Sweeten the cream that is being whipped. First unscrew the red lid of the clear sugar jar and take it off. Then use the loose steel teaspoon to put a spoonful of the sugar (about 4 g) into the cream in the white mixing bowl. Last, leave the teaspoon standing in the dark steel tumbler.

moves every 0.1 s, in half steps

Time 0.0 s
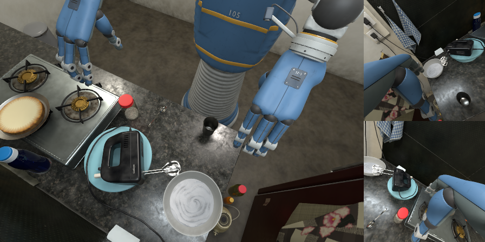C564 R434623363500600500454500411154t526483696i537667699m507668700r478668694e488493473 L558625308500600500546500589154t526517696i537333698m507332700r478331694e620490410

R504496503 L502498502
hold
Li501500500m501500500r500517502
Li503500500m502500500r500566490
L504496501i504500500m503500500r502594454
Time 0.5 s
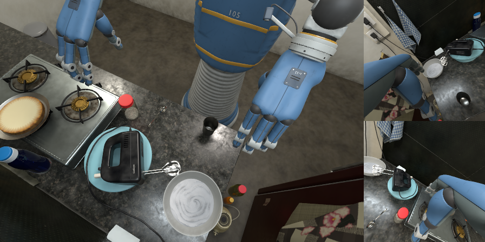C564 R434623364500600500454500411154t526483696i537667699m507668700r478668694e488493473 L558625308500600500546500589154t526517696i539333699m508332700r478377691e620490410

Lm503500500r504580417
Lr504538426
Lr502508459
Lr500500488
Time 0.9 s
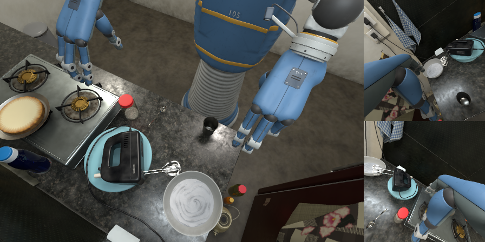C564 R434623363500600500454500411154t526483696i537667699m507668700r478668694e488493473 L558625308500600500546500589154t526518696i541333699m511332700r482436608e620490410

L502498502
hold
Ri501500500m501500500r500484502
Ri503500500m502500500r500434490
Ri504500500m503500500r502406454
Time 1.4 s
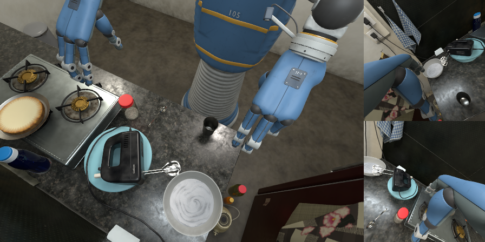C564 R434623363500600500454500411154t526483696i538667699m508668700r478644695e488493473 L558625308500600500546500589154t526518696i541333699m511332700r481435607e620490410

Rm503500500r504419417
Rr504462425
hold
hold
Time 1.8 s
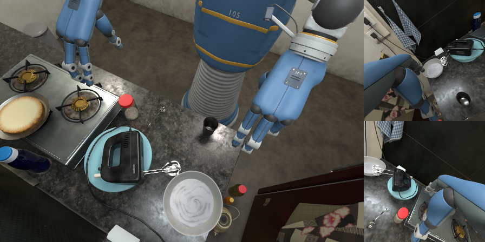C564 R434623363500600500454500411154t526482696i541667699m511668700r482564609e488493473 L558625308500600500546500589154t526518696i541333699m511332700r481435607e620490410

R502498500t500501500i501498501m500499500 L499498504500500502500t500499500i501502501m500501500
R504504499t500509502i501487501m500491500 L485506511500496508500t500491502i501513501m500509500
R507512497t500514502i500485501m500488500 L464518523503492517500t500487502i500515501m500512500
R509518496500502500500t500514502i500488500m500488500 L434534539504488528500t500486502i500512500m500512500
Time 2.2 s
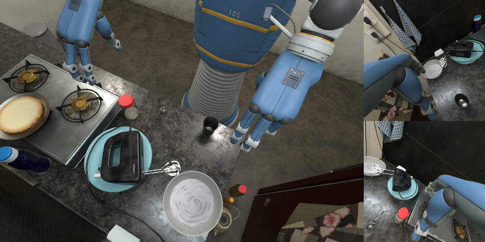C564 R434624363500600500454500411142t526489698i542654700m511660700r482564607e488493472 L555627310496600501545501590143t526511698i542346700m511340700r481435607e620490409

R509522496t500509500i500490499m500488500 L412548551505484536500i500510499m500512500
R511526494t500504500i500489500m500488500 L397556560505480542500i500511500m500512500
R512530492500502500500i500488500m500488500 L393558563507478546500t500499498i500505500m500512500
R514536491500504502500t500503498i500487500m500488500 L392558565507480546500t500498498i500505500m500505500
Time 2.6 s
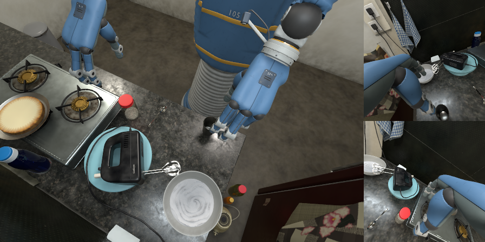C564 R435629362500600500453500412119t527499699i542641700m511645700r482564607e488494469 L537636319473596502533508594119t527501699i542357700m511355699r481436607e617493403

R517542489t500509499i500495500m500488500 L392560565507480546500t500492499m500505500
R519546488500504502500t500511500i500495500m500495500 L392562565509480547500t500498500i500501500m500501500
R517546485498504500500t500511500i500497500m500495500 L390562565509480547500t500494501i500504501m500506500r500500498
R515546485498504500500t500501500i500499500m500499500 L388562566508482549500t500498500i500501500m500501500r500500499
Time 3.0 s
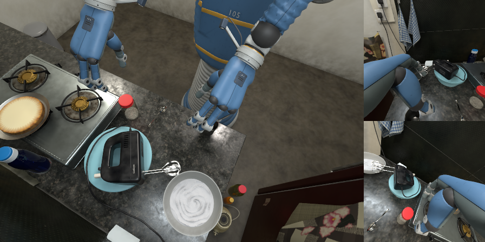C564 R438637359500600500450500413099t527510698i542633700m511635700r482564607e490497461 L517646330448586499517511598112t526496698i542359700m511359700r481435606e610503389

R517548487500504500500t500506500i500496500m500495499r500501498 L388564566508482549500
R517548487500504500500t500502500i500499500m501498500r500500499 L387564568508482549500t500499499r500500501
R519546488t500505500 L386564566508482549500t500501500e399642415
R517540489498504500500t500505500r500500501 L386564568508482549500t500491500i500504500m500505499r500500498
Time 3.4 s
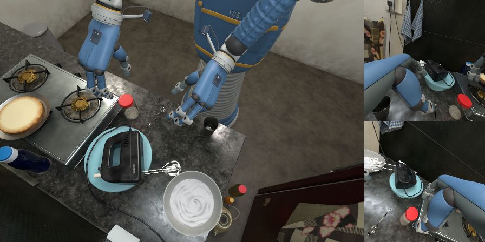C564 R440646356500600500448500414092t527514698i542631700m511632699r482564606e491501454 L496656341427568494502511599107t527493698i542360700m511360699r481436606e595522374

R516536491t500510500i500496500m500495500r500500498 L383566569508482549500t500497500i500499500m501500500r500500501
R514528493t500503500i500501500m499500500r500500501 L385566570508482549500i500499500m500499500r500500501
R512524492500502500500i500501500m500501500 L387564568509482547500
R511518494r500500501 L406554558506486540500e422664483
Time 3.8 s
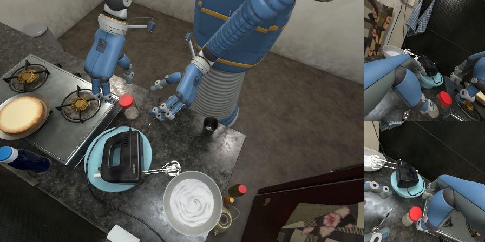C564 R442652355500600500447500415085t527520698i542631700m511631700r482564606e492504449 L475667352412547487488505599104t527490698i542360700m511360699r481435607e575550368

R511518494m500501500 L429540546506488532500e453642480
L462522525e484594478
hold
hold
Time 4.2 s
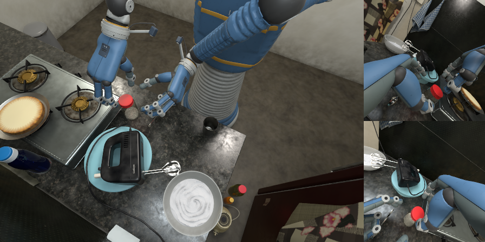C564 R443655354500600500446500416087t527518698i542631700m511632700r482565606e493505447 L465672358408535482481500598104t527490698i542360700m511360699r481435607e568568366

hold
hold
R502498500
hold
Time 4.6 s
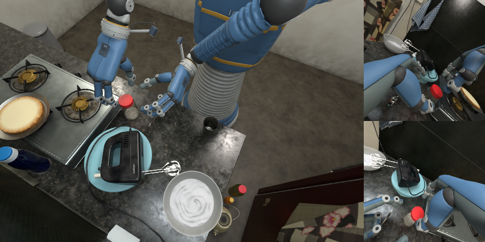C564 R443655354500600500447500415087t527518698i542631700m511632700r482565606e493505447 L465672358408535483482500598104t527490698i542360700m511360699r481435607e569568366

R504496501 L502494500
R506494501 L504492501
hold
hold
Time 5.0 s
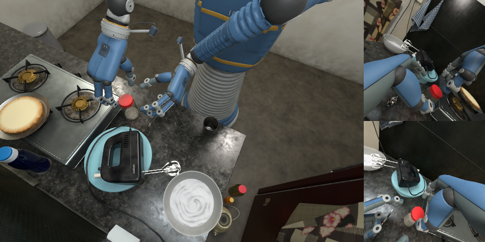C564 R443655354500600500447500415087t527518698i542631700m511632700r482565606e493505447 L465672358408535483482500598104t527490698i542360700m511360699r481435607e569568366

hold
L502498500500500502500
hold
R504500501 L498502500e502520492
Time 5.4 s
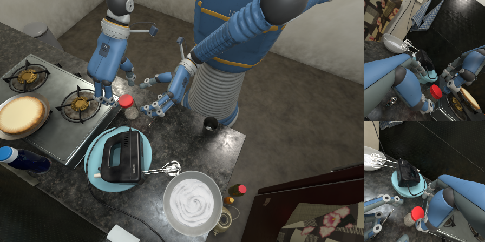C564 R443655354500600500447500415087t527518698i542631700m511632700r482565606e493505447 L464672357407534483482500598104t527490698i542360700m511360699r481435607e569568366

R504508501 L492510500e511540478
R504520501 L480524498e509560475
R502528502 L466542495e510586471
R502536502 L457554493e502600480
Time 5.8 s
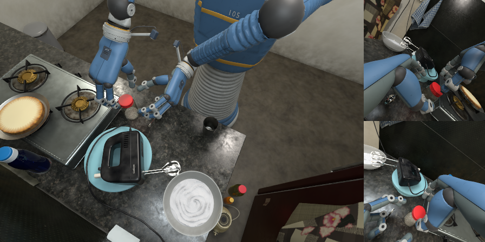C564 R443659354500600500447500415087t527518698i542631700m511632700r482565606e492507445 L460677357408534483482500598104t527490698i542360700m511360699r481435607e570576363

R502542502500502502500 L451558492
R502542502 L449556491e492590498
R504540503e492528468 L447550491e494592501
R504532503 L450542494e495582503
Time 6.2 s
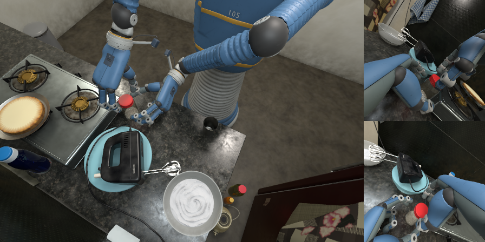C564 R443667354500600500446499416087t527518698i542631700m511632700r482565606e490511441 L450687355407534483482500598104t527490698i542360700m511360699r481435607e569592362

R504528503 L458528493e490558510
R504520503 L472514496e490530510
L488504499
hold
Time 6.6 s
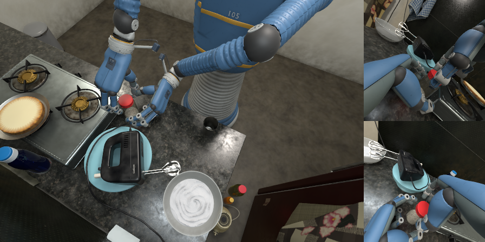C564 R443671354500600500446500416087t527518698i542631700m511632700r482565606e489514439 L445691354407534483482500598104t527490698i542360700m511360699r481435607e567599363

hold
R504496501
hold
hold
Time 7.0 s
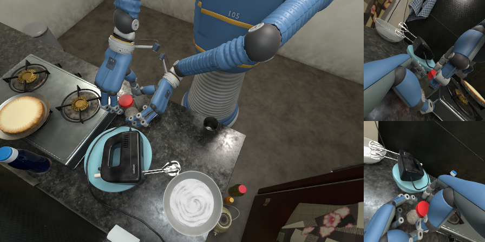C564 R443670354500600500446499416087t527518698i542631700m511632700r482565606e489514439 L445690354407534483482500598104t527490698i542360700m511360699r481435607e567599363

hold
L504496503
hold
L504496503
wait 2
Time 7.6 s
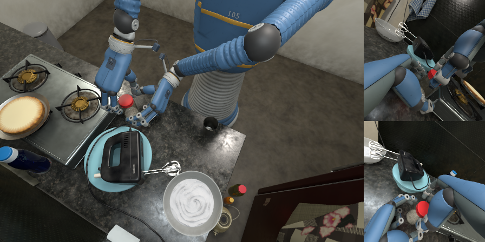C564 R443670354500600500446499416087t527518698i542631700m511632700r482565606e489514439 L445690354407534483482500598104t527490698i542360700m511360699r481435607e567599363

Rt500505500i500495500m500495500 Lt500495500i500505500m500505500
hold
Rt500505500i500495500m500495500 Li500505500m500505500
Rt500504500i500495500m500495500 Lt500496500i500505500m500505500
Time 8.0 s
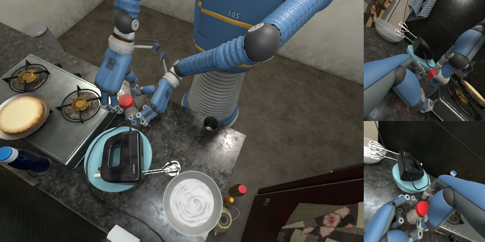C564 R443670354500600500446499416078t527523698i542626700m511627700r482565606e489514439 L445690354407534483482500598095t527486698i542365700m511365699r481435607e567599363

Rt500504500i500495500m500495500 Lt500496500i500505500m500505500
Ri500495500m500495500 Lt500496500i500505500m500505500
Rt500504500i500495500m500495500 Lt500496500i500505500m500505500
Rt499504500i500495500m500495500 Lt500496500i500505500m500505500
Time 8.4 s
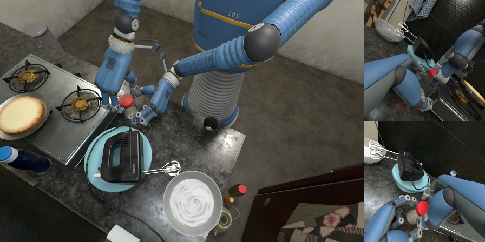C564 R443670354500600500446499416067t527527698i542620700m511620700r482565606e489514439 L445690354407534483482500598083t527481698i542372700m511371699r481435607e567599363

Rt499504500i500495500m500495500 Lt500496500i500505500m500505500
Rt500504500i500495500m500495500 Lt500496500i500505500m500505500
Rt500504500i500495500m500495500 Lt500496500i500505500m501505500
Rt500505500i500495500m500495500 Lt500496500i500505500m501505500
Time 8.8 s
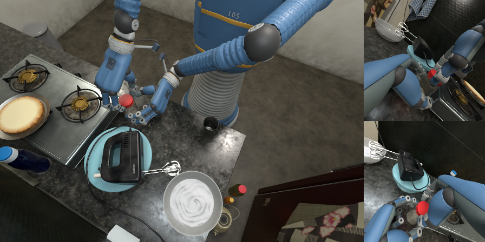C564 R443670354500600500446499416058t526531698i542614700m511615700r482565606e489514439 L445690354407534483482500598073t527476698i541378700m511378699r481435607e567599363

Rt500501500i500499500m500499500 Lt500496500i500505500m500505500
Rt501511498i500496499m500496498r500500498 Lt499496500i500505500m500505500
Rt502522496i499491498m500491497r500500495 Lt499496500i500499500m499500500
Rt502530493i499487497m500487496 Lt500496500i500502500m500502500r500500499
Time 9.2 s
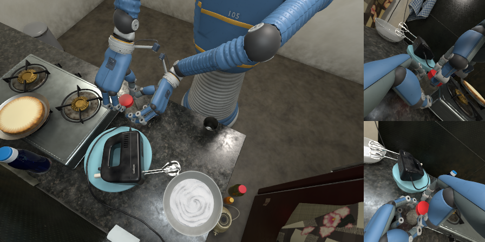C564 R443670354500600500446500416055t527533698i542613700m511614699r482565603e489514439 L445690354407534483482500598067t527473698i542380700m511380700r481435607e567599363

Rr500500495 Lt501485498i499507499m500507498r500500496
Rt502529494i498485497m499485496r500500495 Lt502475496i499514498m500513497r500500495
Lt502472495i499515497m500514496r500500495
R504494501r500501496 Lt501471494i499517497m499516496r500500495
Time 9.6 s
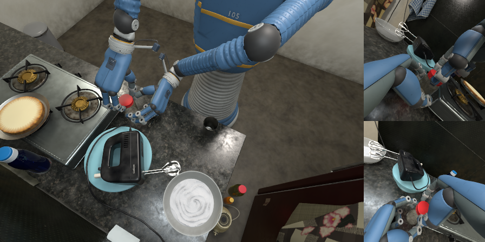C564 R443670354500600500446500416054t527533698i542612700m510614699r482565597e489514439 L445690354407534483482500598063t527471698i542382700m511382699r481435601e567599363

Rr500501496 Lr500500495
R504494501500500500500 Lr500499495
R502494500r500501496 Lr500499496
Lr500499496
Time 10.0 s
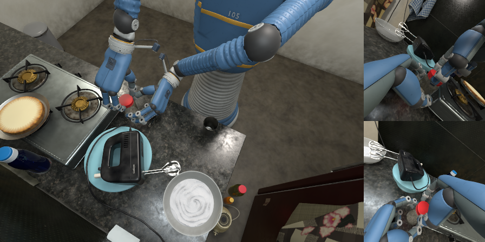C564 R443670354500600500446500416054t527533698i542612700m510613699r482566593e489514439 L445690354407534483482500598063t527471698i542382700m511382699r481434595e567599363

Rr500502497 Lr500499496
hold
Rr499502498 Lr500498497
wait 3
R504492503
hold
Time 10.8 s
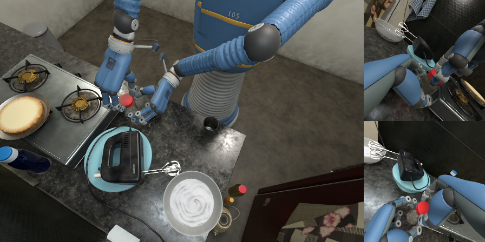C564 R443670354500600500446500416054t527533698i542612700m510613700r481569590e489514439 L445690354407534483482500598063t527471698i542382700m511382699r481432591e567599363

hold
R504492501
hold
hold
R504494501500494500500
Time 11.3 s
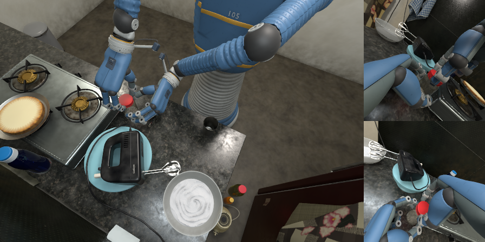C564 R443670354500600500446500416054t527533698i542612700m510613700r481569590e489514439 L445690354407534483482500598063t527471698i542382700m511382699r481432591e567598363

R504492501500486500500
R502494502500472500500
R502494502500460500500
R502494502500448500500t499530494m501486496 L502498502
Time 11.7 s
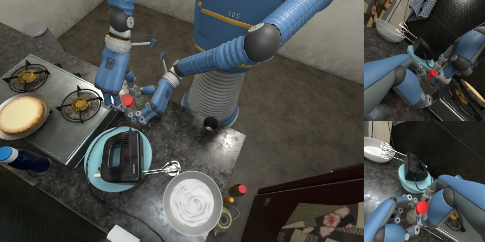C564 R443670354499600501461500408053t532533698i541613700m510612699r481569590e479514443 L445690354408534482481500598063t528472698i542382700m511383699r481432591e567599363

R504494501500440498500t496530493m501487496
R504494501498436498500
R504494501498434498500t492529493
R504492501496434497500e318598586
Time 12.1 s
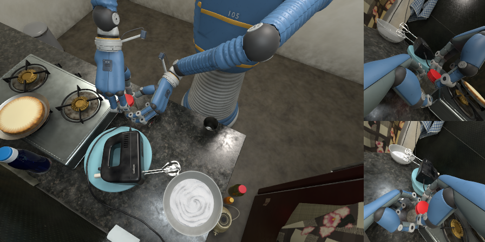C564 R443670354498600502497502400054t530533698i541613700m511612700r481569590e454520457 L445690354408534482481500598063t528472698i542382700m511383699r481432591e567599364

R502492500498432498500e334612578
R502492500497426495500e349630568
R502494500497420495500e366650554 L504498501
R502494502497412495500
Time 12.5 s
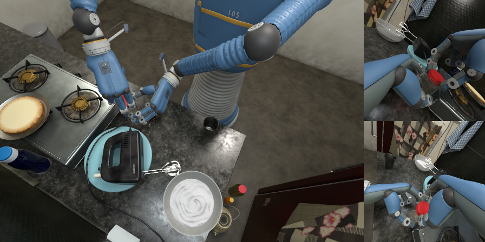C564 R443670354498600502542503409054t525533698i542612700m511614700r481569590e431536468 L445690354408534483482500598063t528471698i542382700m511383699r481432591e567598363

R500492502497404495500
R500492502497398495500
R500494500499396496500 Lt498470494m500513496r500499499
R502494500499398496500
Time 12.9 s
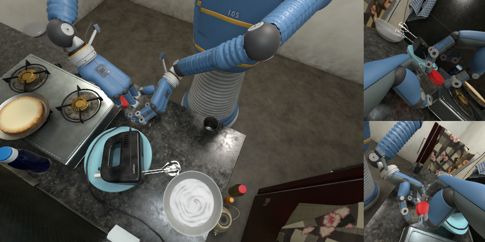C564 R443670354499600500587501451054t525533698i542612700m511614700r481569590e420559466 L444690354408534483482500598063t528471698i542382700m511383699r481431590e567598363

R504494499501398496500t502529494
R506494499502398498500
R506494499502396500500
R508494500502406502500
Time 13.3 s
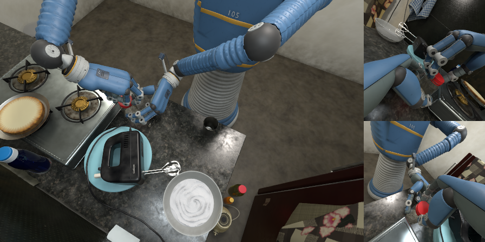C564 R442669354502600499599499512054t525533698i542612700m511614700r481569590e428571447 L445690354408534483482500598063t528471698i542382700m511383699r481431590e567598363

R508494500503424505500 L503498505
R508494502503452505500
R508494502503476505500
hold
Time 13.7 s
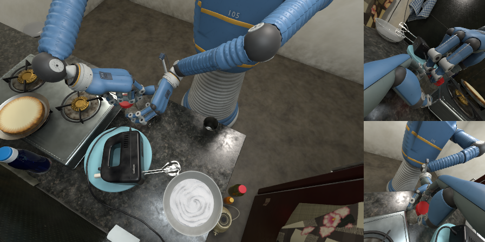C564 R443669354501600500592499539054t525533698i542612700m511614700r481569590e437575435 L445690354407534483482500598063t528471698i542382700m511383699r481431590e567598363

hold
R505496503500500500500
R505496503
hold
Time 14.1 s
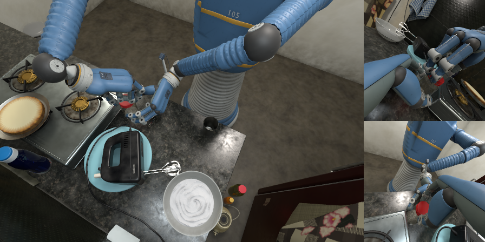C564 R443670354501600500592499539054t525533698i542612700m511614700r481569590e437575435 L445690354407534483482500598063t527471698i542382700m511383699r481431590e567598363

hold
Rt502529494
R506494501t501516497i499492498m500492497
R506494499500500502500t500502500i500499500m500499500
Rt500499500i500501500m500501500
Rt499497500i500502500m500502500
R506494499t499497500i500503500m500503500 L504496503
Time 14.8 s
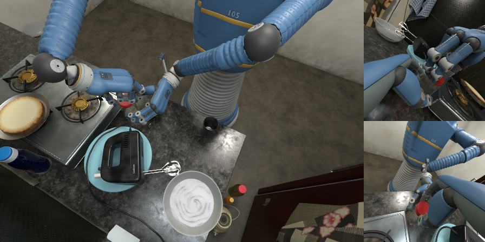C564 R442669354500600500592500539058t526531698i542615700m511616700r481569590e437575435 L445690354407534483482499598063t527471698i542382700m511382699r481431590e567598363

Rt500494500i499508500m500507500r500499503
Rt500489500i499516500m500513500r500498508
Rt501491499i499515499m500511499r500498508
Rt501495499i500507499r501499509
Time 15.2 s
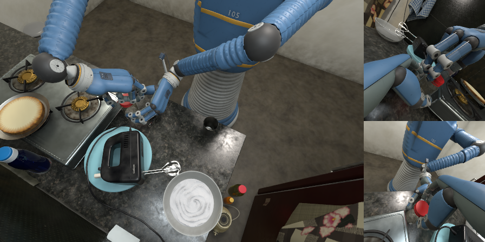C564 R443669354500600500592500539081t526521698i541629700m511627700r481567596e437575434 L445690354407534483482500598063t525471698i542382700m511382699r481431590e567598363

Rt501499500r501499508
Ri500498500r501498507
Rr500498505
hold
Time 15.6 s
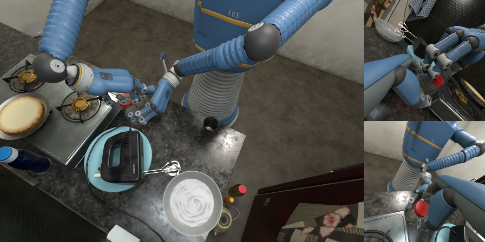C564 R443669354500600500592500539083t526520698i542630699m511629699r482565605e437575434 L445690354407534483482500598063t525471698i542382700m511382699r481431590e567598363

hold
R505496503500508500500 Lt502471494m500515496
R505496503500526500500
R503496505500552500500
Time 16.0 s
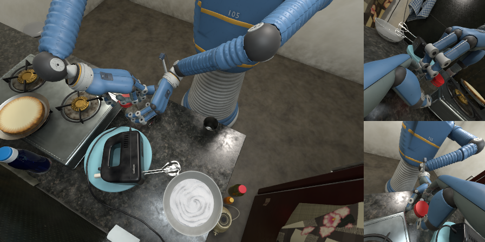C564 R443670354500600500595500531083t526520698i541629699m511629699r482564606e436574436 L445690354407534483482500598063t525471698i542383700m512382699r481431590e567598363

R501494504500584502500
R499492504498606500500
R502490502496616499500 Lt503470494
R504490503495616497500
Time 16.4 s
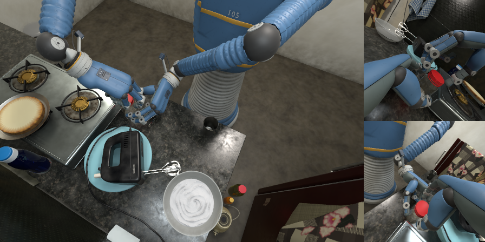C564 R442670354497600502595503470083t527520698i541629699m511629699r482564606e425565453 L445690354407534483482500598063t525471698i542383700m512382699r481431590e567598363

R506490501495614497500
R506492501495614497500
R506492501494612499500
R506492501494606499500
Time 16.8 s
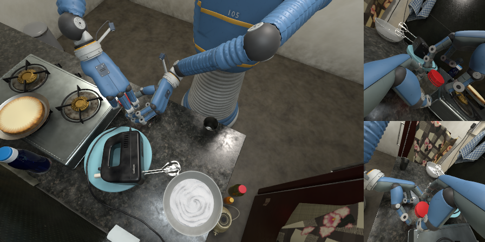C564 R443670354499600502553502415083t527520698i541629699m511629699r482564606e423549470 L445690354407534483482500598063t525471698i542383700m512382699r481431590e567598363

R505490503494594499500 L504496501
R504492503496580501500 Lt504470494m499515496
R502494502500570502500
R502494500502566502500
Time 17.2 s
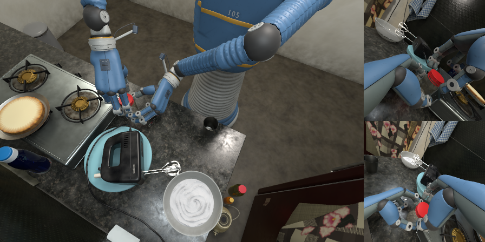C564 R443669354501600499505499400083t527520698i541629699m511629699r482564606e439527466 L445690354407534483482500598063t526471698i542383700m512383699r481431590e567598363

R502494500504564503500
R502494500503564505500
R502494500503564505500e669458397
R502494500503562505500 L504496503
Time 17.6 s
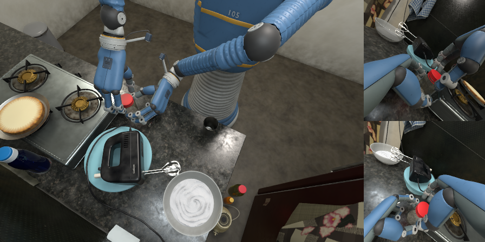C564 R443669354502600499465500406083t527520698i541629699m511629699r482564606e464515451 L445690354407534483482500598063t526471698i542383700m512383699r481431590e567598363

R502494500503558505500
R502494500501538504500
R504496501501520504500
L502496500
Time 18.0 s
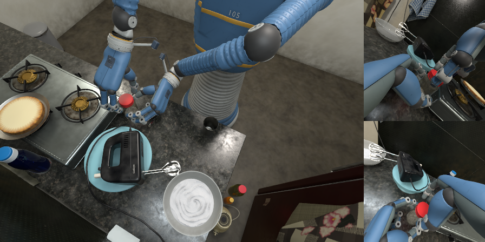C564 R443669354501600499445500416083t527520698i541629699m511629699r482564606e485512441 L445690354407534483482500598063t526471698i542383700m512383699r481431590e567598364

hold
R502496500502498502500
Rt500503500i500497500m500497500 Lt504470494
Rt500505500i500495500m500495500
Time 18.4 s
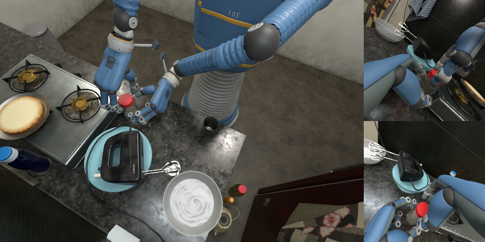C564 R443669354500600500446500416081t527521698i541628699m511628699r482564606e487512440 L445690354407534483482500598063t527471698i542383700m512383699r481431590e567598363

hold
Rt500504500i500496500m500495500
Rt500504500i500496500m500495500
Ri500496500m500495500
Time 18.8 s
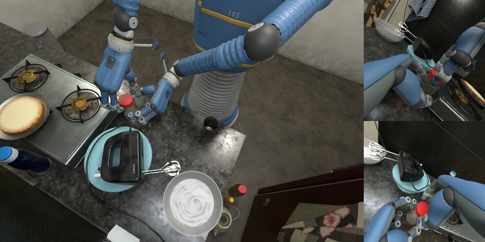C564 R443669354500600500446500416069t527527698i541622699m511621699r482564606e488512440 L445690354407534483482500598063t527472698i542383700m512383699r481431590e567598363

Rt500504500i500496500m500495500 L504496501
Rt500504500i500496500m500495500
Rt500504500i500496500m500495500
Rt499504500i500496500m500495500
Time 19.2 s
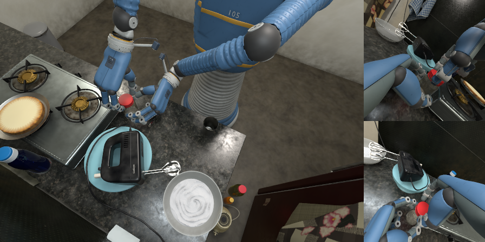C564 R443669354500600500446500416060t527531698i541617699m511616699r482564606e487512440 L445690354407534483482500598063t527472698i542383700m512383699r481431590e567598363

Rt499504500i500496500m500495500
Rt500499500i500496500m500501500
Ri500496501
Ri500496501
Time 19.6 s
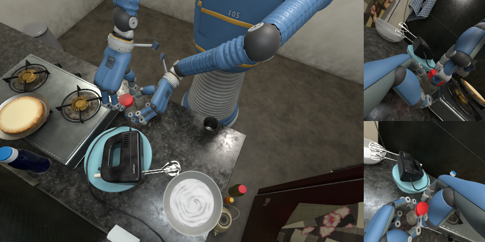C564 R443669354500600500446500416059t527530698i541613700m511616700r482564606e487512440 L445690354407534483482500598063t527472698i542383700m512383699r481431590e567598363

Rt500502500i500501500m500499500
Rt500512499i500497499m500495499r500501498
R504496503t501523496i499492497m500490497r500500495
R504496503500494500500t502530494i499486497m499486496
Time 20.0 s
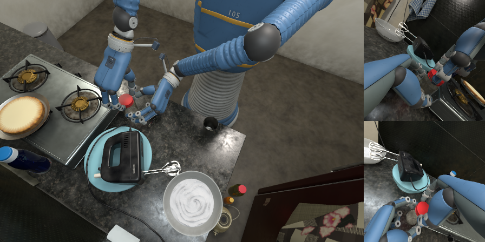C564 R443669354500600500446500416054t527534698i542612699m511615699r482565603e487512440 L445690354407534483482500598063t527472698i542383700m512383699r481431590e567598363

R504494501500484500500r500500495
R502494500500466500500t502529494i498485497m499484496r500500495
R502496500500450500500m500485496 L502496502
R502496502500438498500t501529493r500501496
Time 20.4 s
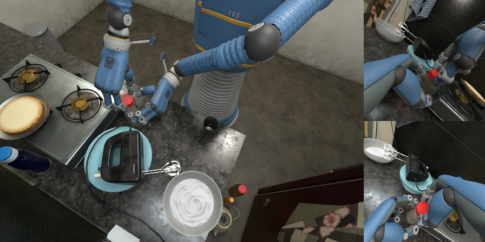C564 R443669354499600501465501406053t527534698i542611699m510613699r482564597e476513446 L445690354408534483482500598063t527472698i542383700m512383699r481431590e567598363

R502496502498432498500r500501496
R502496500498430498500
R502494500496426497500r500501496e323598583
R502494500496422497500
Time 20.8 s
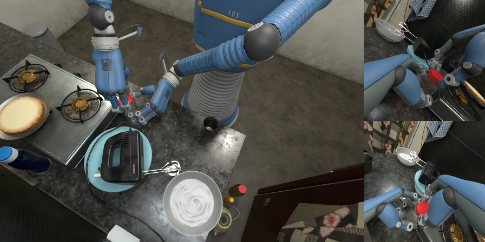C564 R443669354498600502508502400053t527534698i542611699m510613699r482566593e449521460 L445690354408534483482500598063t528472698i542382700m511383699r481431590e567598363

R502494500497414495500
R500496500497408495500r500502498
R498496502497404495500
R498496502497402495500
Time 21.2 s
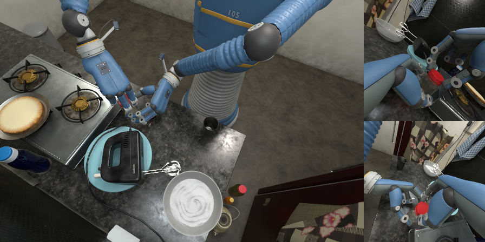C564 R443668354498600502561503421053t527534698i542611699m510613699r482568590e427542469 L445690354408534483482500598063t528471698i542382700m511383699r481431590e567598363

R500496502497402495500 L504496503
R502496500499402496500
R504496501499404496500
R504496499500404498500 L504496501
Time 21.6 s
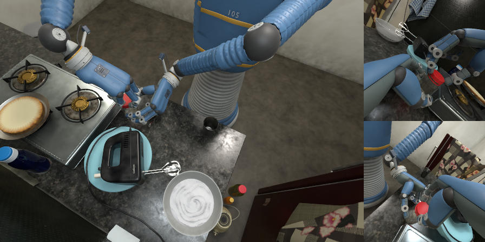C564 R443668354500600499595500469053t527534698i542611699m510613699r482568590e423560460 L445690354408534483482500598063t529471698i542382700m511383699r481431590e567598363

R504498499502402498500
R506498499502402500500 L502496502
R506498499504412503500
R508496502504430503500
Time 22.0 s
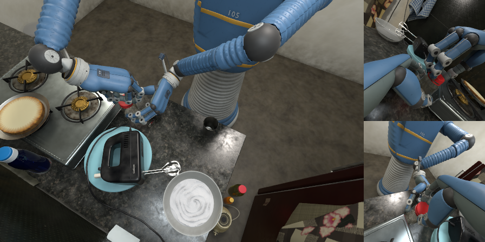C564 R442668354501600499597499526053t527534698i542611699m510613700r482568590e433570441 L445690354408534483482500598063t529471698i542382700m511383699r481431590e567598363

R508496502503456505500 Lt500470494m499514496
hold
R506498501502494502500
hold
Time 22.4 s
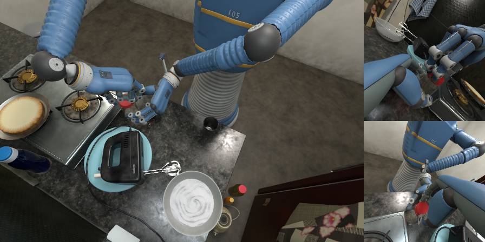C564 R443668354500600500592500539053t527534698i542611699m510613700r482568590e438572434 L445690354407534483482500598063t528471698i542382700m511383699r481431590e567598363

hold
hold
R506494501500500502500 L504496503
R506490501
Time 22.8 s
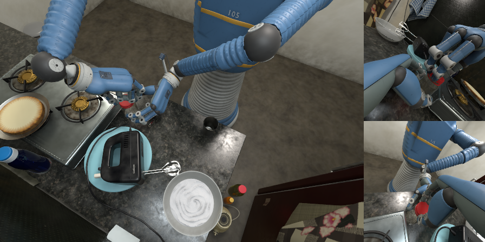C564 R443668354500600500592500539053t527534698i542611699m510613700r482568590e438573434 L445690354407534483482499598063t528471698i542382700m511383699r481431590e567598363

R506488501
R504486501
R504488503
hold
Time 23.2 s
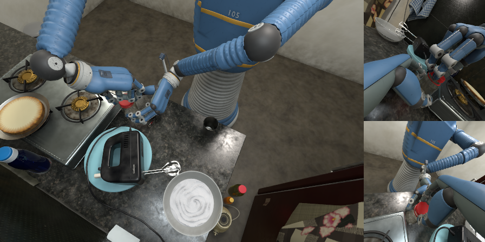C564 R443667354500600500592500539042t527541697i541608699m510610698r482568590e438572434 L445690354407534483482499598063t528471698i542382700m511383699r481431590e567598363

Lt499470494
Rt502523494i499487497m500489497r500501500 L504496501
hold
hold
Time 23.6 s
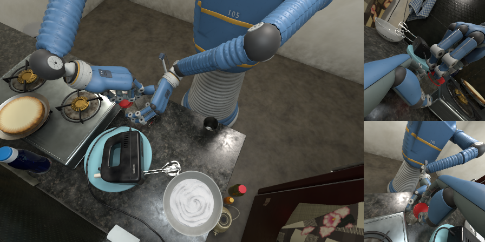C564 R443666354500600500592500539037t527543697i542606699m511606698r482569590e438572434 L445690354408534483482500598063t527471698i542382700m511383699r481431590e567598363

hold
hold
hold
hold
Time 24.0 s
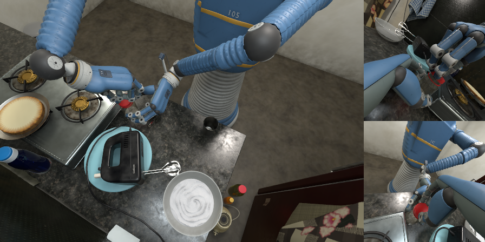C564 R443666354500600500592500539036t527544697i542606699m511606698r482569590e438572434 L445690354408534483482500598063t527471698i542382700m511383699r481431590e567598363

hold
R504500501t502520495i498490498m500493498
R504502501t501508498i499496499m500497499
R504506501t500499500i500501500m500501500
R502510502t500497500i500502500m500502500
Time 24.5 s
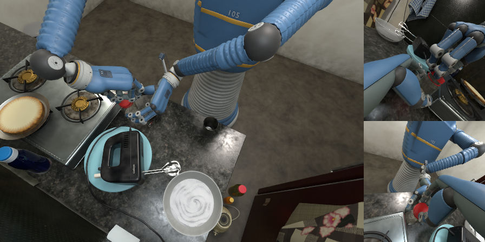C564 R443666354500600500592500539037t527544697i542607699m511607698r482569590e439572434 L445690354408534483482500598063t527471698i542382700m511383699r481431590e567598363

R502514502t500496500i500503500m500503500
R502516502t500494500i500504500m500504500
R502518502t499485501i500512500m500512500r500498506
R504514503t499477501i499519500m500516501r500498508
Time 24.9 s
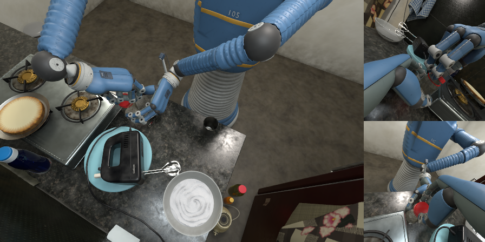C564 R443668354499600500592501539051t527539696i542616699m511616698r482568593e439572434 L444690354407534483482500598063t526471698i542382700m511383699r481431590e567598363

Rt499475502i499515501r500498508
R503510505t499476502i500506501r500499508
Rt499480501r500498508
Rt500499500i500498500
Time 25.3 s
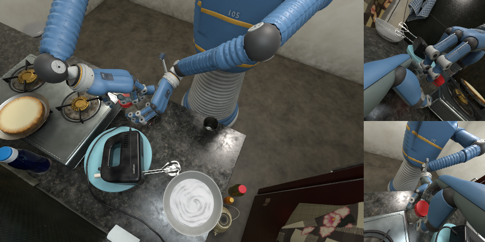C564 R443670354500600500592500539087t526513698i542626700m511625699r482565604e439573434 L445690354407534483482500598063t526471698i542382700m511383700r481431590e567598363

Rt500508500r500499504
Rt501510501
Rt500507500
R503496505
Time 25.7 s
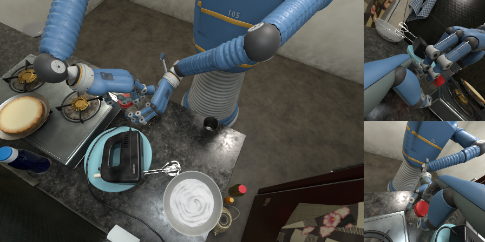C564 R443670354500600500592500539077t526523698i542626700m511625699r482565607e438573434 L445690354407534483482500598063t526471698i542382700m511382700r481431590e567598363

hold
hold
hold
Rt500504500i500496500m500497501
Ri500495500m500496501
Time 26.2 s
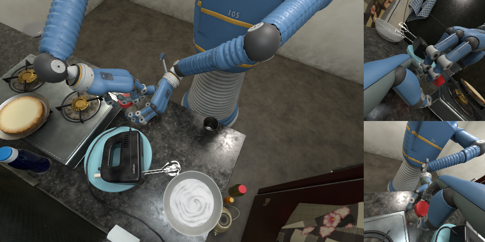C564 R443670354500600500592500539073t526525698i542624700m511624700r482565607e438573434 L445690354407534483482500598063t526471698i542382700m511382700r481431590e567598363

Rt500504500i500495500m500496500 Lt503471495i498516497
Rt500504500i500495500m500495500
Rt500504500i500495500m500495500
Rt500504500i500495500m500495500
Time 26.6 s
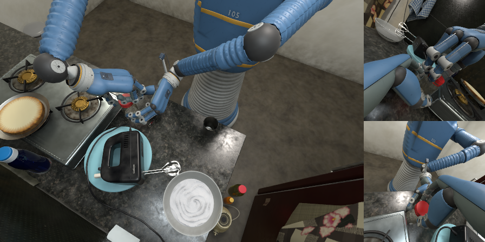C564 R443670354500600500592500539062t527530698i542617700m511618700r482565607e438573434 L445690354407534483482500598063t526471698i541382700m511383700r481431590e567598363

Rt500504500i500495500m500495500
Rt500504500i500495500m500495500
Rt500499500i501500500m500495500
Ri500501500m500495500
Rt500505499i500497499m500498499
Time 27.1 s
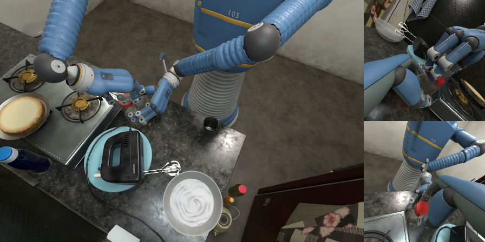C564 R443670354500600500592500539058t526529698i542616700m511611700r482565607e438573434 L445690354407534483482500598063t526471698i541382700m511383700r481431590e567598363

Rt501518498i499491499m500494498r500500496
Rt502528494i499486497m500490496r500500495
Rt502530494i498485497m500487496r500500495
Rt502530493i498484496m500486495r500500495
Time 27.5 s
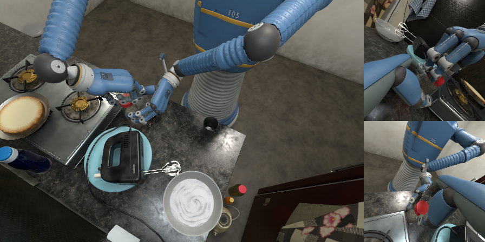C564 R443670354500600500592500539054t526533698i542614700m511612699r482565601e438573434 L445690354407534483482500598063t526471698i541382700m511383700r481431590e567598363

R505490503i498484497r500500495
R505482505r500501495
R502468511500502500500r500501496
R497456524500506500500r500501496
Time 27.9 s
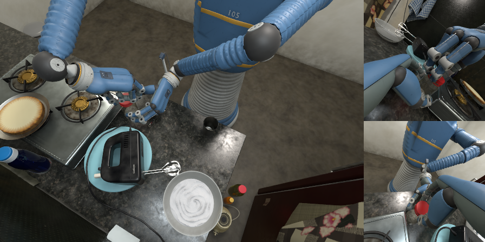C564 R443668355500600500592500539053t526533698i542613700m511611699r482566595e438572435 L445689354407533483482501598063t527472698i542383700m511383699r481431590e567598363

R482458556500516500500t503530494r500501496
R467468589500528500500
R457490616500536498500r500502497 L502492500
R456498622501538496500 L504488501
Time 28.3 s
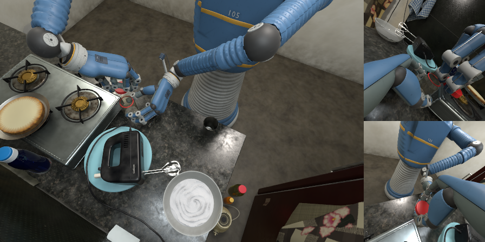C564 R437664369498600500597502523053t526533698i542613700m511611699r482568591e428563451 L445690354407534483482500598063t526472698i541383700m511383699r481431590e567598363

R456502622501540496500 L511486496
R457510616501542496500 L519486490
R464534605501548496500 L524490485
R469564588501554496500 L524492485
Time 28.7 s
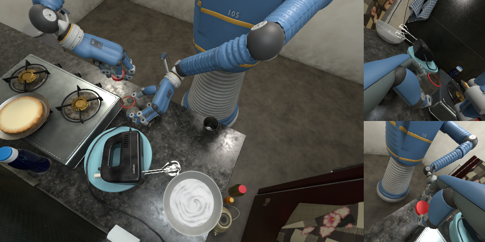C564 R430668388498600499600501497053t526533698i542614700m511611699r482568590e416559478 L447688353407534483482500598063t526472698i541383700m511383699r481431590e569596362

R479594559503558496500 L524498485
R489610532502556498500e471556551 L523500487
R499616512500552498500t504530493m499487496r499501499 L519502488
R504610503498544500500 L514504491
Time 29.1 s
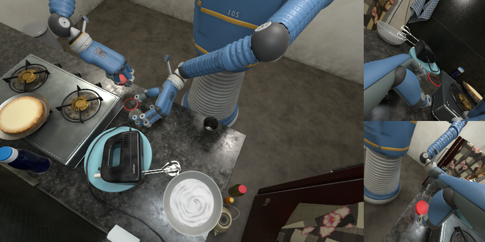C564 R428687394499600501593501463053t526533698i542614700m511611699r481569590e410566491 L450689350407534483482500598063t526472698i541383700m511383699r481431590e572595359

R504586503498532500500 L509506496
R504558503
R504532503496506499500
R504520503 L504498503
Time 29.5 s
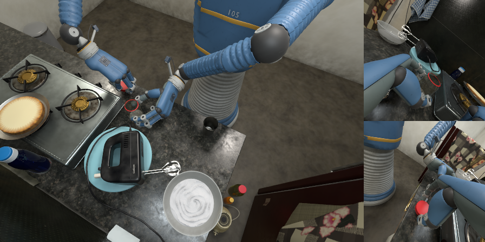C564 R428698394500600501589500453053t527533698i542614700m510611699r481569590e409571492 L451690350407534483482500598063t526472698i541383700m511383699r481431590e572596359

Lt503469494
hold
R504498501500500502500
hold
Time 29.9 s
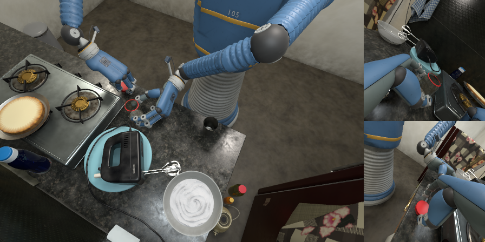C564 R428700394500600500588500453053t527533698i542614700m510611699r481569590e409572492 L451690350407534483482500598063t526472698i541383700m511383699r481431590e572596359

hold
Rt502522495i498488497m500490497 Lt502477496i499511498m500510497
Rt501508499i499496499m500497499 L502498500t501492499i500504499m500504499
R504498501t500499500i500501500m500501500 Lt500501500i500499500m500499500
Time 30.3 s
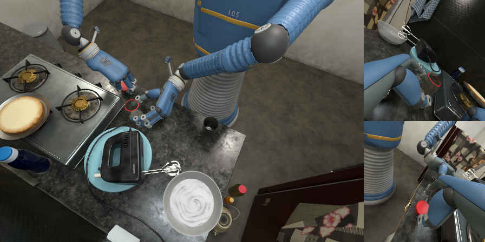C564 R428700394500600500589500453055t527532698i542614700m510611699r481569590e409572492 L451690350407534483482500598065t527473698i541382700m511383699r481431590e572596359

R504496501t500498500i500502500m500502500 Lt500502500i500498500m500498500
R504480501t500497500i500503500m500503500 Lt500503500i500497500m500497500
R502458502t500497500i500504500m500504500 L506496501t500503500i500496500m500496500
R502422500t500489500i500513500m500515500r500497507 L518486504t500511500i500488500m500487500r500503507
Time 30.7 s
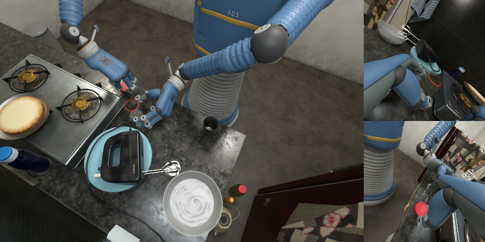C564 R428696394500600500589500453062t527529698i542618700m510615699r481569590e409571493 L451691350407534483482500598072t527477698i542378700m511379699r481431590e572597359

R504394501t499489500i500513500m500516500r501495510 L533472507t500513500i500484500m500484500r500504510
R508378500t499492500r501497512 L557450512t500509500r500504511
R513372497r501499509 L575434514i500494500r500501509
R523374488502502500500r500500507 L581418513r500500507
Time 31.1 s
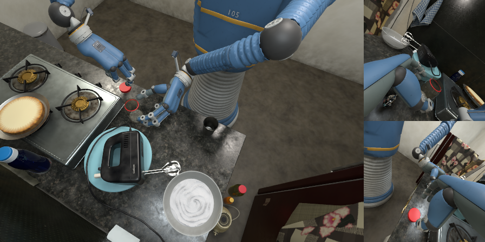C564 R429676393499600499588500453085t526519698i542630700m511630699r482565603e410562499 L461683351408534483482500598098t526487698i542364700m511364699r481436603e576590356

R533378480m501500500 L578410510
R546386475502504498500 L570402507
R551394470502504498500 L565398503
R549414473 L561394501
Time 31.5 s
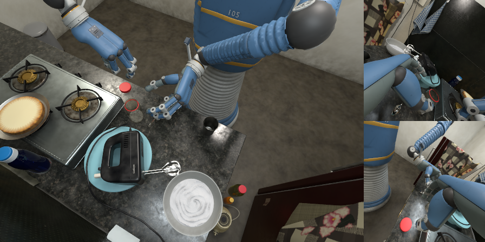C564 R436657389500600499587500451086t526519698i542630700m511630699r482565606e414552500 L473666352408535483482500598098t526487698i542364700m511364699r481435606e585575351

R539436480502502500500 L559392502
R523464488 L559392502
L559396502
L549412502
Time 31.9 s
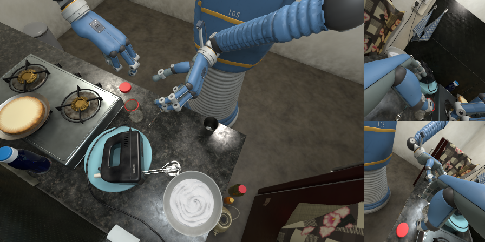C564 R439651387499600500587501450086t526519698i542630700m511630699r482565606e416547498 L484648352408535483482500598098t527487698i542364700m511364699r481435606e596559349

L536434502
L520462502
hold
hold
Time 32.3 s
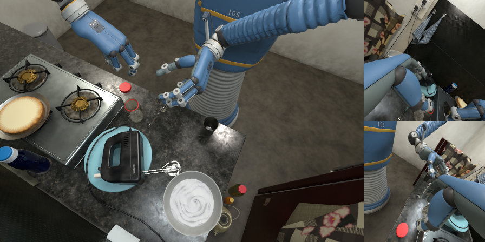C564 R439651386500600500587500450086t526519698i542630700m511630699r482565606e416547498 L487642353408535483482500598098t527487698i542364700m511364699r481435606e602552349

hold
L504496501
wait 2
L504496501
L504494501
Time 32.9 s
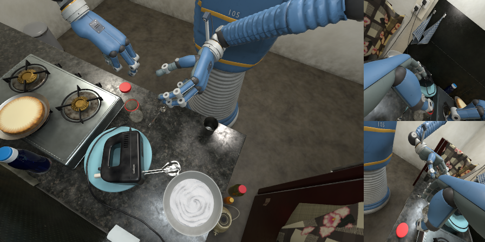C564 R439651386500600500587500450086t526519698i542630700m511630699r482565606e416547498 L487642352407534483482500598098t527487698i542364700m511364699r481435606e602552349

R502498500
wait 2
L504498501
hold
Ri499502500m500499500
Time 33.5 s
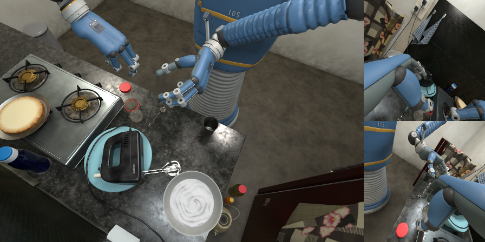C564 R439651386500600500587500450086t526519698i542630700m511630699r482565606e416547498 L487642352407534483482500598098t527487698i542364700m511364699r481435606e603552349

Rt500492502i496511502m498484496
Rt500479502i492521502m497454468
Rt501471499i492530498m499445439
Rt501476497i491520497m501461431
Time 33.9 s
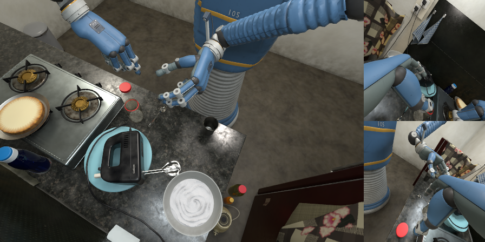C564 R439651386500600500587500450096t526495699i534657700m509577653r482565606e416547498 L487642352407534483482500598098t527487698i542364700m511364699r481435606e603552349

Rt501483496i492515496m502485455
Rt500491498m501498483
Rm500499494
hold
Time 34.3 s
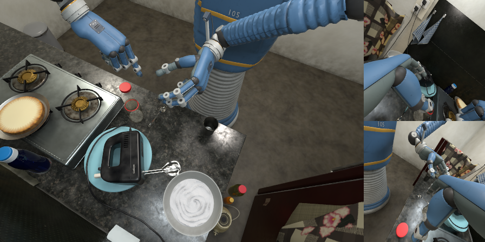C564 R439651386500600500587500450111t527482696i527667697m510570622r482565606e416547498 L487642352407534483482500598098t527487698i542364700m511364699r481435606e603552349

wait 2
Li500499500
Lt500505500i498492501m499513496
Lt500516501i492482501m497541477
Lt500522500i489480500m498557448
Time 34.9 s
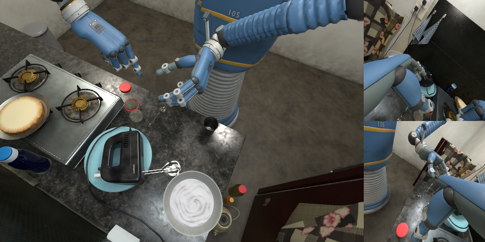C564 R439651386500600500587500450110t527482696i527667697m510570620r482565606e416547498 L487642352407534483482500598100t526493699i539355701m510381693r481435606e603552349

Lt500523498i491484498m501549431
Lt500516497i492489497m502525447
Li495491497
Lt500503499m501501491
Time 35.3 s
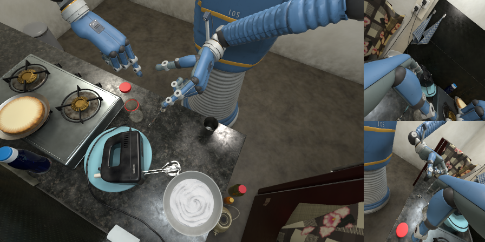C564 R439651386500600500587500450110t527482696i527667697m510570620r482565606e416547498 L487642352407534483482500598108t526517696i527336698m510430623r481435606e603552349

Lm500500497
Li500499500
hold
Rt500511502i500495502 L507496497502500500500t500488502i500514503
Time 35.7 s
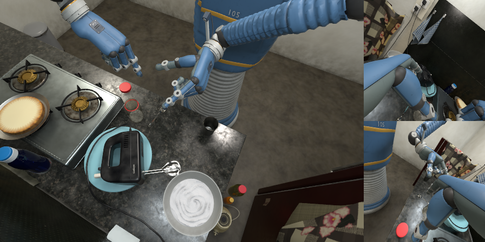C564 R439651386500600500587500450110t527482696i527667697m510570620r482565606e416547498 L487642352407534483482500598111t526517696i526332697m510430620r481435606e603552349

Rt500518502i500489502 L522494482515504499500t500481502i500512503
L541492462528510496500i500510501
R506494501t499511500i499488501 L559490443542514495500t500488500i500511500e655436484
Rt499510499i499487500 L569488433549518492500t500489500i500511500e675426496
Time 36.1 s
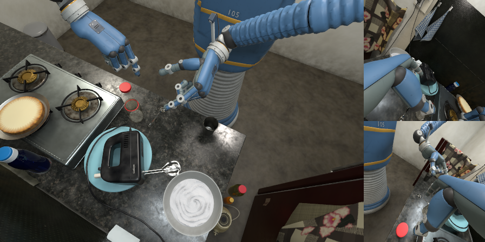C564 R439651386500600500587500450086t527501698i527655700m510570620r482565606e416547498 L492642347408537491486487598083t527498698i526348700m510430620r481435606e617548345

R506494499t500511500i500488500 L572486431553518493500t500487500i500512500e678432507
R511496494t500512500i500489500 L569488435551520490500t500488500i500511500
R520500484500502500500t500512500i500489500 L564492438551518490500t500490500i500511500
R529500478500502498500t500510500i500488500 L560492439549518490500t500491500i500511500
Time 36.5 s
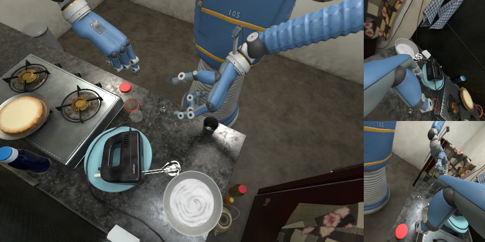C564 R441651385500600500587500450064t526515698i526639700m510570620r482565606e416547497 L503641337409540514496457590061t527484698i526364700m510430620r481435606e648539346

R535500471498502498500t500509500i500489500 L555492442547516490500t500491500i500511500
R542500466498502498500t501509498i500488498 L550494445545516491500t500491500i500511500
R549502459t501509495i501488492 L544494448542514493500t500491500i500512500
R557500455496502497500t501509489i502489486 L541494449540512492500t500491500i501512500e414430547
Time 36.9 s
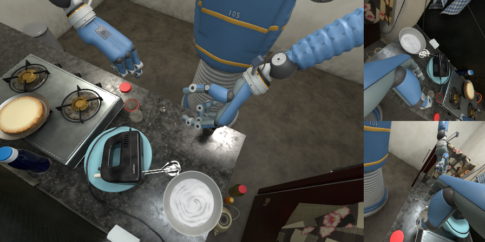C564 R447652379501600500586499449043t527527696i527622697m510570620r482565606e418546491 L511641328414536536503432574044t527473698i527377700m510430620r481435606e653528354

R562500450496504497500t502508485i504489481 L540496447541514490500t500491500i501512500e408458530
R564500446495504497500t501504490i503490486 L540502447545516489500t500491500i501513500e418498501
R569502443496504497500t500499498i502490493 L540510447550518488500t500489500i501513500e440544467
R572506440495504495500t500505495i501490499 L540514447553518489500t500489500i500506500e461584441
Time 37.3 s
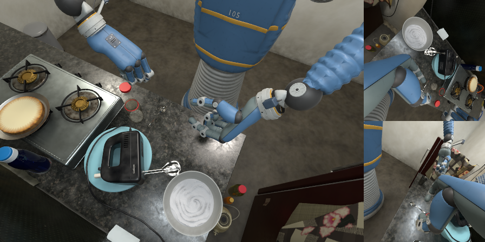C564 R458652369502600499585498447029t529534684i531608678m510570620r482565606e421545481 L517640320420527553505414551025t527462698i528392700m510430620r481435606e641525356

R570516441t501512492i500495500 L538516447553518491500t500495500i500505500e473616423
R567526443i500496500 L538518447555518491500t500496500i500502500e466634421
R562534450495502497500t501508497i500498500 L535518450553518493500t500497499i500506499m500500499
R550548455495504497500t500505500 L531518458550516494500t500499500i500501500m500500499
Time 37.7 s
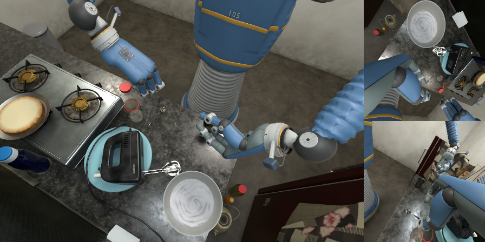C564 R469657358504600499584496446015t529545676i531602679m510570620r482565606e425546470 L524642311428512568501402519015t527454698i528397700m511430620r481435606e636542345

R538564467t500505499i500499499m500500499 L523516468541514498500t500499500m501500500
R525576477t500499500i500499500m500501500 L513510484526508501500m500500501
R517582485t500499499i500497499
R510584492t501503499i501494498m500500496r500500497
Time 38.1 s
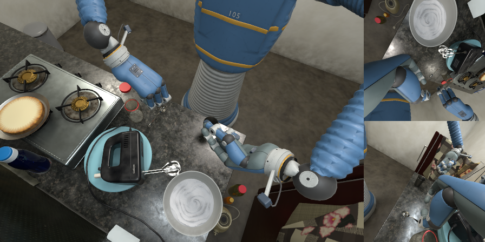C564 R475669352505600498584495445013t529547676i531601678m510570619r482565606e426552461 L527644306433500574500400500014t527454698i528397700m511430620r481435606e630557339

R507582495t500501500i500499500m500500501r500500501
R503568496t500501501m500500501r500500501
R502550498
R500526500i500501500
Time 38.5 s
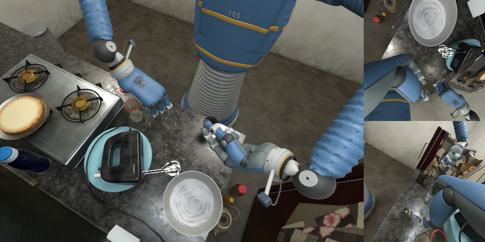C564 R476682351505600497584494445010t530549676i532600678m510570619r482565606e425561457 L527644307432499574501400500014t527454698i528397700m511430620r481435606e631558339

hold
R502498502498500500500
hold
hold
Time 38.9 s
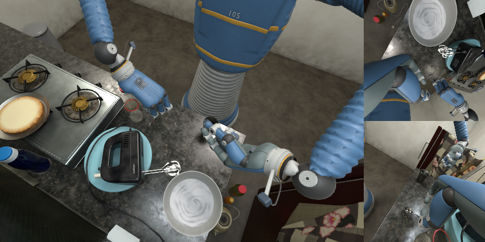C564 R476684351505600497584494445010t530549676i532601678m510570619r482565606e424562457 L527644307432499574501400500014t527454698i528397700m511430620r481435606e631558339

R500498502
hold
R498498502 L501498504
R498498502 L499498504
hold
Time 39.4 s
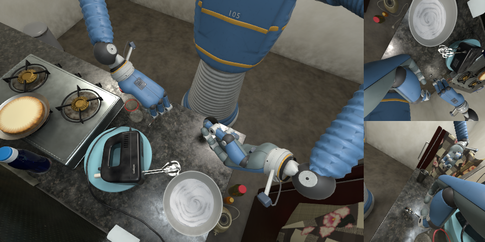C564 R475684351505600497584493445010t530549676i532601678m510570619r482565606e424562457 L527644307432499574501400500014t527454698i528397700m511430620r481435606e631558339

hold
hold
R500508502
R499522504
R499546504
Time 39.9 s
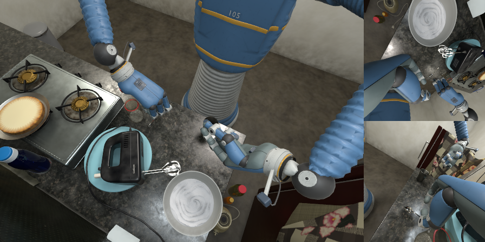C564 R475686351505600497584494445010t530549676i532601678m510570619r482565606e424563457 L527644307432499574501400500014t527454698i528397700m511430620r481435606e631558339

R502562502
R502568502
R501562504
R499550504
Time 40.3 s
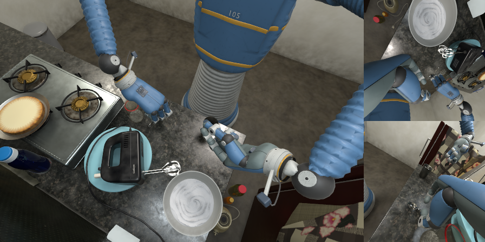C564 R475697351506600497584494446010t530549676i532601678m510570619r482565606e424571454 L527644306432499574501400500014t527454698i528397700m511430620r481435606e631558339

R499540504
R502530502
R501520504
R502510502
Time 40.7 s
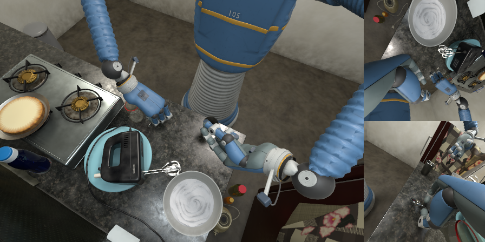C564 R475704351506600497584494445010t530549676i532601678m510570619r482565606e423575452 L527644307432499574501400500014t527454698i528397700m511430620r481435606e631558339

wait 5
R502496502
hold
hold
hold
R502500502
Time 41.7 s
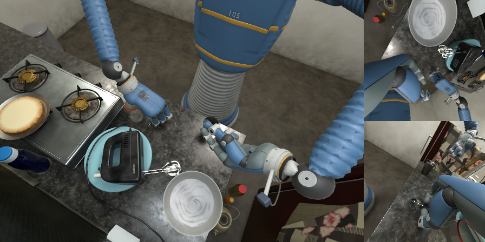C564 R475704351505600496584493445010t530549676i532601678m510570619r482565606e423576453 L527644307432499574501400500014t527454698i528397700m511430620r481435606e631558339

R502504502
R502508502
R502508502
R502506502
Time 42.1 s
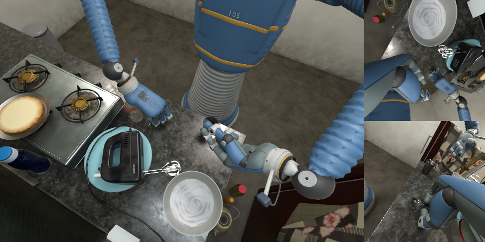C564 R475705351505600497584494445010t530549676i532601678m510570619r482565606e423576452 L527644307432499574501400500014t527454698i528397700m511430620r481435606e631558339

R502496502
hold
hold
L501496504
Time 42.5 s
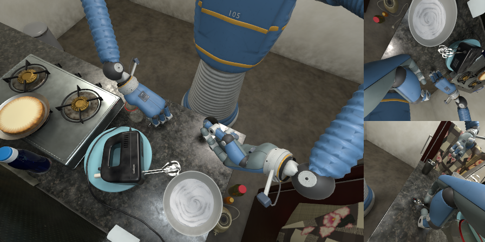C564 R475705351505600497584494445011t529549676i532601678m510570619r482565606e423576452 L527644306432499574501400500014t527454698i528397700m511430620r481435606e630558339

hold
hold
Rt500506500i500495500
hold
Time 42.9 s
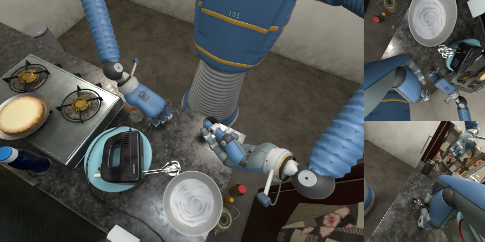C564 R475705351505600497584494445007t529552676i532599678m510570619r482565606e423576452 L527644307432499574501400500014t527454698i528397700m511430620r481435606e631558339

hold
Ri501495500
Rt500501500i501495500
Rt500502500i501495500
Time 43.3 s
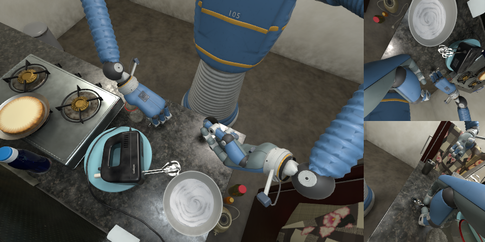C564 R475705351505600497584494445000t530555676i533593679m510570619r482565606e423576452 L527644307432499574501400500014t527454698i528397700m511430620r481435606e631558339

Rt500503500i500495500
Rt500504500i500495500
Rt500504500i500495500
Rt500504500i501495500
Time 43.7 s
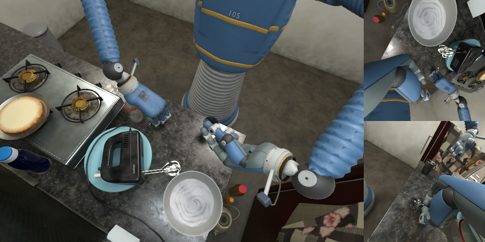C564 R475705351506600496584493445000t530559676i533588679m510570619r482565606e423576452 L527644307432499574501400500014t527454698i528397700m511430620r481435606e631558339

Rt500499500i500499500
Rt500501498i500498498m500500499r500500499
Rt501504497i501496497m500500495r500500495
Rt501507497i501494497m500499495
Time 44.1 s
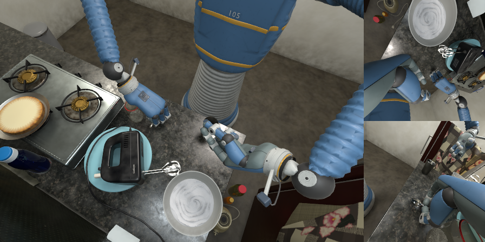C564 R475705351505600497584494445000t530560675i534586678m511570616r482565603e423576452 L527644307432499574501400500014t527454698i528397700m511430620r481435606e631558339

Rm500499495r500500495
Rm500500495r500500495
Ri501495498m500500495
Rt501506498m500500495r500501496
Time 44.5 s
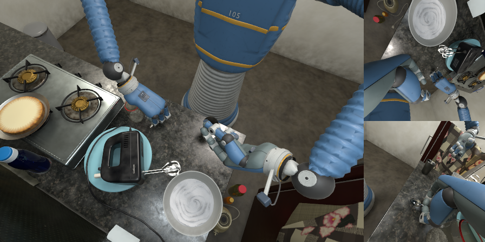C564 R475705351505600496584493445000t530561675i534586678m511570610r482565598e423576452 L527644307432499574501400500014t527454698i528397700m511430620r481435606e631558339

Rm500500495r500501496
hold
R502496502m500500495r500501496
R502492502
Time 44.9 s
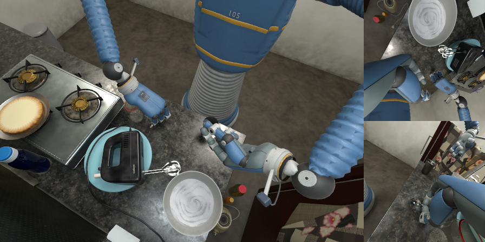C564 R475705351506600496584493445000t530561675i534586678m511570604r482566593e423576452 L527644307432499574501400500014t527454698i528397700m511430620r481435606e631558339

R502484502m500501496r500502497
R500474502
R499460504t501504499m500502498r500502498
R501442504t500501500i500499500m500501502r500500501
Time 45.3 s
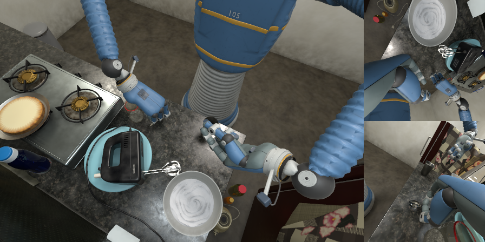C564 R475701351505600496583493445000t530563675i534583677m511571601r481568591e423574453 L527644307432499574501400500014t527454698i528397700m511430620r481435606e631558339

R502424502t500501500m500500505r500499503
R502408502i500499500m500499506r500498505
R502400502m500499505r500499504 L504494503
R502396502t500502499i500498499r500499503
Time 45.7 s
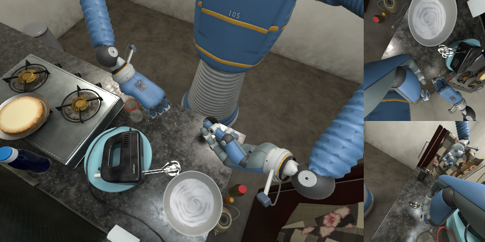C564 R475686351505600496583493445000t530563675i534584678m511570608r482567595e423564457 L527644307432499574501400500014t527454698i528397700m511430620r481435606e631558339

R502398500m500500502
R502398502502498500500
R504400499502490500500r500500501
R511404496502476502500m500500501 L499496504
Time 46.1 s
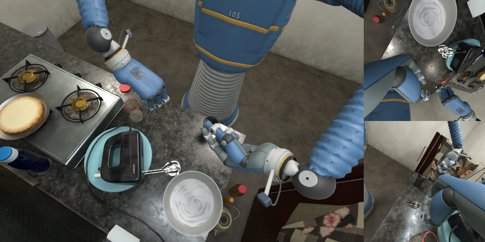C564 R475668351505600496585493448000t530563675i534584678m511570609r482566597e425554461 L527644307432499574501400500014t527454698i528397700m511430620r481435606e631558339

R518418494504464503500
R524436493503456505500
R526454491503452505500 L504496503
R526466491503450505500
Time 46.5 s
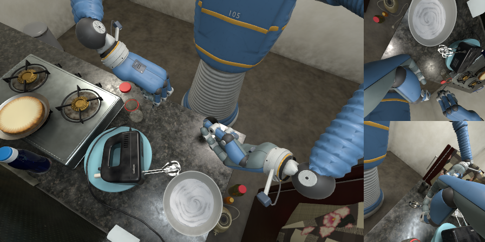C564 R479657350503600497596496472000t530563675i534584678m511570609r482566597e429552456 L527644307432499574501400500014t527454698i528397700m511430620r481435606e630558339

R526472491503448505500 L504494503
R526474491503450505500
R526478491502450502500
R526480491502450502500
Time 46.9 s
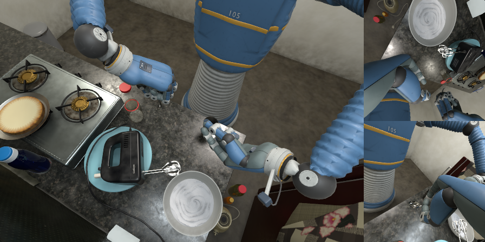C564 R483653348502600499600498502000t530563675i534584678m511570609r482566597e436554444 L527643307432499574501400500014t527454698i528397700m511430620r481435606e631557339

R526484491502450500500 L494500509
R524488491502450498500 L480506518500504500500
R524490491505450497500 L458514534498508500500
R524492493503450496500 L434522551496512497500
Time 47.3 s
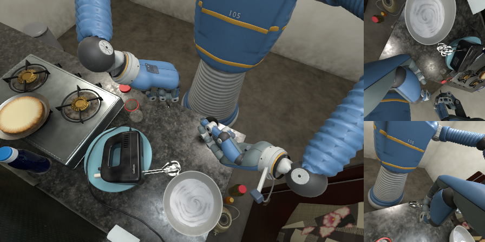C564 R487651346504600501594496533000t530563675i534584678m511570609r482566597e445559433 L523645310434500576501400500014t527454698i528397700m511430620r481435606e628558339

R524494493503452496500 L422522561496512497500
R521494496502456498500 L424520562496510497500
R517496497502464498500 L441514549498508498500
R515496499502474500500 L462508533498506500500
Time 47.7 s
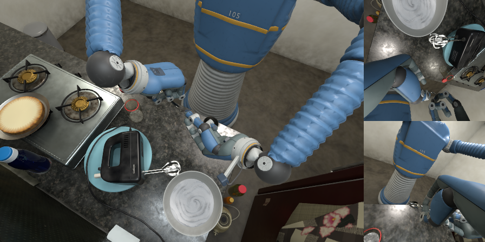C564 R490650344506600503583493555000t530563675i534584678m511570609r482566597e455564423 L511649319440502580499400502014t527454698i528397700m511430620r481435606e618559341

R510498500502486500500 L479504520
L492500511
hold
hold
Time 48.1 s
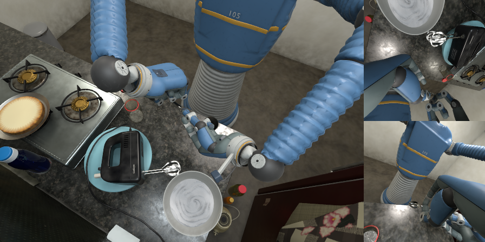C564 R491650344506600504581493559000t530563675i534584678m511570609r482566597e458565420 L509650321441502580500400502014t527454698i528397700m511430620r481435606e616560341

hold
hold
hold
R499498506
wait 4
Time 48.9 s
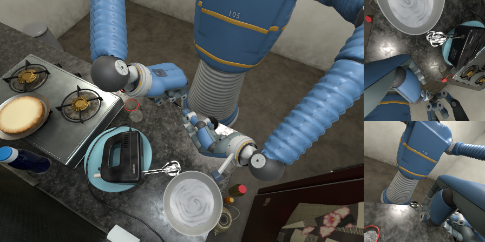C564 R491650344506600504581493559000t530563675i534584678m511570609r482566597e458565420 L509650321440502580500400502014t527454698i528397700m511430620r481435606e616560341

L499492512498494498500t500494500i501506500
L499488522497488495500
L496480536493480494500t500494500
L495478544491478494500t500498499i500503499m500500499
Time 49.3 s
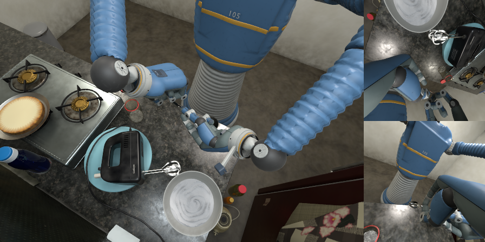C564 R491650344506600504581493559000t530563675i534584678m511570609r482566597e458565420 L508649324434504575498400504005t527448698i529403700m511430620r481435606e619554343

L491482543493482494500t500492498i501509498m500500496r500500497
L487492534t500498499i500503499m500500499r501500500
L480500526499496496500t500494499i500506499m500500497r500500498
L479504522t499503501i499495501m500500502r500500502
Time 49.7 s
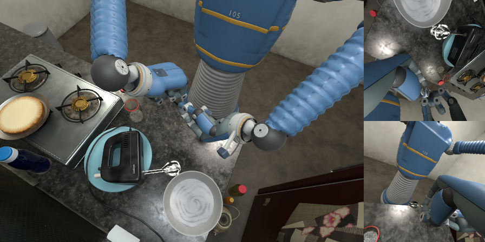C564 R491650344506600504581493559000t530563675i534584678m511570609r482566597e458565420 L506648329429508570495400506000t527443697i530409699m511430617r482435605e621545346

L481504521m500500502
R499496506 L488500518
L493498513
hold
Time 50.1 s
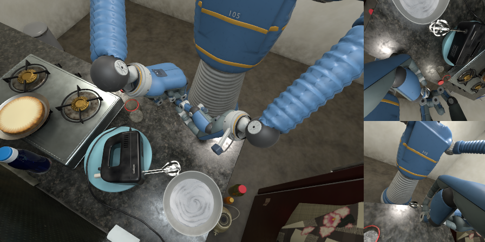C564 R491650344506600504581493559000t530563675i534584678m511570609r482566597e458565420 L503648332430508571495400506003t526446698i529404700m511430620r482435606e620544347

hold
hold
L498496502t500496500i500503500
R501498504 L496494501t500495500i500504500
hold
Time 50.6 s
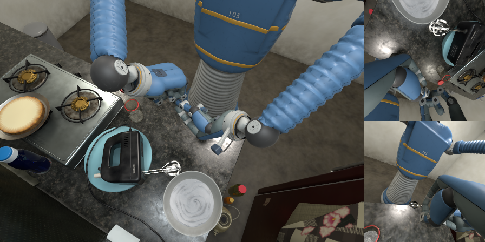C564 R491650344506600504581493559000t530563675i534584678m511570609r482566597e458565420 L503648332430508571495400506000t526443698i529407700m511430620r482435606e619544347

Lt500496500i500504500
Lt500496500i500504500
Li500504500
Lt500496500i501505500
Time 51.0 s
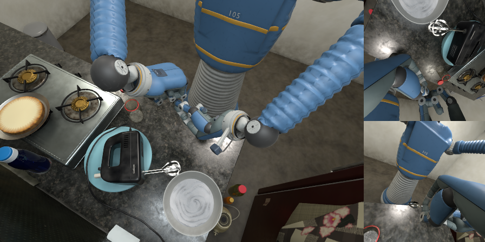C564 R491650344506600504581493559000t530563675i534584678m511570609r482566597e458565420 L503648332430508571495400506000t526438698i530411700m511430620r482435606e619544347

Lt500496500i500499500
Lt501496499i501505499
Lt502486495i503515494m500500496r500500496
Lt503477491i505526490m500501495r500500495
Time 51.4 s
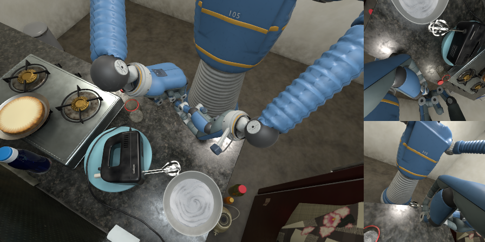C564 R491650344506600504581493559000t530563675i534584678m511570609r482566597e458565420 L503648332430508571495400506000t527436698i530412700m511430619r482435606e619544347

Lt503474489i505528488m500501495r500500495
L500496502t503474490m500500495r500500495
Lm500500495r500500495
Lm500500495r500499496
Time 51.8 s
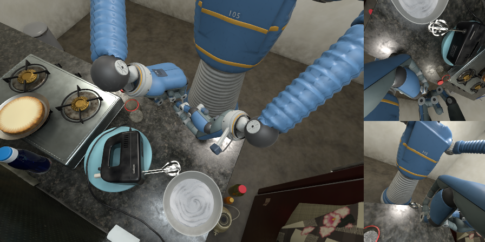C564 R491650344506600504581493559000t529563675i534585678m511570609r482566597e458565420 L503648332430508571495400506000t523431695i535419698m511430612r482435598e619544347

Lm500500495r500499496
Lt507479492m500500495r500499496
Lm500500495r500499496
Lm500499495r500499496
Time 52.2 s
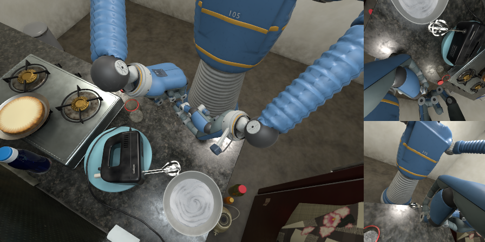C564 R491650344506600504581493559000t529563675i534585678m511570609r482566597e458565420 L503648332430508571495400506000t521431695i535419698m511430605r482434593e619544347

L502496502r500498497
L509496496m500498498
L519496488m500498499r500498499
L530494476
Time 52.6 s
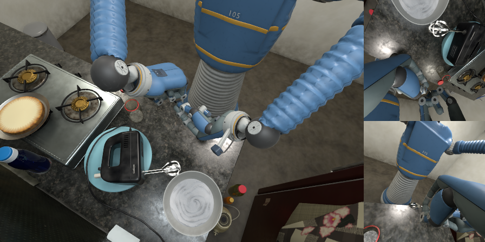C564 R491650344506600504581493559000t529563675i534585678m511570609r482566597e458565420 L504648331430508571495400506000t521431695i535419698m511428602r481432590e619544347

L535494469
L528494475
Rm500500499
hold
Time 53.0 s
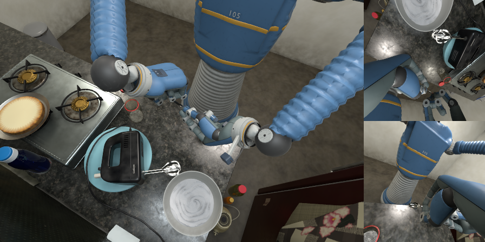C564 R491650344506600504581493559000t529563675i534584678m511570609r482566597e458565420 L509648326430508571495400506000t521431695i535419698m511428602r481431590e622545346

Rm500501500
Rm500500501
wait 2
L499496504
hold
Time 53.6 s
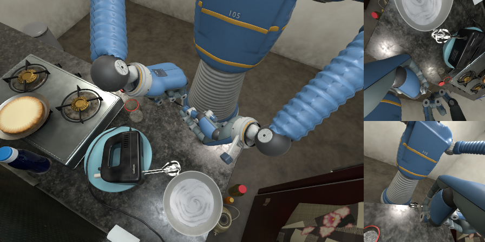C564 R491650344506600504581493559000t529563675i534584678m511570609r482566597e458565420 L508647326430508571495400506000t521431695i535419698m511428602r481431590e622545346

hold
Le499528487
Le517540477
Le535550471
Le542556468
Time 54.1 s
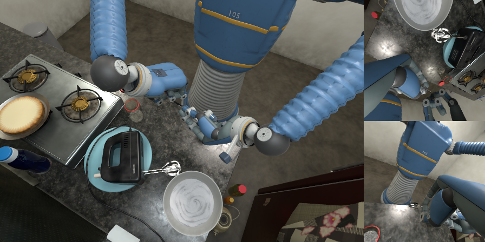C564 R491650344506600504581493559000t529563675i534584678m511570609r482566597e458565420 L508647326430508571495400506000t521431695i535419698m511428602r481431590e626548344

Le542562468
Le539566469
Le537568471
Le532570472
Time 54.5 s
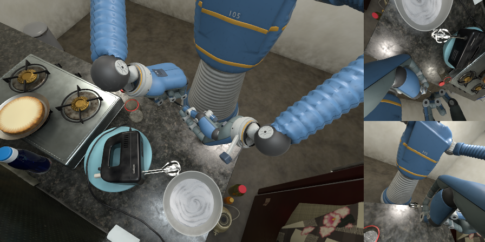C564 R491650344506600504581493559000t529563675i534584678m511570609r482566597e458565420 L508647326430508571494400506000t521431695i535419698m511428602r481431590e635555339

Le530572474
Le527572477
L499496504e523576478
Le521580480
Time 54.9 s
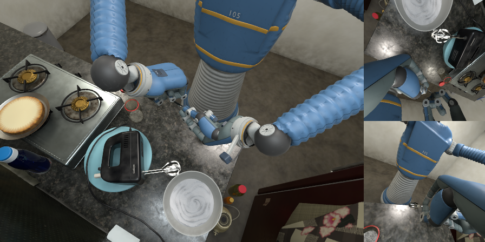C564 R491650344506600504581493559000t529563675i534584678m511570609r482566597e458565420 L508647326430509571494400506000t521431695i535419698m511428602r481431590e643565336

Le520576484
Le513576484
Le511580486
Le509582488
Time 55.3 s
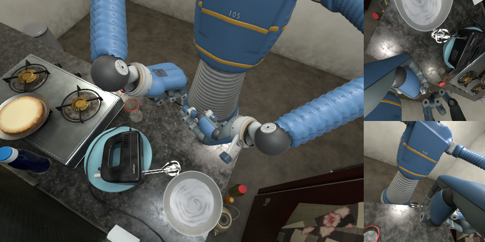C564 R491650344506600504581493559000t529563675i534584678m511570609r482566597e458565420 L508647326430509571494400507000t521431695i535419698m511428602r481431590e649575333

Le506580491
Le502580492
Le497584493
Le497582495
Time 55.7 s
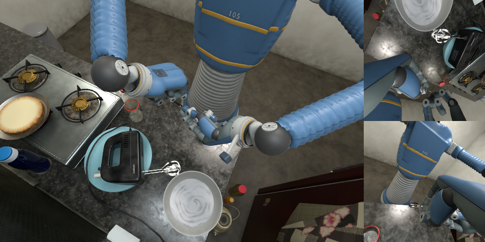C564 R491650344506600504581493559000t529563675i534584678m511570609r482566597e458565420 L508647326430509571494400507000t521431695i535419698m511428602r481431590e652587332

Re516522483 Le492572498
L499498504
hold
hold
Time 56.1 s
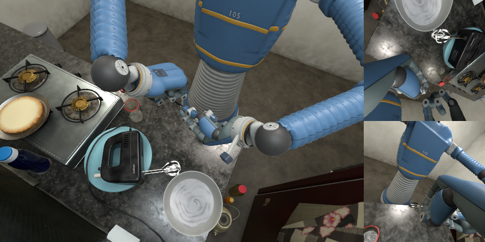C564 R491650344506600504581493559000t529563675i534584678m511570609r482566597e458565420 L508647326430508571494400506000t521431695i535419698m511428602r481431590e653595332

hold
hold
hold
L508498510502492502500t508481493i499520491m500501501r500501501
L515500517504484503500t507494497i498509495m500502507r500503506
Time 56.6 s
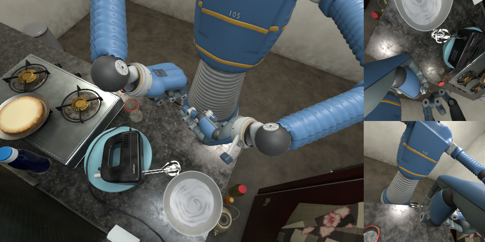C564 R491650344506600504581493559000t529563675i534584678m511570609r482566597e458565420 L508647326429507570495400506000t520431695i534418698m511428602r481431590e654595332

L522502521504480503500t507509501i497494500m500502513r500504511
L518500520504482503500t508515503i498486502m500502511r500502509
L506500518502488500500m500499510r500501509
L490500518m500500504r500501507
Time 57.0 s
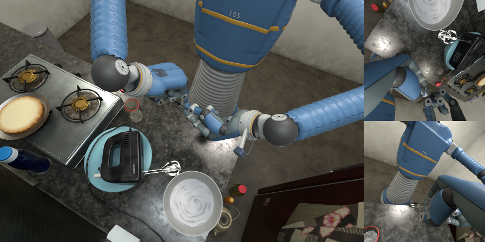C564 R491650344506600504581493559000t529563675i534584678m511570609r482566597e458565420 L511648328421505562497400503000t526444698i530407700m511430615r482435601e664595333

L475500521m500500504e472512496
L468500526m500500503
L470500526m500500502
L477500524
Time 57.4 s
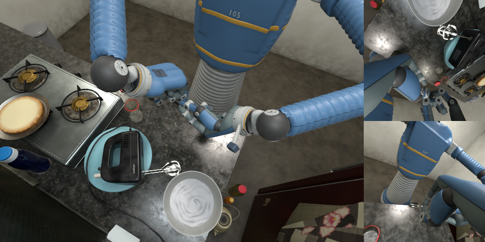C564 R491650344506600504581493559000t529563675i534584678m511570609r482566597e458565420 L506648332421505562496400503004t526447698i529404700m511430620r482436606e661596333

L487500516
hold
hold
hold
L499496504
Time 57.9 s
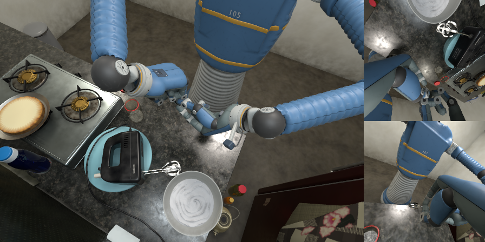C564 R491650344506600504581493559000t529563675i534584678m511570609r482566597e458565420 L505649333421505561496400503004t526447698i529404700m511430620r482436606e660595333

hold
hold
L497496505
hold
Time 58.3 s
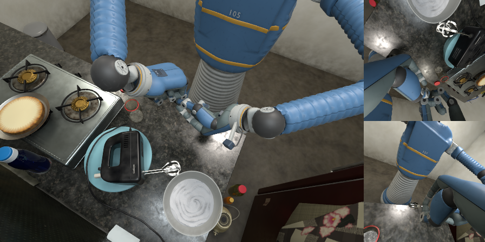C564 R491650344506600504581493559000t529563675i534584678m511570609r482566597e458565420 L504649334421505562496400503004t526447698i529404700m511430620r482436606e660595333

hold
hold
Lt500495500i500505500
hold
Lt500495500i501506500
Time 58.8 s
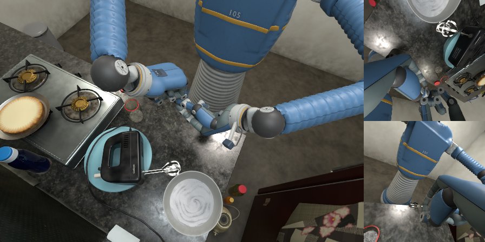C564 R491650344506600504581493559000t529563675i534584678m511570609r482566597e458565420 L504649334421505562496400503000t527443698i529408700m511430620r482436606e660595333

Lt500495500i501506500
Lt500495500i501506500
Lt500495500i501506500
Lt500498500i500502500
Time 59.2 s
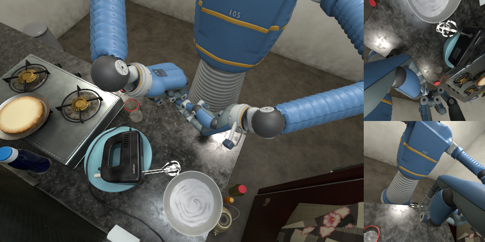C564 R491650344506600504581493559000t529563675i534584678m511570609r482566597e458565420 L504649334421505561496400503000t527439699i530413701m511430620r482436606e660595333

Lt501490497i502512496m500500498r500499498
Lt502480492i504522491m500501495r500500495
L499496504t503470488i505527488
Lt503469488m500500495r500500495
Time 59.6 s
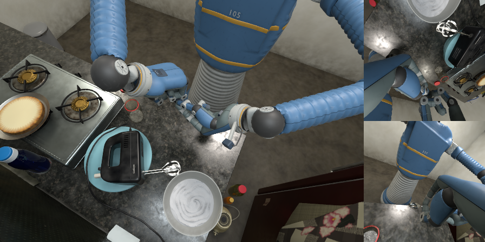C564 R491650344506600504581493559000t529563675i534584678m511570609r482566597e458565420 L504649334421505562496400503000t526437697i530415700m511431615r482436602e660595333

Lt504470489i505529488m500500495r500500495
Lm500500495
Lm500500495r500499496
Lt505472489i506531487m500500495r500499496
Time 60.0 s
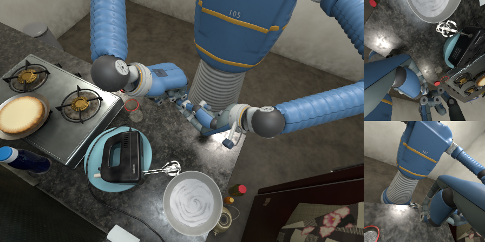C564 R491650344506600504581493559000t529563675i534584678m511570609r482566597e458565420 L504649334421505561496400503000t526436698i530415701m511430609r482435596e660595333

hold
Rt501501500i500499500 Lm500500495r500499496
Rt500501500i500499500
Rt500498500i500502500 Lm500499497r500498497
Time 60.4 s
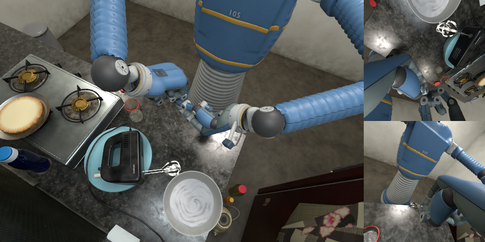C564 R491650344506600504581493559000t529563675i534584678m511570609r482566597e458565420 L504649334421505561496400503000t526436698i530415701m511430603r482434592e660595333

Rt500497500i500503500 Lm500498498r500498498
Rt500495500i499504500
Rt500491500i498511500m500500502r500499502
Rt500481501i497520500m500500503r500499505
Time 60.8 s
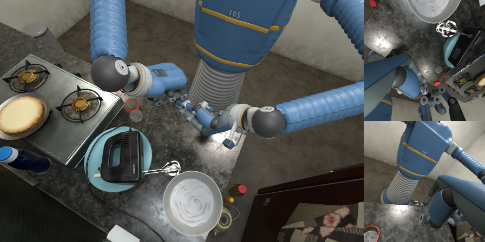C564 R491650344506600504581493559000t529556675i533593678m511570611r482566598e458565420 L504649334421505561496400503000t525436697i530415701m511428602r482432590e660595333

Rt500481500i497521499m500500503r500499507
Rt500489500i498515500m500500504r500499506
Rt500496500i499506500m500500507r500500504
Ri500501501r500500502
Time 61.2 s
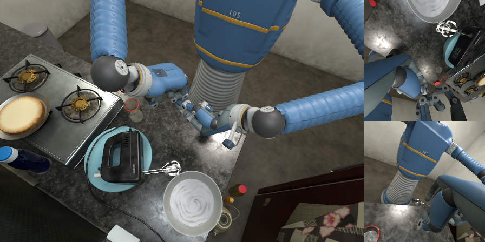C564 R491650344506600504581493559024t529541675i530611678m511570617r482565605e458565420 L504649334421505561496400503000t525436697i530415701m511428602r482432590e660595333

Rt500499501
hold
hold
R499488504
R499476504
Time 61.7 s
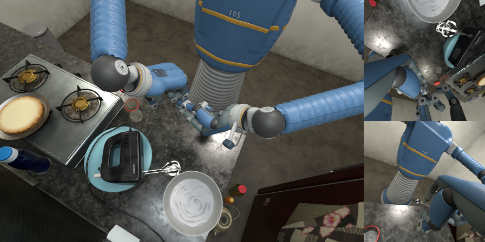C564 R491649344506600504581493559025t529540676i531610678m511570619r482565606e458565420 L504649334421505561496400503000t525436697i530415701m511428602r482432590e660595333

R499458504
R499444506r500500501 Lt507472489r500499499
R501430506
R496424507500504500500 L502494502
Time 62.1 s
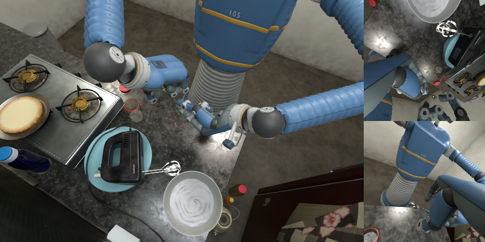C564 R491640344506600504581493559025t529540676i531610678m511570619r482565607e459561421 L504649334421505562496400503000t526436697i530415701m511428602r481431590e660595333

R486428509500530502500 L506494499
R471438512501558504500e448470550 L518494494500496500500
R460460514501584504500 L534494485500492502500
R458478514500596502500 L552494474500488502500
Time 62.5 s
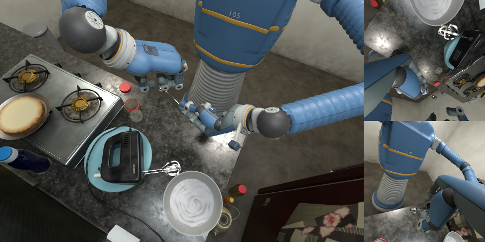C564 R486631345503600503596497527025t529540676i531610678m511570619r482565607e451552431 L508648332420505559496400503000t526436697i530415701m511428602r481431590e663595333

R463490513498600502500 L574492460502486502500
R465492509498602502500 L590492452502484502500
R467494509498600500500 L599492445502482502500
R466494507496600499500 L600490443502480502500
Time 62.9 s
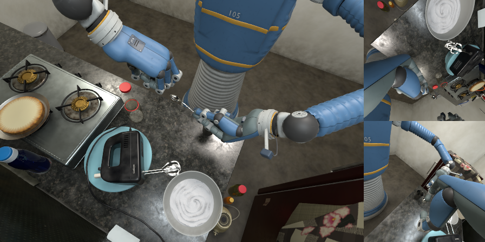C564 R481630346501600502594500467025t529540676i531610678m511570619r482565607e438540452 L523647322414503550498400502000t526436697i530415701m511428602r481431589e678594337

R463496509496600497500 L597490445502480502500
R461498508497600493500e490460559 L597490447502482502500e571522529
R459500510501600488500e511434572 L597490447502482502500e569526531
R457504511502598482500e527432557 L595492446502482502500e563522532
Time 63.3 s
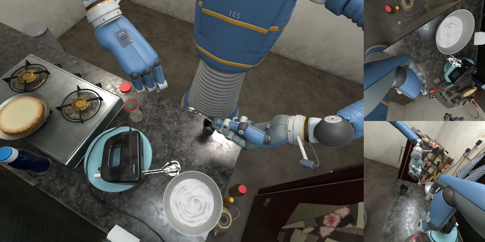C564 R474631347507600501558497418025t529540676i531610678m511570619r482565607e437528469 L540646311408501539499400501000t526436697i530415701m511428602r481431589e694595343

R455504511501596478500e544426544 L586492453502484502500e551508527
R452508512501596474500 L571492462502486502500e538508522
R452510512502594472500 L550494474502490502500e522506513
R452510514502594472500 L530492484e509506506
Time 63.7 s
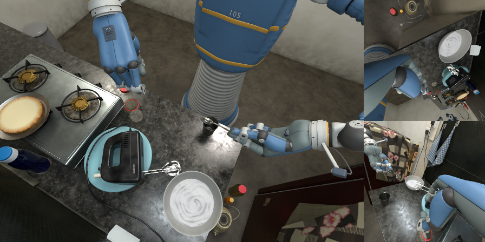C564 R468632348523597493502493400025t529540676i531610678m511570619r482565607e445515478 L552645303405500531500400500000t526436697i530415701m511428602r481431589e704596349

R455512517500594471500 L516496493500496500500
R459516520498594471500
R466518527492594472500
R472522535485592472500
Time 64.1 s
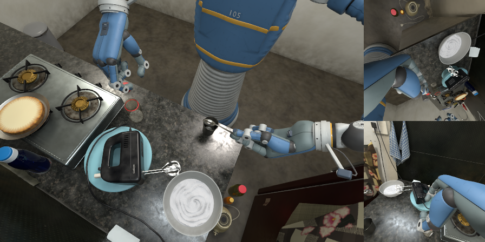C564 R462634350533591473446495416025t529540676i531610678m511570619r482565607e457505479 L553645302405500530500400500000t526436697i530415701m511428602r481431589e706596350

R481530543477590473500 L497496504t508473490
R488536547473586474500
R494540550468584477500e514520433
R498542549468580479500e522530405
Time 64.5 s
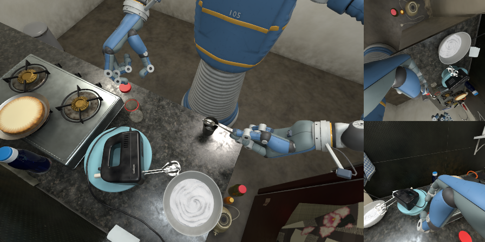C564 R459639355523577441410494457025t529540676i531610678m511570619r482565607e460504476 L553645303405500530500400500000t526436697i530415701m511428602r481431589e706596349

R507542546464578484500e530542376
R514540542466574489500e534560356
R518542541465574493500e549580335
R522544541462576498500e569602316
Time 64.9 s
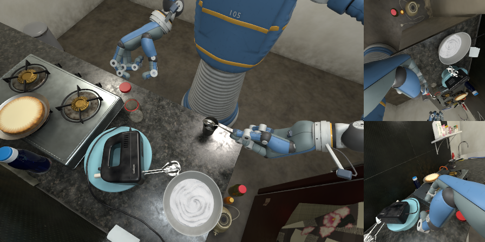C564 R460644361494561421400496504025t529540676i531610678m511570619r482565607e467512454 L553645302405500530500400500000t526436697i530415701m511428602r481431589e705596349

R528546543458580503500
R533546540458580507500
R534544534461576510500
R527536526470558508500
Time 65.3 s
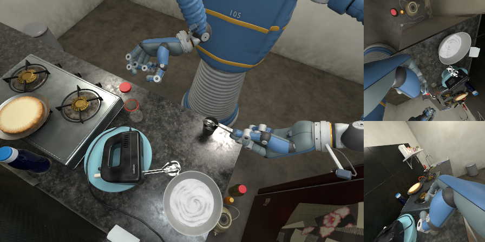C564 R463650367452540422414498551025t529540676i531610678m511570619r482565607e481533424 L553645302405500530500400500000t526436697i530415701m511428602r481431589e705596349

R516524520480538506500
R505510513489518502500
hold
hold
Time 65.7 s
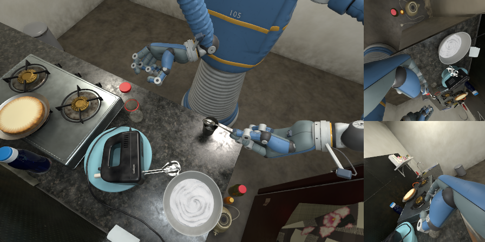C564 R463652369442534426421500562025t529540676i531610678m511570619r482565607e486543416 L553645303405500530500400500000t526436697i530415701m511428602r481431589e705596349

hold
R502500502
hold
hold
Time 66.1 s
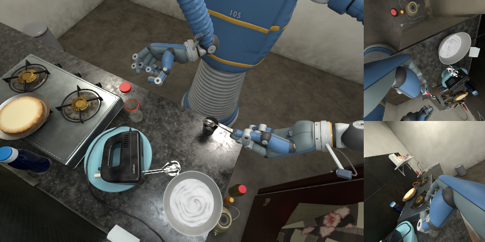C564 R464653369443534426421500561025t529540676i531610678m511570619r482565607e486543416 L553645302405500530500400500000t526436697i530415701m511428602r481431589e705596349

hold
R499498504
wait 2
Ri500501501
Rt501494508i500509510m499500511
Rt500477519i502529520m498512542
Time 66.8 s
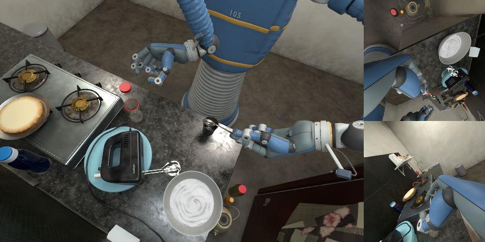C564 R464653369443534426421500561031t529536681i530617685m510569626r482565607e486543416 L553645302405500530500400500000t526436697i530415701m511428602r481431589e705596349

Rt501460522i504545519m498552571
Rt500451511i506545508m501587565
Rt497465501i509525500m502576536
Rm502550508
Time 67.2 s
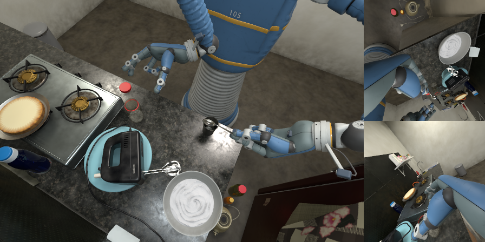C564 R464653369442534426421500561148t528485697i539666699m510654700r482565607e486543416 L553645302405500530500400500000t526436697i530415701m511428602r481431589e705596349

Ri505502500m501521500
hold
hold
hold
R498512502t500510502i500493501m500497500
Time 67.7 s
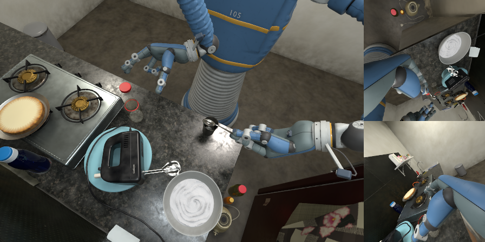C564 R464653369443534426421500561154t526483696i542667699m511668700r482565607e486543416 L553645302405500530500400500000t526436697i530415701m511428602r481431589e705596349

R496528499t500518502i500485501m500488500
R495554495i500486501
R491570492t500512500i500489500m500488500
R491584492t500510500i500489500m500488500
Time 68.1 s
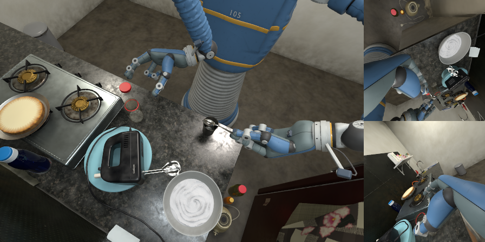C564 R463661368442534426421500561126t527501698i542651700m511656700r482565607e486550412 L553645302405500530500400500000t526436697i530415701m511428602r481431589e705596349

R491584492t500512500i500489500m500488500
R493570494t500506500i500489500m500488500
R495550497t500504500i500496500m500488500
R498526500t500502500i500496500m500495500
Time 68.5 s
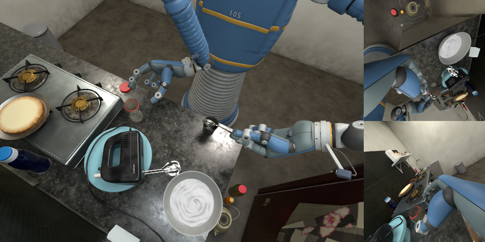C564 R461674366442533426421500561103t527511698i541638700m511640700r482565607e488562407 L553645302405500530500400500000t526436697i530415701m511428602r481431589e705596349

R500510502i500497500m500495500
Rt500503500
Rt500505500m500496500r500500498
Rt500502500m500499500r500500499
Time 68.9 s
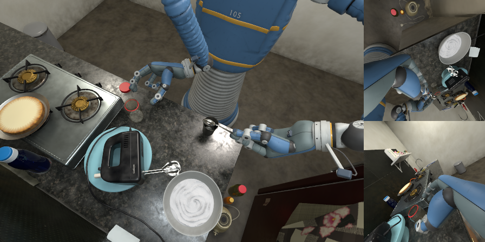C564 R462675366442534426421500561095t527514698i541636700m511635700r482565607e488564407 L553645302405500530500400500000t526436697i530415701m511428602r481431589e705596349

Rt500505500i500497500m500497500r500500499
Rt500499500i500499500m500501500r500500501
R497496504
Ri500501500
hold
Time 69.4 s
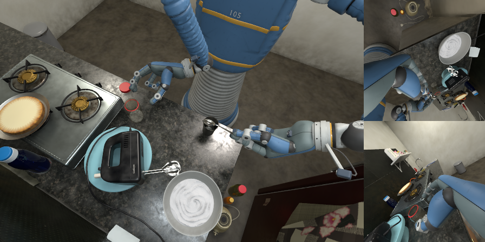C564 R461675366443534426421500561094t526515698i541634700m511635700r482565606e487563407 L553645302405500530500400500000t526436697i530415701m511428602r481431589e705596349

hold
R493506494
R485520485
R474538470 Lt509473490
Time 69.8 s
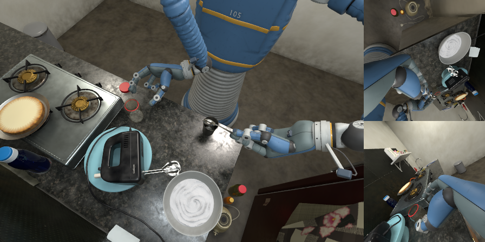C564 R460678364442534426421500561094t526515698i541634700m511635700r482565606e487564407 L553645302405500530500400500000t526436697i530415701m511428602r481431589e705596349

R466552460
R461556451
R460554449
R464540456
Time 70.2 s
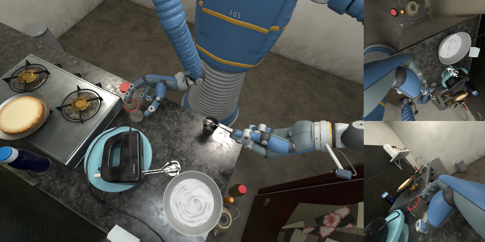C564 R453687355442533426421500562094t526515698i541635700m511635700r482565606e486573405 L553645302405500530500400500000t527436698i530415701m511428602r481431589e705596349

R470526467
R483512482
hold
hold
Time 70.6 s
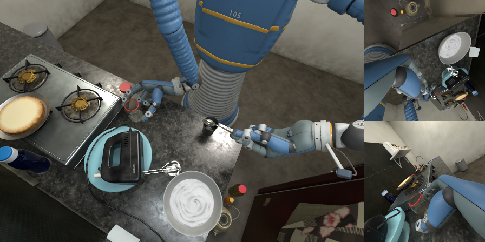C564 R450690351442534426421500562094t526515698i541635700m511635700r482565606e485577405 L553645302405500530500400500000t527436698i530415701m511428602r481431589e706596350

hold
hold
Rt500505500i500496500m500495500
hold
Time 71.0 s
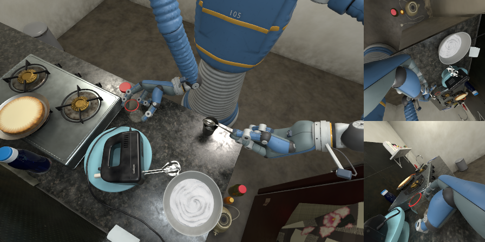C564 R450690351442534426421500561090t527517698i541633700m511633700r482565606e485576405 L553645302405500530500400500000t527436698i530415701m511428602r481431589e706596349

Ri500496500m500495500
Rt500504500i500495500m500495500
Ri500495500m500495500
Rt500504500i500495500m500495500
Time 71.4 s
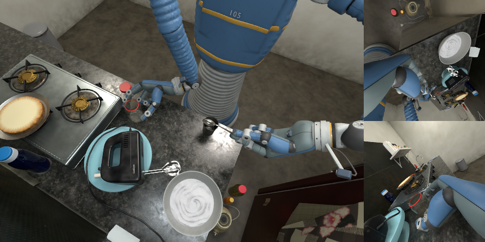C564 R450690351443534426421500561079t527521698i541627700m511627700r482565606e485576405 L553645302405500530500400500000t527436698i530415701m511428602r481431589e706596349

Rt500503500i500495500m500495500
Rt500504500i500495500m500495500
Rt500504500i500495500m500495500
Rt500504500i500494500m501500500
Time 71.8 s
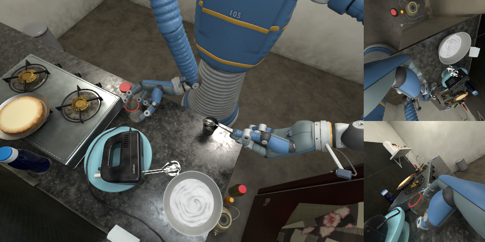C564 R450690351443534426421500561069t527526698i541621700m511621700r482565606e485576405 L553645302405500530500400500000t527436698i530415701m511428602r481431589e706596350

Rt500504500i500494500m500501500
Rt500504500i500499500
Rt500510499i500495499m500494499r500500498
Rt501520497i499490498m500488498r500500495
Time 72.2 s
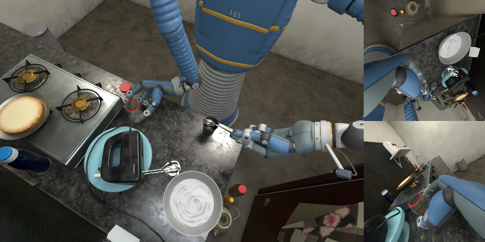C564 R450690351443534426421500561065t527528698i542619700m511621700r482565605e485576405 L553645302405500530500400500000t527436698i530415701m511428602r481431589e706596350

Rt502528494i499484497m500485496
Rr500500495
Rt502529494i499483497m499485496r500500495
hold
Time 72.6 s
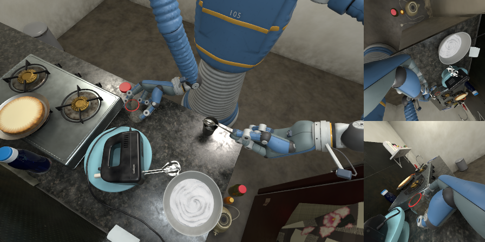C564 R450690351443534426421500561063t527530698i542618700m511619699r482565599e485576405 L553645302405500530500400500000t527436698i530415701m511428602r481431589e706596350

Rr500501496
R499494504r500501496
R500486502
R502472502i498484497r500501496
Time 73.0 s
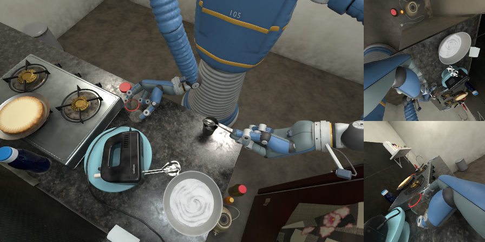C564 R450689351443534426421500561063t526530698i542618700m511619699r482566594e485576405 L553645302405500530500400500000t527436698i530415701m511428602r481431589e706596350

R504456501
R506440499500498502500r500502497
R509428498502496502500
R511416494503490507500
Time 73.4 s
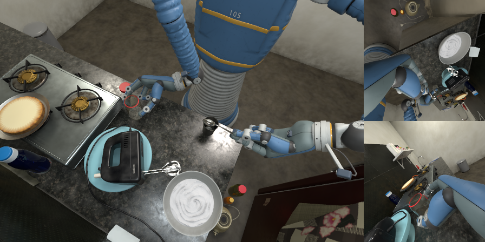C564 R452679351444534425420499560063t526530698i542618700m511619699r482568591e485568407 L553645302405500530500400500000t527436698i530415701m511428602r481431589e706596350

R519408490506480509500
R524404485509468516500
R531404480512456521500
R534408476515450526500
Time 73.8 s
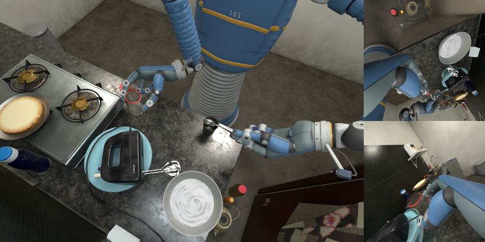C564 R457663347457535417410488541063t526530698i542618700m511619699r482568591e488553411 L553645302405500530500400500000t527436698i530415701m511428602r481431589e706596349

R536412475517448528500
R536422475520450531500e531434527
R536432475522454533500e513446527
R536448473527460536500e499458524
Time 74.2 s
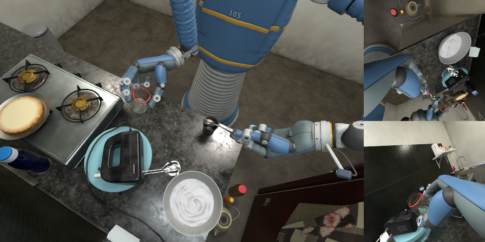C564 R465651341478541412406468508063t526530698i542618700m511619699r482568591e494539416 L553645302405500530500400500000t527436698i530415701m511428602r481431589e705596349

R534460473529466539500e496468520
R535472471532470542500e499474516
R535482471532472543500e503480513
R535484471534472544500e505480513
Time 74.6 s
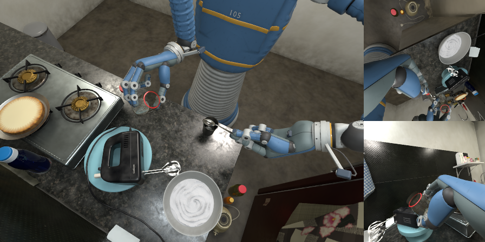C564 R471647336482554418418446482063t527530698i542618700m511619699r482568591e494532421 L553645302405500530500400500000t527436698i530415701m511428602r481431589e705596349

R536486473534474544500e505480515
R536486473534476544500e507478514
R536490475536478544500e512480513
R536490473533480546500e519484508
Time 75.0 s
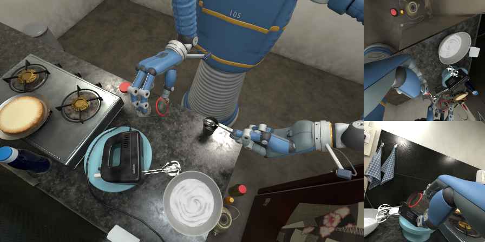C564 R477647331476566429439433458063t527530698i542618700m511619699r482568591e496527424 L553645302405500530500400500000t527436698i530415701m511428602r481431589e705596349

R538494475535484548500e516492503
R538494477532488550500e511502498
R537496479532492552500e506510491
R530494484525494548500e501518486 L497498505
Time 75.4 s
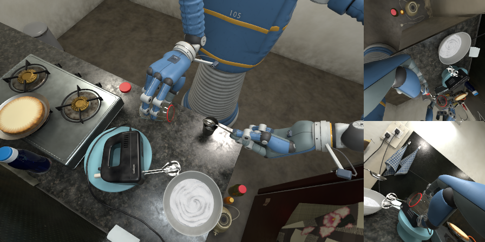C564 R483646327459570442464429439063t527530698i542618700m511619699r482568591e500524425 L553645302405500530500400500000t527436698i530415701m511428602r481431589e705596349

R521494490518496541500e493522484 L491500506502500498500
R513492497512498531500e483524484 L481506510507500497500
R509492498509498526500e477524485 L468512516511498494500
R506490499509498524500e489520485 L455518521516496491500
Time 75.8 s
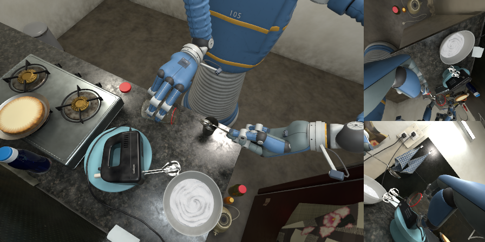C564 R485645326445565448480429433063t527530698i542618700m511619699r482568591e499527423 L550647304405500530498400495000t527436698i530415701m511428602r481431589e703596348

R506490499509498524500e499520485 L444524525519494490500
R506490501507498524500e503518486 L444526525521494490500
R506488501506498522500e501520486 L448524524519494490500
R504492503505498517500e501518488 L459518520516496491500
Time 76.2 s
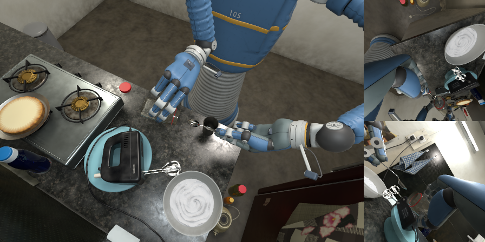C564 R485644325436559451490430429063t527530698i542618700m511619699r482568591e499529422 L540652307404503527492402483000t527436698i530415701m511428602r481431589e695596344

R502492502503498513500e502514490 L468510514511498494500
R501496504 L481506510507498495500
hold
hold
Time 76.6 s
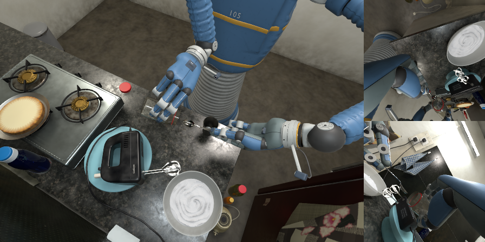C564 R485643325434557451494431428063t527530698i542618700m511619699r482568591e499530421 L537654308403504526490403478000t527436698i530415701m511428602r481431589e691596342

hold
hold
hold
R500496502500502502500
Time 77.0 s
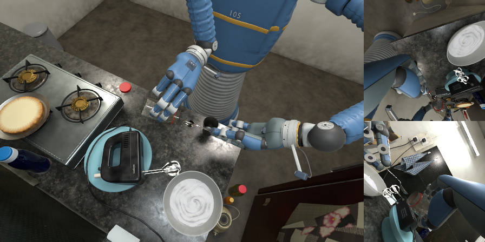C564 R485643326434557451494431428063t527530698i542618700m511619699r482568591e499530421 L537654308403504526490403479000t527436698i530415701m511428602r481431589e691595342

hold
hold
R499496504500500500500
hold
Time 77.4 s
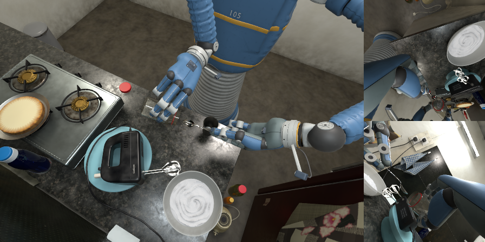C564 R485643325434557452494431428063t527530698i542618700m511619699r482568591e500530421 L537654308403504526490403479000t527436698i530415701m511428602r481431589e691595342

hold
hold
hold
hold
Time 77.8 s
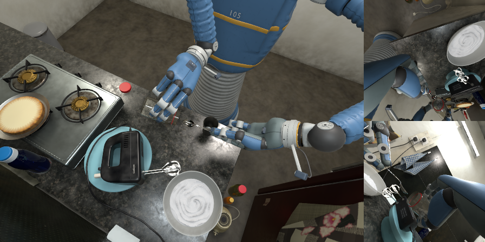C564 R485643325434557451494431428063t527530698i542618700m511619699r482568591e500530421 L537654308403504526490403479000t527436698i530415701m511428602r481431589e691595342

hold
hold
hold
hold
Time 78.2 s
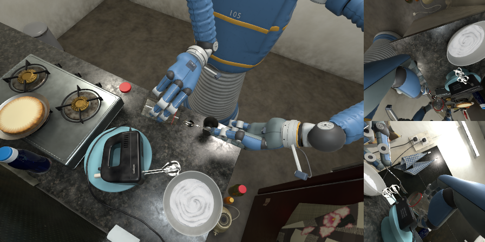C564 R485643325434557451494431428063t527530698i542618700m511619699r482568591e500530421 L537654308403504526490403479000t527436698i530415701m511428602r481431589e691595342

hold
L478490510498500498500
L456484515
L440478522497500495500
L440480522497500493500
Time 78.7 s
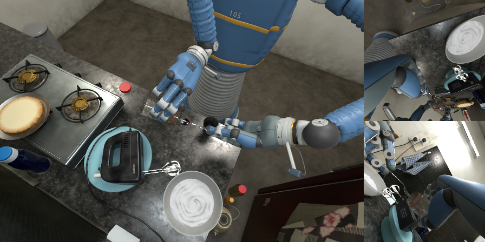C564 R485643325434557452494431428063t527530698i542618700m511619699r482568591e500530421 L531652310404505526489403479000t527436698i530415701m511428602r481431589e687594340

L444480521497500493500e449486481
L449484520499500494500e447494481
L454488517499500496500
L460494516499500496500
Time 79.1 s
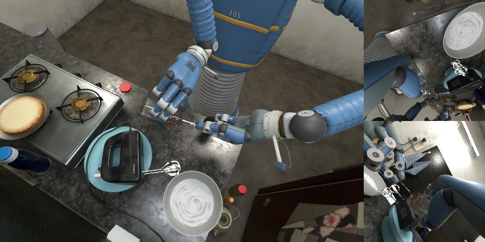C564 R485643325434557451494431428063t527530698i542618700m511619699r482568591e500529420 L522650313404509526485403480000t527436698i530415701m511428602r481431589e680590337

L464502515497500495500
L466504515
L467502513500500500500
L471502512501498504500
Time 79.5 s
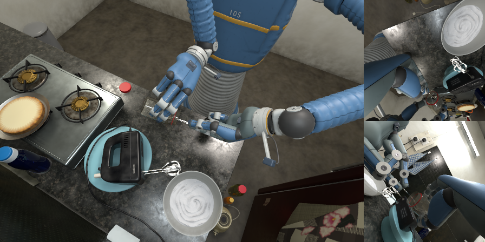C564 R485643325434557452494431428063t527530698i542618700m511619699r482568591e500530420 L516651315404511526483403481000t527436698i530415701m511428602r481431589e674589336

L473502513503498507500
L473502511502498509500
L473502513502500509500
L473502511502500511500
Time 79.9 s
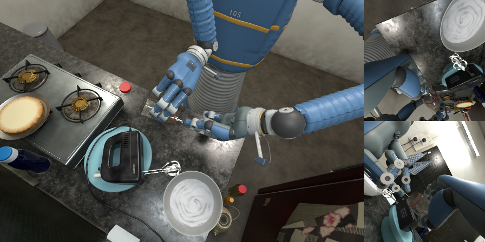C564 R485643325434557451494431428063t527530698i542618700m511619699r482568591e500529420 L511652317404507526488403479000t527436698i530415701m511428602r481431589e671591335

L473504511502500511500e482542496
L477506512504500511500
L482506508505500515500
L488506508506500520500
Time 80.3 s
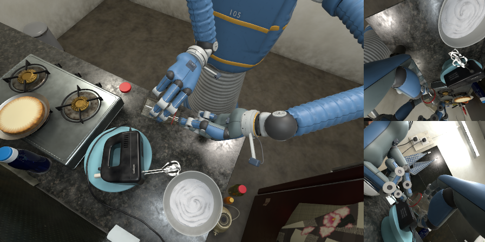C564 R485643325434557451494431428063t527530698i542618700m511619699r482568591e500530420 L507653318404500526494403477000t527436698i530415701m511428602r481431589e670597335

L495510505506500522500
R499498504498500498500 L499508504506498522500
R497500504497500493500 L504504503505498517500
R495502505496500489500 L506500501
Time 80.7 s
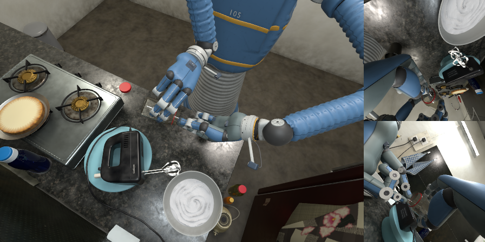C564 R485643325435558451493431428063t527530698i542618700m511619699r482568591e499530420 L506654318404487526506404473000t527436698i530415701m511428602r481431589e672606336

R495504505495500487500 L508496502
R494506507495500483500 L508494502498500498500
R495508505494500480500 L512492501497500493500
R493508505493500476500 L517492497496500489500
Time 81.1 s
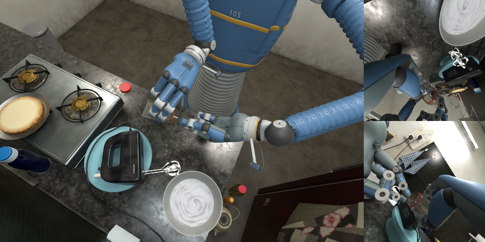C564 R485645326440562449486430430063t527530698i542618700m511619699r482568591e494530421 L508653318404487526506404474000t527436698i530415701m511428602r481431589e674606336

R493510505491500474500 L521492496495500485500
R492512507491500474500 L523490497495502483500
R495512505491500474500 L523488497494502482500
R495512505493500476500 L524486495494500482500t508474491i506532487e491468494
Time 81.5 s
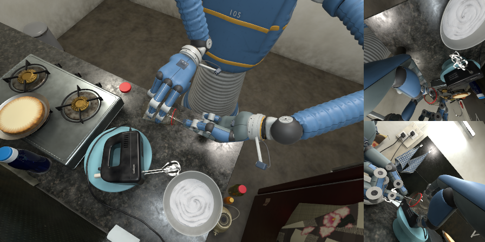C564 R484648326451568446475429434063t527530698i542618700m511619699r482568591e486532423 L512653316403496526498403476000t527436698i530415701m511428602r481431589e675599336

R495508503494500480500e456522507 L521488496495500483500
R499506504495498485500e465518503 L517488497497500485500
R499498504496500491500 L508486500
hold
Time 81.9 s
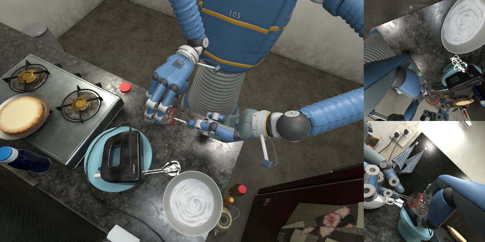C564 R484650326458571443468430436063t527530698i542618700m511619699r482568591e480534424 L515652315403505526489403479000t527437698i531416700m511428602r481431589e676593336

R499500504500500498500
L500498502498500500500
L499496504
hold
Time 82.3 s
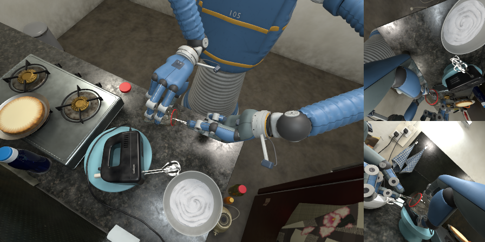C564 R485650325459571444467430436063t527530698i542618700m511619699r482568591e479534424 L516652315404506526488403479000t527437698i531416700m511428602r481431589e675592336

hold
hold
hold
R499498504
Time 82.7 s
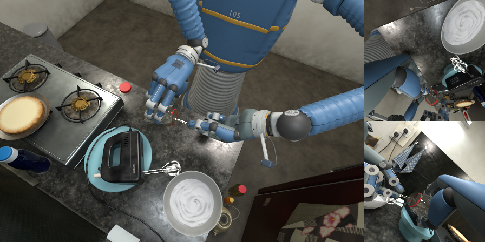C564 R484650326459571443467430436063t527530698i542618700m511619699r482568591e479534424 L516652315404506526488403480000t527437698i531416700m511428602r481431589e675592336

hold
hold
hold
L502496502e493516496
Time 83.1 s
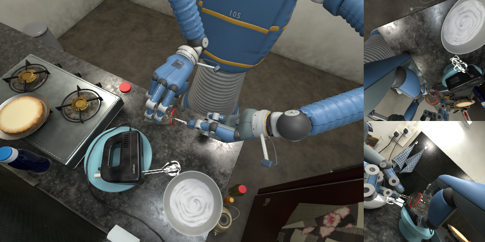C564 R484650326459571443467430436063t527530698i542618700m511619699r482568591e479534424 L516652315404506526488403479000t527437698i531416700m511428602r481431589e675592336

L508496502
L517494497
L528494496
L537492491
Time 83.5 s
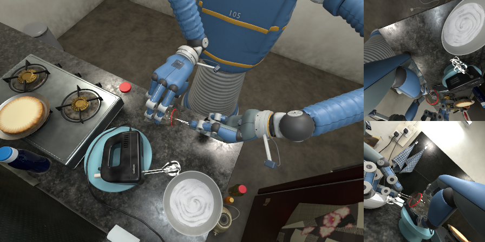C564 R484650326459571444467430436063t527530698i542618700m511619699r482568591e479534424 L518652314404506526488403480000t527437698i531416700m511428602r481431589e678593337

L543492491
L550490488
L554488487e529512508
L560488486
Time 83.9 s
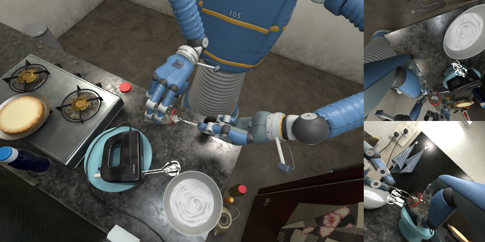C564 R485650326459571443467430436063t527530698i542618700m511619699r482568591e479534424 L526651312404506526488403479000t527437698i531416700m511428602r481431589e684592339

L563488483
R497496505497500495500 L567494471500498500500
R492494509492502488500 L570500460500496500500
R485494513487504477500e477512503 L568514447500490500500e528518514
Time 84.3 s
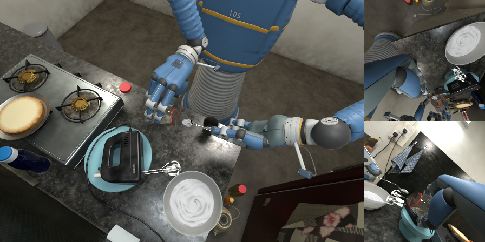C564 R484650326460571442465430437063t527530698i542618700m511619699r482568591e478534425 L538650306403506524488403479000t527437698i531416700m511428602r481431589e692593342

R478492518480504467500e434528515 L564522440502488502500e522524511
R471492522474506458500 L558530437500484502500e515528507
R464494527470508451500 L555532432500484500500
R458498532464512449500 L552532435500482500500
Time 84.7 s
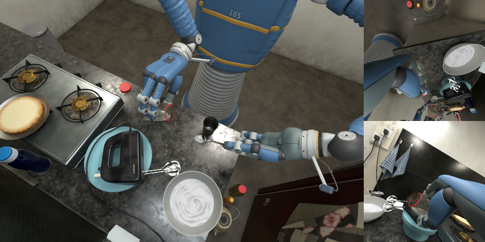C564 R481649329474570434447432449063t527530698i542618700m511619699r482568591e464539429 L549655294402506517491403478000t527437698i531416700m511428602r481431589e697596345

R458500534461518451500 L555532434500482500500
R460504536463524453500 L557532434500482500500
R460506536462528455500 L557532434498482500500t508472489i506530487e504520503
R458508536462530455500 L555532434498482500500e502522502
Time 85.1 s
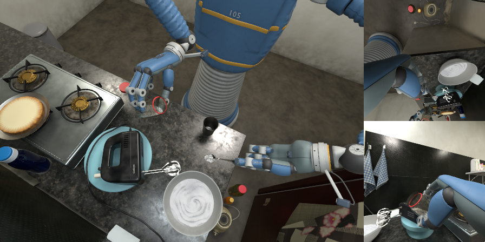C564 R475649334484559421423442472063t527530698i542618700m511619699r482568591e450551432 L559661282400505507493403477000t527437698i531416700m511428602r481431589e700598346

R457510538462530457500 L553532433498482500500e495524497
R455514538464532458500 L551532433500482498500e491520496
R457522538466534460500 L547534434500480498500
R460534536467540462500 L522534443500478498500
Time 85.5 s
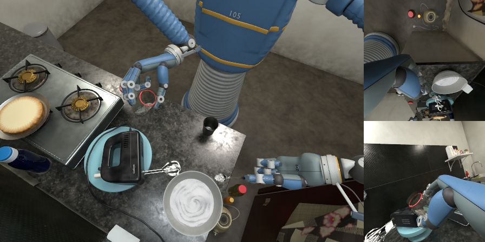C564 R467651339482545413408461499063t527530698i542618700m511619699r482568591e441566433 L568668269400506497495403476000t527437698i530416700m511428602r481431589e701601347

R460546534470546467500 L493536454498474498500
R462562533474552470500e521600459 L463532474498476498500
R461572531479554473500e553560442 L443524488498478498500
R463580531481556474500e573534434 L436518503500480498500
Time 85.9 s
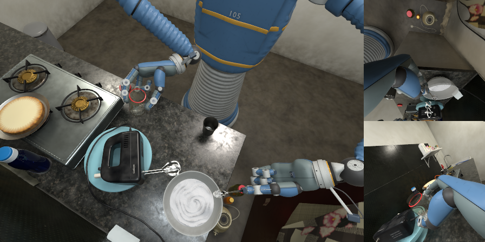C564 R459661345464535414407482532063t527530698i542618700m511619699r482568591e443583428 L564674261402506483498403476000t527437698i530416700m511428602r481431589e698603345

R465580529483554476500e570532441 L435512507500482498500
R470584528488546479500e559534453 L441512508500484498500
R475582523493534484500e551526462 L447510509500488498500
R480580516498520489500e555512463 L460504508500490498500
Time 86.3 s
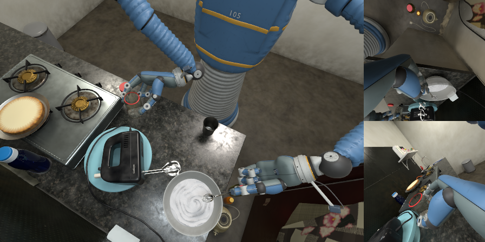C564 R452675350444532423419498558063t527530698i542618700m511619699r482568591e453588419 L554678260404507474500403476000t527437698i530416700m511428602r481431589e693601343

R487576512e564502460 L472500508500494498500
R494564509e558498465 L487498505
R497548505e553498470
R499530504e539492480
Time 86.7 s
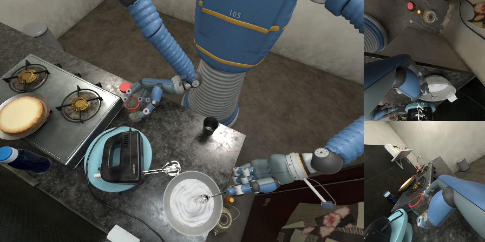C564 R450688351442532425421500561063t527530698i542618700m511619699r482568591e463589413 L551678261405507471500403476000t527437698i531416700m511428602r481431589e691600342

R499518504e532490484
Re518492492
hold
hold
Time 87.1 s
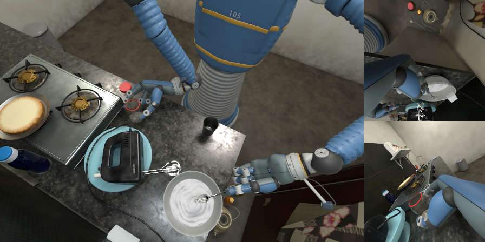C564 R450690351442533425421500561063t527530698i542618700m511619699r482568591e467587411 L551678261405508471500403476000t527437698i531416700m511428602r481431589e691600342

hold
hold
hold
hold
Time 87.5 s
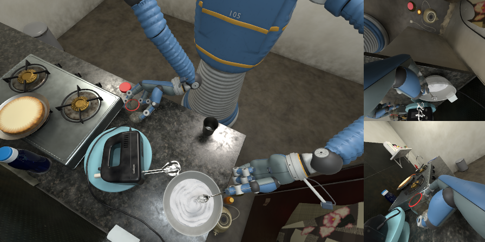C564 R450690351442534426421500561063t527530698i542618700m511619699r482568591e467587411 L551678261405508471500403476000t527437698i531416700m511428602r481431589e691600342

hold
hold
hold
hold
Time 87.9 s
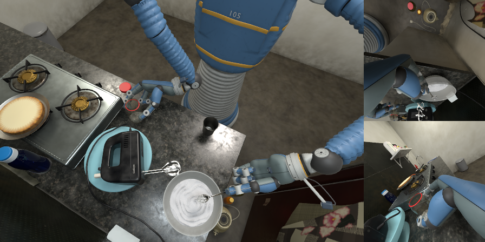C564 R450690351442534426421500561063t527530698i542618700m511619699r482568591e467587411 L551678261405508471500403476000t527437698i531416700m511428602r481431589e691600342

hold
hold
hold
hold
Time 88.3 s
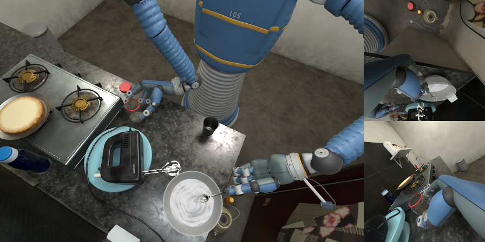C564 R450690351442534426421500561063t527530698i542618700m511619699r482568591e467587411 L551679261405508471500403476000t527437698i531416700m511428602r481431589e691600342

hold
hold
hold
hold
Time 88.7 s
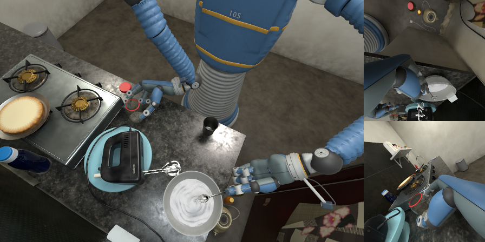C564 R450690351442534426421500561063t527530698i542618700m511619699r482568591e467587411 L551678261405508471500403476000t527437698i531416700m511428602r481431589e691600342

hold
hold
hold
hold
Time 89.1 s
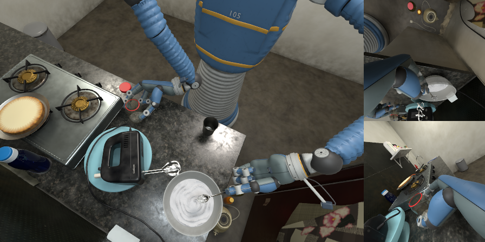C564 R450690351442534426421500561063t527530698i542618700m511619699r482568591e467587411 L551678261405508471500403476000t527437698i531416700m511428602r481431589e691600342

hold
hold
Rt501530494m500485496r500501499
hold
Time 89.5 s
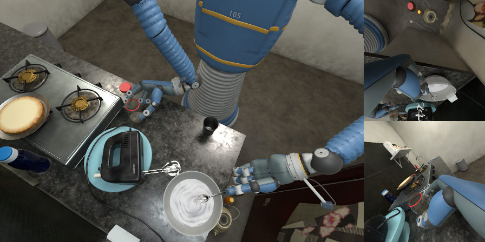C564 R450690351442534426421500561063t527530698i542618700m511619699r482568591e467587411 L551678261405508471500403476000t527437698i531416700m511428602r481431589e691600342

hold
hold
hold
hold
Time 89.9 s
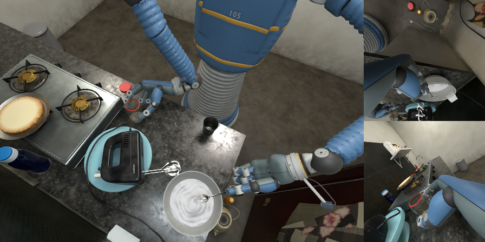C564 R450690351442534426421500561063t527530698i542618700m511619699r482569590e467587411 L551678261405508471500403476000t527437698i531416700m511428602r481431589e691600342

hold
hold
hold
hold
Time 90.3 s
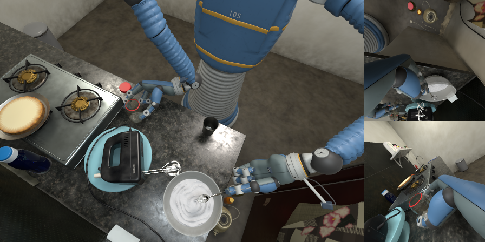C564 R450690351442534426421500561063t527530698i542618700m511619699r482569590e467587411 L551678261405508471500403476000t527437698i531416700m511428602r481431589e691600342

hold
hold
hold
hold
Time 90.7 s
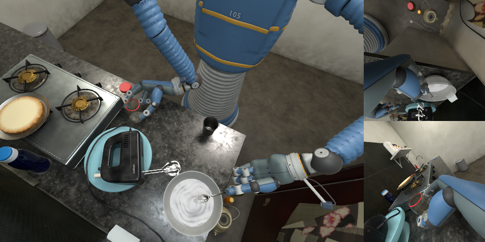C564 R450690351442534426421500561063t527530698i542618700m511619699r482569590e467587411 L551678261405508471500403476000t527437698i531416700m511428602r481431589e691600342

hold
hold
hold
hold
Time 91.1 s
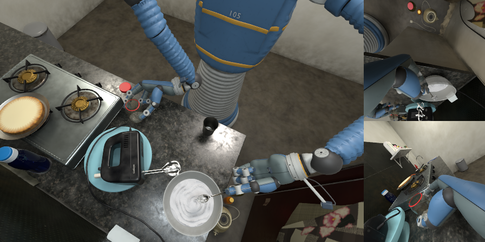C564 R450690351442534426421500561063t527530698i542618700m511619699r482569590e467587411 L551678261405508471500403476000t527437698i531416700m511428602r481431589e691600342

hold
hold
hold
hold
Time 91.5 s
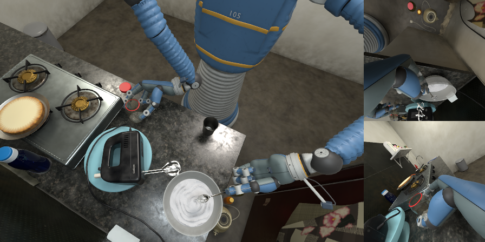C564 R450690351442534426421500561063t527530698i542618700m511619699r482569590e467587411 L551678261405508471500403476000t527437698i531416700m511428602r481431589e691600342

hold
Lt507472490
hold
hold
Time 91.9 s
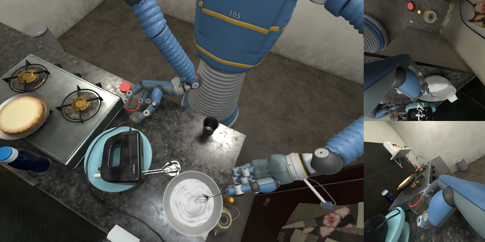C564 R450690351442534426421500561063t527530698i542618700m511619699r482569590e467587411 L551678261405508471500403476000t527437698i531416700m511428602r481431589e691600342

hold
hold
hold
hold
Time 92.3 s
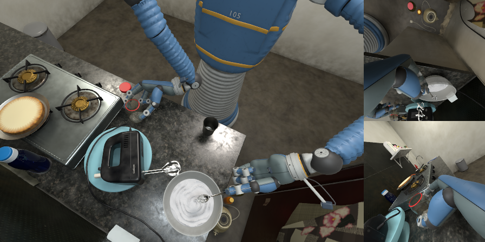C564 R450690351442534426421500561063t527530698i542618700m511619699r482569590e467587411 L551678261405508471500403476000t527437698i531416700m511428602r481431589e691600342

hold
hold
hold
hold
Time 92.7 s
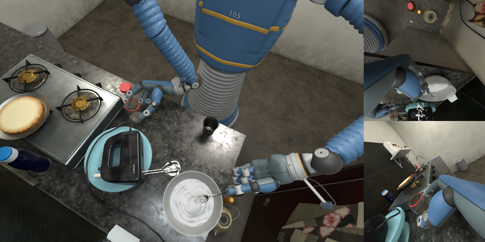C564 R450690351442534426421500561063t527530698i542618700m511619699r482569590e467587411 L551678261405508471500403476000t527437698i531416700m511428602r481431589e691600342

hold
hold
hold
hold
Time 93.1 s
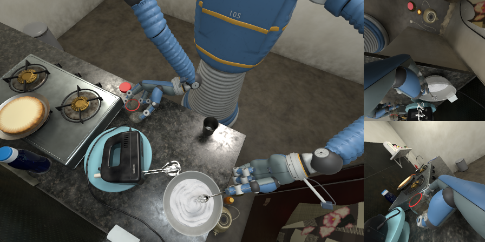C564 R450690351442534426421500561063t527530698i542618700m511619699r482569590e467587411 L551678261405508471500403476000t527437698i531416700m511428602r481431589e691600342

R499496504
hold
hold
hold
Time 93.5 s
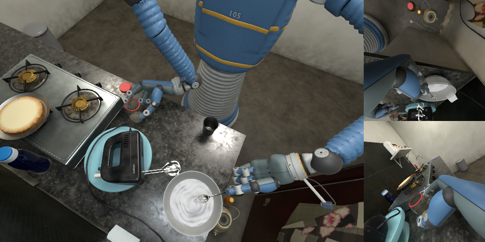C564 R450690351442534426421500561063t527530698i542618700m511619699r482569590e467587411 L551679261405508471500403476000t527437698i531416700m511428602r481431589e691600342

R500498502t501521496i499489498m500489497e511504494 L497494504501500494500
Rt500506499i500497499m500497499e518496492 L495492503503500486500
Rt500499500i500501500m500501500e525492489 L493486503506500473500
R499498504t500498500i500502500m500502500e529488488 L491482502508500461500
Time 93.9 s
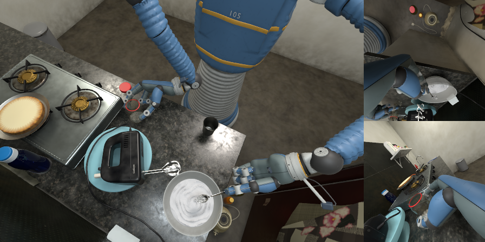C564 R450690351442534426421500561065t527528698i542619700m511620699r482569590e469586410 L550679261405514472493404474000t527437698i531416700m511428602r481431589e688596340

Rt500497500i500503500m500503500e527488489 L490480500506502452500
R501496506t500496500i500505500m500504500r500500501e531486488 L486480499501502447500
R509486516t500487500i499515500m500513500r500498507e533478489 L482482496493506445500
R519474528t500489500m500512500r500495510e533468491 L480482496484510448500
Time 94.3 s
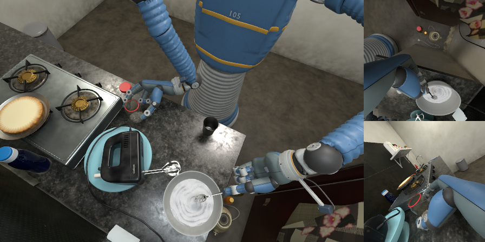C564 R450690352443534425421500561077t527523698i542626700m511626699r482568592e473582408 L549678261413541474466410474000t527438698i531417700m511428602r481431589e674580337

R533456546r500496511e545444491 L484484497475514454500
R541442558502500498500r500499509e544436495 L488488499467516462500
R542426564502498498500r500500506e530424504 L492492500459520471500
R534418560504496499500r500500504e507424516 L496494501457524479500
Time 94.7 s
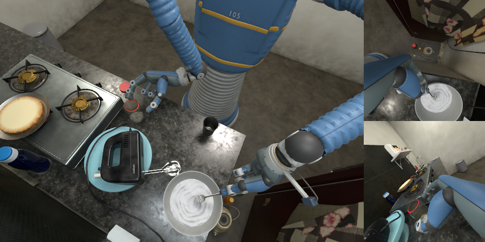C564 R457681360444535425420500560094t527515698i541635700m511634699r482565604e480570408 L547677260421556474444418494000t527438698i531417700m511428602r481431589e661568336

R521428545504496499500e481438523 L497496504464520484500
R510444529504494499500e473458523 L497496505473516490500e473480502
R503456517504496499500e473468521 L497496505481510492500e458464505
R501460515504494499500 L494500507485510495500e426436513
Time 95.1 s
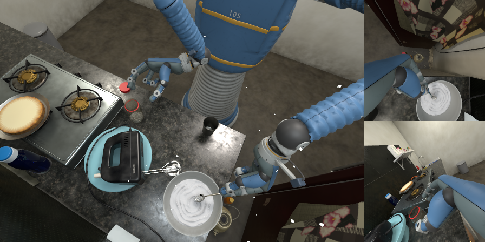C564 R460671367448539424417500557094t527514698i541635700m511634699r482564606e477560412 L547677259422556472439423516000t527438698i531417700m511428602r481431589e658561338

R501458515502496498500 L496500507485510493500e386406527
R500458518502494498500 L499498506483510492500e352396540
R498456518505494497500 L504490503482510490500e334406551
R498454518505492497500 L506490501482508490500e329428556
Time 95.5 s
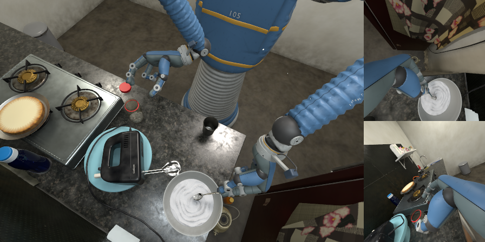C564 R461664369451541423416500553095t527514698i541635700m511634699r482564606e474552416 L546678260421554473439426528000t527438698i531417700m511428602r481431589e637542345

R497454516505492497500 L504492499482508490500e333454557
R497454514505490497500 L502496500482508488500
R491454514507490497500 L500498502480510488500t502470489i505529488
R485452515511486498500 L501500506480510488500
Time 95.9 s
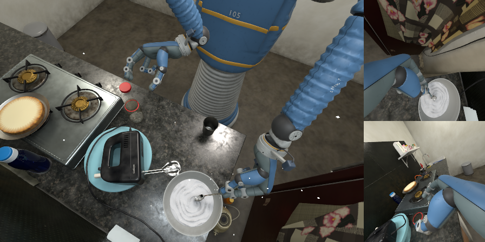C564 R461657371457545422412500548094t527514698i541635700m511634699r482564606e471542423 L547677259421554471439432540000t527437698i531417700m511428602r481431589e608534357

R480450518511484498500 L498498508478510489500e346532564
R477450520511484496500 L496498507478510489500e370544554
R467446522515480495500 L499500506474514488500e377558552
R448436524524472495500 L499500504468518487500e377574552
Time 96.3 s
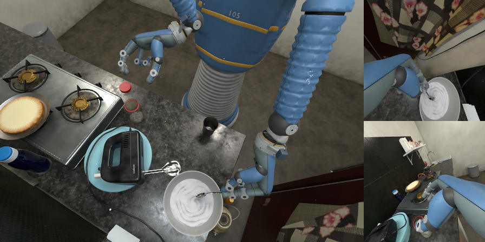C564 R457649374466552421408499539095t527514698i541635700m511634699r482564606e465529436 L546676259421554470439441554000t518429695i534423698m511428602r481431589e583538369

R433430525528464494500 L499500504464522488500t510490497i500510495m500500501r500501502e388584546
R427428527530460494500 L497500504462522488500m500500502r500501503e411582534
R429432528530460494500 L499500504462522488500t511492498i500506497m500501503r500501503e437578519
R431434524528464496500 L502502502460524487500t513483494i502515493m500500502e456572505
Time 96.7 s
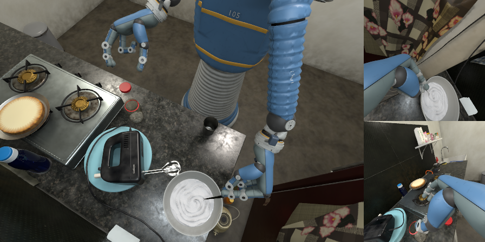C564 R446639378487566426401498515095t527514698i541635700m511635699r482564606e451512472 L546675259421553471446460574000t516425693i534428696m511428603r482432592e567549377

R439440520526468495500 L505504503458526487500t513483494m500500499r500500499e471568494
R454450515519476498500 L506504501457528489500t514485495i502514494e488562477
R469462510514484501500 L506506501457528489500t515486495i503512494e508554463
R485478505508494502500 L506506499457528489500t515488497i502510495e525546450
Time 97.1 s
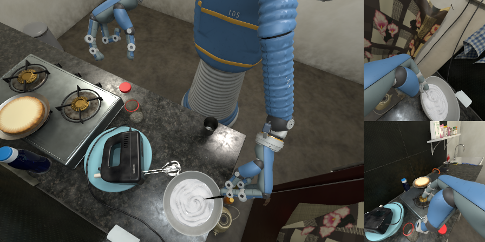C564 R438631382503576435400501496095t527514698i541635700m511635699r482564606e447507502 L545674259420552471458485590000t514424693i533429696m511428603r482432591e564558375

L506506499457528489500t514489497i501509495m500500501e537540442
L506506501457528489500t513484494i500513493m501500500e549538435
L506504501457528489500m500500499e560536429
L505504503459528489500r500499499e569536425
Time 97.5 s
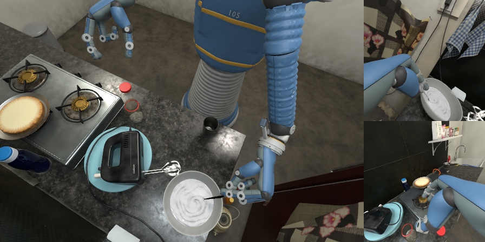C564 R437630382503577436400500496095t527514698i541635700m511635699r482564606e449506503 L545675258419551472475513596000t514424692i533430695m511428603r482432591e570563367

L506502501463528492500e575532426
L506502501471524494500e567528436
L508504502480516496500e553528450
L506504501490510500500e533518470
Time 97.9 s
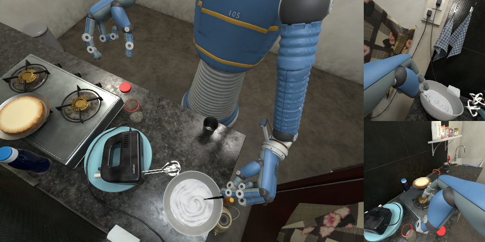C564 R437630382503577436400500496095t527514698i541635700m511635699r482564606e448506503 L545674258418550473489534594000t514424692i533430695m511428602r482431590e579566357

hold
R501496504 L504502503m500500499
hold
hold
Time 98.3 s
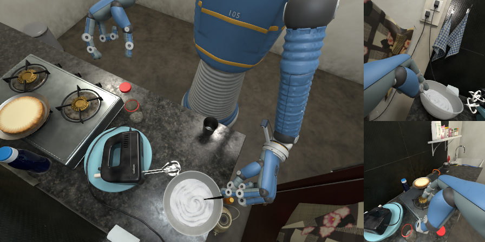C564 R437630382503577436400500496095t527514698i541635700m511635699r482564606e449506503 L545675258417549474491535593000t514424692i533430695m511427602r482431590e582567356

hold
R504496501
R506496499 L504498499
R508496500 L507498497
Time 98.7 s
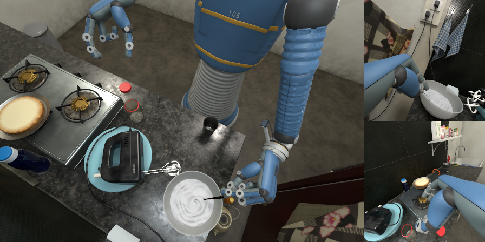C564 R437630382503577436400500496095t527514698i541635700m511635699r482565606e449506503 L545675258417549474491535593000t514424692i533430695m511427602r482431590e582567355

hold
hold
R504496501
L502498502
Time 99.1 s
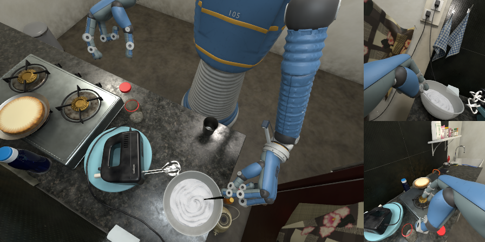C564 R437630382502577436400500496095t527514698i541635700m511635699r482565606e449506502 L546675258417549474491535593000t514424692i533430695m511427602r482431590e582568355

hold
hold
L502478500
L502458500501500496500
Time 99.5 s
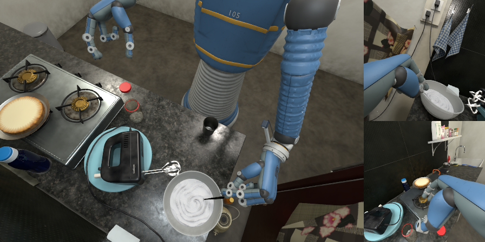C564 R437630381503577436400500496095t527514698i541635700m511635699r482564606e449506502 L546675258417549474491535593000t514424692i533430695m511427602r482431590e582567355

L498434498506500481500e491424535
L494428499512500462500e498386549
L489432496515502446500e513366556
L488446498519502439500t515484495e525370554
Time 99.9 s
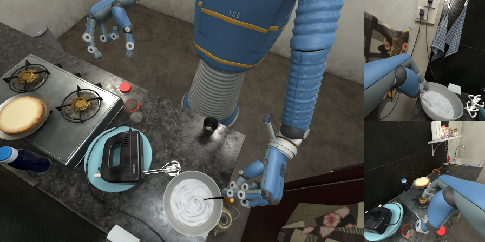C564 R437630382502577436400500496095t527514698i541635700m511635699r482564606e449505502 L545665257426564477497531595000t514424692i533430695m511427602r482431590e582549363

L488458498519502437500e526392550
L489464496519502439500
L489466496516504442500
L489470496516502444500
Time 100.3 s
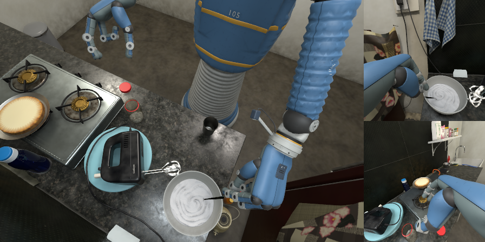C564 R437630382503577436400500496095t527514698i541635700m511635699r482564606e449506502 L543661257454588488508518598000t514424692i533430695m511427602r482431590e587531371

L491472496513502450500
L491472492510500453500
L494470491509502457500e601502439
L493474492510502461500
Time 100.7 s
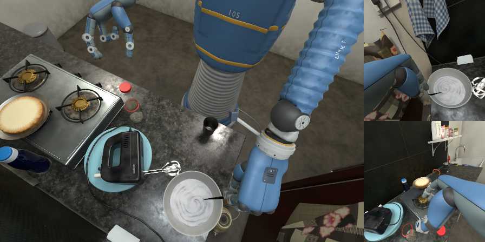C564 R437630382503577436400500496095t527514698i541635700m511635699r482564606e449506502 L543658256484598495512507599000t514424692i533430695m511427602r482431590e600525368

L495478497511502468500
L496488501509502477500
L499494504
hold
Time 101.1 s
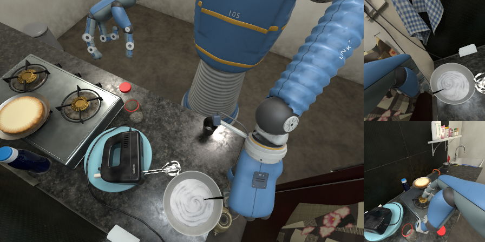C564 R437630381503577436400500496095t527514698i541635700m511635699r482564606e449506502 L542655256501600500513499599000t514424692i533430695m511427602r482431590e606528362

hold
hold
L504496501
hold
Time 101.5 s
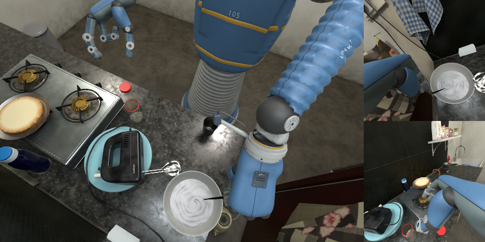C564 R437630382503577436400500496095t527514698i541635700m511635699r482564606e449506502 L543655256500600500513500599000t514424692i533430695m511427602r482431590e606528363

R502496500 L502500500t515485495i502513494
L498508502498496500500t512495498i500502498m500500503r500502504
L494520501498492498500t509512503i497484503m500502511r500504510
L486538499497482493500t506522505i493471506m500502515r500502509
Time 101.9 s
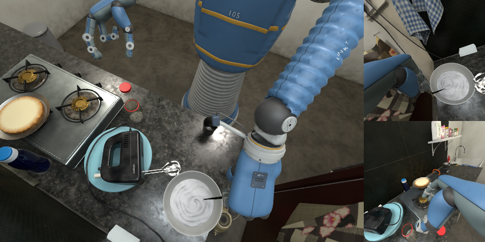C564 R437630382502577436400500496095t527514698i541635700m511635699r482564606e449506502 L542656256500600500511500599000t514424692i534429694m511428605r482433595e604529363

L480556496496474489500t506523506i495475506m500501508r500501509
L475570495493468486500t507522506i496475506m500500508r500501508
L471576494493466486500t509511503m500500503e389606501
L471574494491466486500m500500503e402614498
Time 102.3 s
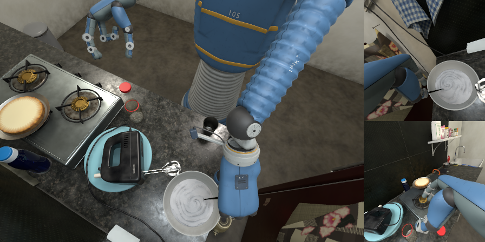C564 R437630381502577436400500496095t527514698i541635700m511635699r482564606e449505502 L538668255507600499494501600004t521447697i529404700m511429618r482435606e588540364

L477568495490470488500m500500502e420614493
L482552498492476490500e438600495
L488536499493484492500
hold
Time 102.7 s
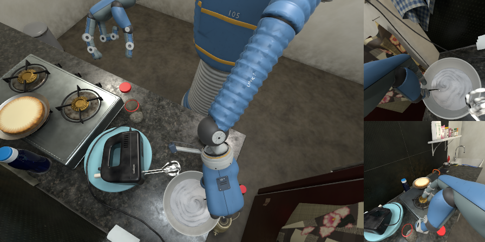C564 R437630381502577436400500496095t527514698i541635700m511635699r482564606e449505502 L534678254514599497478506597006t526448698i529402700m511430620r482435607e577554365

L500504502
hold
hold
hold
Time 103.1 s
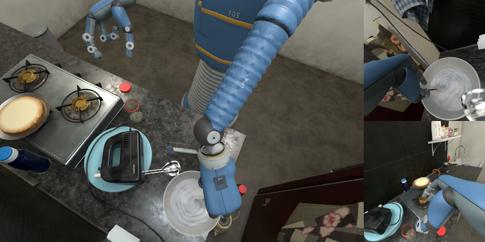C564 R437630382502577436400500496095t527514698i541635700m511635699r482564606e449505502 L534679254515599496477507597006t526448698i529402700m511430620r482435607e575556365

hold
hold
hold
hold
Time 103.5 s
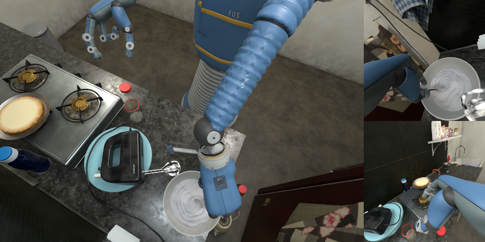C564 R437630382503577436400500496095t527514698i541635700m511635699r482564606e449505502 L534679253515599496477507597006t526448698i529402700m511430620r482435607e575556365

L508500502
L508504502
L510514502
L509520504
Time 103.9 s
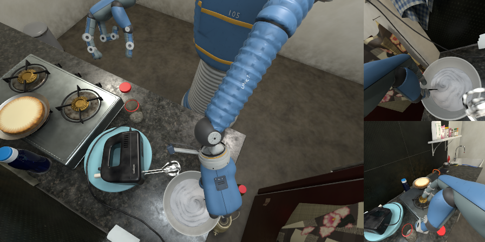C564 R437630382503577436400500496095t527514698i541635700m511635699r482564606e449505502 L534680253515599496477507597006t526448698i529402700m511430620r482435607e575556365

L511524504
L509522504
L509518504
L507514504
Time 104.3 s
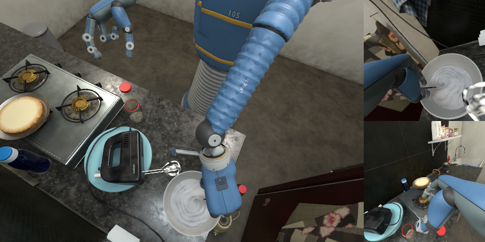C564 R437630381503577436400500496095t527514698i541635700m511635699r482565606e449505502 L536685254515599496477507597006t526448698i529402700m511430620r482435607e574558365

hold
hold
hold
Lt500495500i500503500
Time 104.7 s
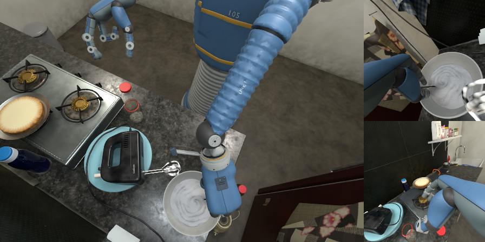C564 R437630381503577436400500496095t527514698i541635700m511635699r482564606e449505502 L536686254515599496477507597006t526448698i529402700m511430620r482435607e574559365

Lt500494500
Li500504500
Lt500495500i500504500
Lt500495500
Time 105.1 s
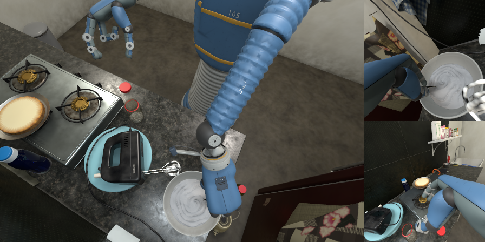C564 R437630381503577436400500496095t527514698i541635700m511635699r482564606e449505502 L536686254515599496477507597000t526442698i529406700m511430620r482435607e574559365

Li500504500
Lt500495500i500504501
Lt500499499i500501499m500500499
Lt501496498i501503498m500501497r500500498
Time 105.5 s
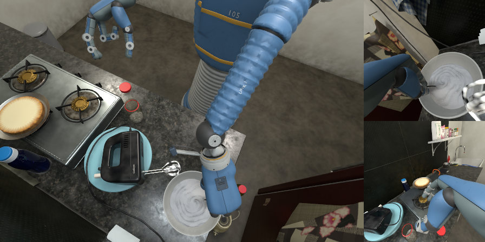C564 R437630382503577436400500496095t527514698i541635700m511635699r482564606e449505502 L536686254515599496477507597000t526439699i529409701m511430620r482435607e574559365

Lt501493497i501506497m500501495r500500495
Lt501492498i501507498m500501495
Lm500500495r500500495
Lm500500495r500500495
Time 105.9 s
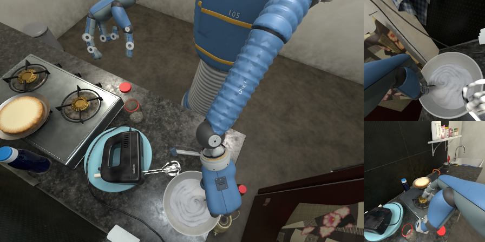C564 R437630381503577436400500496095t527514698i541635700m511635699r482565606e449505502 L536686254515599496477507597000t527437698i530409700m511430614r482435601e574559365

Lm500500495
Lm500500495r500499496
Lm500500495r500499496
hold
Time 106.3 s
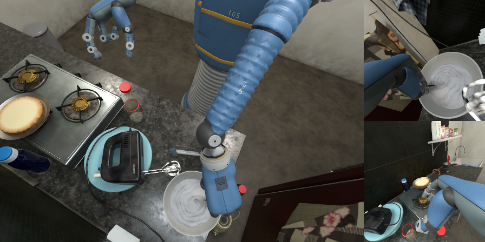C564 R437630381503577436400500496095t527514698i541635700m511635699r482564606e449505502 L536686254515599496477507597000t526437698i530409700m511430608r482434596e574559365

Lm500500495r500499496
hold
Lm500499496r500498497
hold
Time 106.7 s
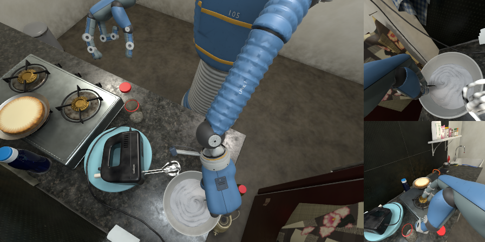C564 R437630381503577436400500496095t527514698i541635700m511635699r482564606e449505502 L536686254515599496477507597000t526437698i530409700m511430603r482433592e574559365

Lm500498498r500498498
hold
hold
hold
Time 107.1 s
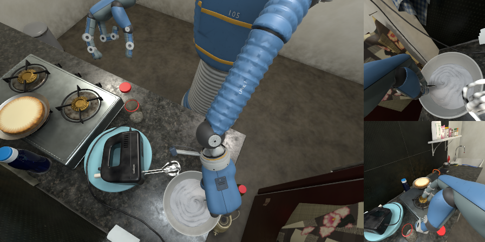C564 R437630381503577436400500496095t527514698i541635700m511635699r482564606e449505502 L536686254515599496477507597000t526437698i530409700m511428601r482431590e574559365

hold
hold
hold
hold
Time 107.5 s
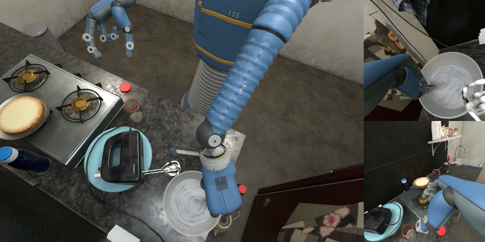C564 R437630381503577436400500496095t527514698i541635700m511635699r482564606e449505502 L536686254515599496477507597000t526437698i530409700m511428601r482431590e574559365

hold
L504494503
L504490503
L502486500
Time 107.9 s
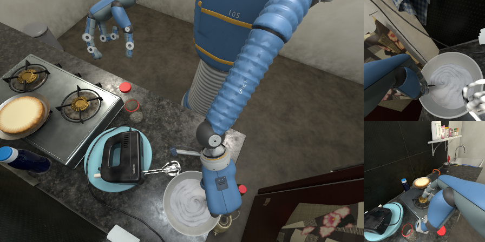C564 R437630381503577436400500496095t527514698i541635700m511635699r482564606e449505502 L536686254515599496477507597000t526437698i530409700m511428601r482431590e574558365

L502482500
L504480503
L504480503t501496499i501504499
Lt500498499i500502499m500501502r500501502
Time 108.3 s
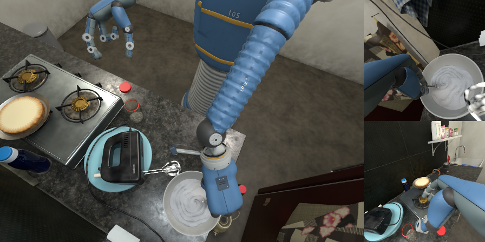C564 R437630381503577436400500496095t527514698i541635700m511635699r482565606e449505502 L536683254515599496477507597000t526437698i530409700m511428601r482431590e575557365

Lm500501504r500501503
Lt501498499m500501505r500501504
Lr500501504
hold
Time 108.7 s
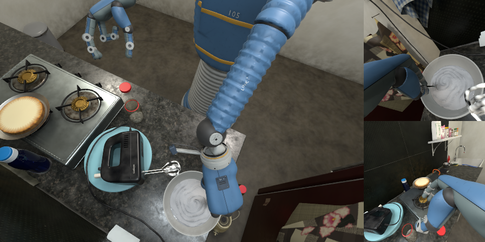C564 R437630381503577436400500496095t527514698i541635700m511635699r482564606e449505502 L536682254515599496477507597000t527438698i530409699m511429606r482432594e575556365

hold
Lm500501502
hold
L502494502
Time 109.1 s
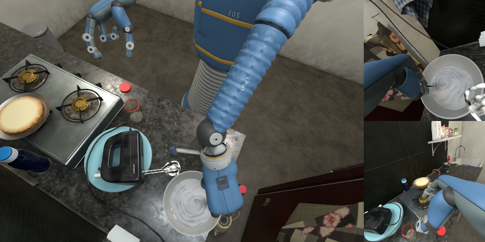C564 R437630381503577436400500496095t527514698i541635700m511635699r482564606e449505502 L536682254515599496477507597000t527438697i530409699m511430608r482433595e575556365

hold
hold
hold
hold
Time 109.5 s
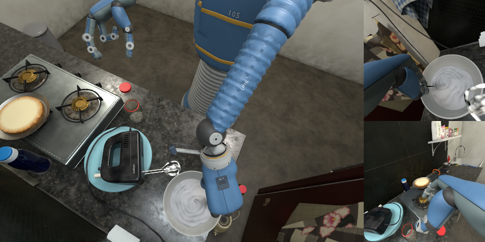C564 R437630381503577436400500496095t527514698i541635700m511635699r482564606e449505502 L536682254515599496477507597000t527438697i530409699m511430608r482433595e575556365

hold
hold
hold
hold
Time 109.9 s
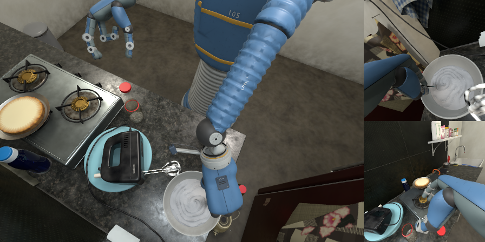C564 R437630381503577436400500496095t527514698i541635700m511635699r482565606e449505502 L536682254515599496477507597000t527438697i530409699m511430608r482433595e575556365

hold
hold
hold
hold
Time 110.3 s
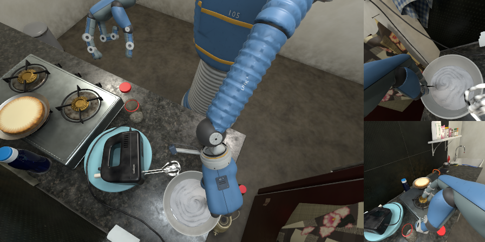C564 R437630381503577436400500496095t527514698i541635700m511635699r482565606e449505502 L536682254515599496477507597000t527438697i530409699m511430608r482433595e575556365

hold
hold
hold
hold
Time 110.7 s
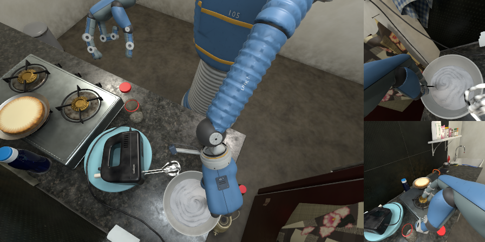C564 R437630381503577436400500496095t527514698i541635700m511635699r482564606e449505502 L536682254515599496477507597000t527438697i530409699m511430608r482433595e575556365

L504494503
L502490502
L500486502
L500482502
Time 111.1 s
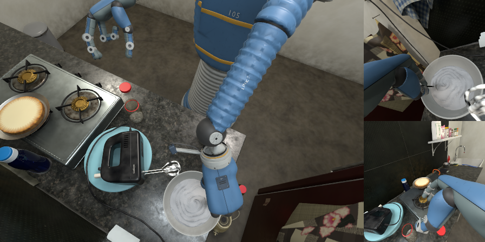C564 R437630381503577436400500496095t527514698i541635700m511635699r482564606e449505502 L536681254515599496477507597000t527438697i530409699m511430608r482433595e575556366

L500482502
L500482502
hold
hold
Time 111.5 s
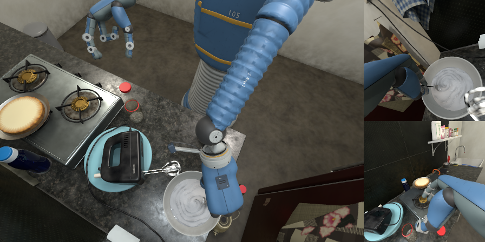C564 R437630381503577436400500496095t527514698i541635700m511635699r482564606e449505502 L535679254515599496477507597000t527438697i530409699m511430608r482433595e575555366

hold
hold
hold
hold
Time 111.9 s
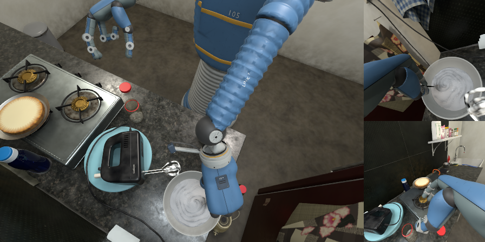C564 R437630381503577436400500496095t527514698i541635700m511635699r482564606e449505502 L535679254515599496477507597000t527438697i530409699m511430608r482433595e575555366

hold
hold
hold
hold
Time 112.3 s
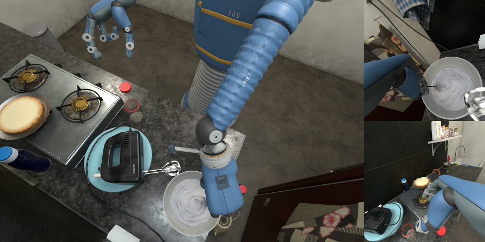C564 R437630381503577436400500496095t527514698i541635700m511635699r482565606e449505502 L535679254515599496477507597000t527438697i530409699m511430608r482433595e575555366

hold
hold
hold
hold
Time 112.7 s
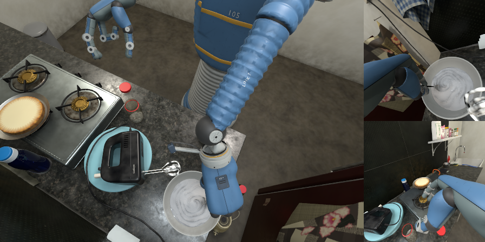C564 R437630381503577436400500496095t527514698i541635700m511635699r482564606e449505502 L535679254515599496477507597000t527438697i530409699m511430608r482433595e575555366

hold
hold
hold
hold
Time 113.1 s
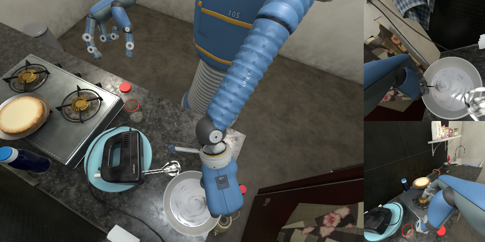C564 R437630381503577436400500496095t527514698i541635700m511635699r482565606e449505502 L535679254515599496477507597000t527438697i530409699m511430608r482433595e575555366

hold
hold
hold
hold
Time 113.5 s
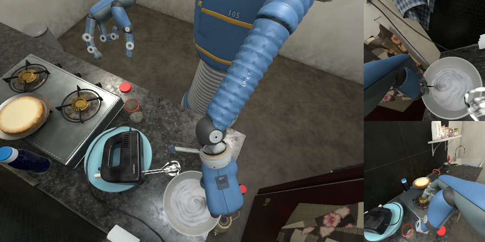C564 R437630381503577436400500496095t527514698i541635700m511635699r482564606e449505502 L535679254515599496477507597000t527438697i530409699m511430608r482433595e575555366

hold
hold
hold
hold
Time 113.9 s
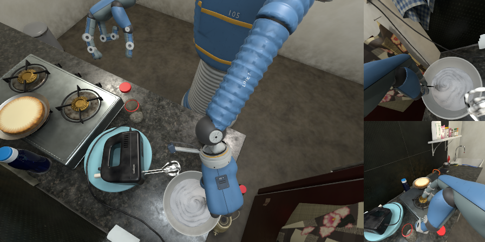C564 R437630381503577436400500496095t527514698i541635700m511635699r482564606e449505502 L535679254515599496477507597000t527438697i530409699m511430608r482433595e575555366

hold
hold
hold
hold
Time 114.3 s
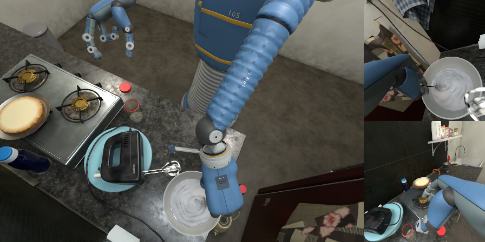C564 R437630381503577436400500496095t527514698i541635700m511635699r482564606e449505502 L535679254515599496477507597000t527438697i530409699m511430608r482433595e575555366

hold
hold
hold
hold
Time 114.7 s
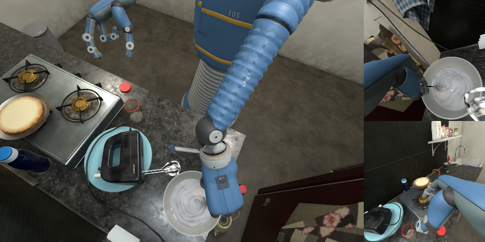C564 R437630381503577436400500496095t527514698i541635700m511635699r482564606e449505502 L535679254515599496477507597000t527438697i530409699m511430608r482433595e575555366

hold
hold
hold
hold
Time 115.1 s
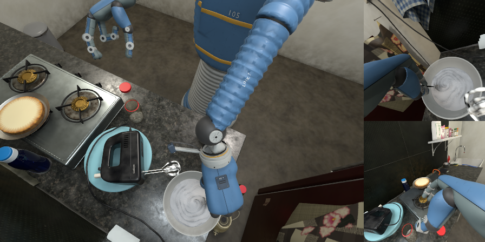C564 R437630381503577436400500496095t527514698i541635700m511635699r482564606e449505502 L535679254515599496477507597000t527438697i530409699m511430608r482433595e575555366

hold
hold
hold
hold
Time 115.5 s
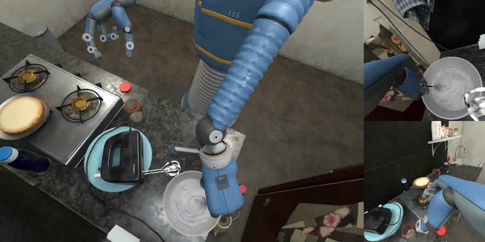C564 R437630381503577436400500496095t527514698i541635700m511635699r482564606e449505502 L535679254515599496477507597000t527438697i530409699m511430608r482433595e575555366

hold
hold
hold
hold
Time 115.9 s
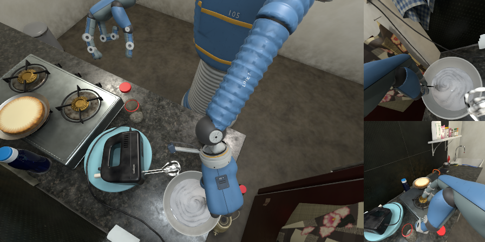C564 R437630381503577436400500496095t527514698i541635700m511635699r482564606e449505502 L535679254515599496477507597000t527438697i530409699m511430608r482433595e575555366

hold
hold
hold
hold
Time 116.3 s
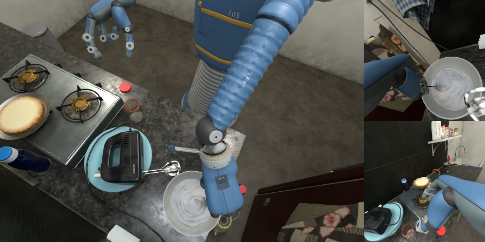C564 R437630381503577436400500496095t527514698i541635700m511635699r482564606e449505502 L535679254515599496477507597000t527438697i530409699m511430608r482433595e575555366

hold
hold
hold
hold
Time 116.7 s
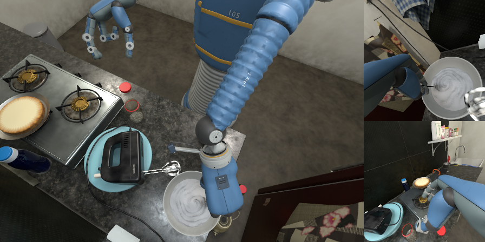C564 R437630381503577436400500496095t527514698i541635700m511635699r482564606e449505502 L535679254515599496477507597000t527438697i530409699m511430608r482433595e575555366

hold
hold
hold
hold
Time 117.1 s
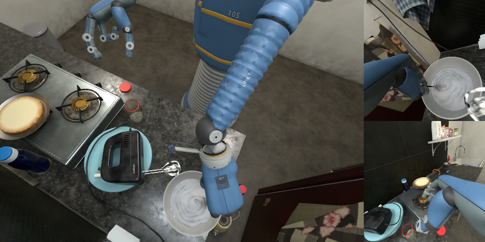C564 R437630381503577436400500496095t527514698i541635700m511635699r482564606e449505502 L535679254515599496477507597000t527438697i530409699m511430608r482433595e575555366

hold
hold
hold
hold
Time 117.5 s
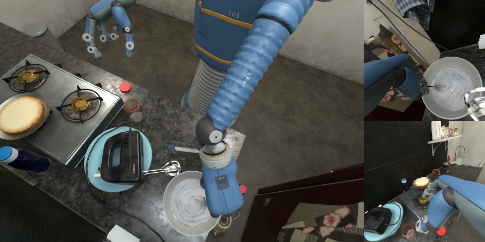C564 R437630381503577436400500496095t527514698i541635700m511635699r482564606e449505502 L535679254515599496477507597000t527438697i530409699m511430608r482433595e575555366

hold
hold
hold
hold
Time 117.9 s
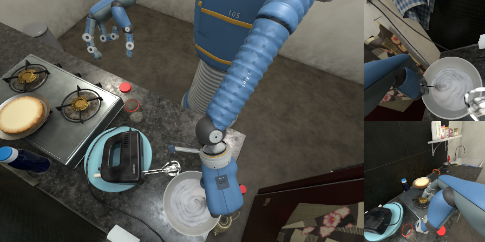C564 R437630381503577436400500496095t527514698i541635700m511635699r482564606e449505502 L535679254515599496477507597000t527438697i530409699m511430608r482433595e575555366

hold
L502492502
L502486502
L500474502
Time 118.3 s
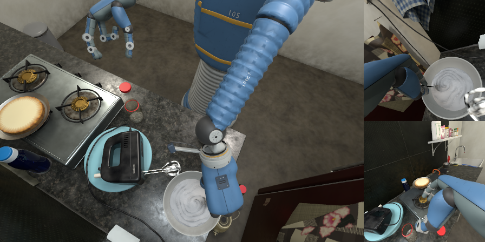C564 R437630381503577436400500496095t527514698i541635700m511635699r482564606e449505502 L535678254515599496477507597000t527438697i530409699m511430608r482433595e575554366

L498462502
L496452499
L496444499
L496442499
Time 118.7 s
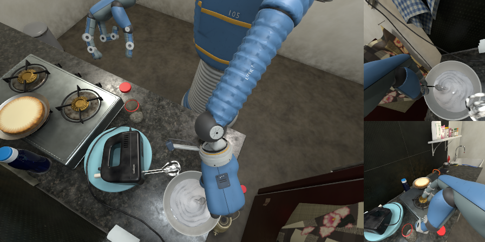C564 R437630382503577436400500496095t527514698i541635700m511635699r482564606e449505502 L534671254515599496477507597000t527438697i530409699m511430608r482433595e576551367

L496440501e519494490
L498428502e518488492
L498420508
L504422529500502498500t500497499i501504499m500499499
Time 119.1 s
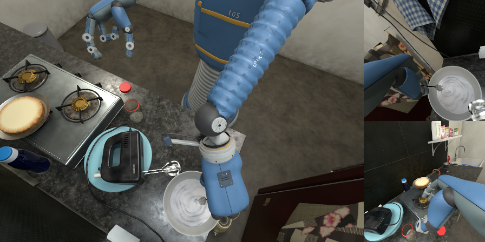C564 R437630381503577436400500496095t527514698i541635700m511635699r482564606e449505502 L533660254515599496477508597000t527438697i530409699m511430608r482433595e579545368

L504438558501504496500t500496499i501505499m500499498r500500499
L507464581502504492500t500495499m500499496r500499497
L509482592500504490500i501506499m500499496r500499496e489464541
L511496594502504488500t501493498i501506498m500499496e501470527
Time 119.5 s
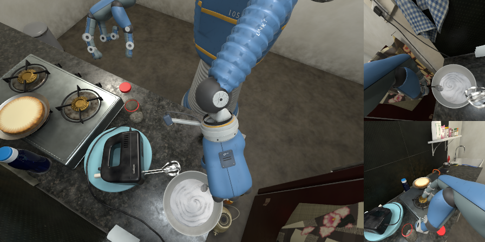C564 R437630382503577436400500496095t527514698i541635700m511635699r482564606e449505502 L534652265517598495480509597000t526438698i530410700m511428604r482432593e578533378

L510502596502504490500i501507498r500499498e514472513
L510502596502504490500t501492498m500500498e522474505
L510502596502504490500e528478496
L510500596504504489500e523482497
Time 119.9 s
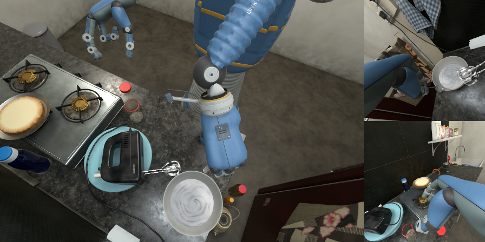C564 R437630381503577436400500496095t527514698i541635700m511635699r482564606e449505502 L535652282523597493483511598000t526438698i530410700m511428602r482431591e581525384

L510500598504504489500e522484494
L508502598504504489500t500495499r500500499e517488497
L508504598504504491500t500496499e518490494
L504498499500500500500t499501501i499498501m499502518r500504516e494514489
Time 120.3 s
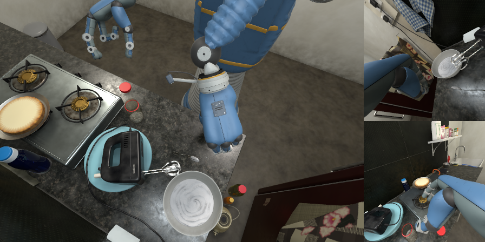C564 R437630382503577436400500496095t527514698i541635700m511635699r482564606e449505502 L537652299528596491487513598000t526434697i531413699m511428601r482431590e584519387

Lt500501501i500500501
L502494449i500501501
Li500504500
Lt501498500i500501500
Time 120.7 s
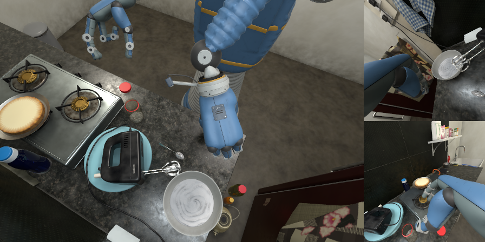C564 R437630381503577436400500496095t527514698i541635700m511635699r482564606e449505502 L537652294527596492486512598000t526436698i530412700m510430619r482435606e583521386

Lt501494498i501504498m500500498r500500498
Lt501490497i501507497m501501495r500500495
Lt501490497i501509497
Lm500500495r500500495
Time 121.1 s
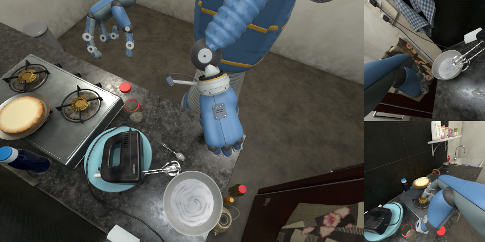C564 R437630382502577436400500496095t527514698i541635700m511635699r482564606e449505502 L537652294527596492486512598000t526434698i530413700m511431615r482435602e583520387

Lm500500495r500500495
Lt501494498i501504499
Lt500513503i498483504m500501499r500500499
Lt498545505i497456504m500500504r500500503
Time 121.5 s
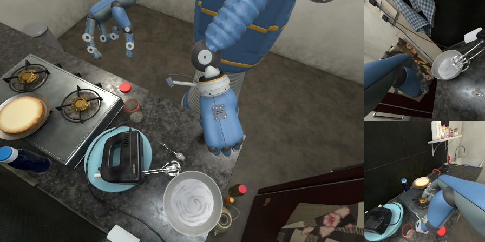C564 R437630381503577436400500496095t527514698i541635700m511635699r482564606e449505502 L537652294527596492486512598000t526435698i530411701m511431610r482435598e583521386

Lt500565503i496437501m500499507r500500506
Lt501564497i498448497m500499507r500500507
Lt502542494i500473496m500500504r500500506
Lt501524495i500481495m500500503
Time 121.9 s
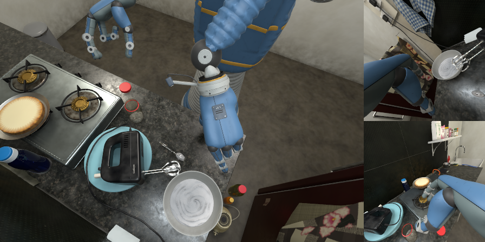C564 R437630382503577436400500496095t527514698i541635700m511635699r482564606e449505502 L537652294527596492486512598092t526507699i527348702m511430618r482435605e583521386

hold
Li500486496
hold
hold
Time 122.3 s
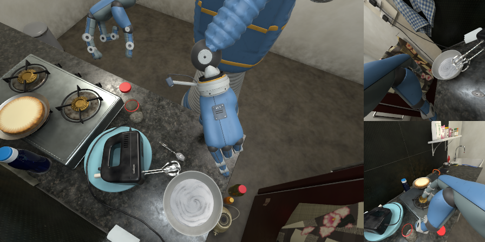C564 R437630382503577436400500496095t527514698i541635700m511635699r482564606e449505502 L537652294527596492486512598110t526517696i527334698m511430620r482435607e583521386

Ri500501500
Rt500494501i498507501m499487496
Rt500484501i493519501m497459477
Rt500476500i491522500m498444448
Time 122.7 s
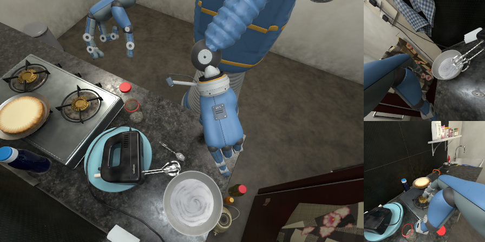C564 R437630382503577436400500496097t527508699i539644701m510618693r482564606e449505502 L537652294527596492486512598110t526517696i527333698m511430620r482435607e583521386

Ri491518498m500452431
Rt500483498i492511498m502476447
Ri494508497
Rm501499491
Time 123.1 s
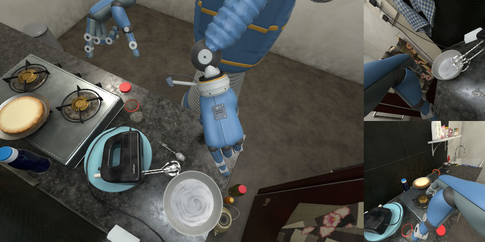C564 R437630382503577436400500496107t527484697i528664698m510570623r482564606e449505502 L537652294527596492486512598110t526517696i527333698m511430620r482435607e583521386

Ri499503499
hold
hold
R504496493501500488500t500511502i500486503 L487500512501510504500t500489502i500505502
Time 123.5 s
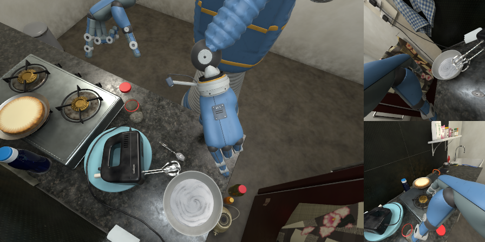C564 R437630382503577436400500496110t527482696i527667697m511570620r482564606e449505502 L537652294527596492486512598110t526517696i527333698m511430620r482435607e583521386

R502498482501500476500t500518502i500480503 L469504522502522509500t500482502i500511502
R501498467501502455500i500482501 L443508539505538515500t500484501
R500500459502502443500t500511500i500489500 L424510549506548520500t500489500i500512501e518484500
R503496456501502439500t500510500i500490500e476518505 L417514554508552522500t500490500i500512500e521488496
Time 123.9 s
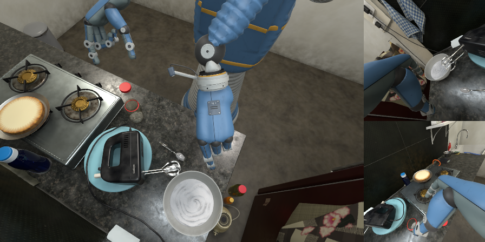C564 R438631377519575436403523498081t527501698i527646700m511570620r482564606e448506505 L528654299519598490504510599085t527499698i527346700m511430620r482435607e585517389

R505496456498502440500t500511500i500487500e445548509 L420516551508550522500t500487500i500511500e516496491
R509498459500502443500t500511500i500488500e415578515 L427520546508546520500t500487500i500510500e506504489
R510502461498502442500t500510500i500489500e392608518 L430530540508540520500t500490500i500511500e509518467
R514504462499502438500t500509500i500488500 L431542535506536518500t500491500i500511500e509534447
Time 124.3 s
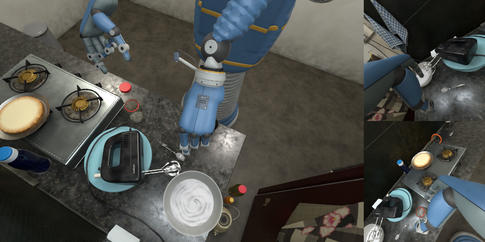C564 R440631369543564436417556499061t527514698i527631700m511570620r482564606e436516509 L513658307505599491532507595063t527485698i527361700m511430620r482435607e587516389

R522510464498502434500t500509500i500488500 L442554524505528515500t500491500i500511500e500548441
R528514465498502430500t500509500i500488500 L454560515504520511500t500491499i500511499
R535516469497502428500t499509500i500488500 L466564505502510509500t500492495i500511494
R538518473497502428500t500510500i501488500 L475566501503506507500t501492489i501512487
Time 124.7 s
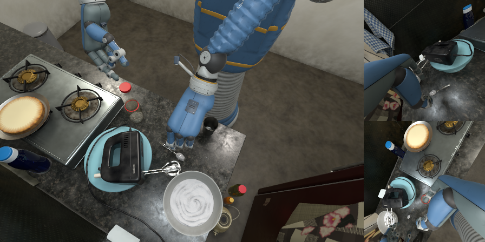C564 R445632362564542435446584501043t527525698i527617700m511570619r482564606e419540511 L503669311498600493544507589045t527474697i527376698m511430620r482435607e586523381

R539518478497502428500t500510500i501487500 L480566496t502492485i503512480
R539518480496502432500t500511500i501488500 L483564494t501496491i503510485
R537516481497502438500t500513500i501489500 L483566492t500500499i503510492
R530514486496502450500t500514500i501494500e472600480 L481568492t500496496i501510498
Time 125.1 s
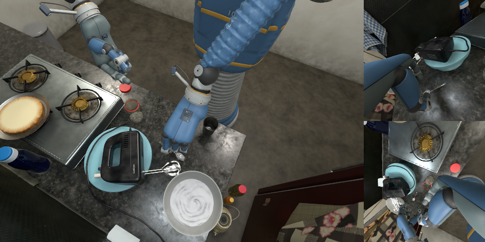C564 R452634357574513434484599502022t526538698i528602700m511570619r482565606e410562509 L499680310497600494545507589030t528467685i531391679m511430620r482435607e582532375

R522508492497502465500t500513500i501496500e480578488 L483564494t501487491i501506499
Rt500503499i500496499 L487552495t501488491i500505500
R508498502497500493500t501509497i502488497m500500497r500500497 L494532499t501492495
Rt500502499i500499499m499500500r500500501 Lt500496499i500503500
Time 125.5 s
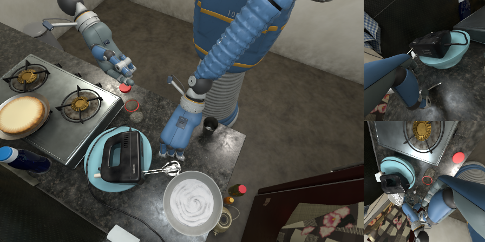C564 R454635356574500433500600500008t527549697i529594699m511570619r482565606e407571509 L496691309497600494545506589015t529455676i531399679m511430620r482435607e579541371

Rt500510498i501493498m500500498r500500498 L504502501t500495500i500500499
Rt501515496i502489496m500500495r500500495 Lt501493499i501502499m500500498r500500498
Rt501519495i502484495r500500495 Lt500499500i500501500m500499500r500501500
Rt499494503i498510503m500500503r500500503 Lt500500499i500503499m500500499r500500499
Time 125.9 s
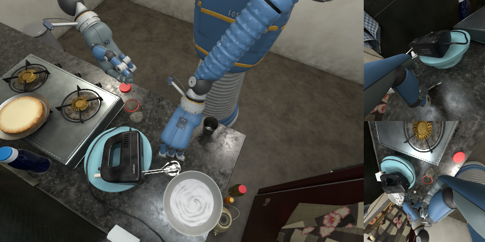C564 R455635356574500433500600500000t528562694i531584696m511570614r482565601e407571509 L496691309496600494545507589008t530449675i532400678m511430619r482435606e579541370

Rm500500504 Lt501496498i501507498m500500496r500499496
Lt500499500i500501500m500500501r500499500
R505498503t500496501m500500502 L506498501t500500501i500498501r500500502
hold
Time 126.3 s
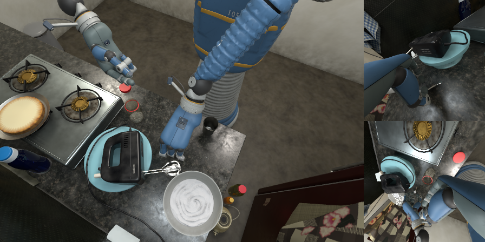C564 R455635356574500433500600500005t526552698i529597700m511570618r482565606e407571509 L495691309496600494545507589006t530448675i532402678m511430619r482435605e579541370

hold
R504496503
hold
hold
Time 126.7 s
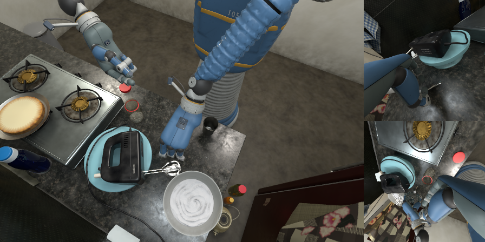C564 R455635356574500433500600500005t526552698i529597700m511570620r482565606e407571509 L496691308496600494545507589008t530449676i532401678m511430620r482435607e579541370

L503508496
L502518490
L501534484
L502544482
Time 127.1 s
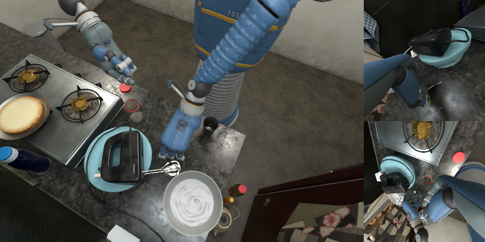C564 R455635356574500433500600500005t526552698i529597700m511570620r482565606e407571509 L495694307497600494545507589008t530449676i532401678m511430620r482435607e578544369

L501546488
L503542495
L502530498
L504520501
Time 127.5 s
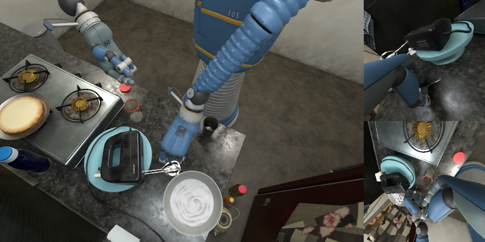C564 R455635356574500433500600500005t526552698i529597700m511570620r482565606e407571509 L495702305497600494545507589008t530449676i532401678m511430620r482435607e577551365

L504510503
hold
L504498501
hold
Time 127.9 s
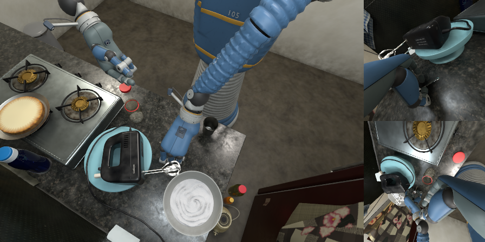C564 R455635356574500433500600500005t526552698i529597700m511570620r482565606e407571509 L495704305496600494545507589008t530449676i532401678m511430620r482435607e578553365

hold
L504498501
L504500501
L504504501
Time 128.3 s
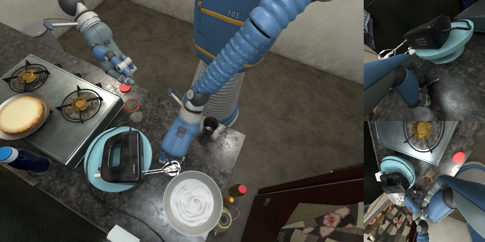C564 R455635356574500433500600500005t526552698i529597700m511570620r482565606e407571509 L495704305496600494545507589008t530449676i532401678m511430620r482435607e578553364

L504508503
L504510503
L505508503
L504496503
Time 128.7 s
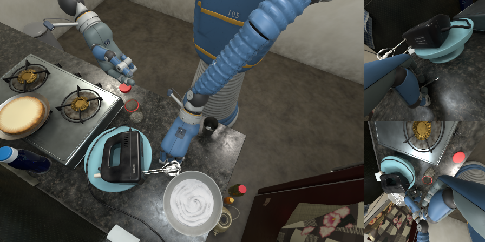C564 R455635356574500433500600500005t526552698i529597700m511570620r482565606e407571509 L495706305496600494545507589008t530449675i532401678m511430620r482435607e577554364

Lt500501501
L504496501
Lt500501500
hold
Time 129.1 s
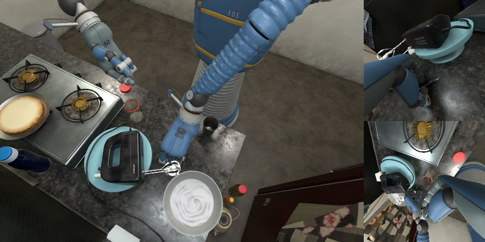C564 R455635356574500433500600500005t526552698i529597700m511570620r482565606e407571509 L495705305496600494545507589009t530450676i532401678m511430620r482435607e577554364

hold
Lt500497500i500502500
Lt500495500i500504500
Lt500495500
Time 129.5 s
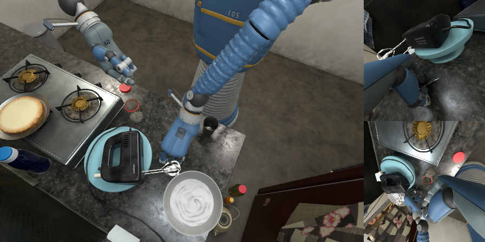C564 R455635356574500433500600500005t526552698i529597700m511570620r482565606e407571509 L495705305496600494545507589006t530448676i532402678m511430620r482435607e577554364

Lt500496500i500504500
Li501504500
Lt500498500i501504500
Lt500497500i501504500
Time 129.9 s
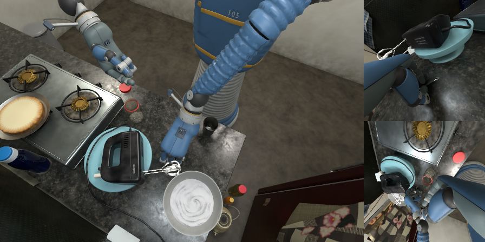C564 R455635356574500433500600500005t526552698i529597700m511570620r482565606e407571509 L495705305496600494545507589000t530444676i533407678m511430620r482435607e577554364

Lt500497500i500504501
Lt500496500i500504501
Lt500496500i500505500
Lt500496500i501505500
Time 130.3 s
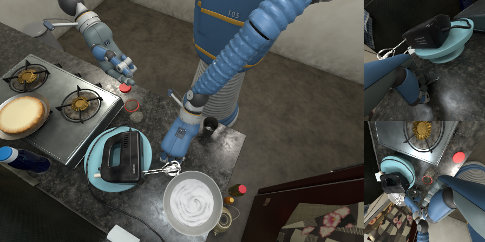C564 R455635356574500433500600500005t526552698i529597700m511570620r482565606e407571509 L495705305496600494545507589000t530440676i533412679m511430620r482435607e577554364

L505500503t500496500i500504500
Lt500496500
L505502503t500499499i500502499m500500499r500500499
Lt500498498i501504498m500500496r500500497
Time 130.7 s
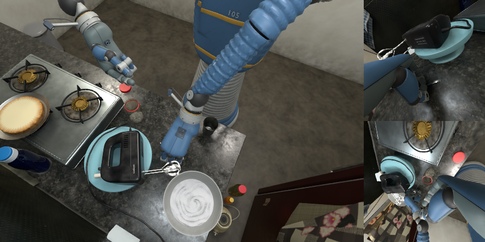C564 R455635356574500433500600500005t526552698i529597700m511570620r482565606e407571509 L495705305496600494545507589000t530437677i533414679m511430620r482435607e578554364

Lt500496497i501506497m500501495r500500495
Lm500501495r500500495
Lm500500495r500500495
Lt501497499i501503499m500500495r500500495
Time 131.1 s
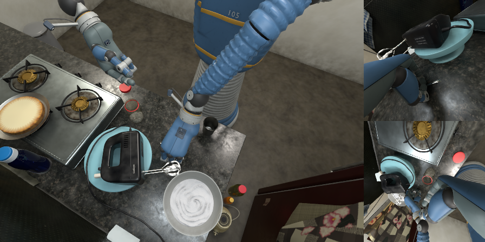C564 R455635356574500433500600500005t526552698i529597700m511570620r482565606e407571509 L495705305496600494545507589000t529437676i534416678m511430614r482435601e578554364

Lm500500495r500499495
Lm500500496
L505498503
L505496503
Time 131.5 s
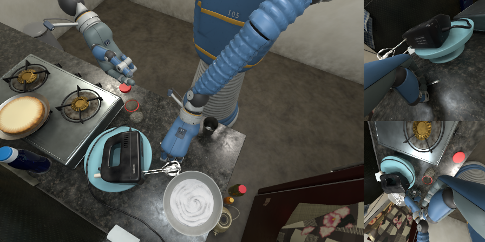C564 R455635356574500433500600500005t526552698i529597700m511570620r482565606e407571509 L495705305496600494545507589000t530437676i534416678m511430608r482434596e578554364

L505490503
L504482503
L504474503
L505468503i500502499
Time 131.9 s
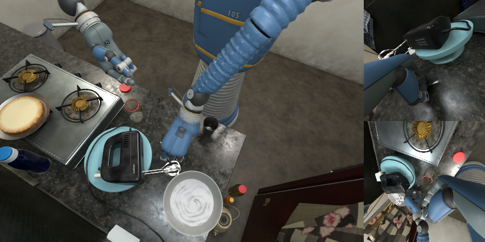C564 R455635356574500433500600500005t526552698i529597700m511570620r482565606e407571509 L495704305496600494545507589000t530438676i534416679m511430608r482434596e578552364

L508452510
L512436519
L515422528
L518418530
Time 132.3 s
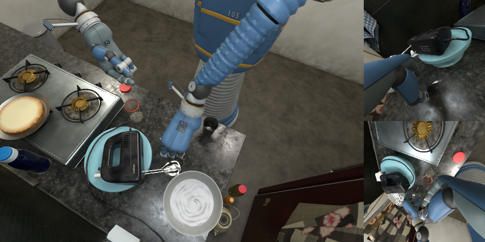C564 R455635356575500433500600500005t526552698i529597700m511570620r482565606e407571509 L496694308496600493545508589000t530438676i534416679m511430608r482434596e580544368

R513500495e498512479 L519416528500504498500
R524508485e497522467 L519416525500506498500
R542518466e497534448 L519414516502510498500
R557524453500500500500e500532434 L520414510502512498500
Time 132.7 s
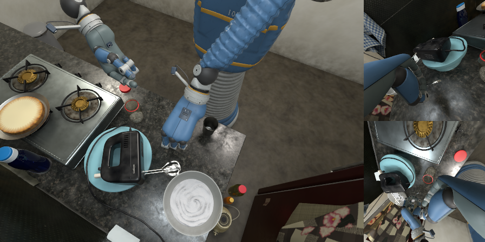C564 R458637354575500434500600500006t526552698i529597700m511570620r482565606e407574506 L498679312495600492548509587000t530438676i534416679m511430608r482434596e585531373

R569530443e502536423 L521412506502514498500
R574532442500500500500e505534419 L522412505502516498500
R572532442 L522410503502516498500
R569532443 L522412503502518498500e516452542
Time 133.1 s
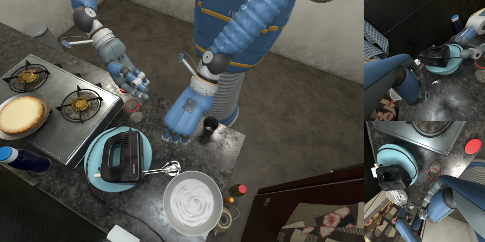C564 R469643343575500434500600500006t526552698i529598700m511570620r482565606e407578494 L500664312495600493556508583000t530438676i534416679m511430608r482434596e592520378

R564530448500500500500 L520418504500516498500e528464524
R559526455 L518428504500514498500e530474511
R544516466e512524445 L516448503500510498500
R529510478e508524463 L512464502
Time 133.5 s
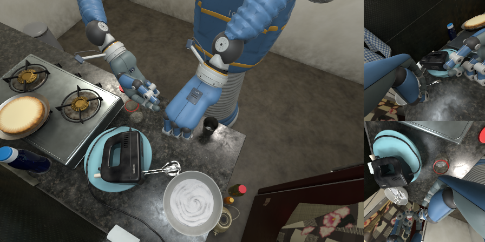C564 R480648334576500435500600500006t526552698i529598700m511570620r482565606e410580482 L503651313495600494563508577000t530438676i534416679m511430608r482434596e598512383

R515504489e505520477 L507482504500504500500
Re504514482
hold
hold
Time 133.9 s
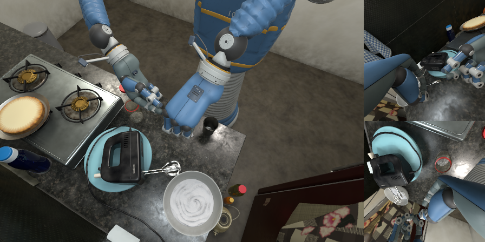C564 R481649333576500435500600500006t526552698i529598700m511570620r482565606e410582481 L503649313495600494564507576000t530438676i534416679m511430608r482434596e600511384

hold
hold
L505498503
R502496500
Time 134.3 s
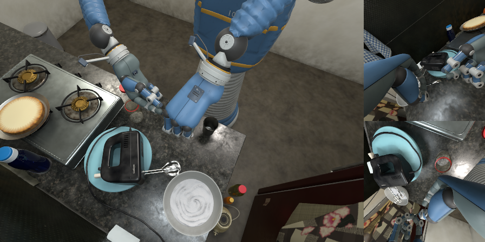C564 R481649333576500434500600500006t526552698i529598700m511570620r482565606e410582481 L503649313495600494564507576000t530438676i534416679m511430608r482434596e600511383

R502494500
R502494500
hold
hold
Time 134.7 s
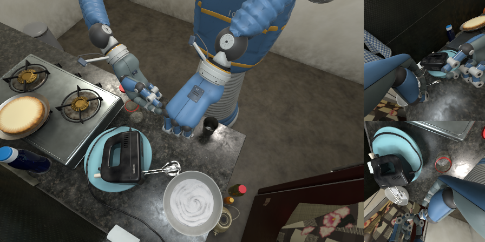C564 R481649332575500434500600500006t526552698i529598700m511570620r482565606e410582481 L503649313495600494564507576000t530438676i534416679m511430608r482434596e600511384

R510498502498504500500
R518500502496508499500
R532504503495514497500
R540506502495518495500
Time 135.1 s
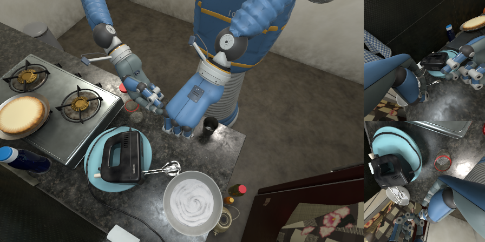C564 R483649332573498431501600498006t526552698i529598700m511570620r482565606e410581481 L503649313495600494564507576000t530438676i534416679m511430608r482434596e600511383

R541504498495518495500 Lt501496498
R537500491496512497500
R530494486
R525494481
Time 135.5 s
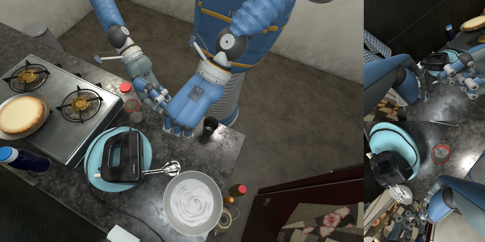C564 R489650330567494426503600495006t526552698i529598700m511570620r482565606e411578479 L503649313495600494564507576000t530437676i534416679m511430608r482434596e600511383

R523494480502500500500
R523494480
R519494486
R516494491
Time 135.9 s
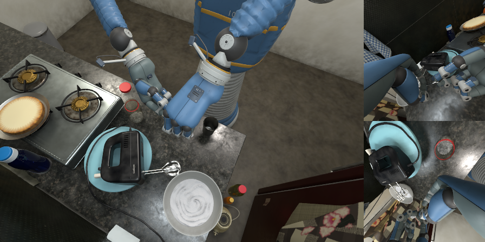C564 R492650327567495426503600496006t526552698i529598700m511570620r482565606e413577474 L503649313495600494564507576000t530437676i534416679m511430608r482434596e600511384

R511494496
R506494499
hold
hold
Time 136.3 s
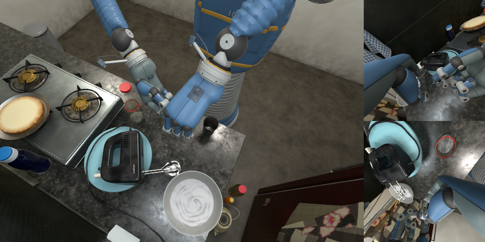C564 R493649326567495426503600496006t526552698i529598700m511570620r482565606e413576473 L503649313495600494564507576000t530437676i534416679m511430608r482434596e600511384

hold
hold
hold
Rt500507500i501495500
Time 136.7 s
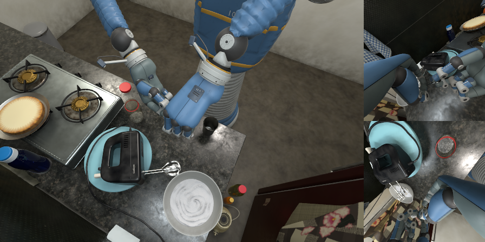C564 R493649326567495426503600496006t526552698i529598700m511570620r482565606e413576473 L503649313495600494564507576000t530437676i534416679m511430608r482434596e600511384

hold
hold
Rt500505500i500495500
Rt500505500i500496500
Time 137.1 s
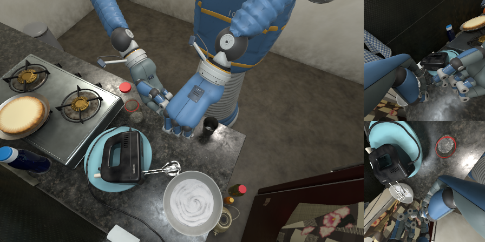C564 R493649326567495426503600496000t527559698i530592700m511570620r482565606e413576473 L503649313495600494564507576000t530437676i534416679m511430608r482434596e600511384

Rt500505500i500495500
Rt500505500i501495500
Rt500500499i501495500
Rt501510496i502491496m500500498r500500498
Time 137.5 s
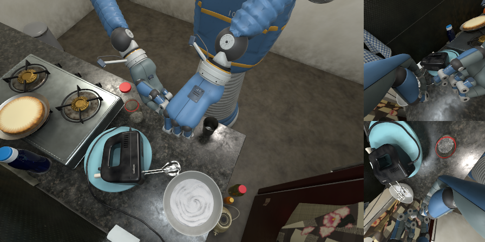C564 R492649326567495426503600496000t527563699i530588701m511570620r482565606e413576473 L503649313495600494564507576000t530437676i534416679m511430608r482434596e600511384

Rt502521492i503481492m500499495r500500495
Rt503531488i504474488m500499495
Rt503528489m500499495r500500495
Rm500500495r500500495
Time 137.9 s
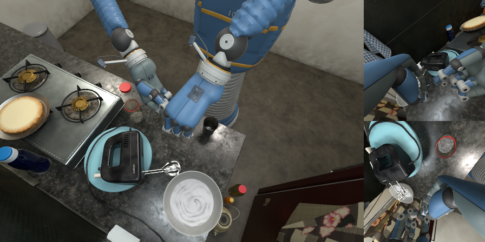C564 R493649326567495426503600496000t526565697i530586699m511569614r482565601e413576473 L503649313495600494564507576000t530438676i534416678m511430608r482434596e600511384

Rm500500495
Rm500500495r500501496
Rm500500495r500501496
Lt500498499i500501500
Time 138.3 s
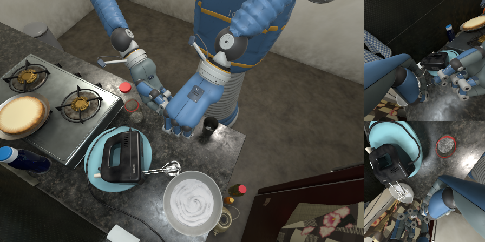C564 R493649326567495426503600496000t526565697i530586699m511569608r482566596e413576473 L503649313495600494564507576000t530438676i534416678m511430608r482434596e600511384

Rm500500495r500501496 Lt499500500i500501500
Lt500502500i500498500
Rm500501497r500502497 Lt500503500i500497500
Rt505526490m500502498 Lt500505500i499492500m500500502r500500502
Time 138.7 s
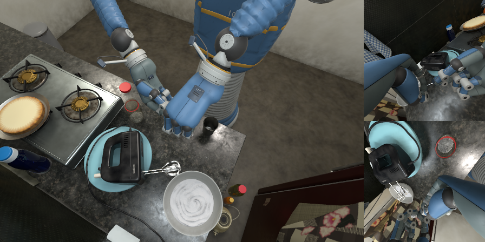C564 R493649326567495426503600496000t526565697i530586699m511569603r482567592e413576473 L503649312495600494564507576000t530439676i534414679m511430608r482434596e600511384

Rm500502498r500502498 Lt500513500i498485500m500500503r500501506
R504496501 Lt500519500i497480500m499498506r500501508
Lt500516501i498483500m499498506r500501507
Li499489500m500500508r500500505
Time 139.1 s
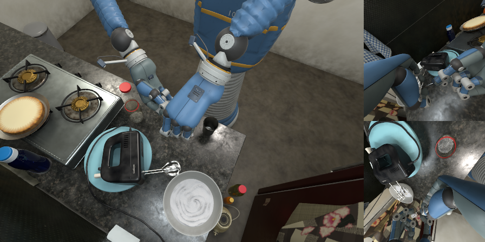C564 R493649326567495426503600496000t526565697i530586699m511572602r482569590e413576473 L503649313495600494564507576020t530457677i531394679m511429614r482435604e600511384

Lt500504501
hold
Lt500500499
hold
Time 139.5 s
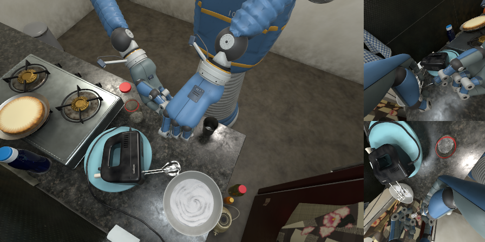C564 R493649326567495426503600496000t526565697i530586699m511572602r482569590e413576473 L503649313495600494564507576026t529461677i531390679m511430619r482435606e600511384

hold
L504488503
L504478503
L504458503
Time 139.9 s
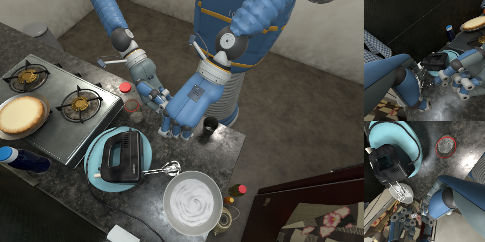C564 R492649326567495426503600496000t525566697i530586699m511572602r482569590e413576473 L503647312495600494564507576025t529460676i531389679m511430619r482435606e601511384

L505446503
L504432503
L510424500
L537418489502500500500
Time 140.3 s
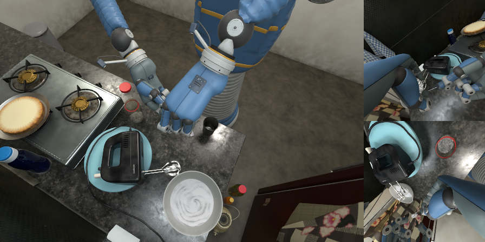C564 R493649326567495426503600496000t525566697i530586699m511572602r482569590e413576473 L503637313495600494564508577025t529460676i531389679m511430619r482435606e609508382

L574418477502498500500i499500500e612498452
Rt507526490 L608430463502496500500m500500501e628500453
L626448457504494501500
R508494502499498504500 L634470455504494499500
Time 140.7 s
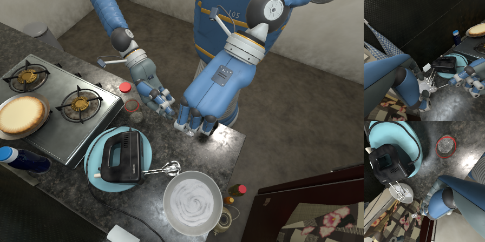C564 R493649326567495426503600496000t525565697i530586699m511572602r482569590e413576473 L518625307495600494562508578025t529460676i530389679m511430620r482435606e630504379

R508494502500496508500 L635484453505492497500
R514490501501490516500 L635490453505490497500e603520469
R518488500501484523500 L635492453503490495500e600524470
R527484499502478531500 L637492451503490495500e602528472
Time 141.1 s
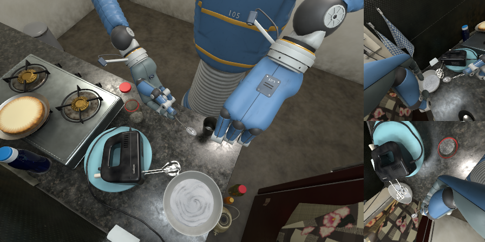C564 R494649326571500429496600496000t525566697i530586699m511572602r482569590e415572471 L541622299496600496558506581025t529460676i530389679m511430620r482435606e649505377

R531480498502474537500 L639494452503490495500e599530476
R535478499503472542500 L639494452505488497500e596534479
R535478499503472544500e555422442 L639492454503488496500e595536483
R537478500503472544500e561422441 L637492453503488495500
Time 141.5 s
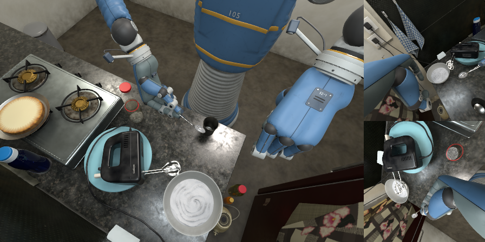C564 R500647326579519442474596495000t525566697i530586699m511572602r482569590e421560464 L564621290497600497553504584025t529460676i530389679m511430620r482435606e669509376

R537478500501472543500 L634492455503490495500
R537478500502472541500 L630492454503490495500
R535480499502472541500 L621492458503490496500
R537480500503472542500 L595494467e549532492
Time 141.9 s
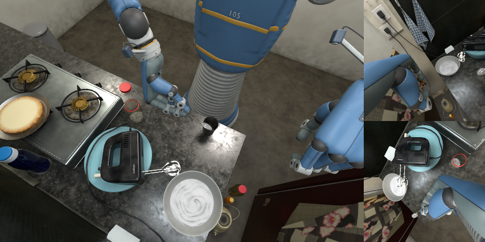C564 R506645327581540456452587489000t525566697i530586699m511572602r482569590e432547456 L587620282498600499549502587025t529460676i530389679m511430620r482435606e686514376

R536482502503472542500 L566494479501494496500e529526490
R538482502502472541500 L535496491
R536484502502472541500
R538486502502472541500t508526490m500501500
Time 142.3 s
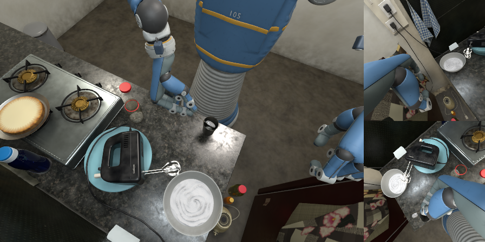C564 R513644327574560471434573481000t525566697i530586699m511572602r482569590e444537449 L596620278499600500547500588025t529460676i530389679m511430620r482435606e692518377

R540486502502472541500
R543490501502472541500e594458450
R543490501500472541500
R542492503502472541500
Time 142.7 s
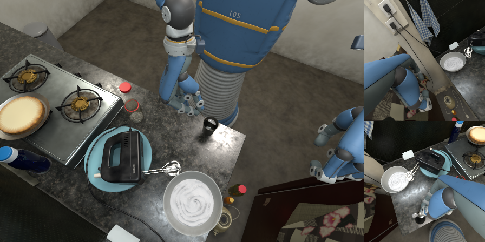C564 R519643327561578484422555469000t526565697i530586699m511572601r482569590e460528441 L596620278500600500546500589025t529460676i530389679m511430620r482435606e691517377

R542494503502472541500
R542494503502472541500
R542496503500472541500
R544496505500472541500
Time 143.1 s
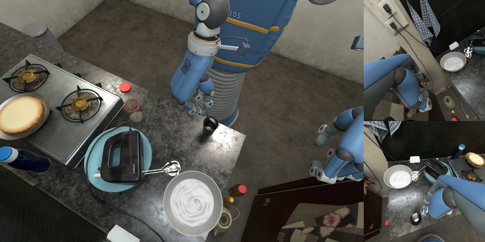C564 R525643328541591495417535456000t526565697i530586699m511572601r482569590e476522435 L596620278500600500546500589025t529460676i530389679m511430620r482435606e690517377

R544496505500472541500
R544498505502472539500
R542498505502474539500
R538500506501476535500
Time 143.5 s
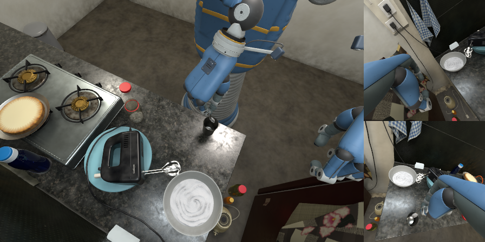C564 R532644328518598501420515442000t526565697i530586699m511572601r482569590e494519431 L596620278500600500546500589025t529460676i530389679m511430620r482435606e690516377

R534500505500478531500e588502480
R525498505499484522500e567506483
R515498505501488516500
R507496506t509526490i505475489
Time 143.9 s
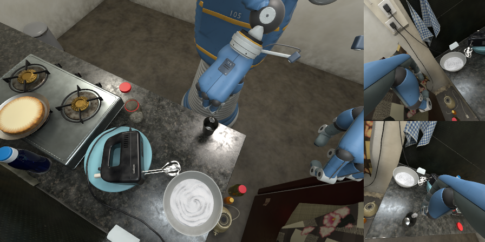C564 R536644329501600503425503434000t526565697i530586699m511572601r482569590e506518430 L596620278500600500546500589025t529460676i530389679m511430620r482435606e690517377

hold
hold
hold
hold
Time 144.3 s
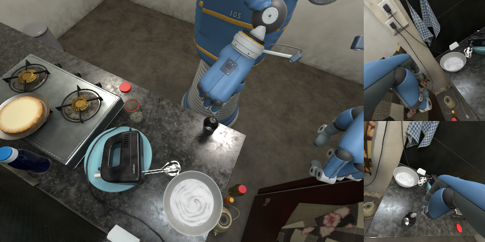C564 R536644329500600503426502433000t528566697i534586699m511572601r482569590e507518430 L596620278500600500546500589025t529460676i530389679m511430620r482435606e690517377

hold
hold
R497498504 L497496505
R495498505 L495494505
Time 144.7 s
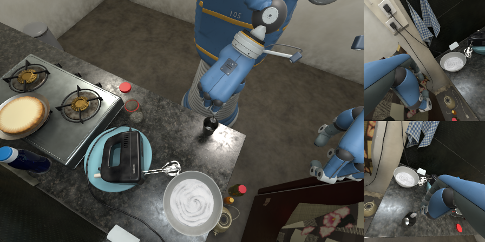C564 R536644329500600503426502433000t528566697i534586699m511572601r482569590e507518430 L596620278500600500546500589025t529460676i530389679m511430620r482435606e690517377

hold
hold
Rt508526490i501474489 L497496505
hold
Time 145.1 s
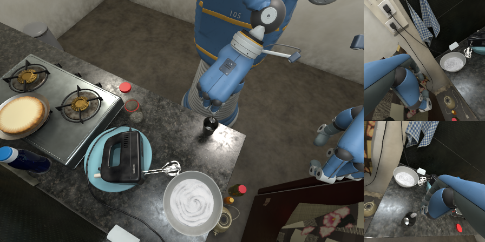C564 R536644329500600503426502433000t527565697i533586699m511572601r482569590e507518430 L595620279500600500546500589025t529460676i530389679m511430620r482435606e690516377

hold
R500508502t510527490i504475490
R497524504500500498500
R497546504503500496500
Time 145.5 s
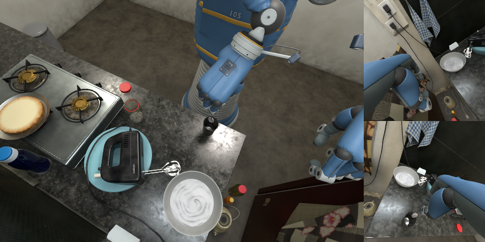C564 R536646329501600503426503433000t527565697i530586700m511572601r482569590e507518429 L595620279500600500546500589025t529460676i530389679m511430620r482435606e690516377

R498562502503500496500
R498572502505500495500
R496574499506500493500
R494562499506500493500e492550461
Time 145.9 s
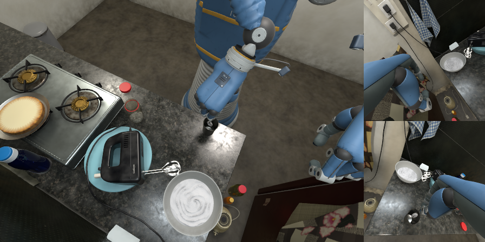C564 R536658329503600507426507433000t527565697i530586700m511572601r482569590e505525424 L595620279500600500546500589025t529460676i530389679m511430620r482435606e690516377

R492546498506500493500
R493532496506500493500
R492530498506500493500
R491530496506500493500
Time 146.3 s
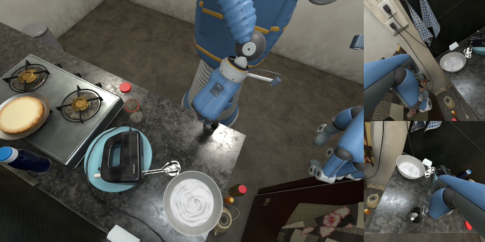C564 R535666328508599511427513433000t527566697i530586700m511572601r482569590e502531420 L595620279500600499546500589025t529460676i530389679m511430620r482435606e690516377

R491530496506500493500
R491524496506500493500
R495516497
R496506499
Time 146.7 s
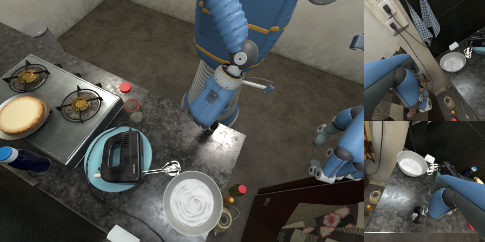C564 R533671327512598515427519434000t527566697i530586700m511572601r482569590e498536417 L595620279500600499546500589025t529460676i530389679m511430620r482435606e690516377

R499500504500500500500
R499496504500500500500
hold
hold
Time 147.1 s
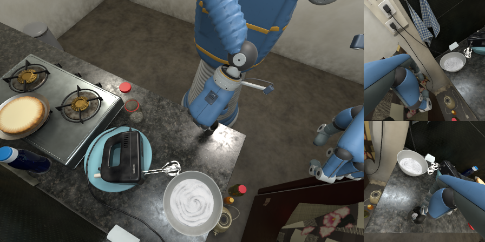C564 R534671327512598516427519434000t527566697i530586700m511572601r482569590e498536417 L595620279500600500546500589025t529460676i530389679m511430620r482435606e690516377

hold
R499500504
R499502504
R499504504
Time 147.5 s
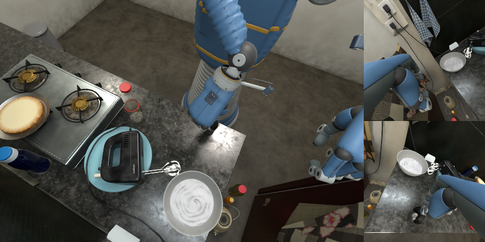C564 R534672327512598516427519434000t527566697i530586700m511572601r482569590e498537417 L595620279500600500546500589025t529460676i530389679m511430620r482435606e690516377

R499506504
R499508504
R499510504
R499496504
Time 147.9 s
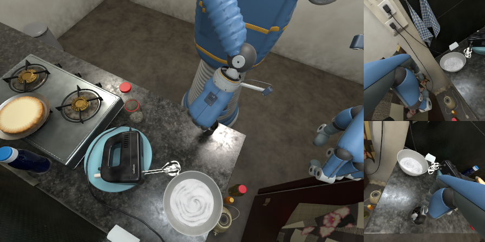C564 R533673326512598515427519434000t527566697i530586700m511572601r482569590e498537416 L595620279500600500546500589025t529460676i530389679m511430620r482435606e690516377

hold
hold
hold
hold
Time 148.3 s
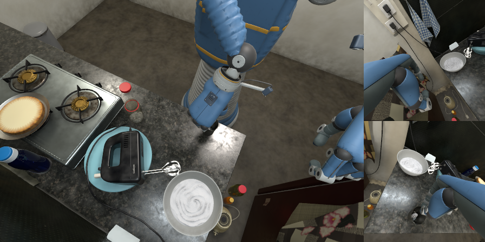C564 R534673327512598516427519434000t527566697i530586700m511572601r482569590e498537416 L595620279500600500546500589025t529460676i530389679m511430620r482435606e690516377

hold
Rt509524491i504477490
Rt505511496i502489496
Rt500499500i500501500
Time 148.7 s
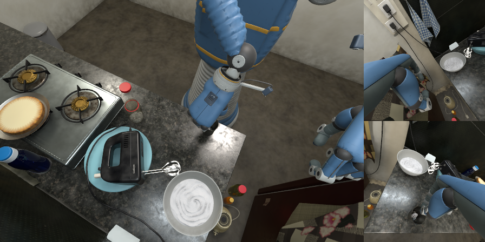C564 R534673327512598516427519434000t527565697i530587700m511572602r482569590e498537416 L595620279500600500546500589025t529460676i530389679m511430620r482435606e690516377

Rt500498500i500502500
Rt500498500i499503500
R499498504t501497500i500503500
Rt501489500i499510500m500500503r500498505
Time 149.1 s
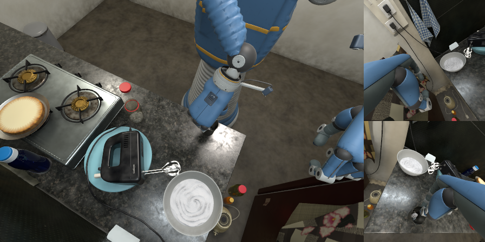C564 R534673327512598516427519434000t526562698i530590700m511572602r482569590e498537416 L595620279500600500546500589025t529460676i530389679m511430620r482435606e690516377

Rt500481500i497519500m500498510r500496510
Rt500480500i498518500m500499507r500497512
Ri498512500m500498510r500499509
Rm500501506r500500507
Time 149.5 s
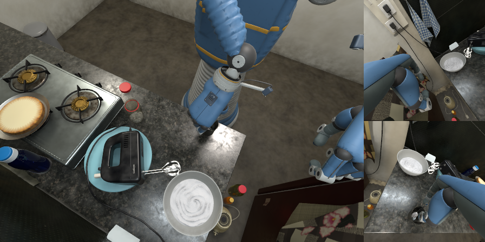C564 R534673327512598516427519434022t527542698i528609700m511571611r482565602e498537416 L595620279500600500546500589025t529460676i530389679m511430620r482435606e690516377

Rm499502505
Rm500500504
Rm500499505
hold
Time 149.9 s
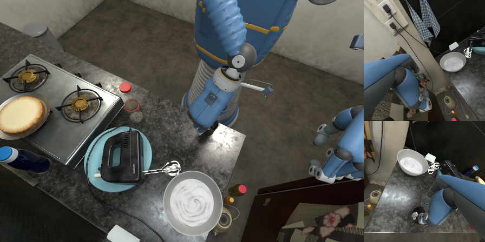C564 R534673327512598516427519434025t527540698i527610700m511570617r482565606e498537416 L595620279500600500546500589025t529460676i530389679m511430620r482435606e690516377

hold
R498486502r500500501
R496474499
R493448496
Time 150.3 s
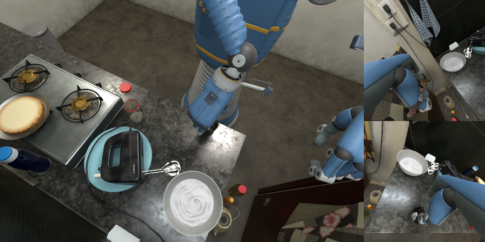C564 R533672326512598516427519434025t527540698i527610700m511570620r482565606e498537417 L595620279500600500546500589025t529460676i530389679m511430620r482435606e690516377

R491428494
R490402490
R486388491
R473386501500498500500e478468528
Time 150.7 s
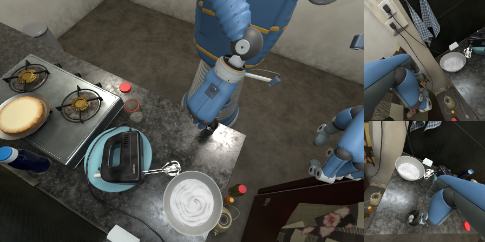C564 R532657324512598515427519434025t527540698i527610700m511570620r482565607e495531421 L595620279500600500546500589025t529460676i530389679m511430620r482435606e690516377

R454396515498494502500e465460540
R429420534496490501500e447456550
R412442551493488503500
R399458561493486503500
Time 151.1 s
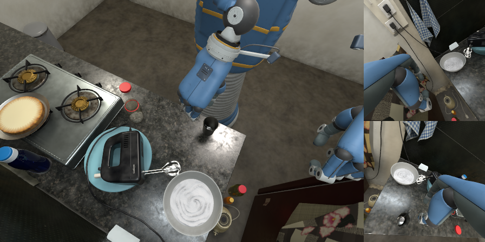C564 R522642328510599513430516430025t527540698i527610700m511570620r482565607e487521432 L595620279500600500546500589025t529460676i530389679m511430620r482435606e690516377

R397466562495486503500
R397466562495486503500
R397468560495486505500
R397468562495486505500e423484576
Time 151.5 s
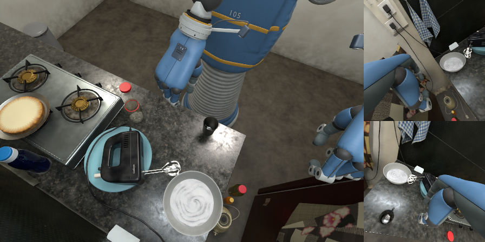C564 R503637339507599509437511423025t527540698i527610700m511570620r482565607e471514447 L595620279500600500546500589025t529460676i530389679m511430620r482435606e690516377

R397466562495486505500e424488580
R397466562495486505500e423494582
R397466562495486505500e423502586
R395468562495486505500e422508588 L499496504
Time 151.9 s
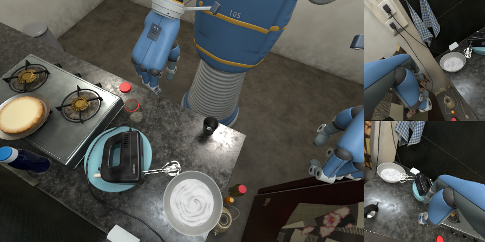C564 R486631349503600504444505417025t527540698i527610700m511570620r482565607e458511464 L595620279500600500546500589025t529460676i530389679m511430620r482435606e690516377

R397468560495486503500e426514589
R406472556495488503500e432516582
R420474549497490504500
R443482537497492504500
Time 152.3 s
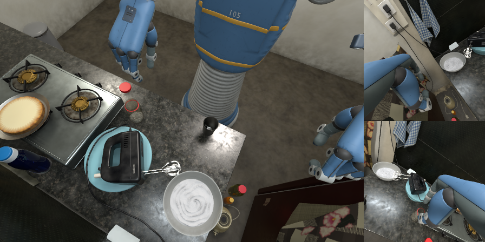C564 R469626359501600500452501413025t527540698i527610700m511570620r482565607e445513482 L595620279500600500546500589025t529460676i530389679m511430620r482435606e690517377

R462486525
R481494514
hold
hold
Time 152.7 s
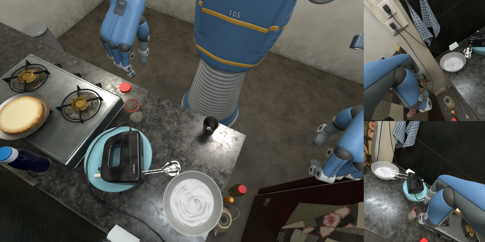C564 R464625361501600500453500412025t527540698i527610700m511570620r482565607e442514488 L595620279500600500546500589025t529460676i530389679m511430620r482435606e690517377

hold
hold
hold
hold
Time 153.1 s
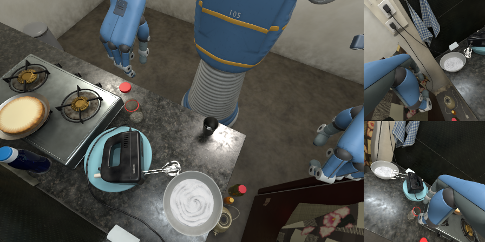C564 R464625361500600500453500412025t527540698i527610700m511570620r482565607e442514488 L595620279500600500546500589025t529460676i530389679m511430620r482435606e690516377

R499496504
hold
hold
hold
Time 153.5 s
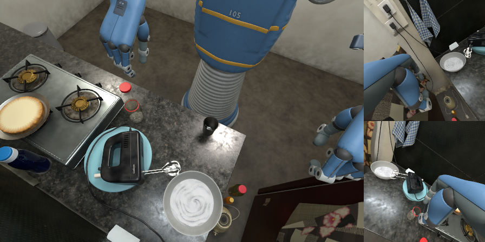C564 R464625361500600500453500412025t527540698i527610700m511570620r482565607e442514488 L595620279500600500546500589025t529460676i530389679m511430620r482435606e690516377

R499498504
hold
hold
hold
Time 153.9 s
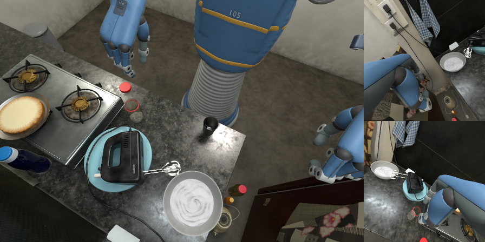C564 R464625361500600500453500412025t527540698i527610700m511570620r482565607e442514488 L595620279500600500546500589025t529460676i530389679m511430620r482435606e690516377

hold
hold
hold
hold
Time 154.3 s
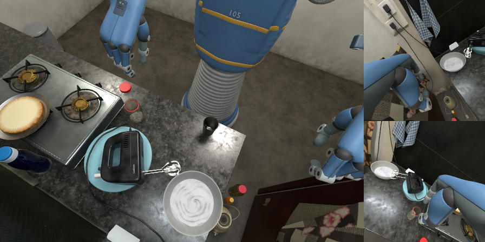C564 R464625361500600500453500412025t527540698i527610700m511570620r482565607e442514487 L595620279500600500546500589025t529460676i530389679m511430620r482435606e690516377

done
